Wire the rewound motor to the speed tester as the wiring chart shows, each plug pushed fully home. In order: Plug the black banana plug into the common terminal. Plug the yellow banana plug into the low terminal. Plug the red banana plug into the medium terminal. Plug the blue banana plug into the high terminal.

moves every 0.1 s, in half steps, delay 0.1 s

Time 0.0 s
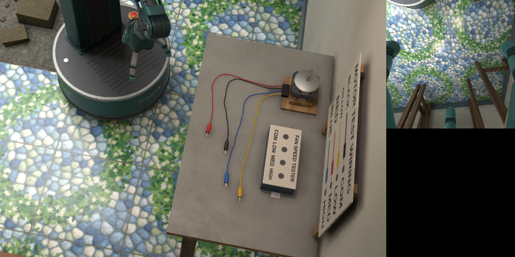C564 R480884495500600500566500425148t500416653i573542653m427542653e471805541

hold
B501500497
B502500489
B504500476
R499500498 B507500464
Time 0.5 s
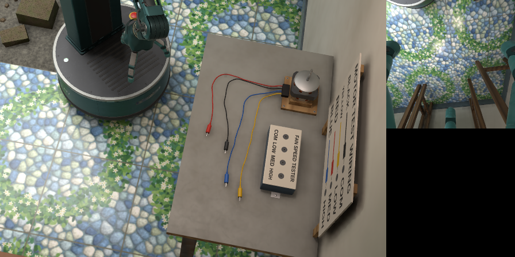C564 R478884494500600500565500424148t500416653i573542653m427542653e471805540

B510500453
B511499443
R499502498 B512499434
B514499428
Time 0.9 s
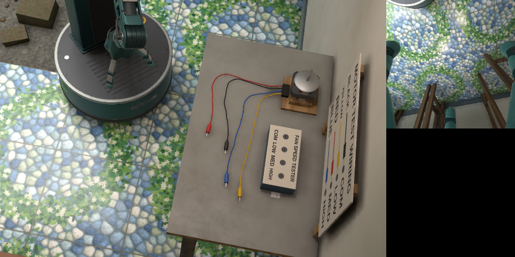C564 R463884486500600500553500415148t500416653i573542653m427542653e464805534

B516499423
B516499419
R499500498 B516499417
B516499417
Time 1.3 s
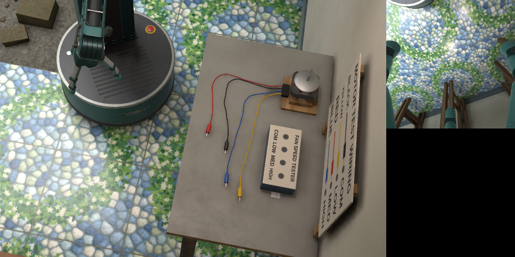C564 R438884479500600500533500406148t500416653i573542653m427542653e449805525

B516499419
B515499423
B514499428
B513499436
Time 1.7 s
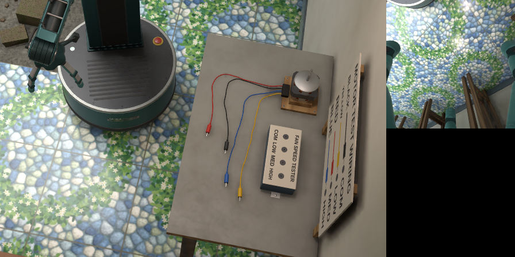C564 R411884477500600500511500401148t500416653i573542653m427542653e433804520

B511499445
B509499455
R503500500 B507500465
B505500477
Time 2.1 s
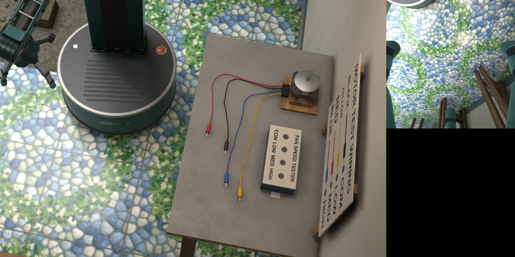C564 R393884480500600500496500400148t500416653i573542653m427542653e420804518

B502500489
R503498500 B505500497
B515500500
B529500501
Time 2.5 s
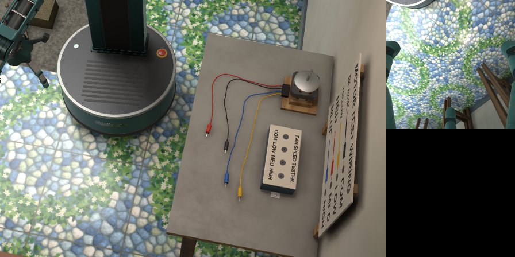C564 R390884480500600500493500400148t500416653i573542653m427542653e417805518

B541500501
B551500501
B559500500
B565500500
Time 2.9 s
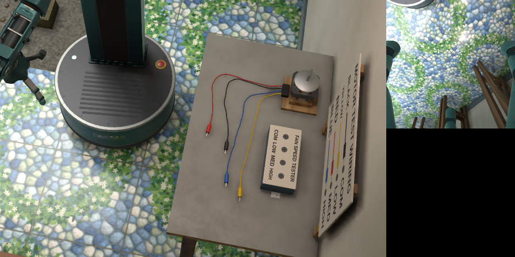C564 R389884462500600500493500400148t500416653i573542653m427542653e416805503

R500500500 B568500500
B567500500
B563500500
B558500500
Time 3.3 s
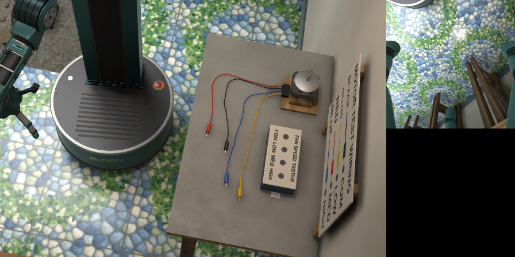C564 R387884434500600500493500400148t500416653i573542653m427542653e414804475

B549500500
B538500500
B526500500
B513500500
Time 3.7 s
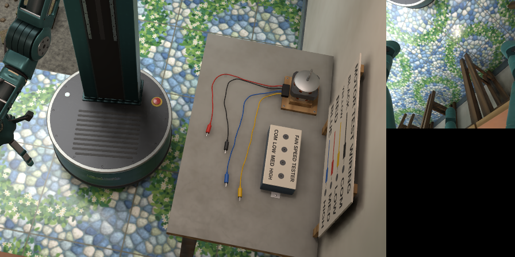C564 R385885415500600500493500400148t500416653i573542653m427542653e412804455

B504500503
B501500510
B503500519
B505500528
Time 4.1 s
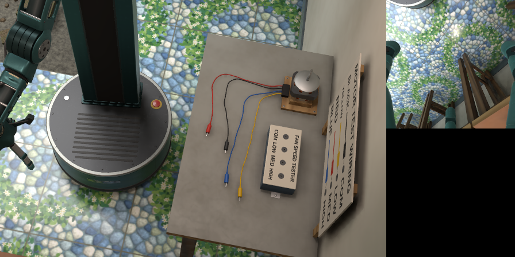C564 R387884413500600500495500400148t500416653i573542653m427542653e413804451

R503502495 B506500537
R503502495 B508500546
B510500553
B511500560
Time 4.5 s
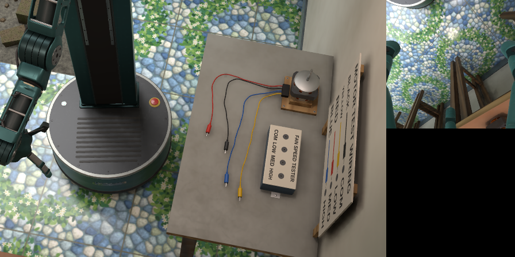C564 R400885404500600500506500400148t500416653i573542653m427542653e421805446

B512501566
R502500499 B513501572
B514501576
B515501580
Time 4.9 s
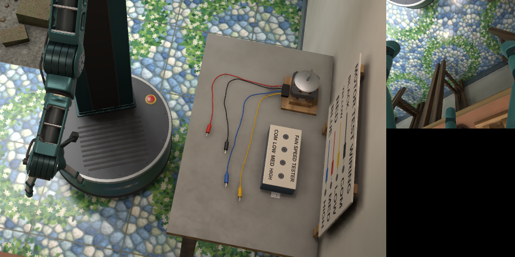C564 R424884393500600500525500403148t500416653i573542653m427542653e436804439

B516501584
R501500502 B516501587
B516501588
B516501588
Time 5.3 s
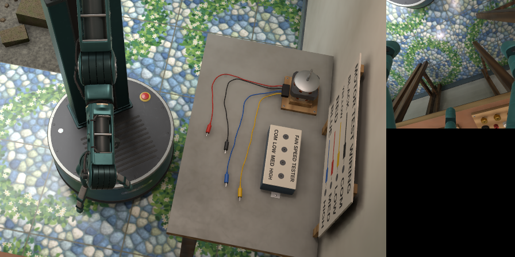C564 R457884387500600500547500412148t500416653i573542653m427542653e456804433

B516501588
B516501587
B516501585
B515501581
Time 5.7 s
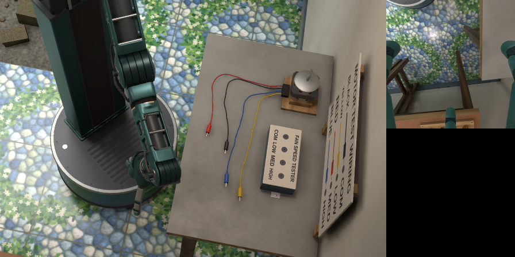C564 R491884388500600500567500426148t500416653i573542653m427542653e479804434

B514501577
B513501571
B512501565
B511501559
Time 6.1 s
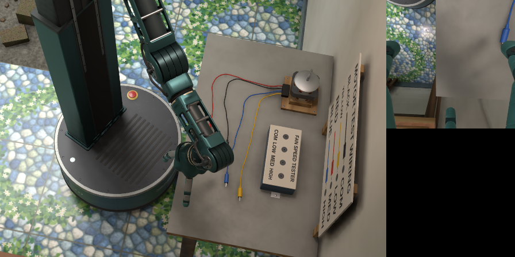C564 R519884396500600500581500442148t500416653i573542653m427542653e499804438

B510501551
B508500543
R497500500 B507500535
B505500527
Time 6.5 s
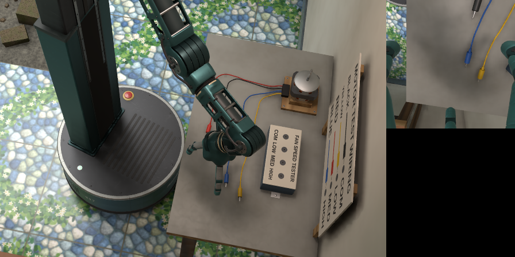C564 R537885405500600500589500454148t500416653i573542653m427542653e511804444

B504500518
R499498498 B501500509
hold
hold
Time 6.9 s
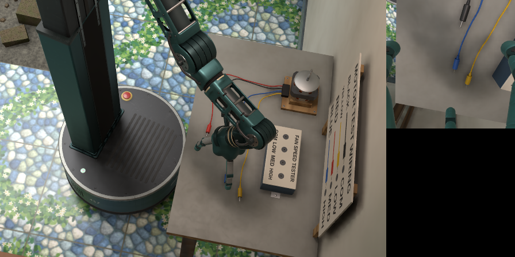C564 R542884408500600500591500458148t500416653i573542653m427542653e516805447

hold
hold
hold
R501500502498496501500t500501500i499500500m501500500
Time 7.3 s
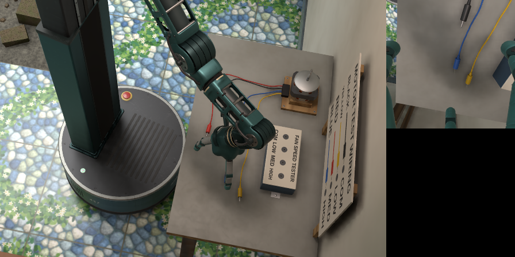C564 R541884408500600500591500458148t500416653i573542653m427542653e515805447

R503502503498492501500t500503500i498499500m502499500
R504502507497488503500t500507502i491495503m509495503
R505502509497484503500t500501500i499499500m501499500
R504504512495480504500t500503501i495497502m505497502
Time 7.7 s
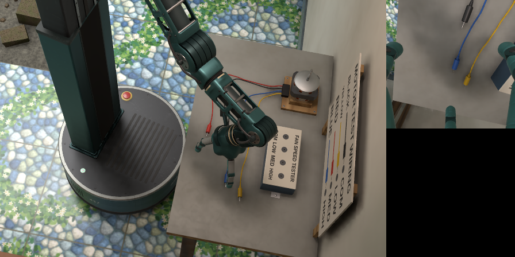C564 R542885409499600498593500464141t500421654i568539654m432539654e516805448

R504504515494476505500t500514503i482489504m518489504
R507502518494470505500t500502499i499499498m501499498
R505500519492468506500t500500498i501501497m499501497
R506498521491466508500t500497497
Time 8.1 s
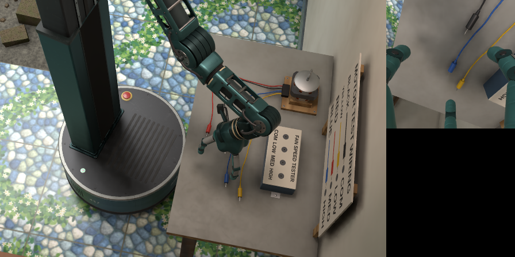C564 R543885412496600494598502482125t500427654i560535655m440535655e515809454

R505498525492464509500t500504499i500500498m500500498
R506498523492464509500t500506499i497498499m503498499
R506500521492464509500t500507500i495497500m505497500
R505498519492464509500t500504500i495497500m505497500
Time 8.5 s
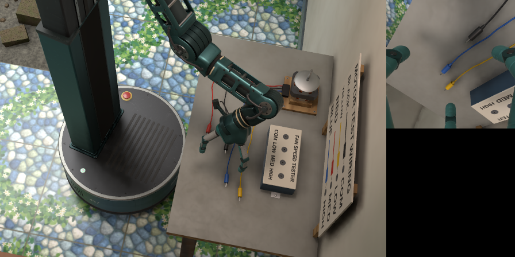C564 R544885416493599487599508507124t500430652i561535652m439535652e514814462

R504498520492464512500t500505500i495497500m505497500
R506496521492466512500t500508500i496497500m504497500
R506496521490466510500t500508500i494496500m506496500
R505496522492466512500t500507500
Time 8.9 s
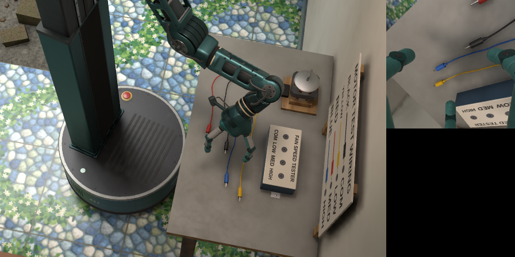C564 R545884420489597479594517531110t500438652i555532652m445532652e512817469

R502494522490466513500t500506500i494496500m506496500
R502492519490466513500t500506500
R502492519490466513500t500506500i494496500m506496500
R502492519489466514500t500506500
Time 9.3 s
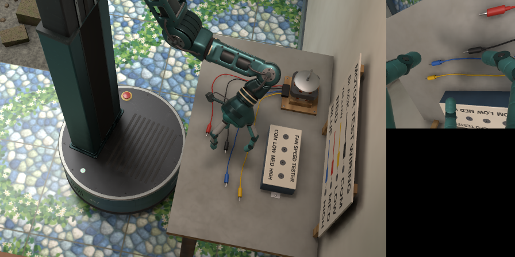C564 R546882424487594470581528551095t500446652i549528652m451528652e509821476

R502492519489468514500t500506500i494496500m506496500
R504488520489468514500
R504488520489468514500t500506500i494496500m506496500
R504488520487468516500i491495500m509495500
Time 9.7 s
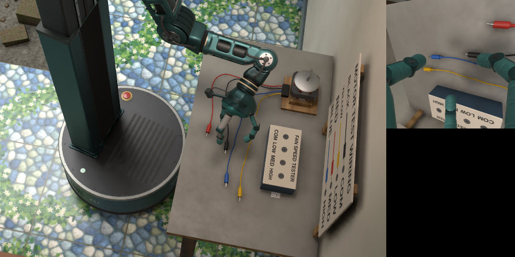C564 R547880428485590459564540566081t500453652i543525652m457525652e505823481

R504488520485470517500t500507500i494497500m506497500
R504486520485472517500i496498500m508495500
R502486519485472517500t500506500i494497500
R501486517485472517500t500505500i491495500
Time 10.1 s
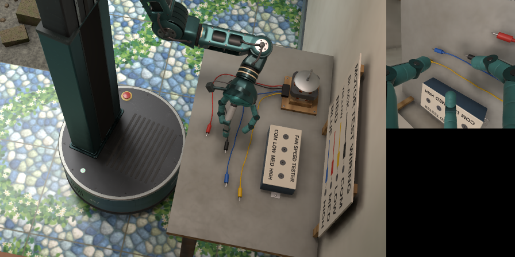C564 R548877431485584447543554572064t500460652i536521652m466520652e501825486

R501484517487474516500t500507500i494497500m504498500
R500484516487476513500i496498500m504498500
R500486513487480513500t500505500i496498500m504498500
R499490511489484512500t500505500i496498500m504498500
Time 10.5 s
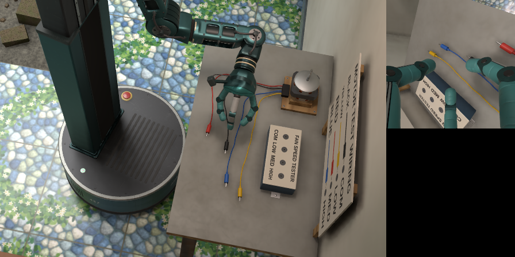C564 R548874434486576437524564573050t500467652i529517652m471517652e496827489

R500490510491486508500t500505500i496498500m504498500
R501492507492490506500t500504500i496498500m504498500
R501494504494492505500t500503499i496498499m504498499
Rt500510497i487492495m513492495
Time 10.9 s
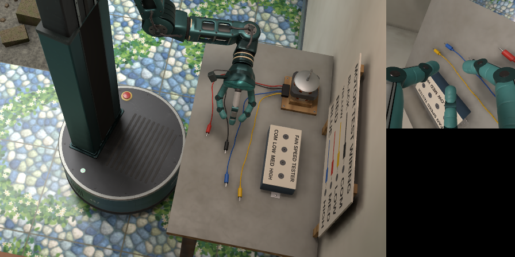C564 R548872436487571431513570570039t500473652i524514652m475514652e493828491

Rt500501500i499500500m501499500
Rt500503500i496497499m504497499
Rt500495502i506503503m495503503
Rt500497501
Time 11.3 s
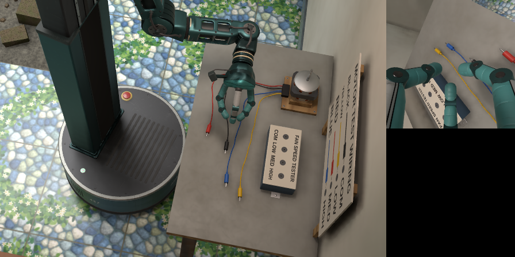C564 R548872436488571430512571570027t500477651i518511651m481511651e492828491

R500508500e500508500
R500524500e500524500
R500540500e502538499
R500552500e503544500
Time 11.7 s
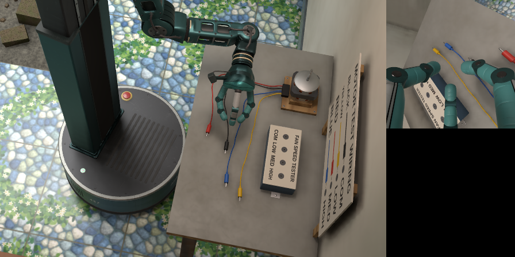C564 R548875436488571430512571570035t500474652i523513653m478513653e493830491

R500554500e503544500
R500550500e503544500
R500544500e502544499
R500540500e500544500
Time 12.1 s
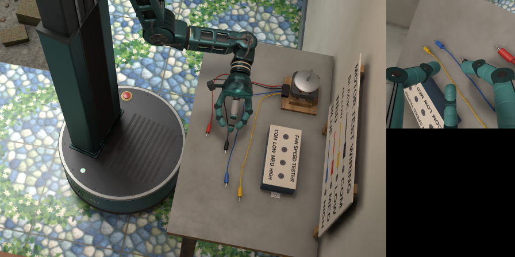C564 R548886436488571430512571570035t500474652i523513653m477513653e493838491

R500542500e500544500
R500536500e498544501
R500524500e497538500
hold
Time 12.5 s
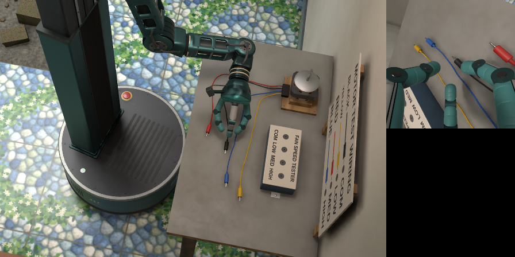C564 R548893436488571430512571570035t500474652i523513653m477513653e493848491

hold
hold
hold
hold
R500504497i498499499m502499499
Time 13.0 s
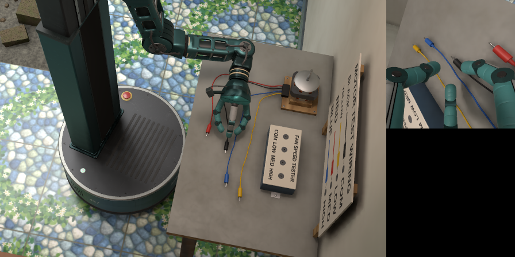C564 R548894436488571430512571570035t500474652i523513653m477513653e492850491

R498508494503500500500t500507498i490494496m509495496
R496512493504500499500t500502500i498499500m502499500
R494514489507500499500t500505498i493496497m507496497
R496516488507500499500t500512495i485491492m515491492
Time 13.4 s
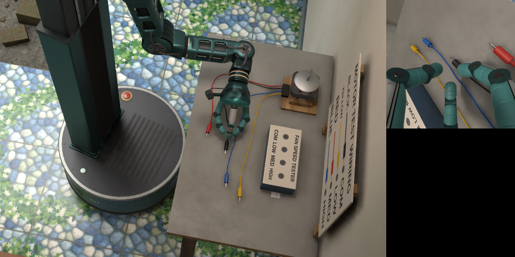C564 R548896435488572432512569571026t500478652i518510651m482510651e492850490

R497516487507500499500t500499501i502501501m498501501
R497516487504502499500i507504504m493504504
R497516487504502499500
R497514490504500499500i505503502
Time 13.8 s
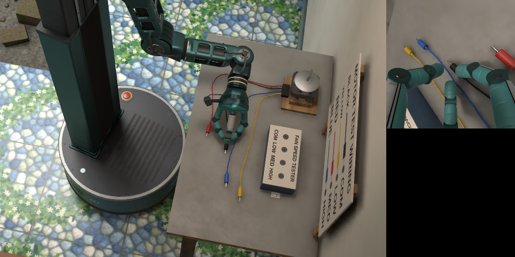C564 R547899433488575435513566574024t500478652i517510652m483510651e492850490

R498510491504500499500
hold
hold
hold
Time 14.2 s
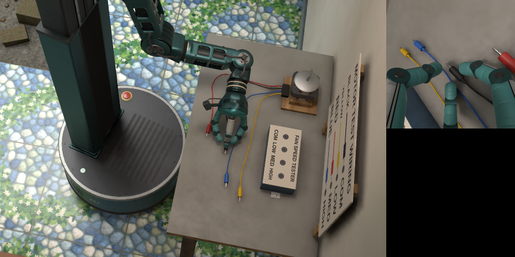C564 R547901431488577437513564576029t500477652i520511653m481511652e492850489

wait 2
R500504500
R500508500
R500510500
R500510500
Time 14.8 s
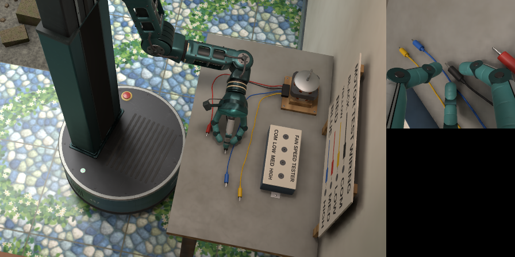C564 R547902431489577437513564576029t500477652i520511653m481511652e492850489

R500508500
R500506500
R498506501
R500506500
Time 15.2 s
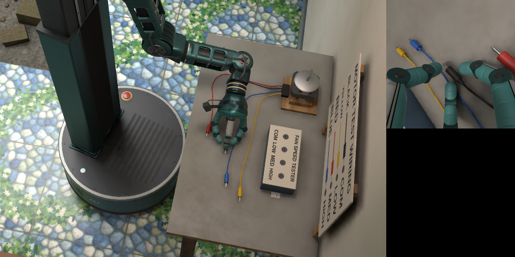C564 R547903431489577437513564576029t500477652i520511653m481511652e493850489

R500504500
R500504500
hold
R500500500
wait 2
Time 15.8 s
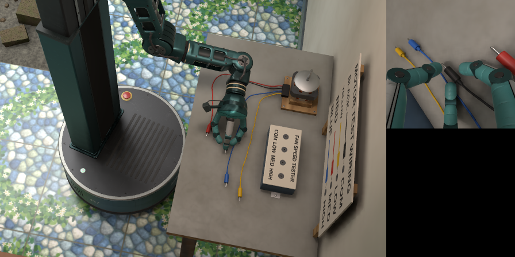C564 R547904431489577437513564576029t500477652i520511652m481511652e493850489

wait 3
Rt500501500i499500500m501500500
R500502497t500505500i496498500m504498500
hold
R502500499t500505500i496498500m504498500
Rt500505500i496498500m504498500
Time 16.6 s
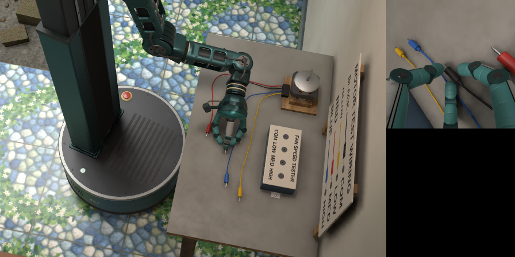C564 R547904431488577437513564576022t500481652i517510652m483510652e493850489

Rt500505500i496498500m504497500
Rt500505500i496498500m504497500
Rt500505500i496497500m505497500
Rt500505500i499500500m501500500
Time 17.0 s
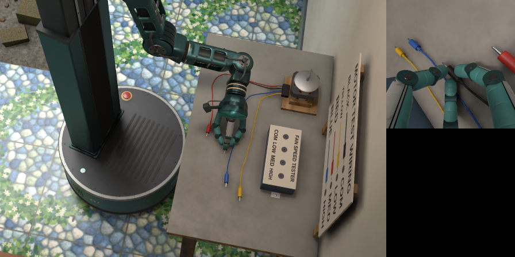C564 R547904431488577437513564576012t500487653i513508653m487507653e493850489

Rt500505500
Rt500505500
Rt500502498i494497497m506497497
Rt500506495i487493493m513493493
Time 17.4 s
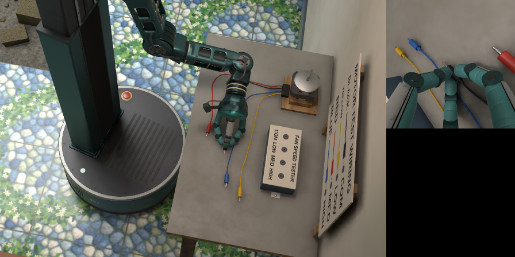C564 R547904431489577437513564576007t500493653i513507653m488507653e493850489

Rt500511492i481489488m519489488
Rt500512492i479488486m521488486
Rt500510495
hold
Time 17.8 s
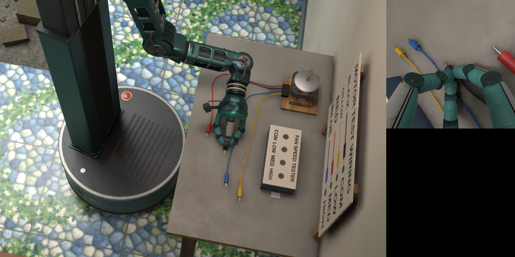C564 R547904431488577437513564576000t500498648i510506652m490506652e493850489

R500498500t500505497
R500496500
R499492498
R499490498
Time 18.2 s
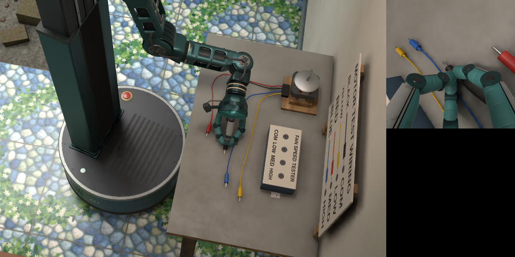C564 R547904431489577437513564576000t500501647i510506652m491505652e493850489

R499486498
R500486500
R500490500
Ri479489486m520489486
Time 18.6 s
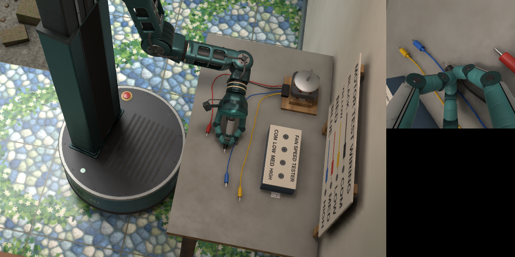C564 R547901431489577437513564576000t500501647i510506652m491505652e492850489

Ri479489486m521489486
Ri479489486m521489486
Ri479489487m520490487
R502496499503502497500i479489487m520490487
R503490497505504496500i479489486m521490486
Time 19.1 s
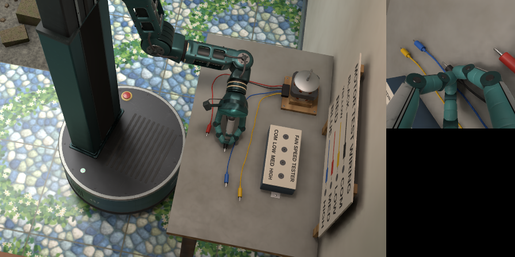C564 R547901431488577437513564576000t500501647i510506652m491505652e492850489

R503484497508506494500t500505497i479490486m521490486
R503480497511508491500i480490487m521490487
R503476497514510489500i480490487m521490487
R505472496515512487500i480490486m521490486
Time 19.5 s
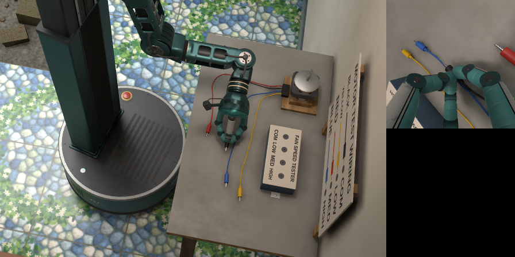C564 R547898430490581443520558579000t500501647i510506652m491505652e492850488

R509470495519514485500i480490486m521490486
R516468495522516482500i480490486m521490486
R519468495523518481500i480490486m521490486
R520470496525520480500i480490486m521490486
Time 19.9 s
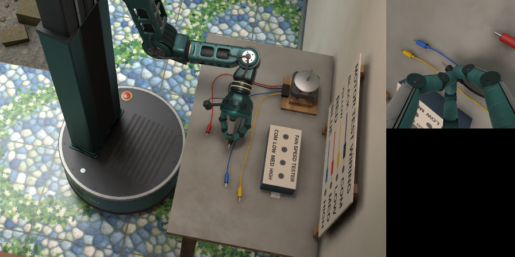C564 R550892430495589456535543583000t500501647i510506652m491505652e494850487

R523472497524520478500i480490486m521490486
R526474497524520478500i480490486m521490486
R527478498522520479500i480490486m521490486
R530480499522518479500i480490486m521490486
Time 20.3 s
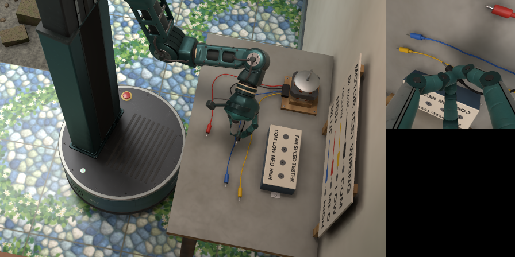C564 R555886430504596471552522583000t500501647i510506652m491505652e499848483

R532482497524518478500i480490486m521490486
R532484497524518478500i480490486m521490486
R533486499522520479500i480490486m521490486
R531490500522520479500i480490486m521490486
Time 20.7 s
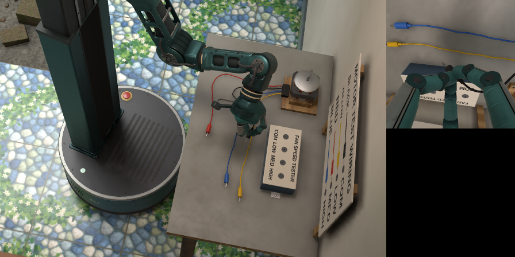C564 R562883430516598486564501577000t500501647i510506652m491505652e505845478

R533492499522518479500i479490486m521490486
R534492498524518478500i479490486m521490486
R533494499524518478500i479490486m521490486
R534494501521518478500i479490486m521490486
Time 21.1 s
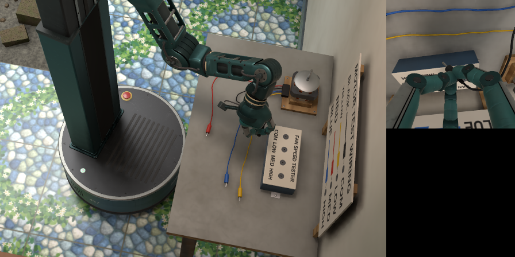C564 R569881430530596498572479566000t500501647i510506652m491505652e509843473

R534498503521516478500i479490486m521490486
R535500502521516478500i479490486m521490486
R533502502521516478500i479490486m521490486
R531504500522516479500i479490486m521490486
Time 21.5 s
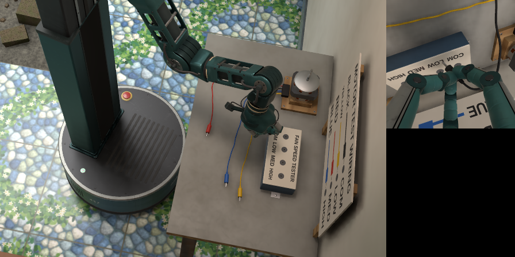C564 R577881431544589507575459552000t500502647i510506652m491505652e510841470

R530506502522516479500i479490486m521490486
R528506500521516478500i479490486m521490486
R527506501521514478500i479490486m521490486
R523508502519514479500i479490486m521490486
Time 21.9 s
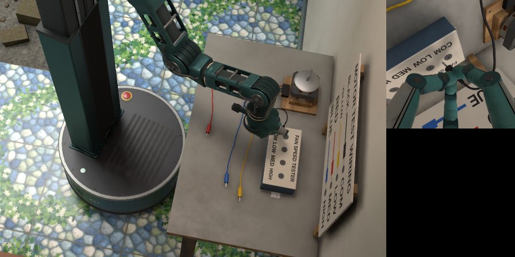C564 R583882431559580514572441536000t500502647i510506652m491505652e510840467

R520508502516512482500i479490486m521490486
R514510501516510485500i481489487
R511508501514508486500
R508506501511508488500
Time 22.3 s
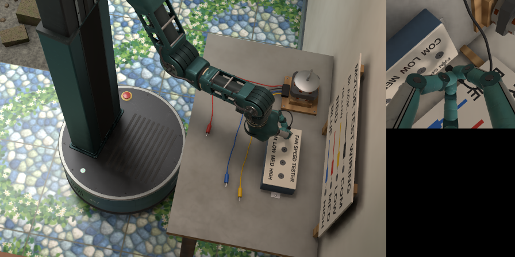C564 R587883431569570518566428522000t500502647i510506652m491505652e508841465

R506504501508506491500
R503504500505504493500
hold
R501500502502500499500
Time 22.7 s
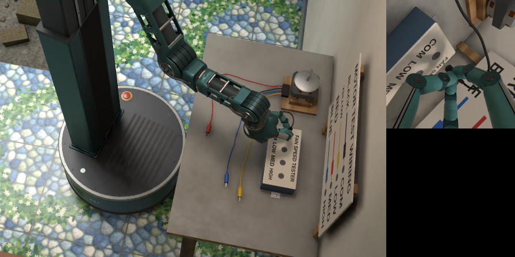C564 R589884431574565519562424516000t500502647i510506652m491505652e506841465

hold
R502500499
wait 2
R497504500
R494508499500500497500
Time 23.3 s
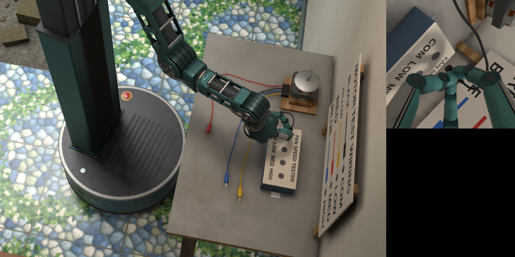C564 R589884431574564519562423516000t500502647i510506652m491505652e506841465

R494510499
R494508499500500497500
R497508500
R498510501
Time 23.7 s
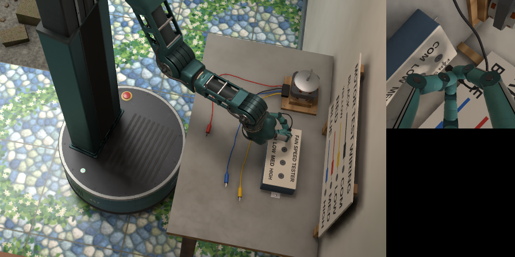C564 R588886431575563519561422516000t500502647i510506652m491505652e505842465

hold
hold
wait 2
R500502500
R500504500
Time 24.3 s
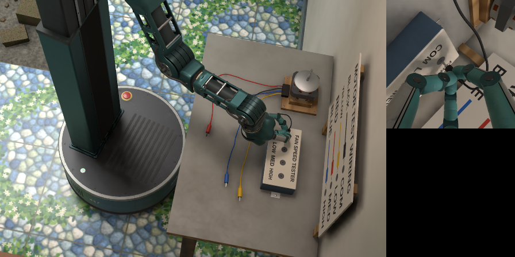C564 R588887431575563519561422516000t500502647i510506652m491505652e505842466

R500506500
R499506498
R500506500
R500504500
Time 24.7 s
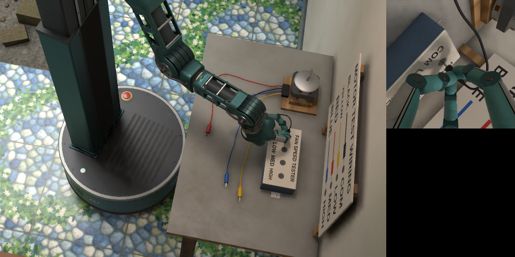C564 R588888431575563519561422516000t500502647i510506652m491505652e505842466

R498504501
R500504500
R500506500
R500506500
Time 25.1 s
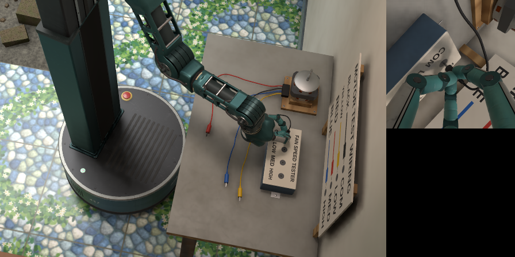C564 R588889431575563519561422516000t500502647i510506652m491505652e504842466

R500508500
R500508500
R500508500
R500508500
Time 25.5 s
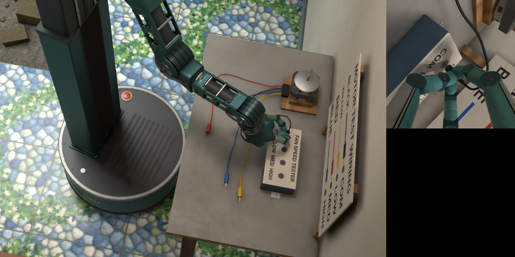C564 R588890431576563519561422516000t500502647i510506652m491505652e504842466

R498508501
R498510501
R500510500
R501512502
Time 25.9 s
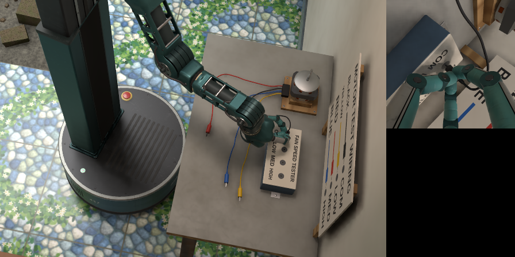C564 R588890431576562519560422516000t500502647i510506652m491505652e504842466

R501512502
R498512501
R498514501
hold
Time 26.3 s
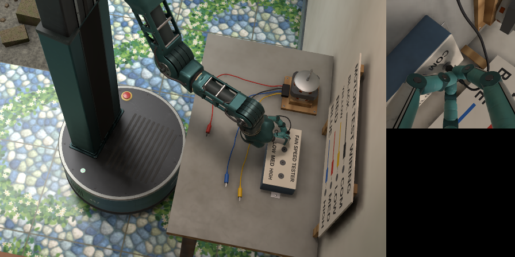C564 R588891431576562519560422516000t500502647i510506652m491505652e504842466

hold
hold
hold
Rt500507495i477487483m523487483
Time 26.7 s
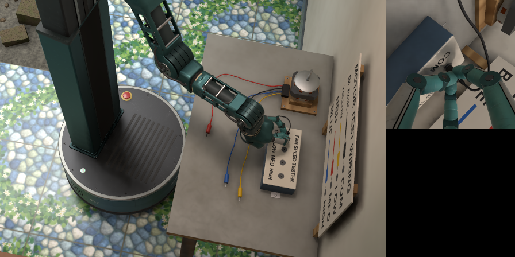C564 R588891431576562519560422516000t500502647i510506652m491505652e504842466

Rt500512491i471483476m529483476
Rt500513490i470483475m530482474
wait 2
R500510503
hold
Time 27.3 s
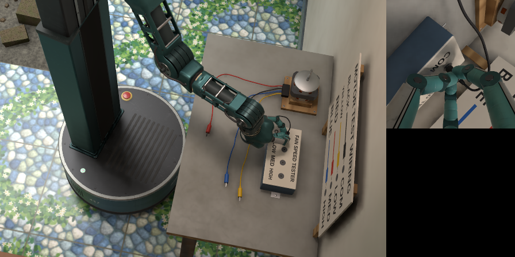C564 R588891431576562519560422516000t500503646i510506652m491505652e504842466

hold
R498510501
R500512500
hold
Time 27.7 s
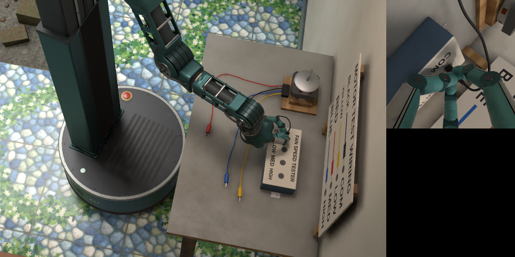C564 R588892431576562519560422516000t500503646i510506652m491505652e504842466

hold
R498512501
R498514501
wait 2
R498512501
R498508501
R498506501
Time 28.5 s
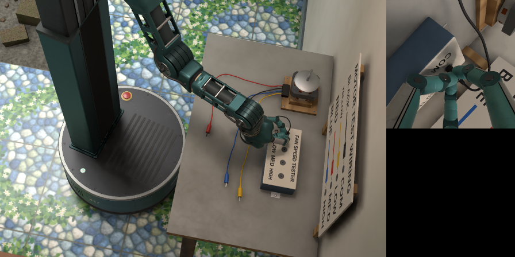C564 R588892431576562519560421516000t500503646i510506652m491505652e504842466

R498504501
R498502501
R497500500
hold
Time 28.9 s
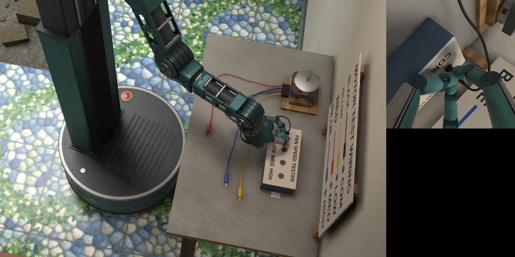C564 R588892431576563519560422516000t500503646i510506652m490505652e504843466

hold
R497498500
R497494500
hold
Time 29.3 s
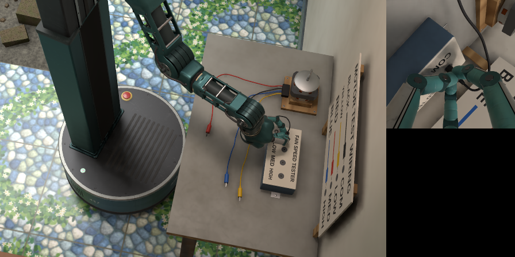C564 R588892431575563519561422516000t500503646i510506652m490506652e504842466

hold
Rt500512491
Rt500506496i477487483m524486482
Rt500494502i490494494m510494494
Rt500485506i501500500m499500500
Rt500485506i502501501m498501501
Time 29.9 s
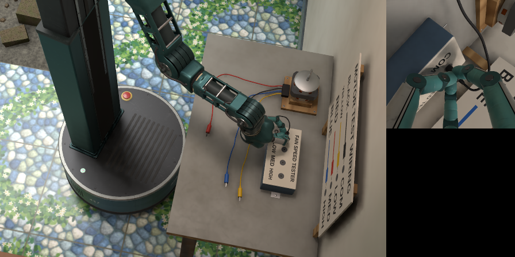C564 R588891431575563519561423516000t500500647i510506652m490506652e504842466

Rm498501500
Rt500495501i503502500m497502500
R498498501t500497500
R497496500
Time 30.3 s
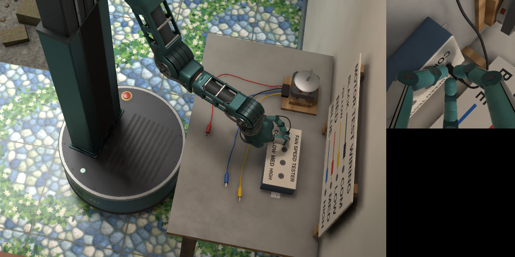C564 R587891431575563519561422516011t500486652i512507652m488507652e504842466

R492492499t500497500i502501500m498501500
R487488497t500497500i502501500m497501500
R486482496t500496500i503502500m497502500
R486478496
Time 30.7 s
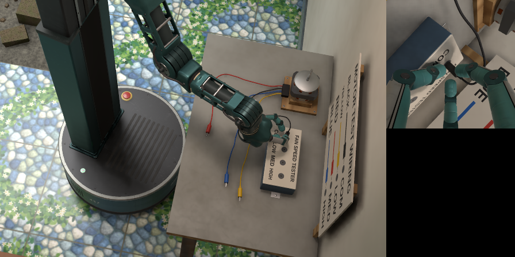C564 R585889431575563519561422516017t500483652i515508652m485508652e503843466

R487474497t500497500i503502500m497502500
R487476497m498501500
R493484498
hold
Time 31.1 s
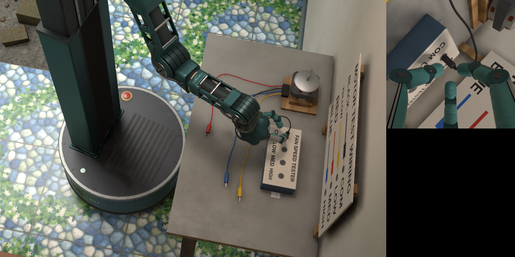C564 R583884430575563519561422516024t500480652i518510652m482510652e502843466

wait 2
R499500498498500501500
R496498498494500502500
R493496498491500505500
R489496496491498508500
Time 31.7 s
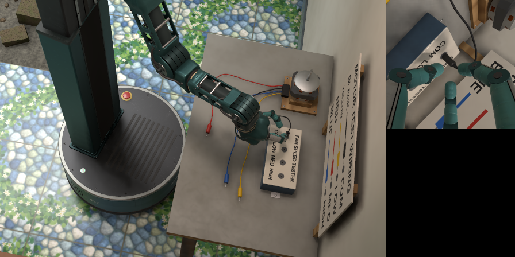C564 R583883430575564518561423517025t500479652i518510652m482510652e502844466

R488494495488498510500
R485492491483498511500
R483494488482496512500
R480492485479496515500
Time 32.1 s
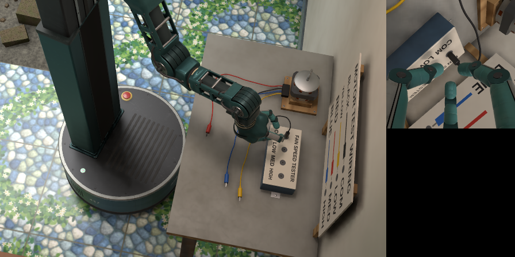C564 R580882429570570513566429524025t500479652i518510652m482510652e502844468

R480492482478494518500
R479494481477492519500
R480494475477492519500
R478496474475492520500
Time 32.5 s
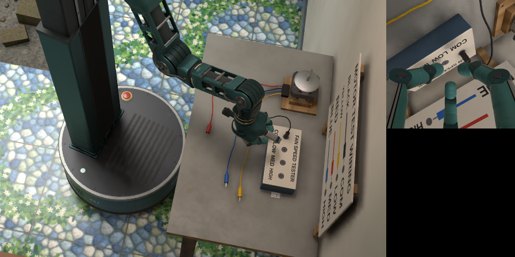C564 R575881425561579505572442537025t500479652i518510652m482510652e503844469

R479498471475490520500
R477502472475488520500
R477502469477488519500
R477502469477488519500
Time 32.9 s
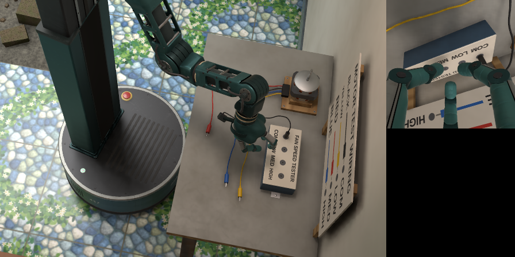C564 R570881419549587494576460551025t500479652i518510652m482510652e504843469

R479502468476486522500
R480504470476486522500
R482504468476486522500
R482506468476484522500
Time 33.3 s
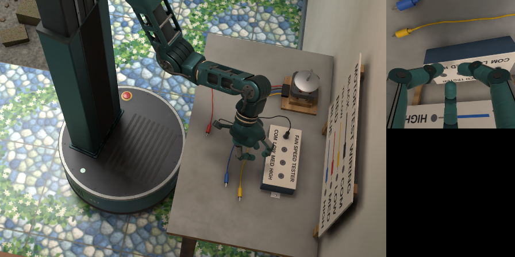C564 R566882412537591484575481564025t500479652i518510652m482510652e505843470

R483508467476482522500
R483510467478482523500
R485514469478482523500
R487516469478482523500
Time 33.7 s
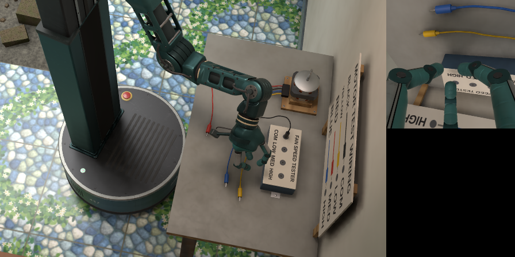C564 R561883405525593473567503574025t500479652i518510652m482510652e505843470

R488518473478482523500
R488518473478480523500
R488522476479480525500
R489524478479480525500
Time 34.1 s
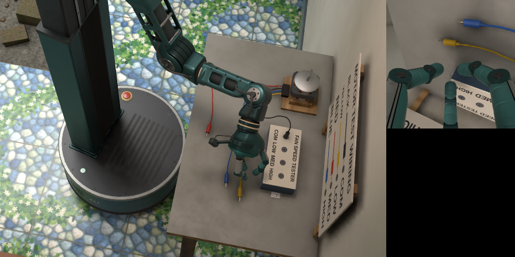C564 R559887399513591462554526580025t500479652i518510652m482510652e505844471

R492524481479478525500
R493526482481478524500
R497528487481478524500
R500528490482480522500
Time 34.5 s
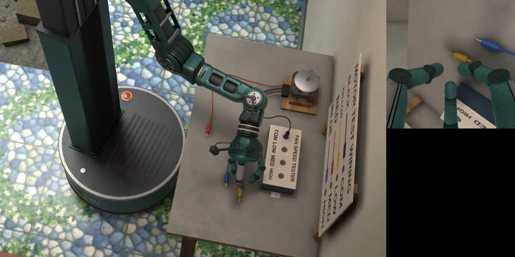C564 R557892394504587450535545582025t500479652i518510652m482510652e504844472

R501526494484482521500
R499524496487484519500
R499522498490486516500
R499520498490488513500
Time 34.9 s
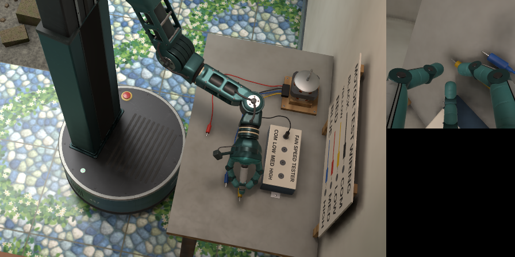C564 R556897392498581441517559579025t500479652i518510652m482510652e505844473

R502516499492490509500
R501512502495494507500
R501506502498496504500
R500502500
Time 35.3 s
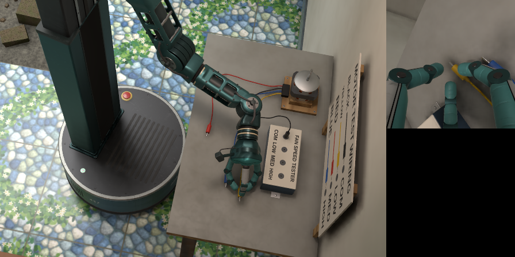C564 R556901392496577436506564577025t500479652i518510652m482510652e506844473

hold
hold
hold
R498504501
R498508501
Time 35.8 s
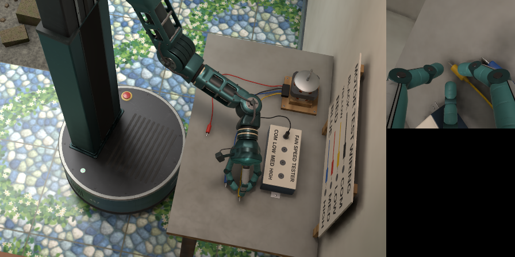C564 R556901392496577436505564577025t500479652i518510652m482510652e505844473

R500510500
R500510500
R501508502
R501508502
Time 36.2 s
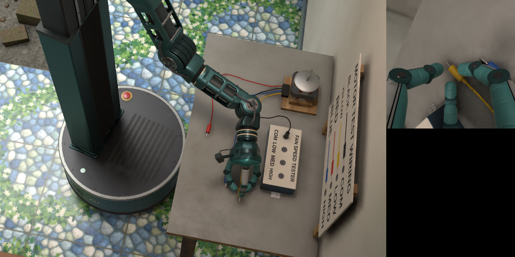C564 R556903392496577436505564577025t500479652i518510652m482510652e506844473

R500506500
R498506501
R498504501
R500504500
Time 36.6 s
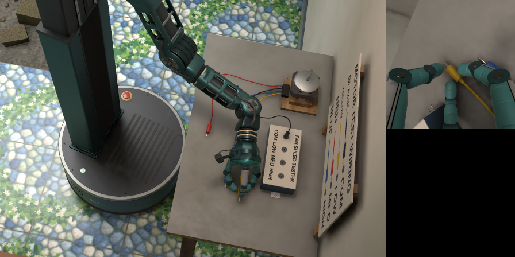C564 R556904392496577436505564577025t500479652i518510652m482510652e507843473

R500504500
R500504500
R500506500
R500500500i500500501
hold
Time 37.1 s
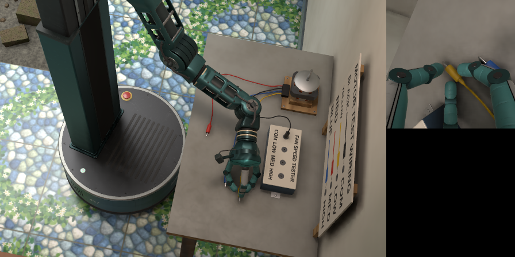C564 R556904392496577436505564577024t500479652i517510652m483510652e507843472

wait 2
Ri501501500
hold
Rt500503500i498499500m502499500
Rt500504500i496498500m504498500
R499502498t500504500
Rt500504500i496498500m504498500
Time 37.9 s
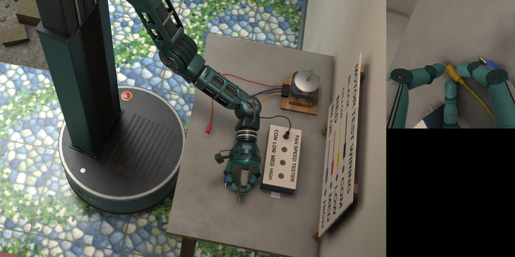C564 R556904392496577436505564577020t500482652i516509652m484509652e507843473

Rt500504500i496498500m504498500
Rt500504500i496498500m504498500
Rt500504500i501500500m499500500
Rt500504500
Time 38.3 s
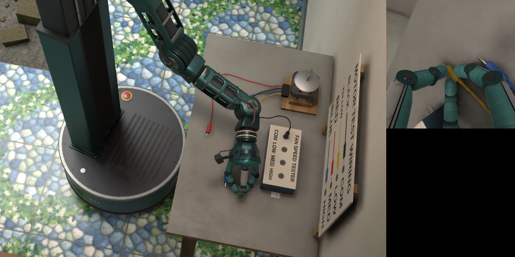C564 R556905392496577436505564577012t500487652i513507653m487508653e507843472

Rt500504500
Rt500505500
Rt500505500
Rt500500499i498499499m502499499
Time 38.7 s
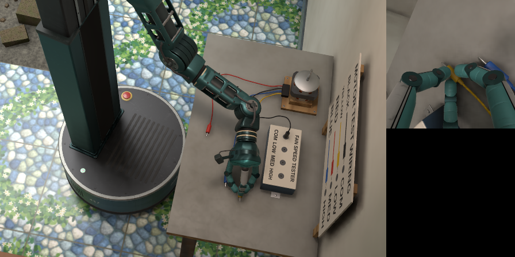C564 R556905392496577436505564577010t500492652i513508653m486508653e507843472

Rt500503497i492495496m508496496
hold
Rt500505498i492495496m508495496
Ri491495496m509495496
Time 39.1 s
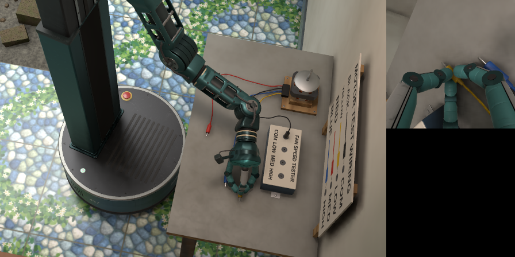C564 R556905392496577436505564577006t500494650i512507652m488507652e507843472

Ri490494495m510494495
Rt500504498i489494494m511494494
Rt500505497i488493493m512493493
Ri487493492m513493493
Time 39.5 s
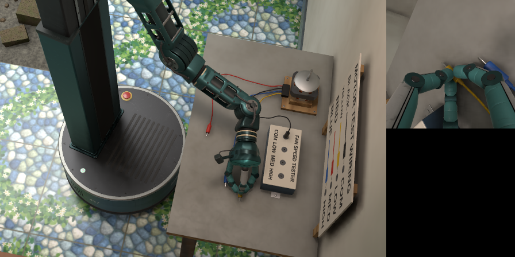C564 R556905392496577436505564577004t500496650i511507652m488507652e507843472

Ri487493492
Rt500505497i487493493m511494494
Rm511494494
Rt500506497m512493493
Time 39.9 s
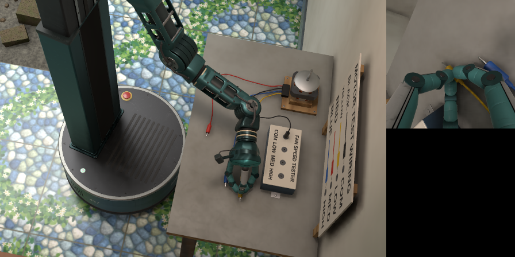C564 R556904392496577436505564577001t500497649i510506651m490506651e507843473

Ri487492492m513492492
Rt500507496i485492491m514492491
Rt500507495i484491490m515491490
Rt500508495m516491490
R500498500t500509495i483490489m517490489
R500496500t500509495i482489488
R502492499
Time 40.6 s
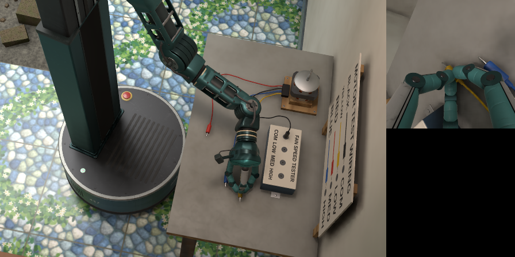C564 R556904392496577436505564577000t500498649i510506651m490506651e507843473

R502488499
R500484500
R500484500
R500486500500502497500
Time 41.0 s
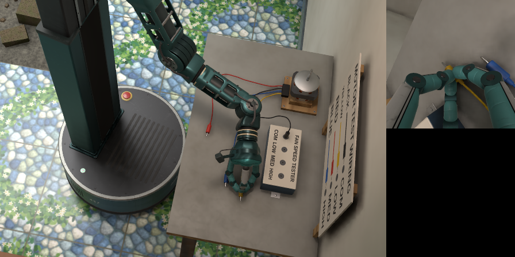C564 R556902392496577436505564577000t500499649i510506651m490506651e506844473

R502488499503506495500
R502486499506510492500
R502484499508512488500
R503480500510514487500
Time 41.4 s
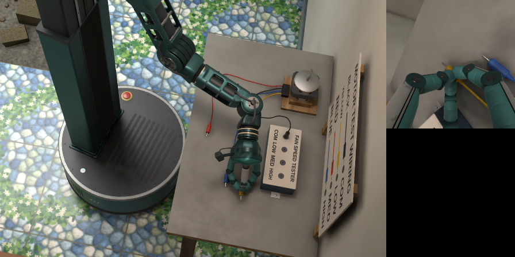C564 R556899392496579438510562578000t500499649i510506651m490506651e506844473

R506478501513514484500
R510474502513518481500
R512474505516520479500
R515472509518522478500
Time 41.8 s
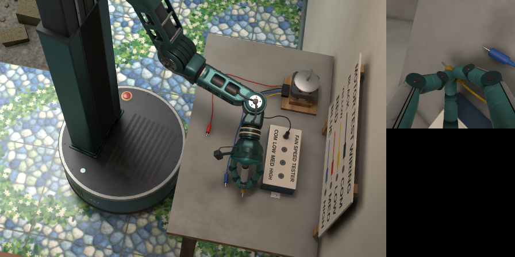C564 R557895393500584445525553581000t500499649i510506651m490506651e506843472

R515472509519522476500
R516474510519522476500
R517476512519522476500
R520478515521522478500
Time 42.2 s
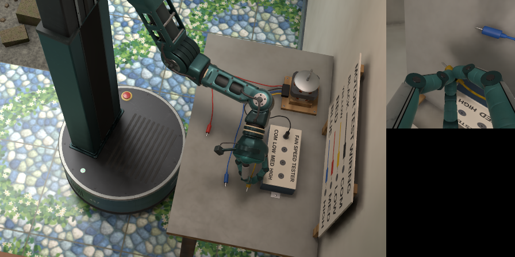C564 R561890395506590456546536581000t500499649i510506651m490506651e509842470

R520480518521522478500
R521482519521522478500
R522484521521520478500
R522486521521518478500
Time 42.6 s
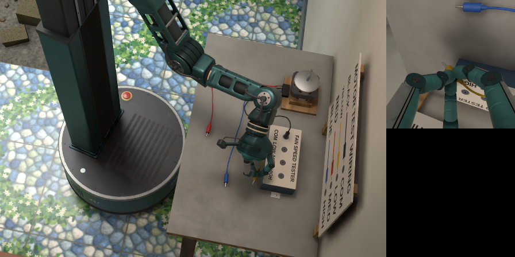C564 R565886398516593467562516576000t500499649i510506651m490506651e512839467

R522488521522518477500
R522490521524518478500
R522492521524518478500
R522494524522516479500
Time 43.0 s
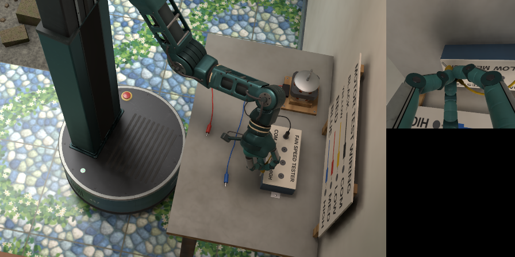C564 R570883403527594479573494568000t500499649i510506651m490506651e513838465

R522496524522516479500
R521496522524514478500
R521498522524514478500
R521500522524514478500
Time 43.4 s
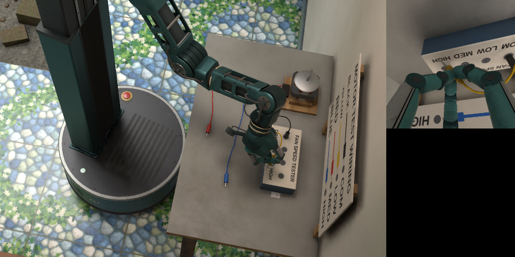C564 R575882408540591490578473557000t500499649i510506651m490506651e513837463

R521502522525512480500
R521504522525510480500
R521506522523510481500
R518508522522510479500
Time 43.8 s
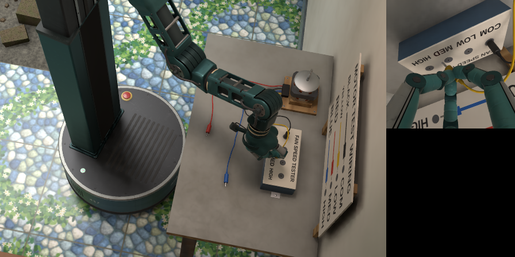C564 R580882413553585500576453544000t500499649i510506651m490506651e512837461

R516508520522508479500
R515510519522506479500
R513510515522506482500
R510510512520506484500
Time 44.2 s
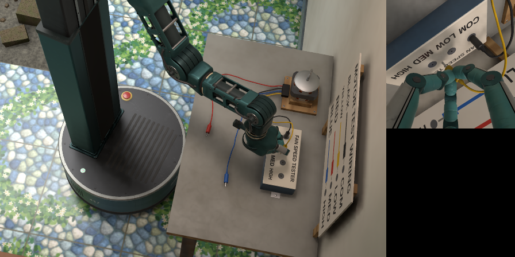C564 R584884417564576509571436530000t500499649i510506651m490506651e510838460

R508506509517504486500
R506506508514502489500
R505504506511502491500
R502504506509500492500
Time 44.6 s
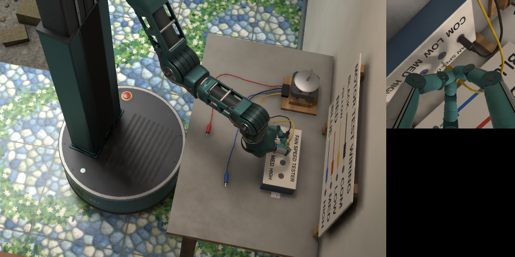C564 R586885420572567516565426519000t500499649i510506651m490506651e508838459

R501504504506500495500
hold
hold
hold
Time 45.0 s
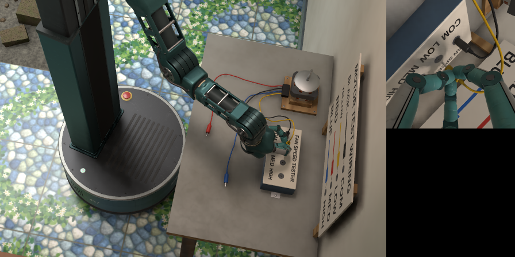C564 R586886421575564519562423516000t500499649i510506651m490506651e507839459

R500500500500500497500t500516489i473485479m526485480
R497502500t500517488i471484477m528484478
R496504501499500496500t500517487i471483476m528484477
R496504501499500496500
R497506500
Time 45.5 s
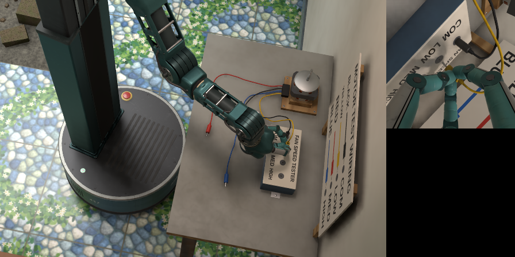C564 R586886421576562519560422516000t500500648i510506651m490506651e506839460

hold
R498504501
R498504501
R500506503
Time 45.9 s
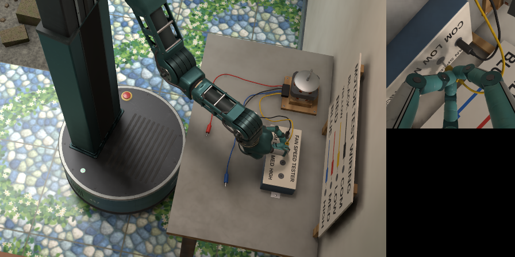C564 R586887421577561519559421516000t500500648i510506651m490506651e505840460

R501506502
R500506500
R502506499
R500508500
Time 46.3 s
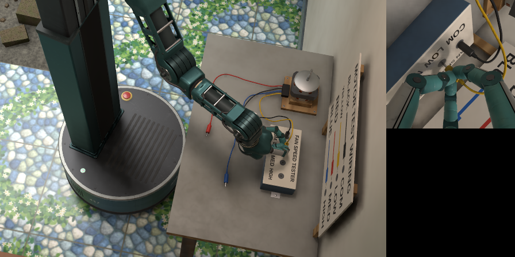C564 R586888421577561519559421516000t500500648i510506651m490506651e505840460

R500508500
R498508501
R500508500
R500510500
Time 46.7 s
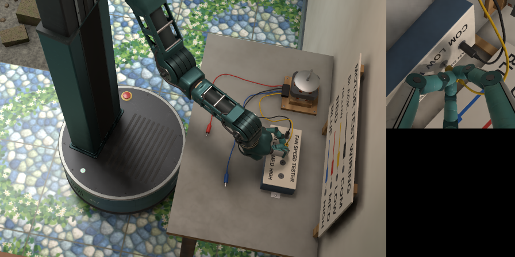C564 R586889421577561519559421516000t500501648i510506651m490506651e505840460

R500510500
R500510500
R498510501
R500510500
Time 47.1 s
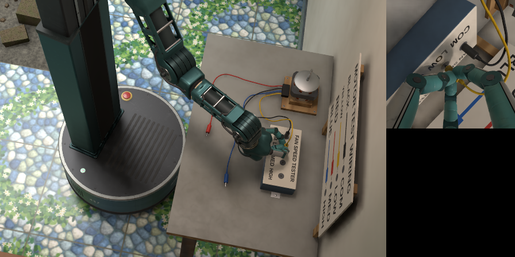C564 R586890421577561519559421516000t500501647i510506651m490506651e505840460

R500512500
R500512500t500515489
R498514501
hold
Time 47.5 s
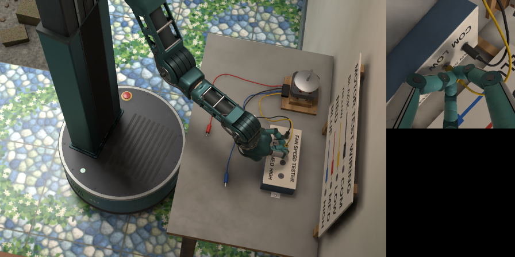C564 R586891421577561519559421516000t500501647i510506651m490506651e505840460

R501516502
R501514502
R500512500
R500512500
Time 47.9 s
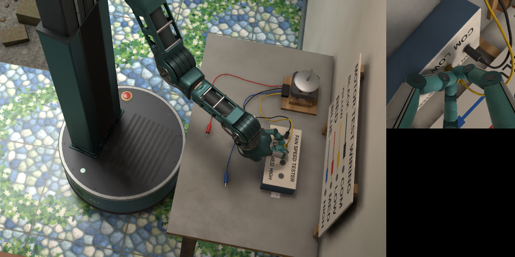C564 R586892421577561519559421516000t500501647i510506651m490506651e505840460

R498514501
hold
hold
R500510500
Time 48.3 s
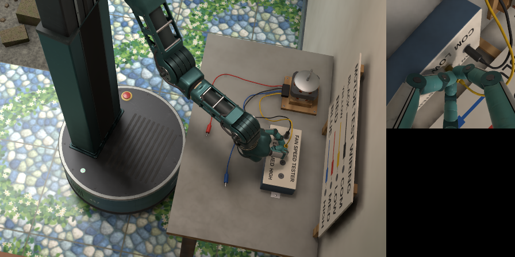C564 R586892421577560519558420516000t500501647i510506651m490506651e505840460

R500506500
R500502500
R500498500
R500496500
R500494500
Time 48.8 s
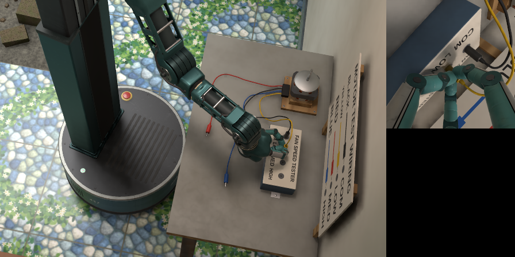C564 R586892421577561519559421516000t500501647i510506651m490506651e505840460

hold
hold
R498500501
Rm528484477
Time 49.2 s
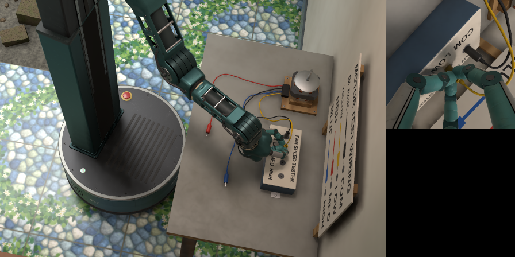C564 R586892421576562519560421516000t500501647i510506651m490506651e506840460

hold
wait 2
Rt500511492i475485480m525486481
Rt500500499i486492492m514492492
R497496500t500487504i500500499m501500500
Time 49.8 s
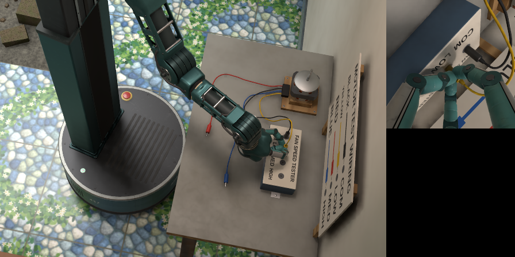C564 R586892421577562519559421516000t500500647i510506651m490506651e505840460

R496492498t500488504i501501501m499501501
R492488496t500486504i506503501m495503501
R489486496t500494502i504502502m496502502
R487484497t500493501i506503501m494503501
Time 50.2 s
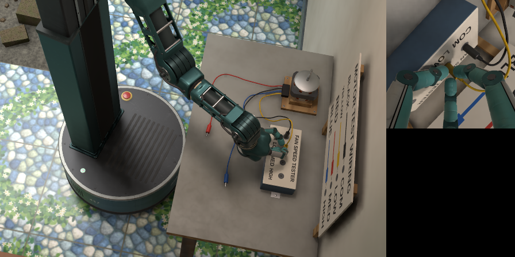C564 R585890420577562519559421516013t500486652i513507652m487507652e505840460

R486480496t500498500i501501500m499501500
R486474496t500496500i503502500m497502500
R487472497t500497500m498501500
R492480499
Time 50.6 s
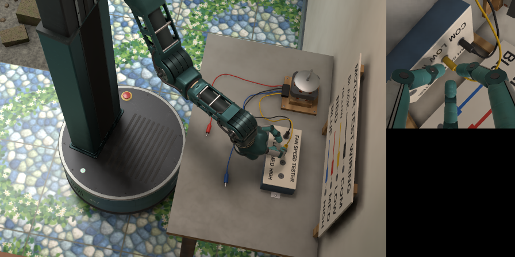C564 R582885420577562519559421516021t500481652i516509653m484509653e503841460

R494490499
hold
hold
R499502498500498503500
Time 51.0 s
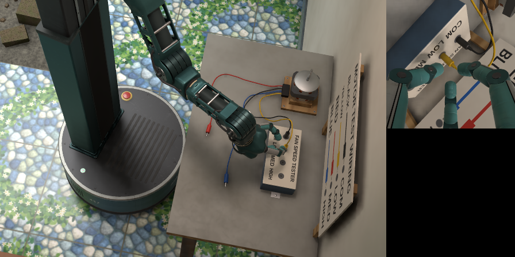C564 R581883420577562519559421516024t500479652i518510653m483510653e503841460

R496500498497496505500
R492500499495494509500
R487498500493492514500
R484498500491490518500
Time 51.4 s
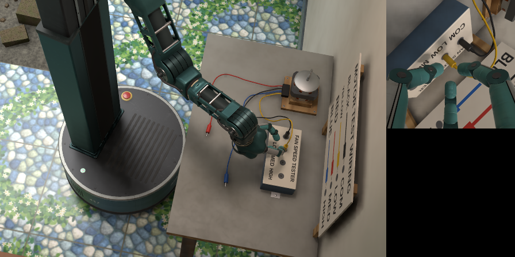C564 R579884419573566520563425520024t500479652i518510653m483510653e503841460

R480498501490486519500
R473500504488484523500
R467500507485484525500
R465502511483482527500
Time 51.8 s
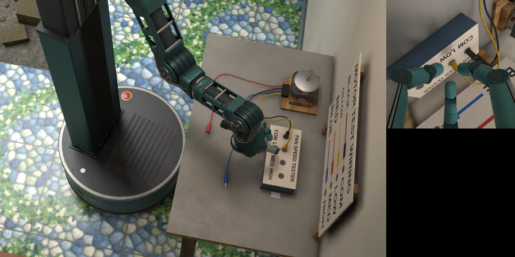C564 R574884420560577520570436532024t500479652i518510653m483510653e505840460

R464504516483480527500
R463504518482482528500
R461504519482482528500i501500500m499501500
R459504523480480526500
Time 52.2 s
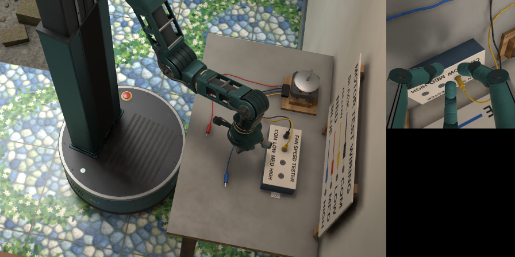C564 R566885423542589516576456548024t500479652i518510653m483510653e506841463

R457506527480480526500
R459508529480480526500
R460510530480480526500
R460512530479480525500
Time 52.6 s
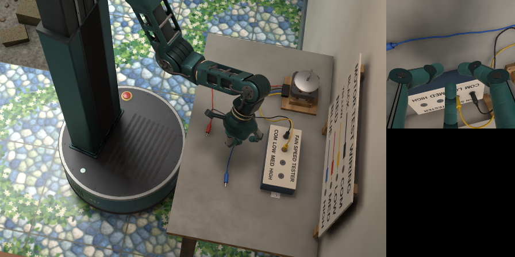C564 R557886428522597508574478564025t500479652i518511653m482511653e505843470

R462512529478482523500
R462512529478482523500
R461514532478480523500
R463516530476480522500
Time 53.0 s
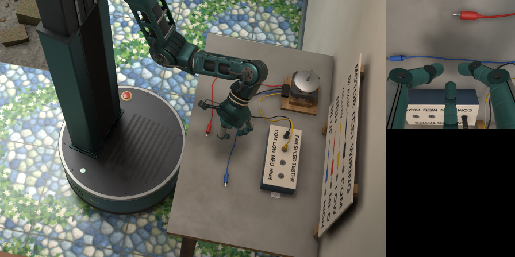C564 R548889434505600494566501575025t500479652i518511653m482511653e500847478

R464516529475480520500
R466518528475480520500
R469520528475480520500
R472522526475482520500
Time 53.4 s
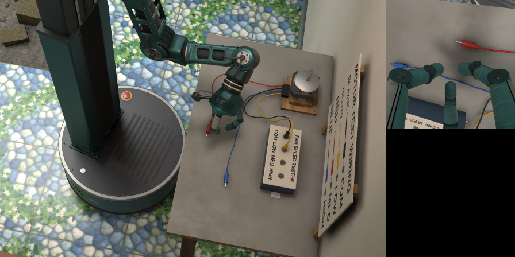C564 R541892439493597477553524581025t500479652i518511653m482511653e492850485

R476522525474482519500t500499500
R479522522473482517500
R482522520474480516500
R489522514477482513500
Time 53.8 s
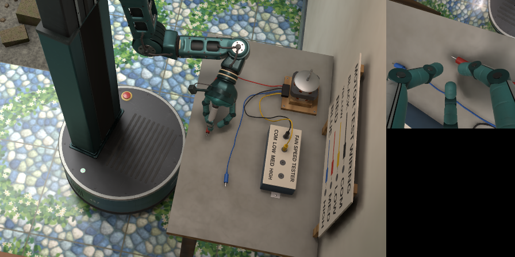C564 R536896444484589457538546581026t500479652i518511653m482511653e486851490

R490522510479486512500
R495518507482488510500
R498516504485490507500
R500512503489492506500
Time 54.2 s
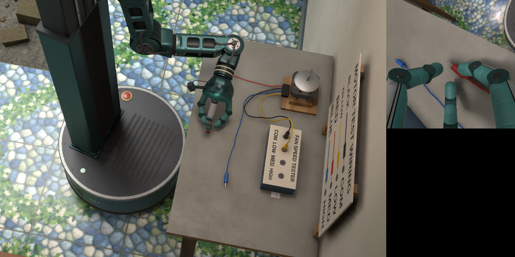C564 R534900445483580443525560576026t500478652i518511653m482511653e483851491

R500510503493494504500
hold
R500502500498498501500
hold
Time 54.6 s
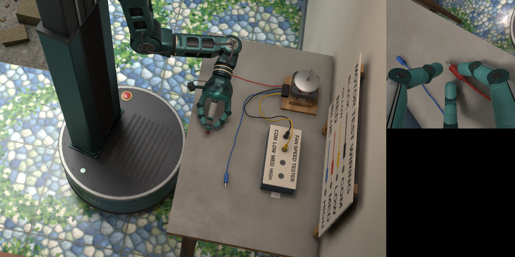C564 R534901445483577439521564574026t500478652i518511653m482511653e483851492

R500500500500500500500
hold
R497504500
R497508500
R499510498
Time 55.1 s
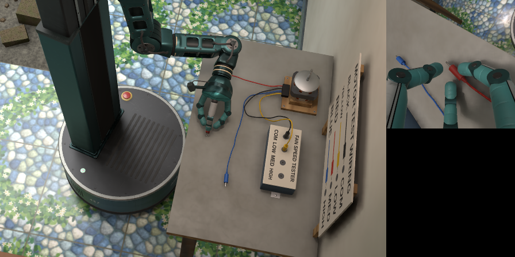C564 R534902445483577438521564574026t500478652i518511653m482511653e483851492

R500508500
R500506500
R500506500
hold
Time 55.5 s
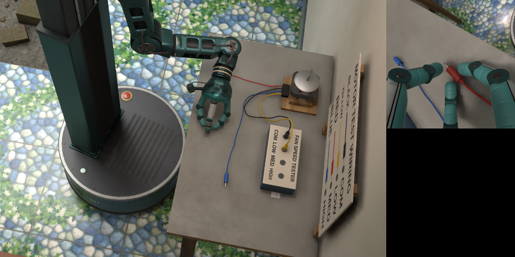C564 R534904445483577438521564574026t500478652i518511653m482511653e484851492

R500504500
hold
R500504500
Ri501501500
R500500500
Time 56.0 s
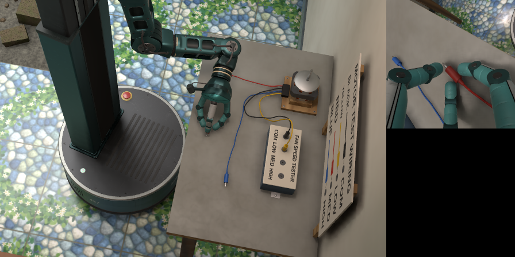C564 R534904445483577438521564574026t500478652i518510652m482510652e484851492

Rm499501500
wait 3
Ri502501500
Rt500502500i499499500m502499500
Rt500505500i496498500m504498500
Rt500505500
R500502500t500505500i496498500m504498500
Rt500505500i496498500m504498500
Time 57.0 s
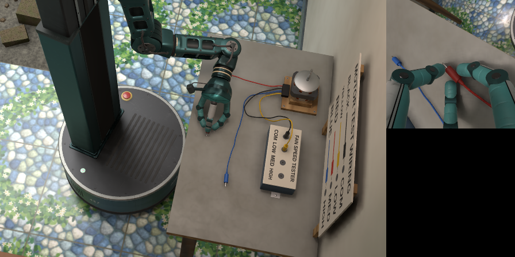C564 R534904445483577439521564574019t500483653i516509652m484509652e484851492

Rt500505500i496498500m504498500
Rt500505500i496498500m504497500
Rt500505500i500500499m500500499
Rt500505500i500500499m500500499
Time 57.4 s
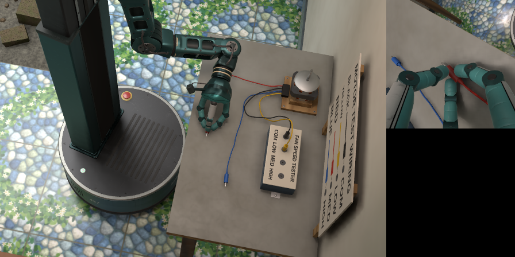C564 R534904445483577438521564574011t500489653i513507653m487507653e484851492

Rt500505500
Rt500502499i496498499m504497499
Rt500505496i490494495m510494495
Rt500503497i492495496m508495496
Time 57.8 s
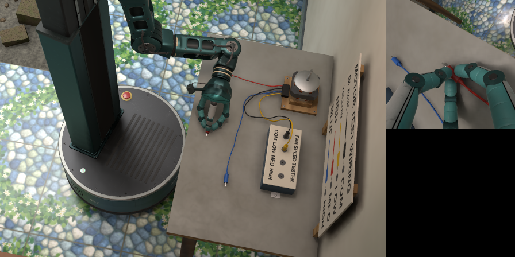C564 R534904445483577438521564574008t500493653i513508652m487508652e484851492

Rt500504498i491495496m509495496
Ri490494495m510494495
Ri489494494m511494494
Rt500503498i488493493m512493493
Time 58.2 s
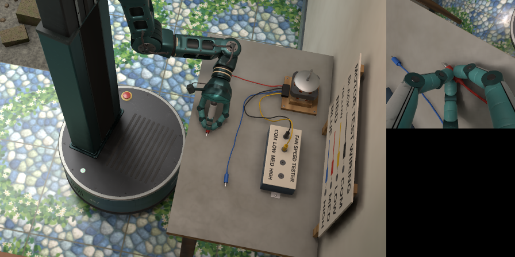C564 R534904445483577438521564574004t500496650i512507652m489507652e484851492

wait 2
R500498500t500502499
R500496500i492496496m509496496
R500492500t500501500i493496497m507496497
R500488500t500502499i492496496m508495496
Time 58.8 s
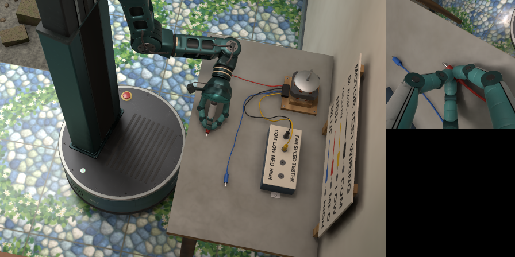C564 R534904445483577439521564574001t500497650i510506651m490506652e484851492

R500502500t500503498i491495495m509495495
Rt500504497i490494494m510494494
Rt500505498i489494494m511494494
Rt500505497i488493493m512493493
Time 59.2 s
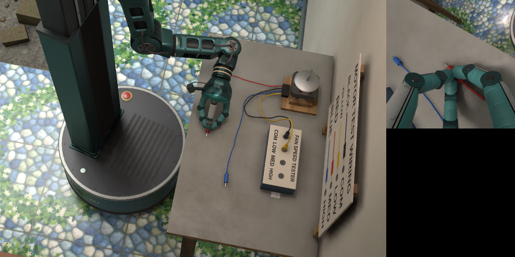C564 R534904445483577438521564574001t500497650i510506652m490506652e484851492

Rt500506497i487493492m513493492
Rt500507496i486492491m514492491
Rt500507496i485492491m515491491
Rt500508495i484491490m516491490
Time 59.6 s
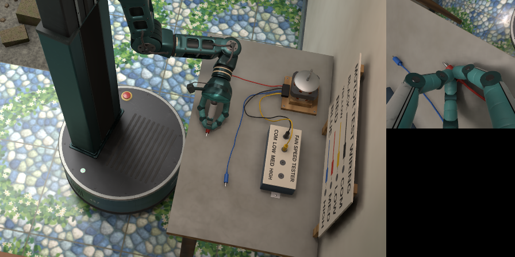C564 R534904445483577438521564574000t500497650i510506651m490506652e484851492

Ri483490489m517490489
Rt500509494m518490488
Rt500510494i482489488m519489487
hold
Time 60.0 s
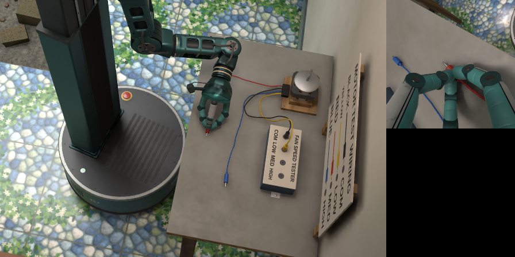C564 R534904445483577438521564574000t500498649i509505651m490506652e484851492

hold
hold
hold
hold
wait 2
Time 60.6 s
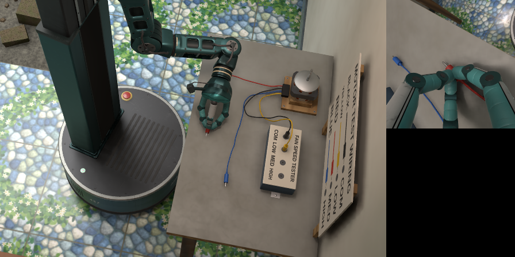C564 R534904445483577438521564574000t500498649i509505651m491505652e484851492

hold
hold
Rt500497503i502501501m499501501
Rt500499501i496498498m505497498
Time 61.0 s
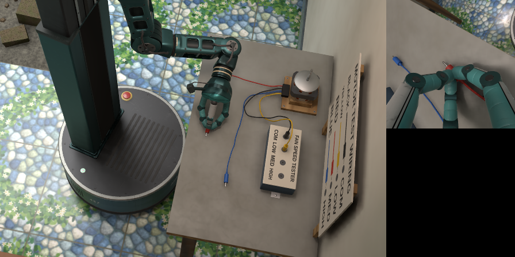C564 R534904445483577438521564574000t500498650i509505651m491505652e484851492

Rt500505497i488493493m512493493
Rt500499501i498499501m502499500
Rt500499501i498499500m503498499
R500500500t500505497i491495494m510494494
R500498500t500513493i483490488m519489488
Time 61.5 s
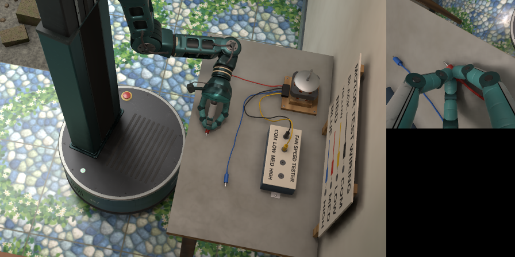C564 R534904445483577438521564574001t500495652i510506653m490506653e484851492

R500496500t500515491i480489486m521488485
R500494500
R500492500t500512493
R502490499m521488486
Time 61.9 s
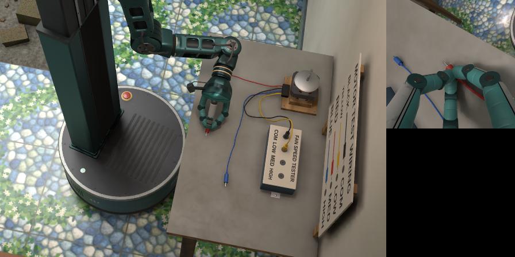C564 R534903445483577439521564574000t500498650i510506652m491505653e483851492

R502488499
R500492500
R500496500
hold
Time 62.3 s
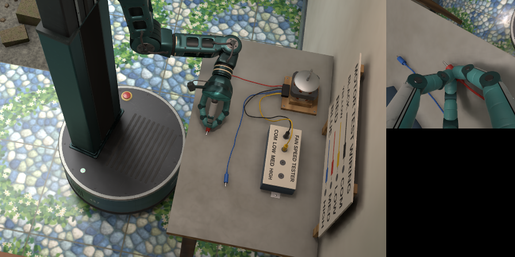C564 R534901445483577439521564574000t500498650i510505652m491505653e483851492

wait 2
R506496498503502500500
R509492495506504498500
R515488490510506497500
R518486488512508496500
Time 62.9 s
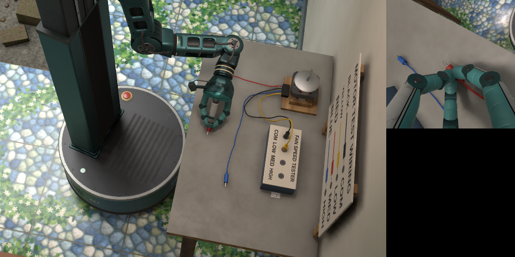C564 R535900445482578440522562575000t500498650i510505652m491505653e484851491

R523482487513508494500
R524478485515510493500
R530474480519512492500
R532474476522514489500
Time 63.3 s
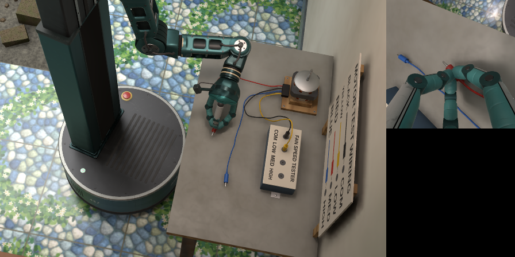C564 R539897442482584449529554579000t500498650i510505652m491505653e488851490

R537474472524516488500
R540474470523516487500
R542474469524516485500
R540476470523516484500
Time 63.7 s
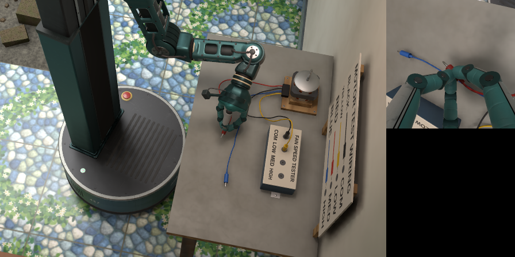C564 R546892438485593466542538583000t500498650i509505652m491505653e498849486

R538478471523518484500
R538480471523518484500
R537480470522518482500
R536482471522516482500
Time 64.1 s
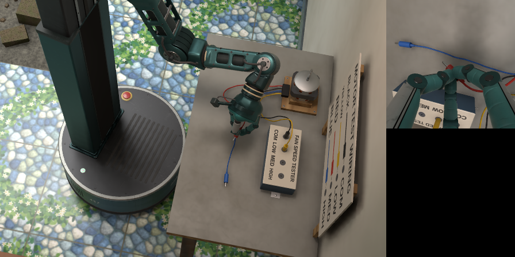C564 R555887432493598483555518581000t500498650i509505652m491505653e507844479

R537484472522516482500
R537486472520518481500
R536486471520518481500
R533488471519518479500
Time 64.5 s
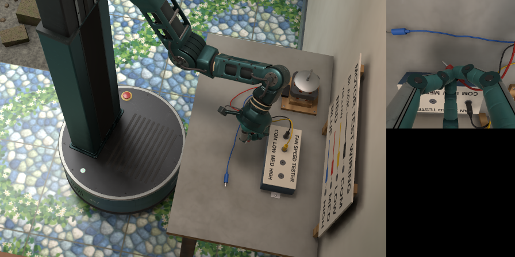C564 R563884426505600498566498575000t500498650i509505652m491505653e514839471

R533490471519518479500
R530494473518518478500
R528496474518518478500
R527498476518518478500
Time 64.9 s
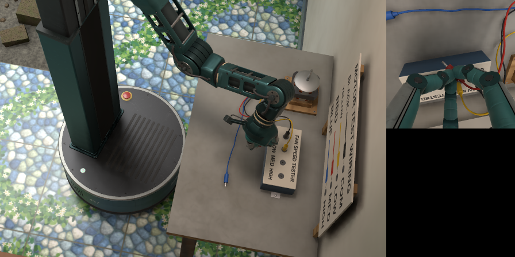C564 R570882421520597510573478565000t500498650i509505652m491505653e517835463

R527498476518518478500
R524498478517518476500
R522500479517520476500
R519502479517520476500
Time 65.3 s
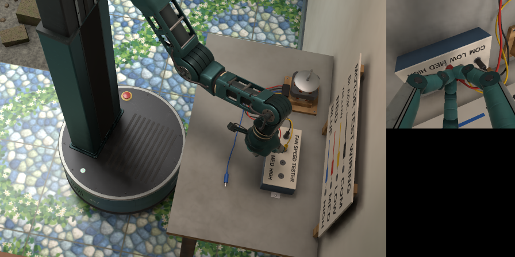C564 R576882416537591519576459551000t500498650i509505652m491505653e517832456

R516504482515518475500
R515504483515518475500
R511508486514518476500
R510510487512518477500
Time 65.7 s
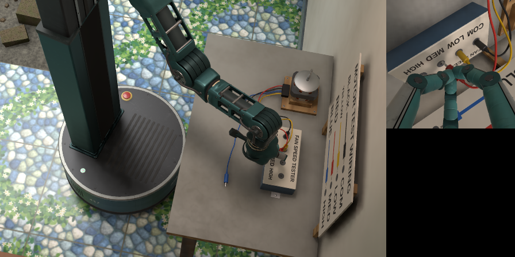C564 R580882412555580522572441535000t500498650i509505652m491505653e514831452

R508512491509516480500
R506510492509514482500
R505506493507510484500
R503506495507510486500
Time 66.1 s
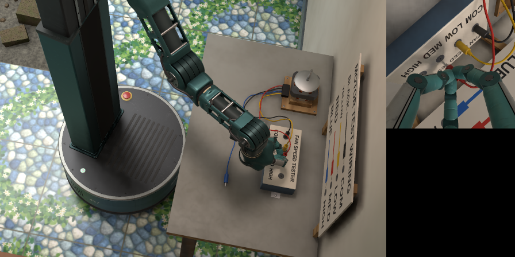C564 R582884410569570521566428522000t500498650i509505652m491505653e510833451

R503506497505508491500
R502506499502506493500
R502502499502502496500
hold
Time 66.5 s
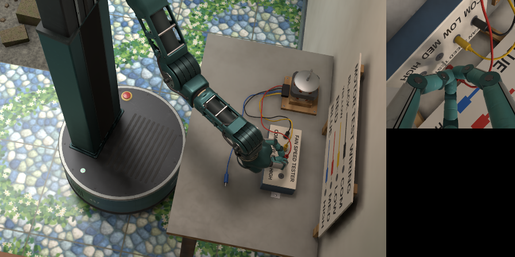C564 R583885409575563519561423516000t500499650i509505652m491505653e508834452

hold
hold
R498502501499500496500
R498504501499500493500
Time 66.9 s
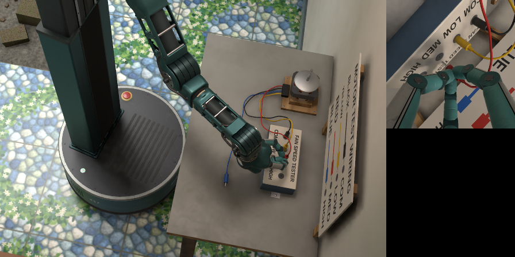C564 R583885409575563520561422515000t500499650i509505652m491505653e508834451

R500508503500500490500
R500508503500500490500
R500508503501500492500
R501504502499500493500
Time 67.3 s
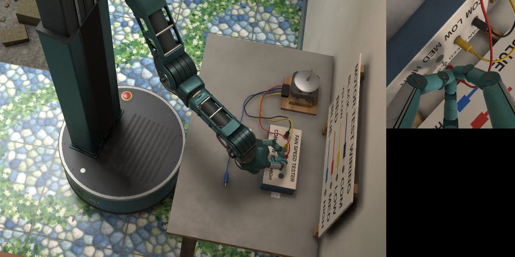C564 R583886410579558519556418516000t500499650i509505652m491505653e506836453

R500506500
hold
R500504500
hold
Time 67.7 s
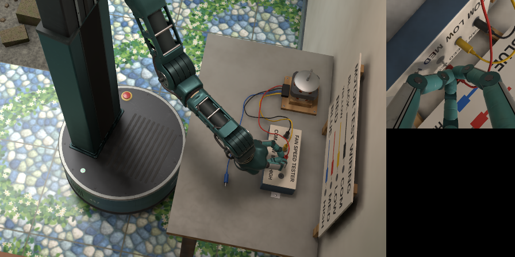C564 R583887410581556519553417516000t500499650i509505652m491505653e505837453

hold
R500498500
hold
R500502500
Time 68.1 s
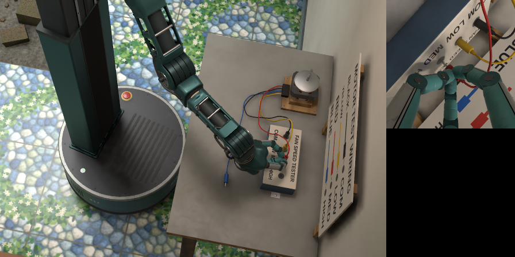C564 R583887410581556519554417516000t500499650i509505652m491505653e505837453

R500504503
R500506503
R500506500
R500506500
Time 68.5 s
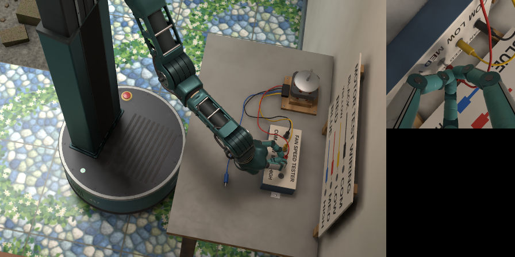C564 R583888410581556519554417516000t500499650i509505652m491505653e505837453

R500506500
R500506500
R500506500
R500508500
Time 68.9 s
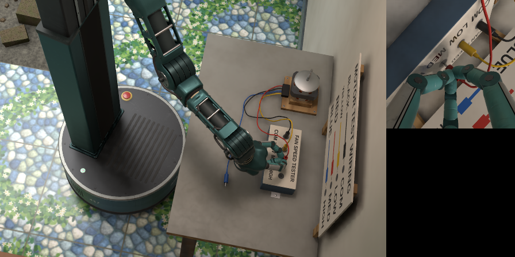C564 R584889410581556519553417516000t500499650i509505652m491505653e505837453

R500510500
R499510498
R500508500
R500508500
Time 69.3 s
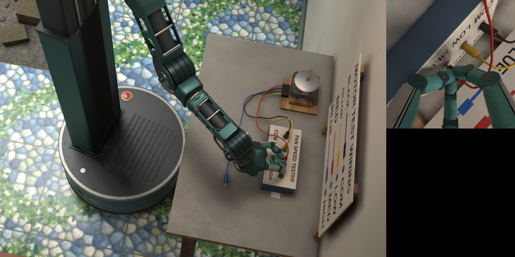C564 R583890410581555519553417516000t500499650i510506652m491505653e505837453

R501508502
R501508502
R501508502
R500508500
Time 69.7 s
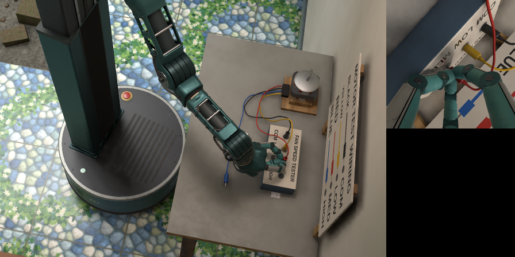C564 R583891410581555519553417516000t500499650i510506652m490506653e505836453

R498508501
Rm521488485
R500508500
hold
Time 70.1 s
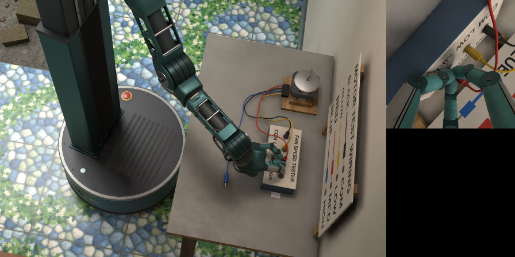C564 R583892410581555519553417516000t500499650i510506652m490506653e505837453

R501508502
hold
R501510502
hold
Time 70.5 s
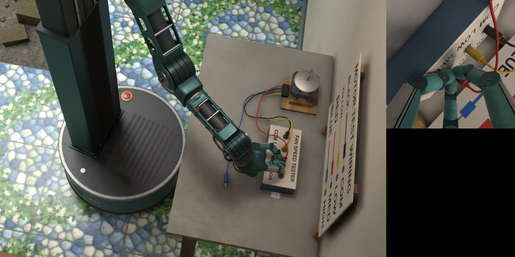C564 R583892410581556519553417516000t500499650i510505652m491505653e505836453

Rt500511493
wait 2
R501510502502500499500
R503506500
R502500499
R500492500501500504500t500509494i482490488m519489487
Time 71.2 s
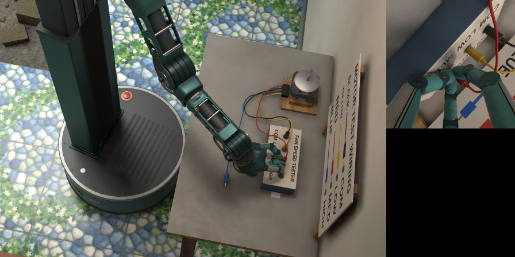C564 R583892410581556519554417516000t500499650i509505652m491505652e505836453

R497486500499500511500t500501498i490494494m511494493
R497480500498500517500t500491501i499500499m501500498
R497480500498500520500t500483502i507504500m493504500
R501484502498500517500i508504500m492504500
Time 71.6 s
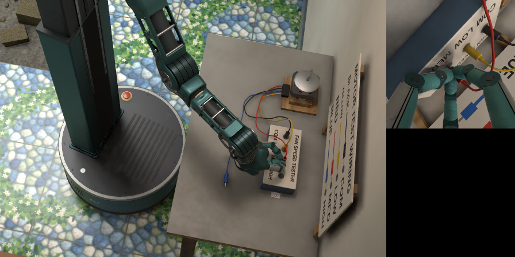C564 R583890410575563518561423516003t500494651i510506652m490506652e507836453

R505496503i507504501
R510500502i503502501m497502501
R510502502
R507500502i499500500
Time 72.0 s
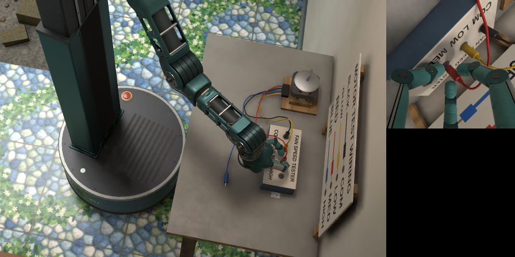C564 R584889410571568518566426517022t500481652i517510652m483510653e510834452

Rm501500500
hold
hold
R499504498t500502499i498499499m503498498
R499508498t500507497i491495496m510494495
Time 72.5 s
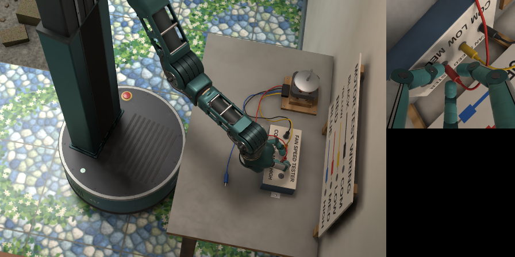C564 R584889410571568518566426517021t500481652i516509652m484509653e510833452

Rt500504500i496498500m504498500
Rt500502501i500500501m499501501
Rt500501502i503502501m496502502
Rt500503501
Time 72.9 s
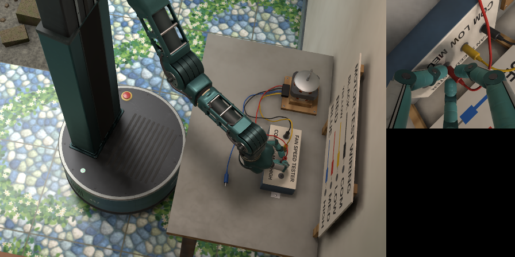C564 R584890410571568518566426517013t500486652i513508652m487507652e510833452

R500502500t500504500
Rt500505500
Rt500505500
Rt500505500
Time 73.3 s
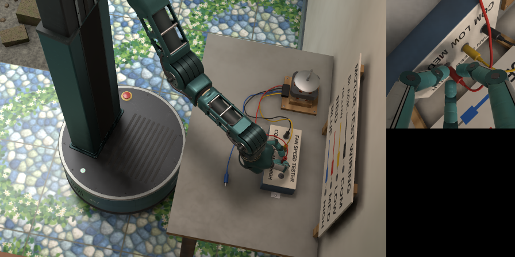C564 R584890410571568518566426517014t500490652i516509652m485509653e510833452

Rt500504498i495497498m506497497
Rt500512493i483490491m518490490
Rt500501500i497498500m504498500
Rt500500501i499500500m501500500
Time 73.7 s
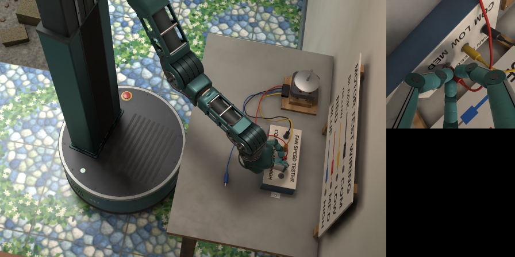C564 R584890410571568518566426517002t500497650i511506650m490506650e510833452

Rt500509494i487493492m513493492
Rt500521486i475486482m525485481
Rt500523484i472484478m528484477
Rt500520486
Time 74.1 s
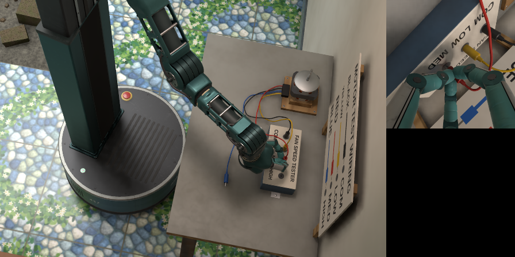C564 R584890410571568518566426517000t500499649i510506650m490506651e510833452

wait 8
R500502500
R500504500
R498506501
R498508501
hold
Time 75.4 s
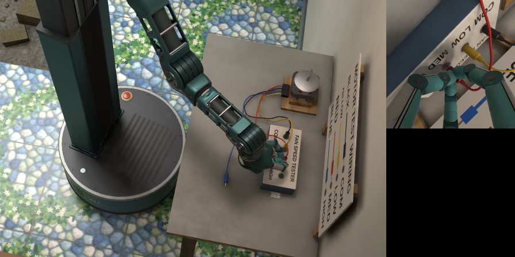C564 R584890410572567518565426517000t500501649i510506650m490506651e510833452

R500510500
R500512500
R498512501
R498512501
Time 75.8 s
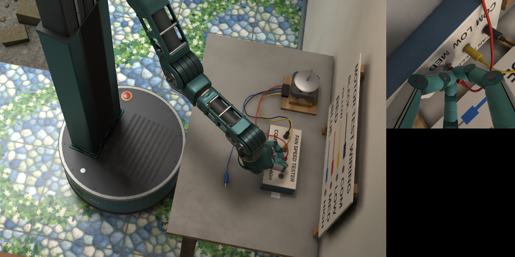C564 R584891410572567518565426517000t500501649i510506650m490506651e510833452

R500512500
hold
R500510500
hold
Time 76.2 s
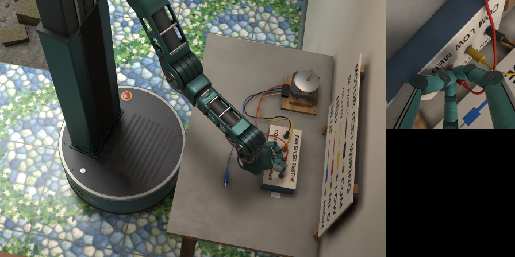C564 R584892410572567518565426517000t500501649i510506650m490506651e510833452

R501510502
hold
R501508502
R501508502
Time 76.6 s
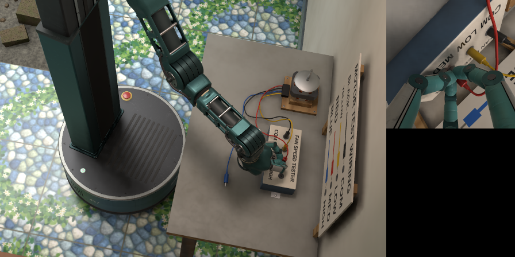C564 R584893410572567518565426517000t500501649i510506650m490506651e510833451

hold
hold
hold
R498504501
R497500500
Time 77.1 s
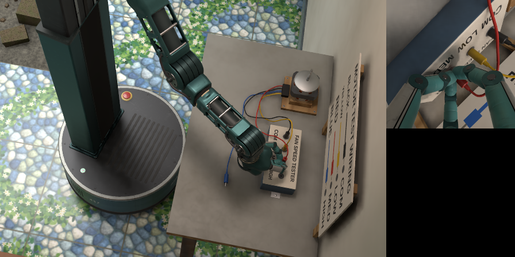C564 R584893410572567518565426517000t500501649i510506650m490506651e510833451

R494498499
R492494499t500496502i500500501m501500500
R492486499t500505497i488493493m513493493
R494478499t500515490i477487483m524486483
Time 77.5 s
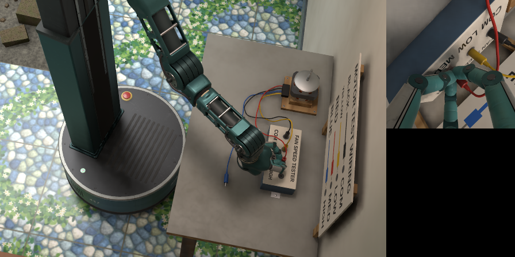C564 R583893410571568518566426516000t500500649i510506651m490506651e509834452

R500474500t500520485i472484477m528484477
R500500500t500520485
hold
Rt500520486
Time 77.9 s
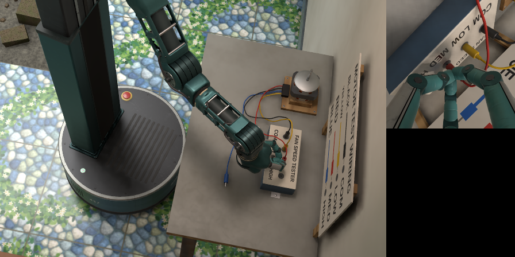C564 R582890410571568518566426517000t500500649i509505650m491505650e509834452

hold
R500500500
hold
R501496502
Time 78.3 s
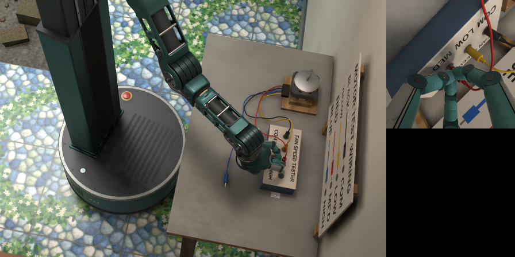C564 R582891410571568518566426517000t500500649i509505650m491505650e509834452

R501490502
R500486500
R500482500
R503482500
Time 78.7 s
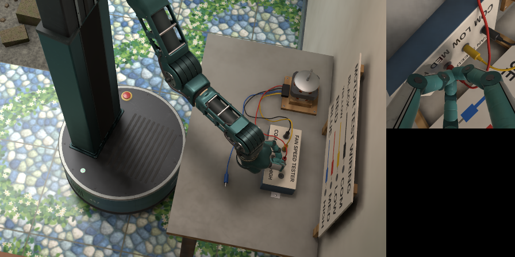C564 R582889410571568518566426517000t500500649i509505650m491505650e509834452

R504484502
R507490502
R510496502
R508500501
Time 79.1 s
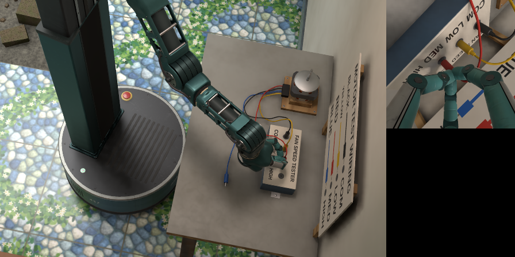C564 R583886410571568518566426517000t500500649i509505650m491505650e509834452

R506500501
hold
hold
hold
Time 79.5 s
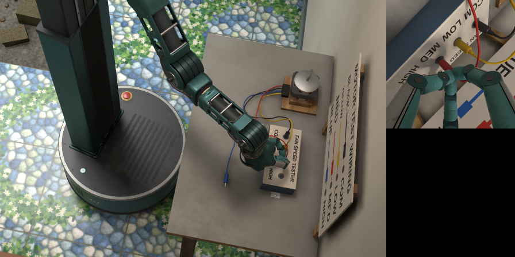C564 R584886410571568518566426517000t500500649i509505650m491505650e510833452

R500502500
R502504499
R503506500
hold
R501508502
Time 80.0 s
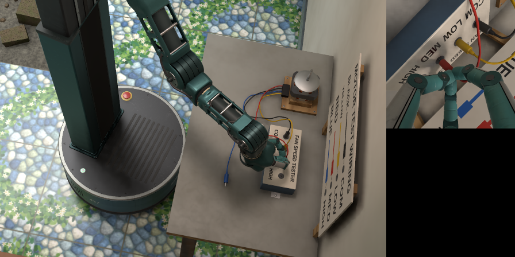C564 R584886410572567518565426517000t500500649i509505650m491505650e510833452

R501510502
R501510502
R503506500t500517488i476486482m524486482
R501506502t500513491i481489486m520489486
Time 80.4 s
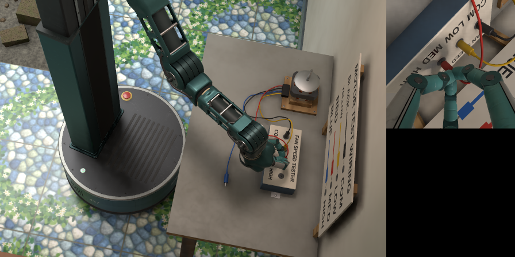C564 R584887410571568518565426517000t500500649i509505650m491505650e510833452

R501508502t500510494i485492490m515491490
R503510500t500506497i490494494m510494494
R503512500t500502500i495497498m505497498
R501512502t500501500i497498498m504498498
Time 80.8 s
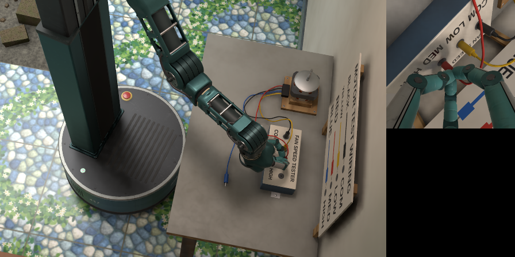C564 R584888410572567518565426517000t500499650i510506651m490506651e510833452

R503512503t500495502i503502501m498501501
R504510502t500501499i495497498m505497497
R504506502t500502499
R501504502
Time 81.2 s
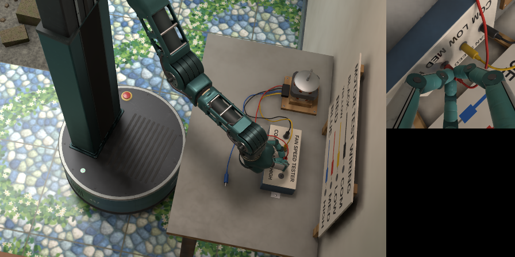C564 R584889410571568518566426516002t500497651i511506651m489506651e510833452

R503506500
hold
R504506502
hold
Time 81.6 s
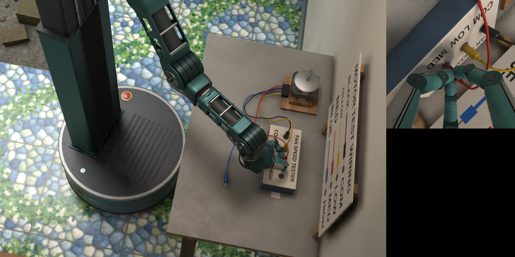C564 R584890410571568518565426517001t500498651i510506651m489506651e510833452

R504506502
hold
hold
hold
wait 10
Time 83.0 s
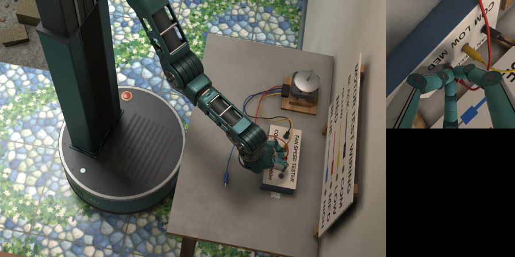C564 R584890410572568518565426517001t500498651i510506651m489506651e510833452

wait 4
Ri496498498m505497498
R501500502500498503500t500501499i498499499m502499499
R500496500498496504500t500499500i501500500m499500500
R497492500498496504500t500494500i501501500m498501500
R497488500496492508500t500491501i503502500m496502500
R497486500493488511500t500494501i501501500m499501500
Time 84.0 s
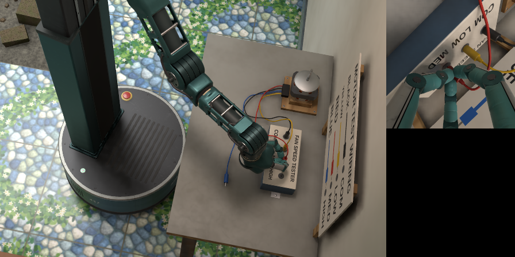C564 R584890410570569519567428518004t500496651i512507652m488507651e511833452

R503486497491484515500t500496501i502501501m498501501
R506492501491480518500t500496501i504502501m497502501
R510494500491478520500t500490501i509505501m491505501
R508498501489478522500t500489500i509505500m491505500
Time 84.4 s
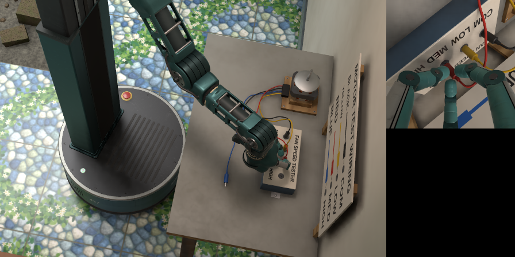C564 R584888410560577522571436530013t500488652i514508652m486508652e515829450

R511498501489476522500i505503500m495503500
R511502501488476520500t500496500i501500500m499500500
R513500503488478520500m502499500
R511502504488480520500
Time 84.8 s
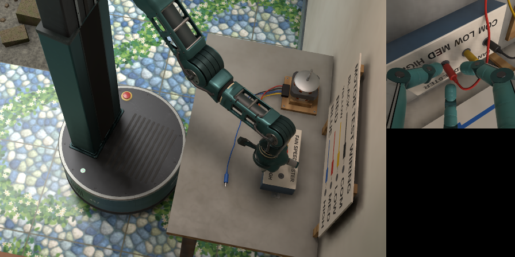C564 R585888410544586525573449546032t500478652i521512652m478513652e523822448

R511502501491482518500
R508504501493486514500
R506502501493490511500
R503502500496492508500
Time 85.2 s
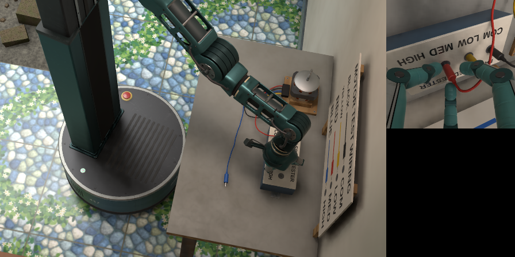C564 R587889411530592524572461558030t500477652i521512652m480512652e532812447

R503500500498494504500
hold
R500500500498500501500
hold
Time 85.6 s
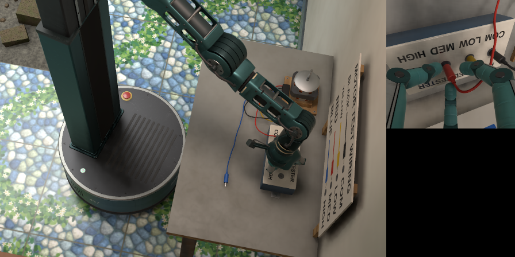C564 R587889411526594524570465562030t500477652i521512652m480512652e535806446

hold
R498502501t500501500i499500500
R497504500t500505500i496498500m504498500
hold
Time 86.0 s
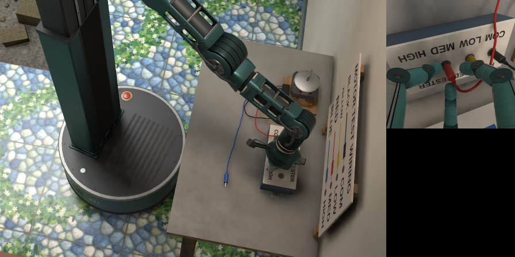C564 R587889411525594523571466562030t500477652i520512652m480512652e535806446

R500500500t500505500i496498500
Rt500505500i496497500m504498500
Rt500505500i496498500m504498500
Rt500505500i496497500m504498500
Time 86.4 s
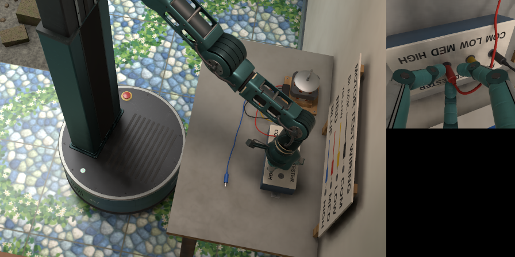C564 R587889411525594523571466562019t500484652i516509653m484509652e535806446

Rt500500499i495497500m504498500
Rt500499500i495497500m504498500
Ri495497500m504498500
Rt500506498i493496496m506496497
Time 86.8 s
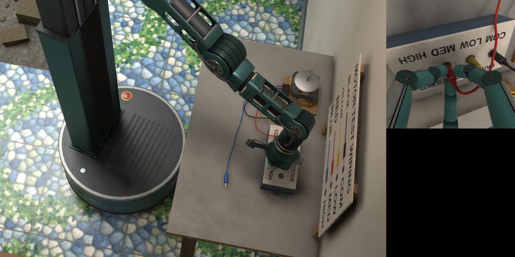C564 R587889411525594523571466562011t500485653i511507653m488507653e535806446

Rt500517492i481489487m518490488
Rt500525486i471483476m528484477
Rt500525484i470483473m530483474
Ri470483474m529483475
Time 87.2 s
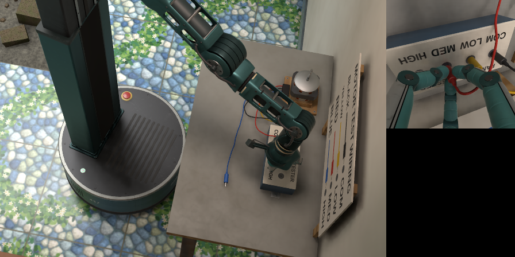C564 R587889411525594523571466562007t500488652i510506652m490506652e535807446

hold
Rt500523485
hold
hold
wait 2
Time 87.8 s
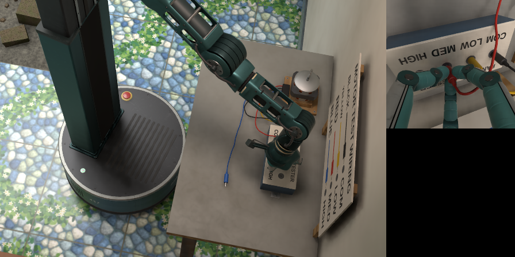C564 R587889411525594523571466562006t500489651i510506652m490506652e535807446

R500500500
hold
R500504500
R500506500
R500508500i470484475m530484476e508482494
R498510501i470484475m530484476e511472491
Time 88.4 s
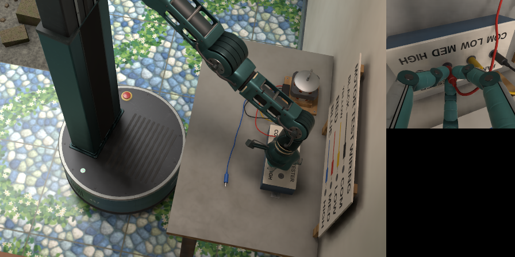C564 R587890411525594523571466562006t500489651i510506652m490506651e536804445

Ri470484475m530485476
R498512504i470484475m530485476e494516505
R498514504i470484475m530485476
R498516504500500500500i470485476m530485476
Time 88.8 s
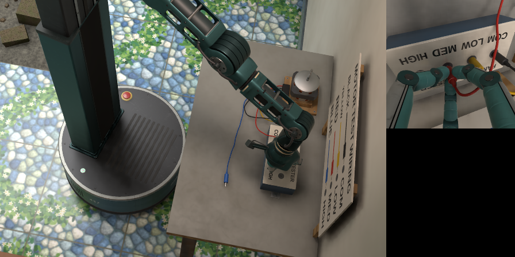C564 R587890410526594523571466562006t500489651i510506652m490506651e537802444

Ri470485475m530485476
Ri470485475m530485476
Ri470485475m530485476
Ri469485476m530485476
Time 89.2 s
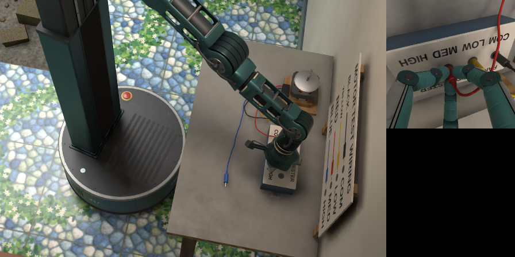C564 R587891410526594522571466562006t500489651i510506652m490506651e536803445

Ri469485476m530485476
Ri469485476m530485476
Ri469485476m530486476
R497508503i469485476m530486476
R497504503i469485476m530486476e488524507
R497502503i469485476m531486476
R497500503i469486476m531486476
R497498503i469486476m531486476
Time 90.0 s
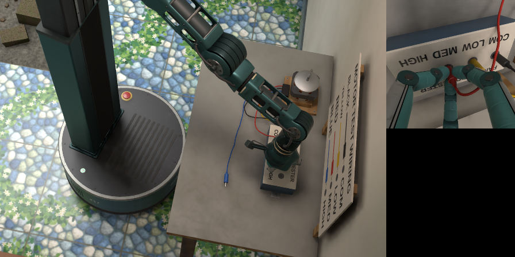C564 R587891411526594522571466562006t500489651i510506652m490506651e535806446

R498496501i469486476m531486476
Ri469486476m531486476
Ri469486476m531486476
R498496501i469486476m531486476
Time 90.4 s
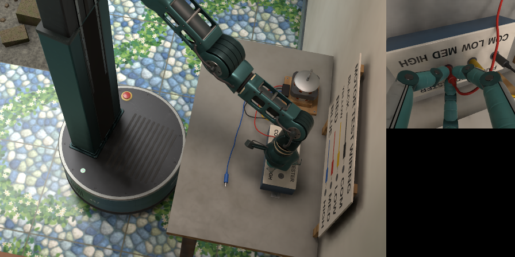C564 R587891411526594523571466562006t500489651i510506652m490506651e534808446

Ri469486476m531487476
Ri469486476m531487476
Ri469486476m531487476
R498494501i469486476m531487476
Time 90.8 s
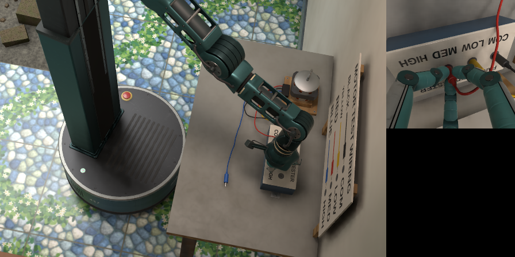C564 R587891411526594523571466562006t500489651i510506652m490506651e534808447

R500490500i469486476m531487476
Ri469486475m531487475
R500490500i469486475m531487475
Ri468486475m531487475
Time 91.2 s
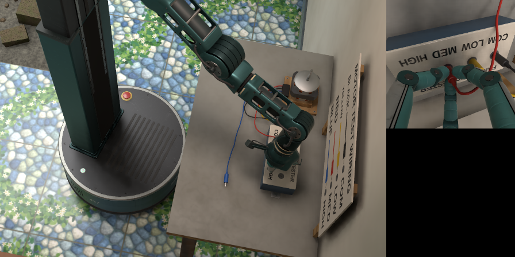C564 R587890411525594523571466562006t500489651i510506652m490506651e534809447

Ri468486475m531487475
Ri468486475m532487475
R500494500t500522486i468486475m532487475
R500498500i468486475m532487475
R500502500i468486475m532487475
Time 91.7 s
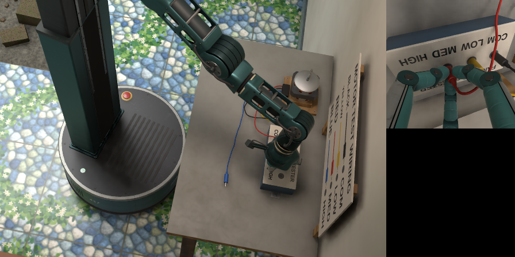C564 R587890411525594523571466562006t500489651i510506652m490506651e534809447

R500504500i468486475m532487475
R498506501i468486475m532487475
Ri468487475m532487475
Ri468487475m532487475
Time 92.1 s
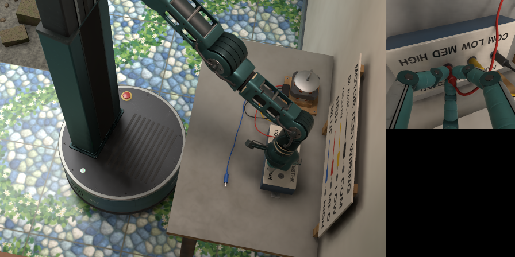C564 R587890411526594523571466562006t500489651i510506652m490506651e535805445

Ri468487475m532487475
Ri468487475m532487475
R498504501t500512494i482493489m518493489
R501502502t500499500i499500500m501500500
R501500502i501500500m499500500
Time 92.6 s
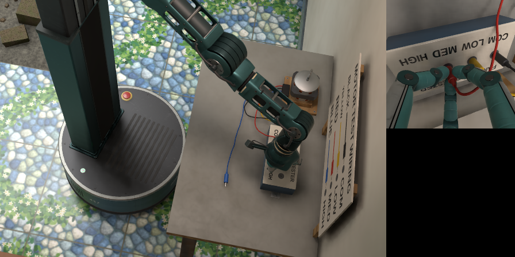C564 R587890410526594523571466562007t500488651i510506652m490506652e535805446

R501498502t500499500i501501500m499501500
R498494501t500501499i499500499m501500499
R500490500t500500499i500500499m500500499
R497486497t500493500i506504500m494503500
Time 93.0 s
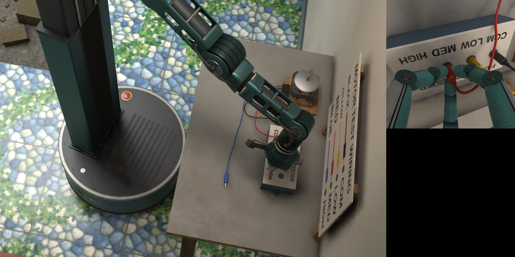C564 R587889411526594523571466562011t500486651i512507652m488507652e535807446

R495482494t500489501i510506500m491505500
R488484492t500491501i508505500
R486486489t500497500i504502500m496502500
R482484484
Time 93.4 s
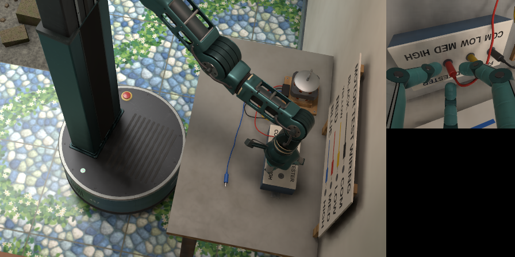C564 R586886409526594523571466562030t500476652i520512652m480512652e532811447

R479482484t500501500
R481486487m500500501
R491492492
hold
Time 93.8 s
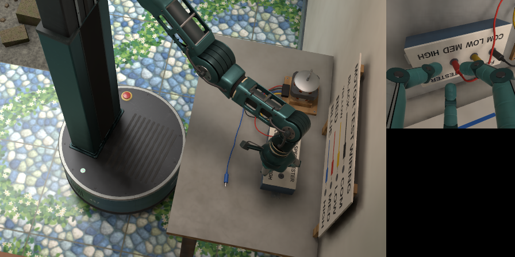C564 R582883406526594523571466562030t500477652i521512652m479512652e529815446

hold
hold
R497500500498498501500
R495498497494498502500
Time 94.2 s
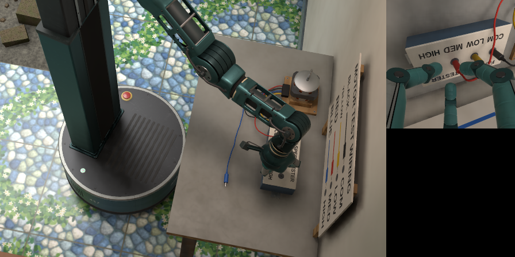C564 R582883406526594523571466562030t500477652i521512652m479512653e529814446

R491496495491496505500
R488494492489494506500i499499501m501499500
R482494491486492509500t500502499i496498499m505497498
R480494491482492510500t500500501i499499500m501500499
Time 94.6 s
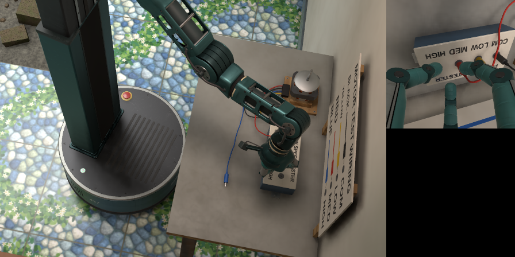C564 R580882405522596518569472566029t500477652i520512653m480512653e528817448

R474494490480492511500t500500501
R468496493479490512500m498501501
R467498494479488512500
R466498497478488511500
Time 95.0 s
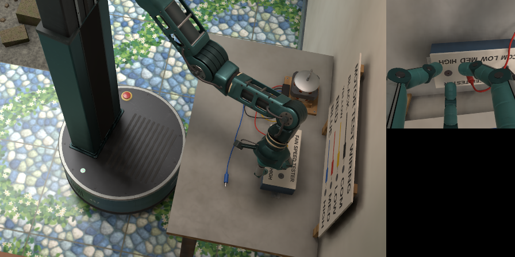C564 R574881402513599505566488574028t500478653i519511652m481511652e526823452

R466500497478488511500
R465504498479486512500m501500500
R463506499479486512500
R463506502477486513500
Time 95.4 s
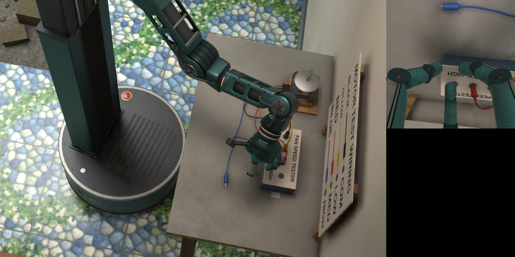C564 R566881401505599490559505580028t500478653i519511652m481511653e520830458

R461508503477486513500
R464512504479484512500
R464516504479484512500
R465518505479484512500
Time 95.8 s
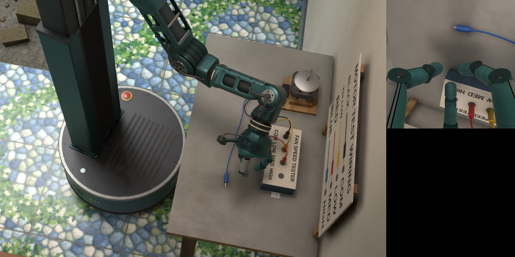C564 R559883401499597475549522584028t500478653i519511652m481511653e514838466

R467520507479484512500
R468522505479484512500t500501500
R469524507479484512500
R472528507479482512500
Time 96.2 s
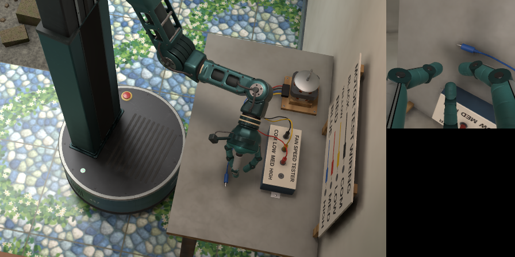C564 R552887402494592461537539585027t500478653i519511652m481511653e505844473

R477534506479482512500
R481536505480482511500
R487538506480484511500
R489536506483484511500
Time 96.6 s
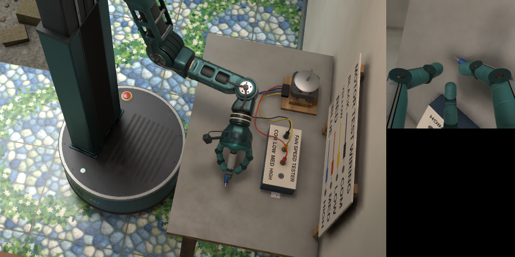C564 R547893403492585447522553582027t500479653i519511652m481511653e498848479

R493532504486486509500
R496526501488490507500
R498520501491492505500
R500516503493494504500
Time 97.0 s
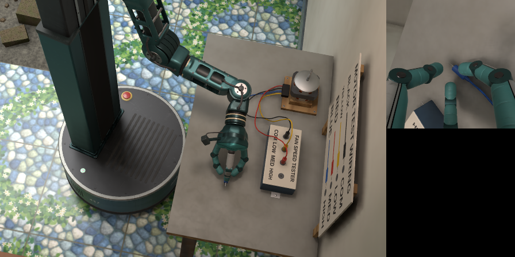C564 R546899403492578438512562577027t500479653i519511652m481511653e495849481

R500510503497496503500
hold
hold
hold
R499496498502502499500
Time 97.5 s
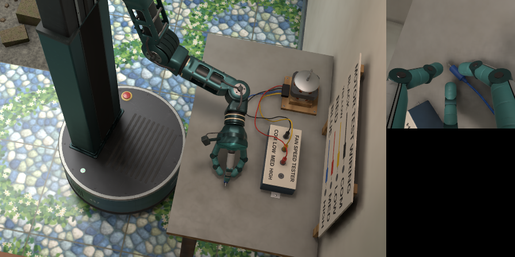C564 R546901404493577436509564576027t500479653i519511652m481511653e494849482

R500492500505506496500
R502484499506508495500
R503480497508510494500
R505476496511512491500
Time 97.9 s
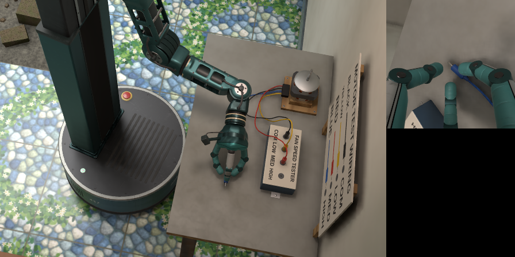C564 R546899404492579439513561578027t500479653i519511652m481511653e495849481

R507472496514514491500
R512468496515516490500
R515468496517518489500
R519468495518518488500
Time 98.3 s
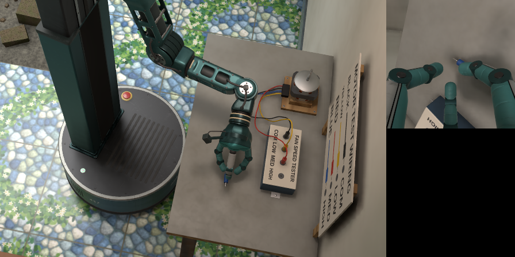C564 R548893403492585448526552581027t500479653i519511652m481511653e498848479

R522470495518518488500
R526472497518516488500
R529474497520516489500
R530474496520516489500
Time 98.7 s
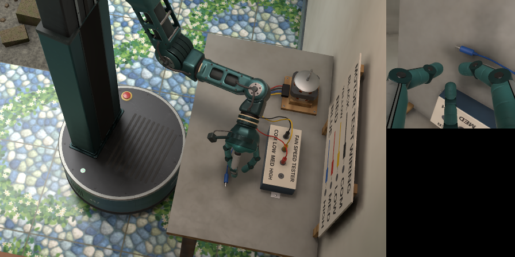C564 R552888403495592460540538583027t500479653i519511652m481511653e504845474

R532474495520516489500
R535476495521516488500
R536478496521516488500
R537480498520514489500
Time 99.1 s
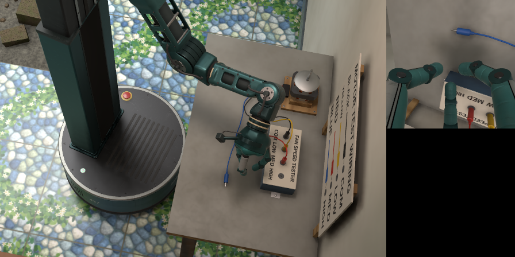C564 R559883402499597474552523582027t500479653i519511652m481511653e512839468

R536480499520514489500t500499500
R536482499521514488500
R536484499521514488500
R537486501521512488500
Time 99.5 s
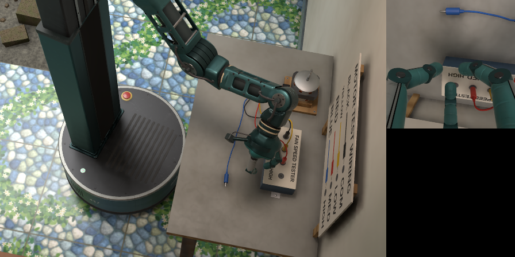C564 R567879402505599488562506579028t500478653i519511652m481511653e520832461

R534488501520512489500
R533490502521510488500
R532492505521510488500
R531492506521510488500
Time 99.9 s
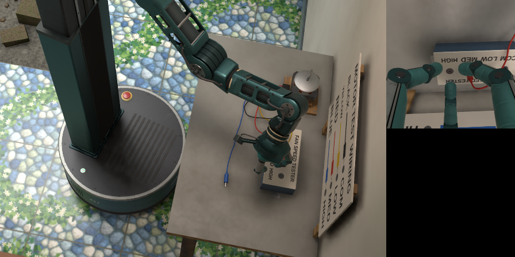C564 R574877403513599502567490573028t500478653i519511652m481511653e525825454

R528494506520510489500t500499500i501501500m499501500
R523498507518508490500
R519500508518506490500
R516502507514504491500
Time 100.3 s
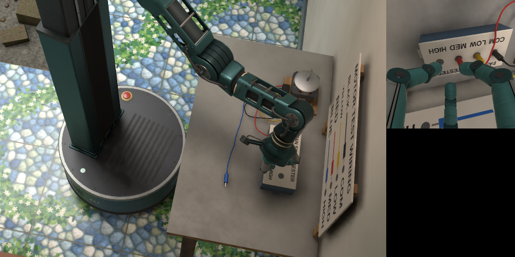C564 R580876405520597515571475566029t500477653i520511652m480511653e528818449

R512500505512504493500
R508502506509504495500
R505500503507502496500
R504500502503500497500
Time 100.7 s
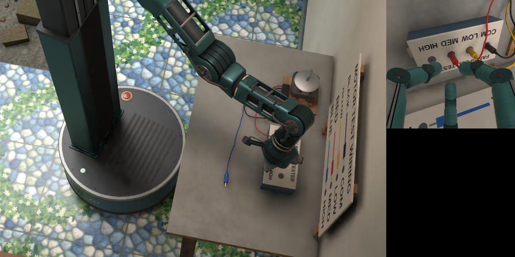C564 R582876406525594522571467562030t500477653i520512652m480512653e529815447

R503500500
hold
hold
hold
R500510500e500512500
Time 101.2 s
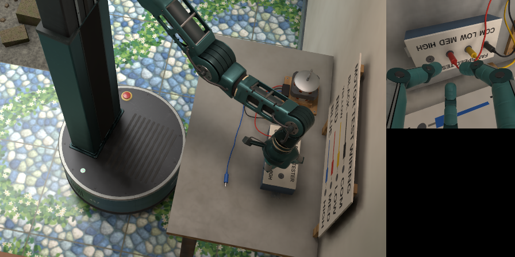C564 R583876406526594523571466562030t500477653i520512652m480512653e529814446

R500526500e500528500
R500542500e500540500
R500544500e500544500
R500538500e500540500
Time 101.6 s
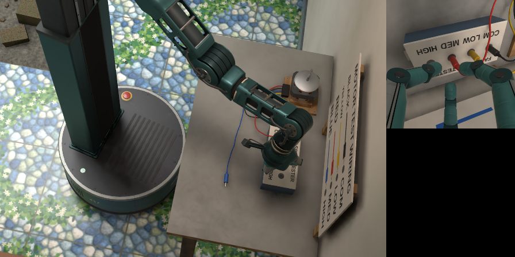C564 R583881406526594523571466562030t500477653i520512652m480512653e529819446

R500520500
R500506500
hold
hold
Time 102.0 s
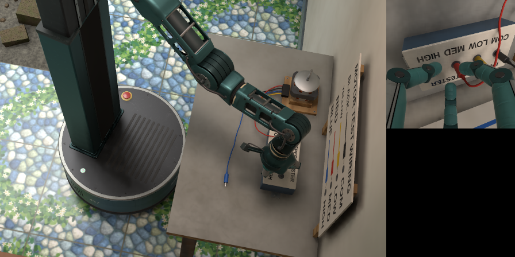C564 R583886406526594523571466562030t500477653i520512652m480512653e529824446

hold
R501502502
R504502505
R508504509
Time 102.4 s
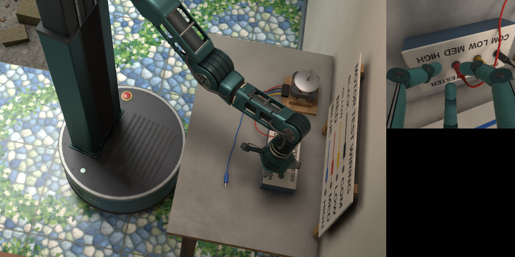C564 R583887407526594523571466562030t500477653i520512652m480512653e529824446

R510506512
R513508513
R513510513
R510510510
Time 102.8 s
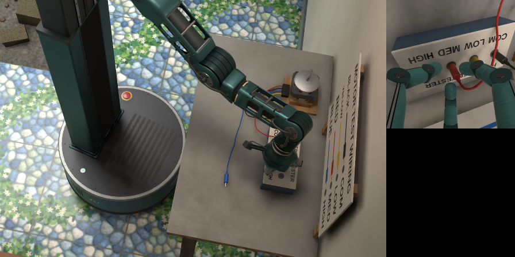C564 R585888409526594523571466562030t500477653i520512652m480512653e530824447

R509508508
hold
R503502503
hold
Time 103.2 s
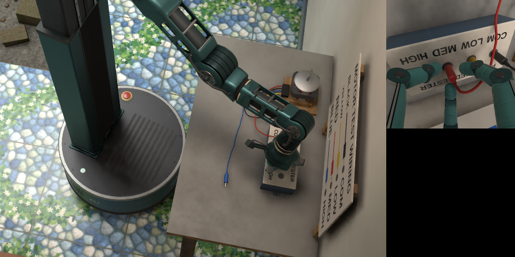C564 R587889410526594523571466562030t500477653i520512652m480512653e532823448

R500502500t500506500i496498500m505497500
hold
Ri496498500
Rt500504498i496498498m504498498
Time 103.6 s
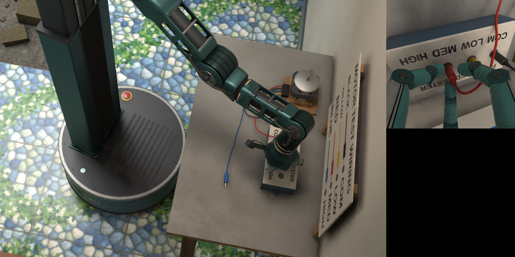C564 R587890410526594523571466562021t500482653i517510652m484509653e532822448

Rt500510495i488493494m512493493
Rt500505500i497498500m504498500
Rt500501502i502501502m497502502
Rt500502499i495497497m505497497
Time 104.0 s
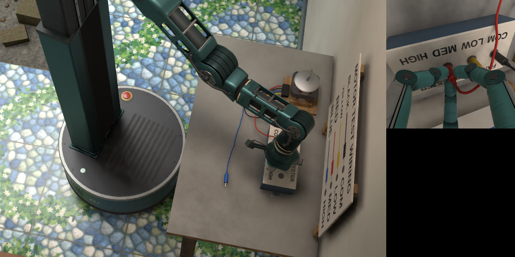C564 R587890410526594523571466562011t500488651i513507651m488507651e532822448

Rt500512492i482490488m518490488
Rt500521485i472484478m528484478
Ri474485480
Rt500518488m525485480
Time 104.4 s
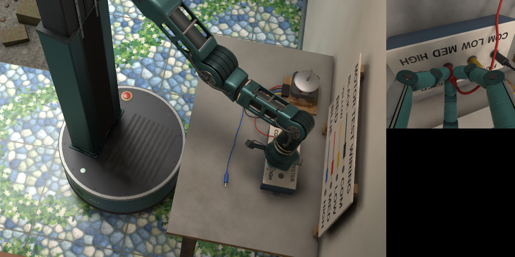C564 R587890410526594523571466562006t500490649i511506650m490506650e532823448

Rt500517489
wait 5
R501496502
hold
hold
hold
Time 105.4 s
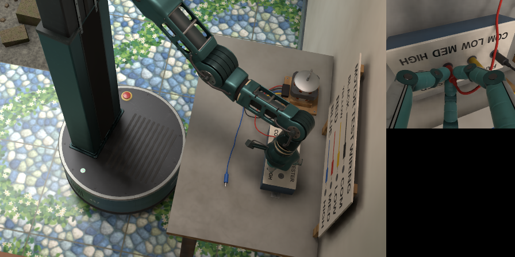C564 R587890410526594523571466562006t500490649i511506650m490506650e532822448

R500494500
R500490500
R498488501
R498484501
R498482501
R498486501
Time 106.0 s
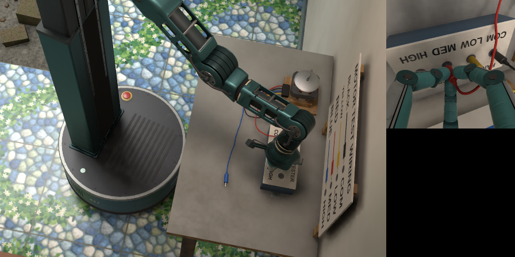C564 R587888410526594522571466562006t500490649i511506650m490506650e532823448

R498492501501500502500
R498494501
R500494500
hold
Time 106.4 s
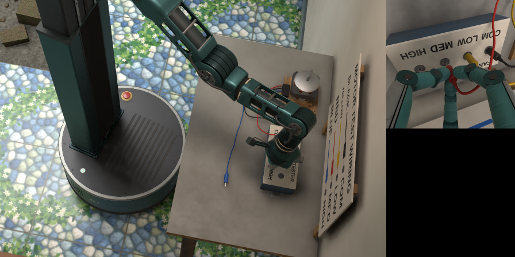C564 R587886411525594523571466562006t500490649i511506650m490506650e532823448

hold
hold
hold
hold
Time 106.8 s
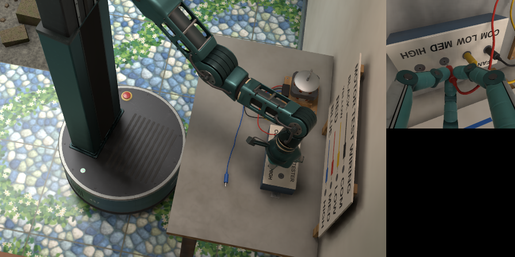C564 R587885411525594523571466562006t500490649i511506650m490506650e532823448

Rt500516490i474484480
R499502498
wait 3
R502502499
hold
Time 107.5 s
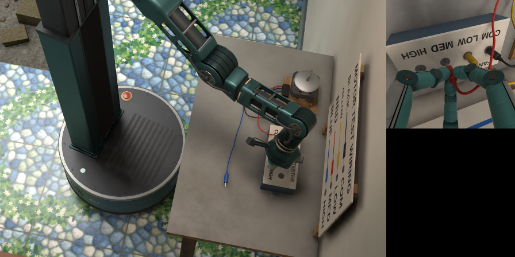C564 R587886410525594523571466562006t500490649i511506650m490506650e532823448

R502504499
R502504499
R500506500
R500506500
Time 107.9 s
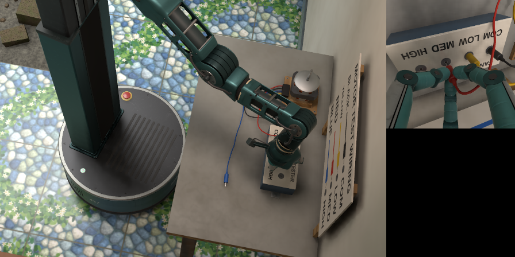C564 R587887410525594523571466562006t500490649i511506650m490506650e532822448

R498508501i474484479
R500508500
R500508500
R501508502i474484479m525485479
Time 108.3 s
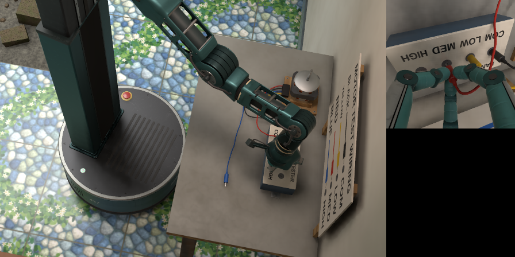C564 R587888410525594523571466562006t500490649i511506650m490506650e532822448

R501510502t500516491i475484480
R501512502i475484480
R500510500i474484479m525485480
R498512501i474484479
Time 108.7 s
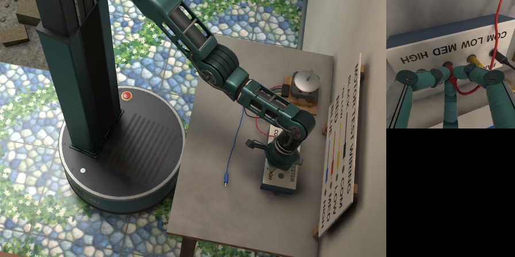C564 R587889410525594523571466562006t500490649i511506650m490506649e532821448

R498514501i474484479
R501516502i475484480
R501516502i475484480
R501518502i475484480
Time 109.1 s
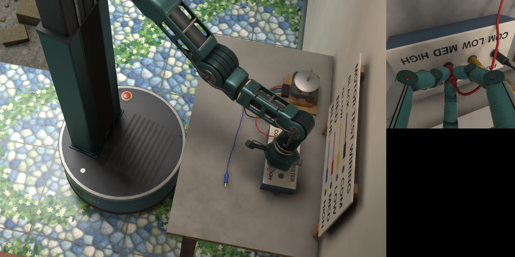C564 R587890410526594523571466562006t500490649i511506649m490506649e532821447

R500518500i474483479
R500516500i474483479
R500514500t500515491i474483479
R498516501i474483479
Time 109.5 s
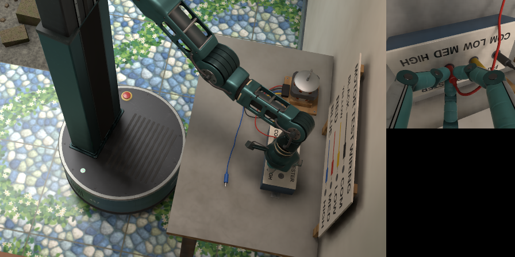C564 R587891410526594523571466562006t500490649i511506649m490506649e533820447

R500520500i474483479
Ri475483479
R502502499t500517489i474485481
hold
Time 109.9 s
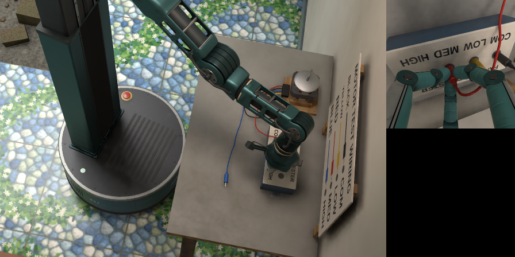C564 R587891410526594523571466562006t500490649i511506649m490506649e533819447

hold
hold
hold
hold
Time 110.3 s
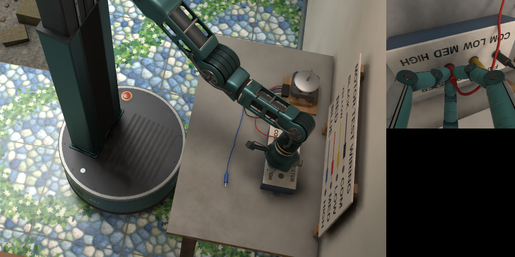C564 R587891410525594523571466562006t500490649i511506650m490506649e533820447

R500504500t500513492i481489487m518489487
Rt500504498i494496497m506497497
Rt500499500i501500500m499500500
R500502500t500499500
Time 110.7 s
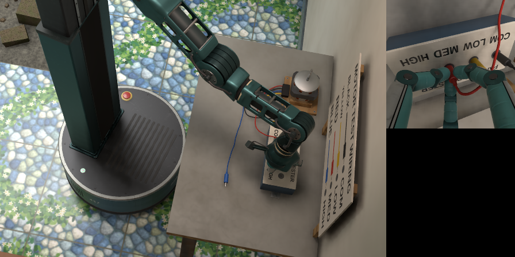C564 R587891410525594523571466562007t500490649i512507650m490506650e533821447

R500500500
R499496498m500500499
R497490497t500496500i503502500m497502500
R493484495t500495500
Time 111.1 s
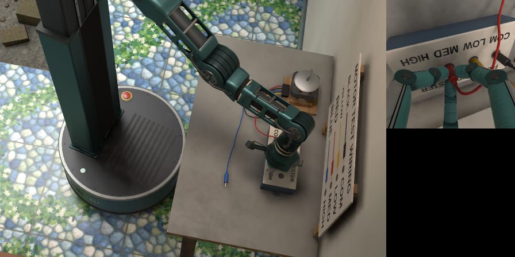C564 R587890410525594523571466562011t500488649i513508650m488507650e532821447

R491480492t500496500i503502499m497502500
R488482489i501501500
R486482486t500496501i502501501m497502501
R482482484t500495502i502501502m496502502
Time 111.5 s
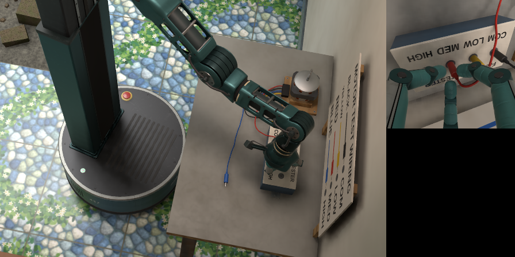C564 R585887408525594523571466562018t500484649i517510650m485509650e531822447

R480484482t500495502i502501502m496502502
R488490489t500497502i502501501
Rt500498501m498501501
hold
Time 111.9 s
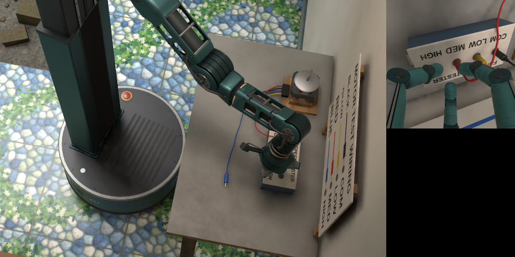C564 R582884405525594523571466562027t500478652i519511652m481511652e529824446

hold
R499498498498498501500
R495498497494496502500
R491496495491496505500
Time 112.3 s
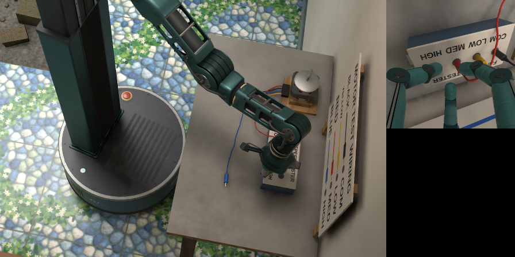C564 R582884405525594523571466562029t500477652i520511652m480511652e529823446

R488496495489494506500
R485494491485492507500
R478496492482492507500
R472494492481490508500
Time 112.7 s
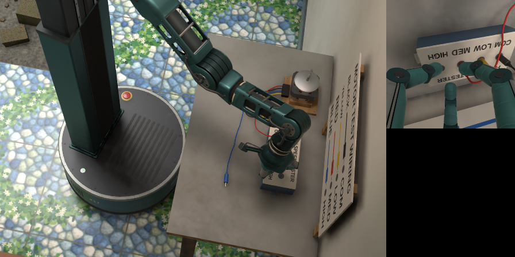C564 R579883404520597516569474567029t500477652i520511652m480511652e528826448

R467494491479488509500
R467496494478488511500
R466498497478488511500
R466498499479486512500
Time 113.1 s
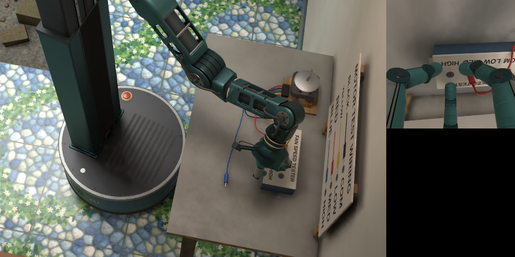C564 R573882402514599503565489575029t500477652i520511652m480511652e524834453

R464500501479486512500
R463504502479486512500t500503499i496498498m505497498
R461506503478486511500t500501500i499500500m501500500
R461508503476486512500t500504499i495497498m505497498
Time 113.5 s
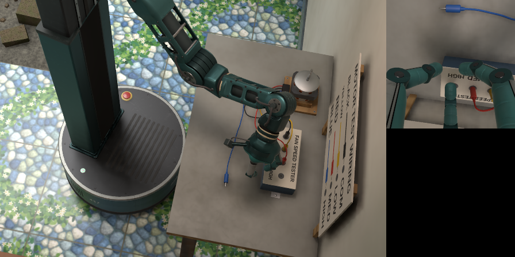C564 R565882401506599489557506582027t500478652i519511652m481511652e519841459

R463510505477486513500t500508497i490494496m510494496
R464514506479484512500t500499501i502501501m498501501
R465518505479484512500t500496502
R467522507479484512500
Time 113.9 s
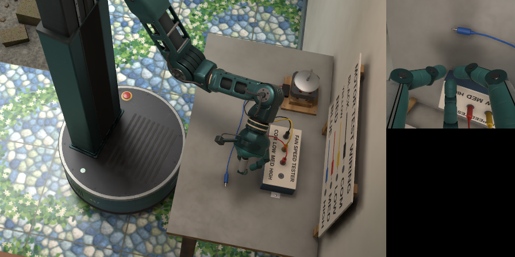C564 R557884402500596474547523585013t500484650i512507649m488507650e512849467

R469522507479484512500i502501501m498501501
R472524507479484512500
R474528506479484512500
R477532506479482512500
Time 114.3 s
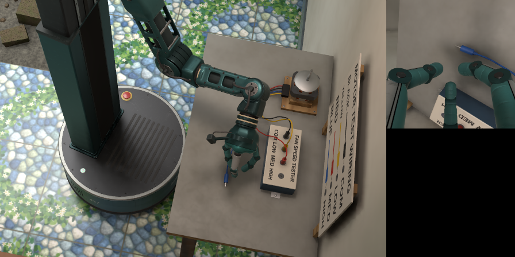C564 R551888403495591459535540585026t500478653i519511652m482511652e503855474

R478534505480482514500
R484536505480484514500
R489534506482486512500
R493532504485488510500
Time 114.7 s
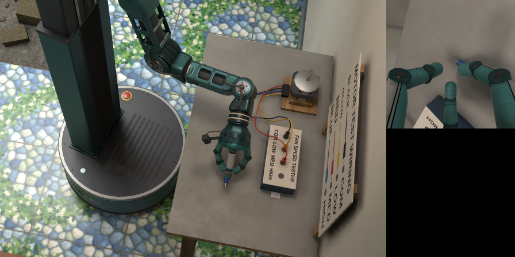C564 R546894403493584446520554581026t500478653i518511652m482511652e496858480

R497528503488490507500
R498522504491492505500
R500516503493494504500
R500510500
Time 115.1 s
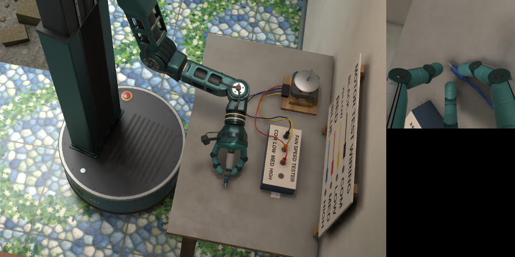C564 R545900404492578438510563577026t500478653i518511652m482511652e492859482

hold
R500500500
hold
hold
R500504500
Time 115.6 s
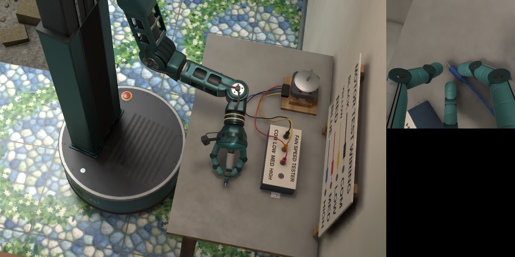C564 R546901404492577436509564576026t500478653i518511652m482511652e492859483

R502508499
R503510497
R503508497
R502508499
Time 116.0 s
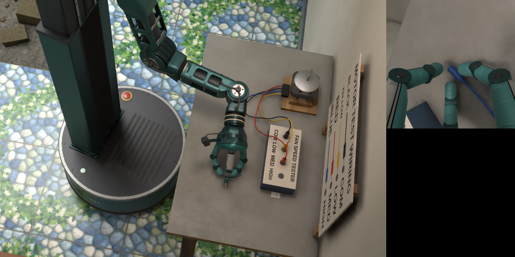C564 R546903404492577436509564576026t500478653i518511652m482511652e493859482

R500506500
R501506502
hold
R503504500
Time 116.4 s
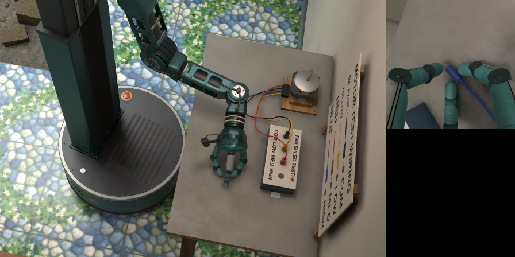C564 R546904404492577436509564576026t500478653i518511652m482511652e493859482

R502504499
R500506500m499500500
hold
R500500500i501501501
Rm498501501
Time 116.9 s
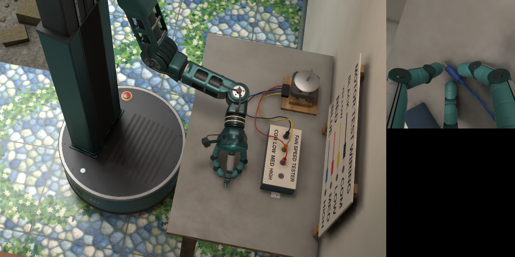C564 R546904404492577436509564576025t500478653i518510652m482510652e494859482

hold
Rm499500501
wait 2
Rt500506500i496498500m504498500
R499502498m504497500
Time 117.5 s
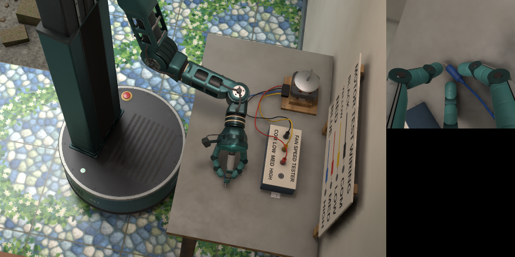C564 R546904404493577436509564576026t500478653i518510652m482510653e493859482

Rt500506500i496497500m505497500
R499502498t500506500i496497500m505497500
Rt500506500i496498500m505497500
Rt500506500i499500500m501500500
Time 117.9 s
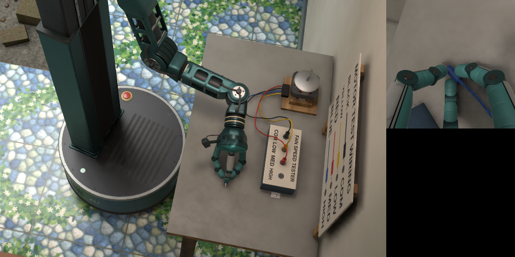C564 R546905404492577436509564576012t500487653i513508653m487507653e493859482

R500500500t500506500
Rt500506499m500500499
Rt500503498i494496497m507496497
Rt500507494i486492492m515491492
Rt500512492i479488487m521488487
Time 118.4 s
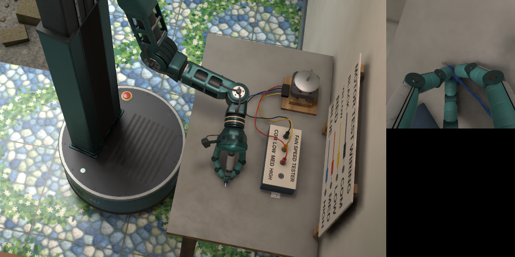C564 R546904403492577436509564576007t500494653i513508653m487507653e493859482

Rt500511493i479488486m521488486
Rm521488486
Ri481489488m519489487
hold
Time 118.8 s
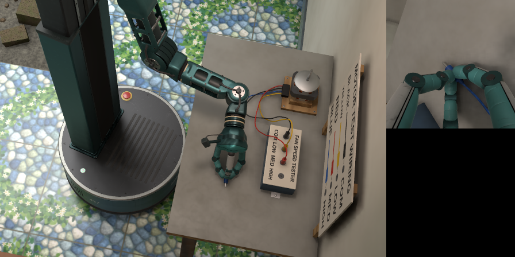C564 R546904404492577436509564576000t500499648i510506651m490506652e493859482

hold
hold
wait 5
R500500500
R500496500
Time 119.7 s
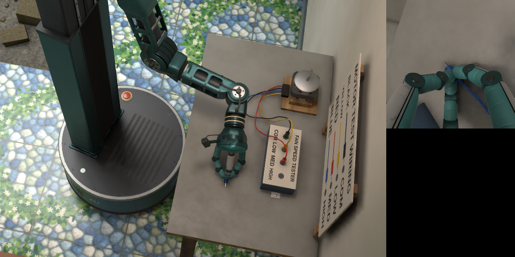C564 R546904404492577436509564576000t500499648i510506652m490506652e493859482

R500492500
R499488498
R499486498
R500484500
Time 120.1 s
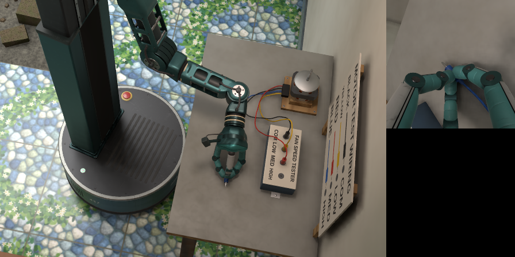C564 R546903403492577436509564576000t500499648i510506652m490506652e493859482

R502486499503502497500
R502486499505506496500
R502486496508508494500
R503484497510508490500
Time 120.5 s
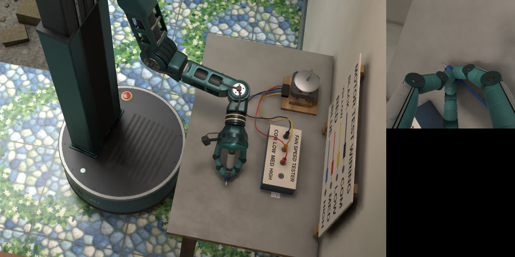C564 R546900403492578438512562577000t500499648i510506652m490506652e493859482

R505482496513510487500
R505480496514512486500
R509476495517514486500
R512474496519516482500
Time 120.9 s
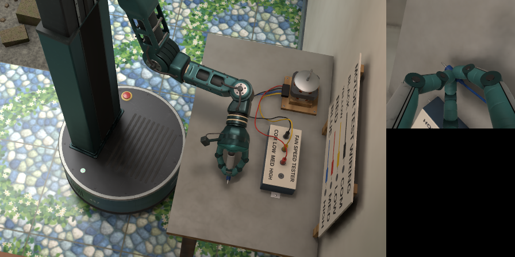C564 R547896403496584446523553581000t500499648i510506652m490506652e495858480

R515474496522518479500
R515474496522520479500
R516474495522520479500
R519476495522520479500
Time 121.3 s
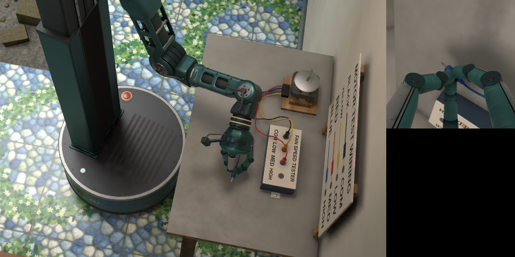C564 R550891402502591460541536584000t500499648i510506652m490506652e500856476

R522480495522520479500
R523482497522520479500
R525484495522518479500
R525484493522518479500
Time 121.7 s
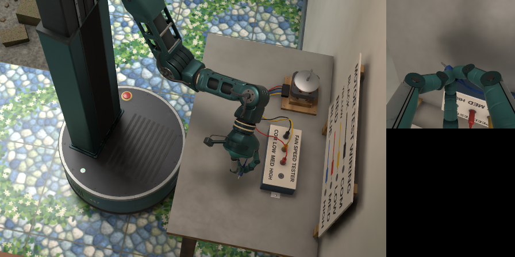C564 R555887402512596473556516581000t500499648i510506652m490506652e505853470

R526486494522518479500
R526488494522518479500
R527490496522518479500
R527492496522518479500
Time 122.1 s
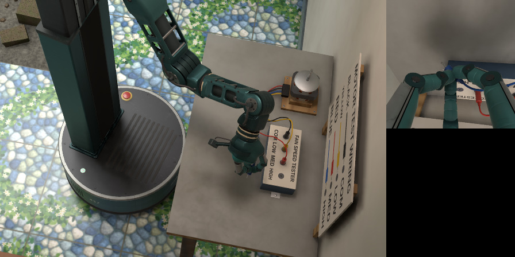C564 R561885401523596486567495574000t500499648i510506652m490506652e510848463

R527494496522516479500
R526494494522516479500
R525496495522516479500
R525498495522516479500m519489487
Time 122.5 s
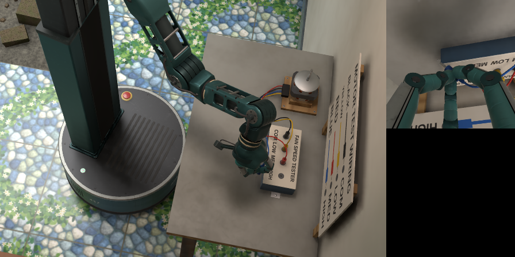C564 R567883400536593497573473563000t500499648i510506652m490506652e512845457

R526500497522516479500
R493500501494496505500
hold
hold
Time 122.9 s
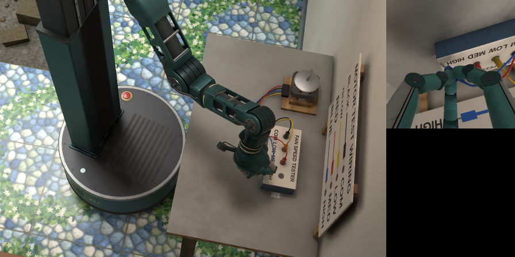C564 R568883400540592500574468559000t500499648i510506652m491505652e512843454

hold
Rt500508495
hold
hold
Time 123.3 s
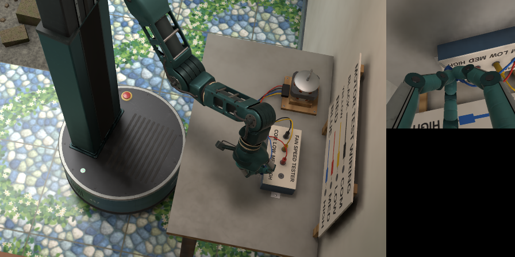C564 R568883400539592499574469560000t500499648i510505651m491505652e512844455

hold
R501500502502502499500
R503500500506504498500
R504498499507508496500
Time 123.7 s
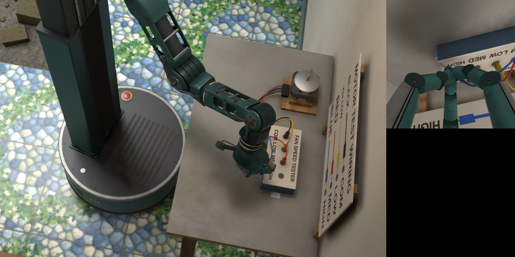C564 R568883400540592499574468559000t500499648i510505651m491505652e512844455

R506498498509510495500
R509500498512512493500
R510500497514514491500
R513498497515516490500
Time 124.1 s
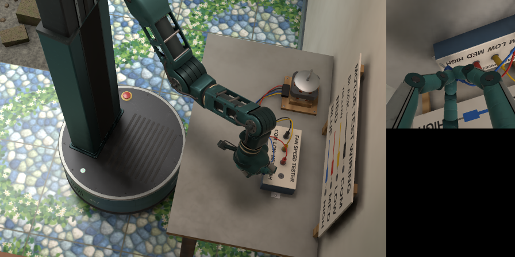C564 R570883400544590503577461551000t500499648i510505651m491505652e513842453

R513498497514516489500
R512500498514516486500
R510500500514516486500
R510500500514516486500
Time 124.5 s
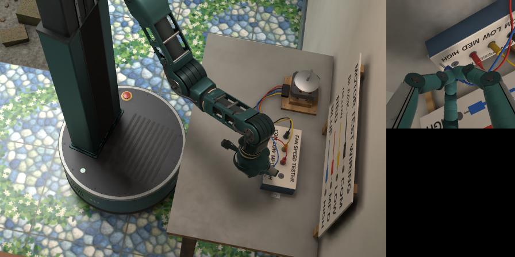C564 R572883400552585507578450537000t500499648i510505651m491505652e513840450

R512500498513516487500
R512504498511514486500
R510504500510514484500
R508504501510514484500
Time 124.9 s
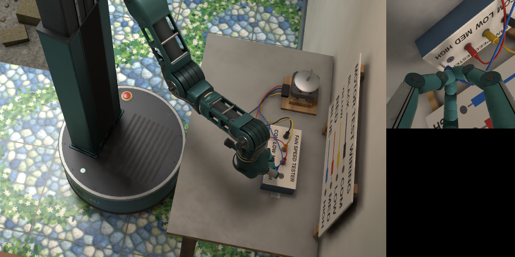C564 R575883399561579508576439524000t500499648i510505651m491505652e511840449

R508502501510514484500
R508504501510512484500
R507506502507510484500
R508506504507510484500
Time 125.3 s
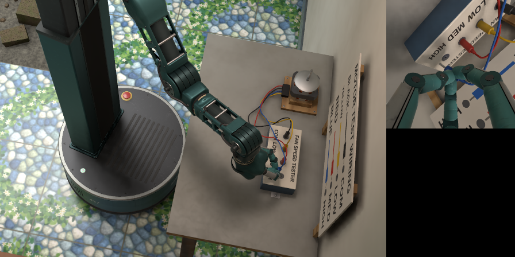C564 R577884399570571507570430513000t500499648i509505651m491505652e509842449

R510504502506510482500
R510506502506510482500
R508506501505508483500
R507506502505508483500
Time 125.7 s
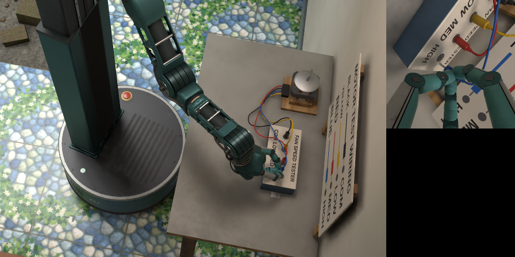C564 R579885400579562504561421505000t500499648i509505651m491505652e506844450

R507506502503506485500
R507506502501504486500
R507504502501502489500
R504504502501502492500
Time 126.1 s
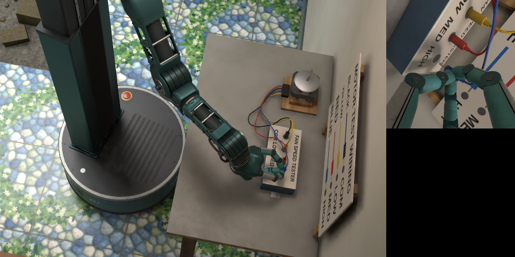C564 R581886400585553502553415502000t500499648i509505651m491505652e503846452

R503502500501500494500
R502502499500500497500
R500500500
hold
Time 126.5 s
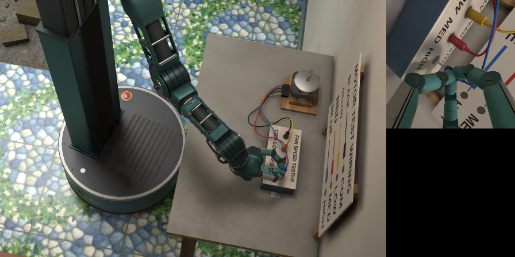C564 R582886400587550502550413501000t500499648i509505651m491505652e502847453

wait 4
R500504500504500499500
R502506499507500499500
R502508499
R500508500503500500500
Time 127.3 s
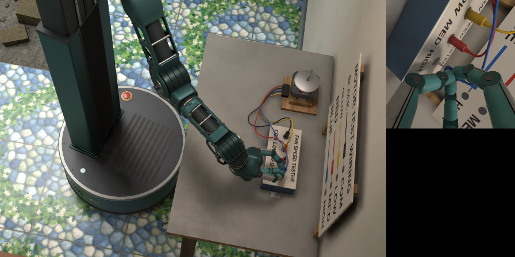C564 R582887400587550504550413499000t500499648i509505651m491505652e502847452

R498508501
R500506500
hold
R500504500
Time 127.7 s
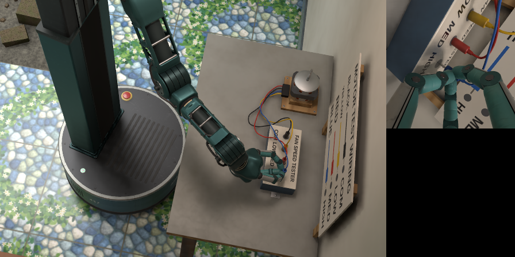C564 R582888400587550504550413498000t500499648i509505651m491505652e502846452

R500504500500500503500
R499506498
R500504500499500506500
R500506500499500508500
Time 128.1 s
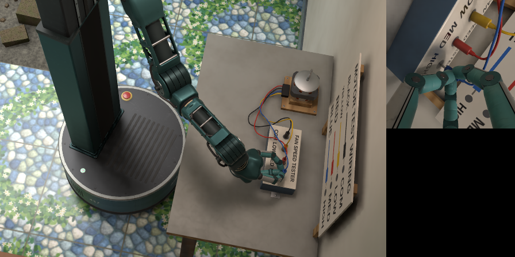C564 R582889400586551504551414498000t500499648i509505651m491505652e503846451

R500504500500500510500
R500506500500500510500
R498506501500500510500
R498506501500500510500
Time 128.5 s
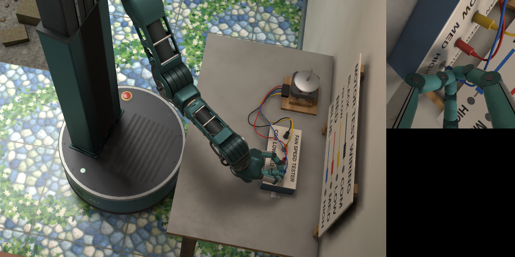C564 R582890400583555504556417498000t500499648i510506651m491505652e504845451

R500506500500500510500m519489487
R500506500500500510500
hold
R503506500499498506500
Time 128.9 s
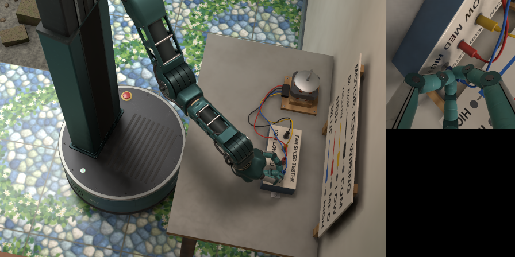C564 R581890400579561504561421498000t500499648i510506651m491505652e506844450

hold
hold
hold
R501500502501500504500t500506496i483490489m518490489
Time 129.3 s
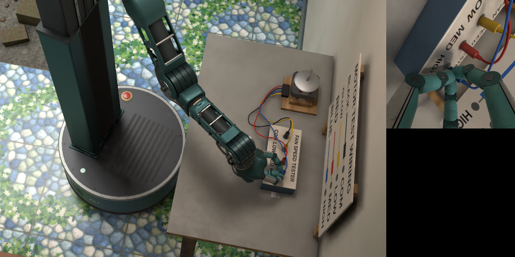C564 R581891400578562504562422499000t500499648i510506652m491505652e507843450

R500496500500498510500t500500499i490494494m511494494
R500490500499496514500t500491503i499499499m501499499
R499486498498494517500t500488504i503502501m497502501
R500486497498490520500
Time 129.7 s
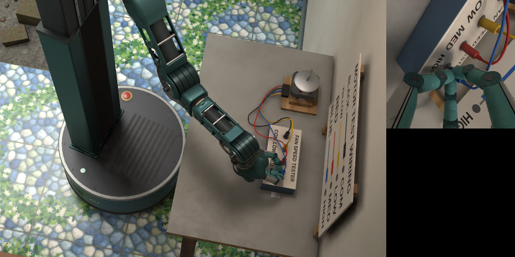C564 R581890400574567505567426499001t500496649i510506652m490506652e509842449

R500488497498486523500t500491502i507504501m493504501
R500490497496482524500t500496500i503502500m497502500
R503494495496478524500t500493500i506503500m494503500
R505496493495476522500t500498500i501501500m498501500
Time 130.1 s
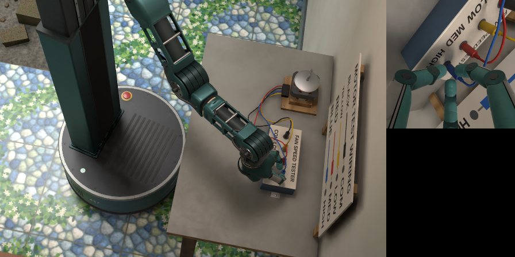C564 R581888400562577510577437507017t500484652i515509652m485508653e515836445

R508496494494472518500t500494500i505503500m495503500
R507496496493470516500
R510498500493468514500
R513500500493468514500
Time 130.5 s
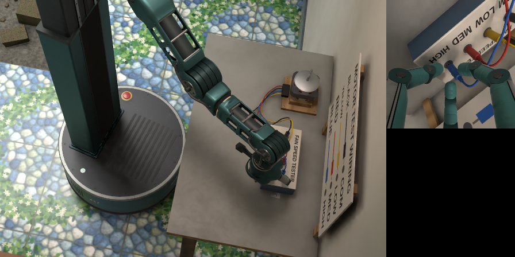C564 R581888399548586518582448525027t500478652i519511652m481511652e522826441

R514500501493470511500
R514500504492472509500
R511502504492476506500
R507502502495480504500
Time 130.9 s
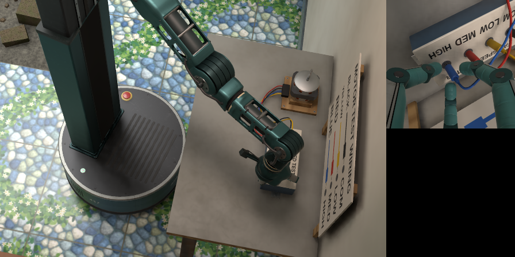C564 R584888399537590523578456545030t500477652i520512652m480512653e529816439

R506502501497486503500
R503502500498492501500
R503500500498496501500
hold
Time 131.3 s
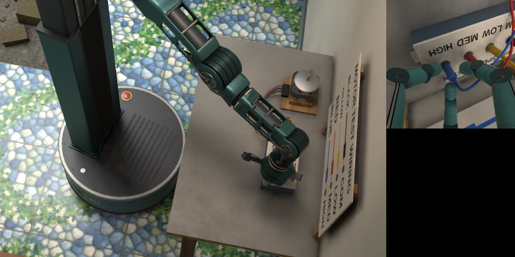C564 R585888400532591525573459555030t500477652i520512652m480512653e532810438

hold
hold
R499504498t500502500i498499500m503499500
R497506497t500503499i496498498m504497498
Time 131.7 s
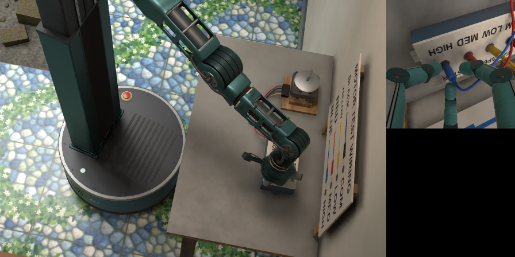C564 R585888400532592525573460555030t500477652i520512652m480512653e533809438

Rt500511496i486492493m515492493
Rt500504500i497498500m503498500
Rm500500502
Rt500500502i506503503m494503503
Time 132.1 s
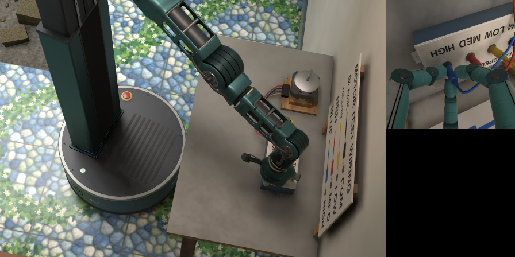C564 R585889399532592525573460555015t500484651i514508650m487508651e533808437

Rt500503501
Rt500504501
Rt500504500
Rt500505500
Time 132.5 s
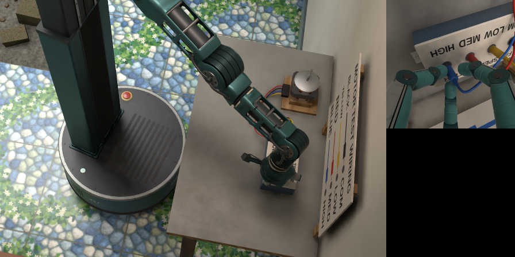C564 R585889399532592525573460555021t500486653i519511652m482510653e533808437

Rt500505500
Rt500502499i499499499m502499499
Rt500510494i486492493m514492493
R501500502t500519488i475486485m525485484
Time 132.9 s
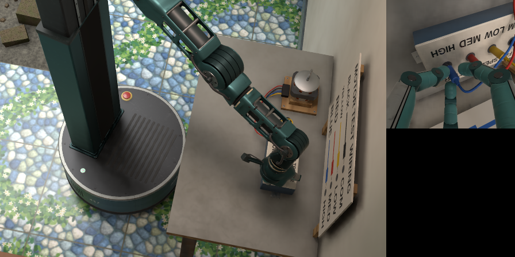C564 R584889399532592525573460555017t500489653i518510652m483510652e533808437

Rt500523484i472484480m528484479
Rt500519487i477487484m522487484
Rt500519487i475486482m524486482
hold
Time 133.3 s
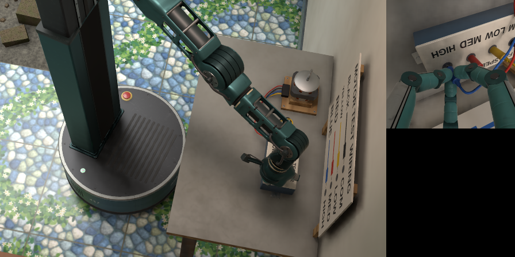C564 R584889399531592525573460555005t500494649i512507649m489506649e533807437

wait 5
R501498502
R500498500
hold
hold
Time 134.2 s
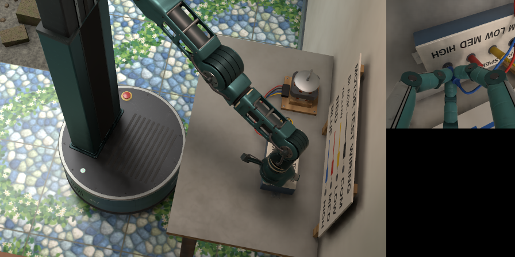C564 R584889399531592525573460555005t500494649i512507649m489506649e533807437

R500500500
hold
R500502500
R500506500e500500497
R500508500
R501512502e500510500
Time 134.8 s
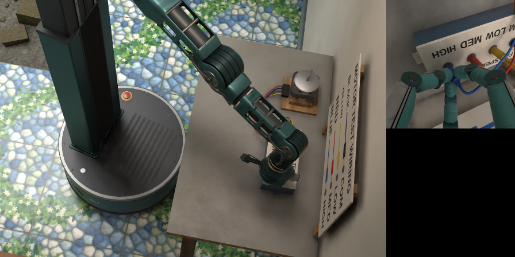C564 R584890399532592525573460555004t500495649i512507649m489506649e533807437

R501514502
R501516502t500517489i475486481e498514501
R500518503
R500520503e498516501
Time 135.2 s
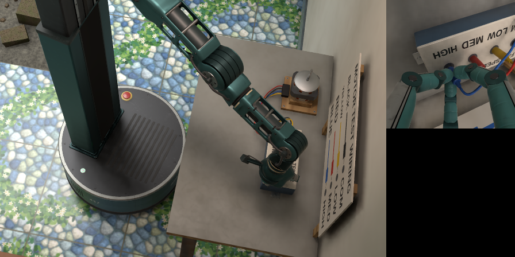C564 R584890399532591525573460555004t500495649i512507649m489506649e533808437

R503520503
R503518503
R502502499
hold
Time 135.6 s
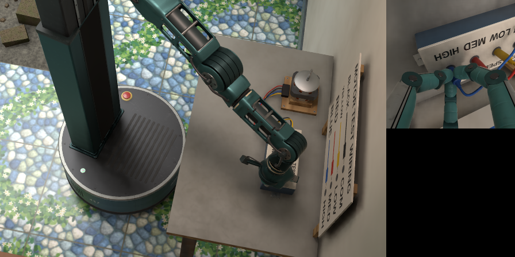C564 R584891399532591524573459555004t500495649i512507649m489506649e533809437

hold
hold
hold
Rt500512492i480489487m519489487e494524508
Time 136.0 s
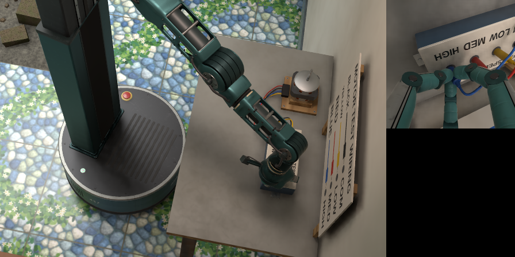C564 R584891399532591525573460555004t500495649i512507649m489506649e533809436

R501502502t500504497i493496496m507496496e489538512
R501500502t500499500i501500500m499500500
R500498503
R498492501
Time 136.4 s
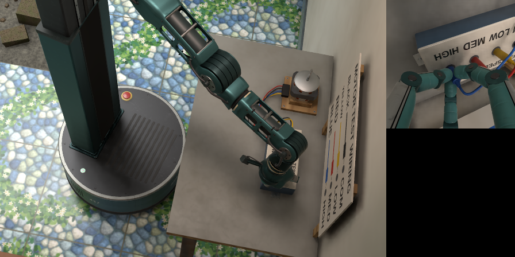C564 R584891399532592525573460555006t500494649i513507649m488507649e532813438

R497488500
R493484495t500497500i502501500m498501500
R488482492t500486501i508504501m492504501
R484480487t500485502i510506502m490506502
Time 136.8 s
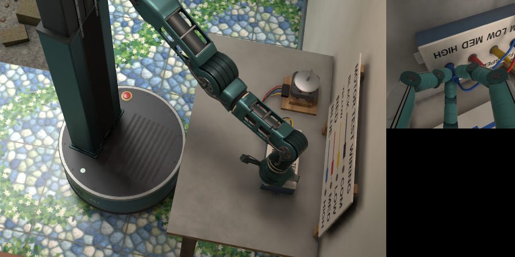C564 R584889399532592525573460555009t500493649i514508650m487508650e530817439

R481478487t500491502i506503502m495503502
R479474484t500494502i504502502m496502502
R477474485t500496501i501500501m499500501
R485482491i499500501
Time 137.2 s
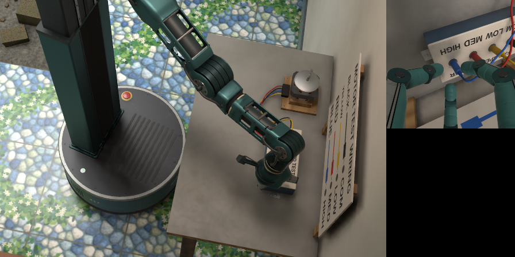C564 R580884396532592525573460555031t500479652i523513652m479512652e528820438

Ri498499500
R500500500
hold
R500500497t500498500i501501500m499501500
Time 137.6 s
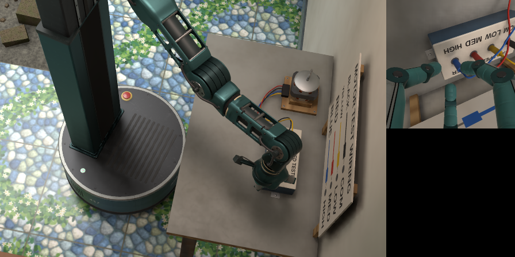C564 R578882395532592525573460555033t500476652i522513653m478512652e526821438

R502496493499502498500
R501490489497502497500t500497500i503501500m497501500
R498484481496504495500t500497500i503502500m497502500
R493480475495506494500t500497500
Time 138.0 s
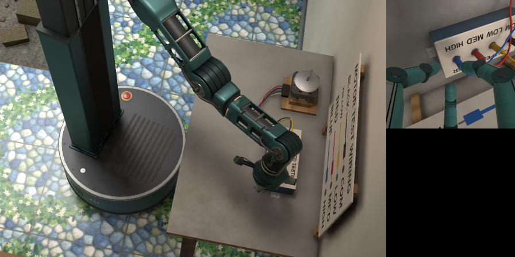C564 R578881393533591524573459555036t500474652i523513653m477513652e526821437

R489476470494508492500t500494500i505503500m495503500
R489472468492508494500t500497500i502501500m497501500
R485470466492508494500t500493500i506504500m494504500
R483468467492508494500t500498500i503502500m497502500
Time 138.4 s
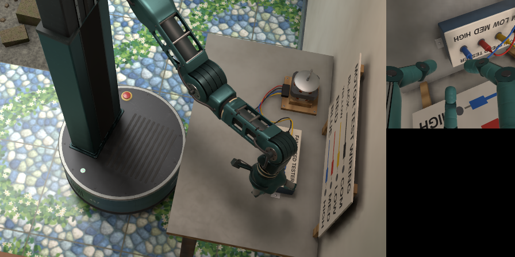C564 R577876387538591518574458553046t500468652i527516653m473516652e524822436

R482468468491508492500t500493500i507504500m494504500
R482468468491508492500t500498500i502501500m498501500
R482468471494508492500t500493500i506504500m494504500
R480466470494508492500t500498500i502501500m498501500
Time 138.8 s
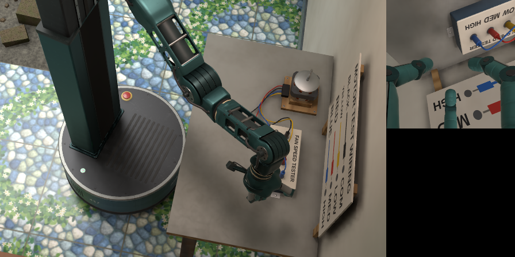C564 R573870380544589510575458551059t500462652i533519653m468519652e520824434

R479466471492508494500t500493500i506504500m493504500
R477466475492508494500t500498500i502501500m498501500
R475468476491508492500t500493500i506504500m494504500
R477470478491508492500t500498500i502501500m498501500
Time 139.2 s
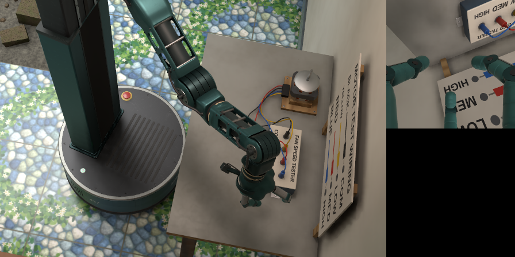C564 R569863374548587503576457549070t500457652i537521653m463522652e517825433

R477472478492508494500t500493500i507504500m494504500
R478474479493506495500t500498500i502501500m498501500
R483482485495504497500t500493500i506504500m494504500
R488486492t500489500i509505500m490506500
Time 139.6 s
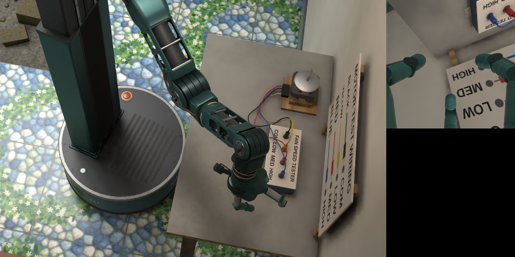C564 R564857369553585495576456548081t500451652i542524653m458524652e514826432

R495492497499502498500t500485500i514508500m486508500
R499496498t500483500i515509500m485509500
Rt500484500i516509500m485509500
Rt500485500i516509499m485509499
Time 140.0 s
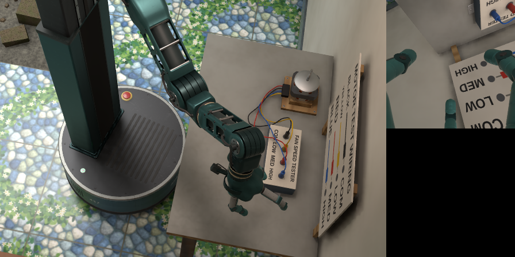C564 R563855368554584493576456547112t500435653i555532653m444532653e513827431

Rt500487500i513507499m487507499
Rt500491500
hold
hold
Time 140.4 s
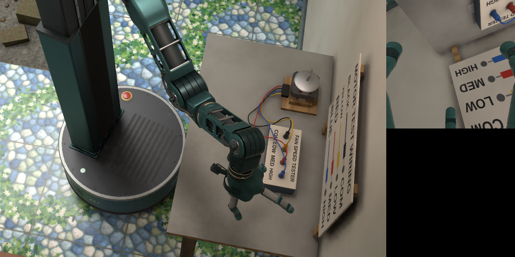C564 R563855368554584493576456547148t500417653i572542652m428542652e513827431

hold
hold
hold
hold
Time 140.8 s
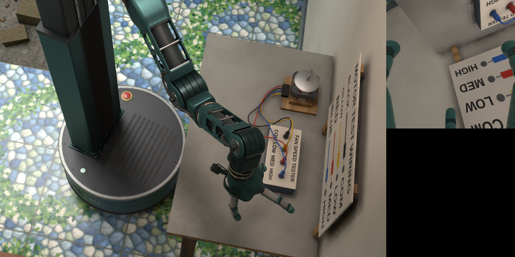C564 R563855368553584493576456547148t500416653i573542652m427542652e513827431

hold
hold
hold
hold
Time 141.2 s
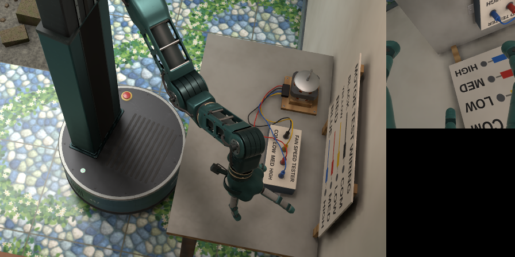C564 R563855368554584493576456547148t500416653i573542652m427542652e513827431

done
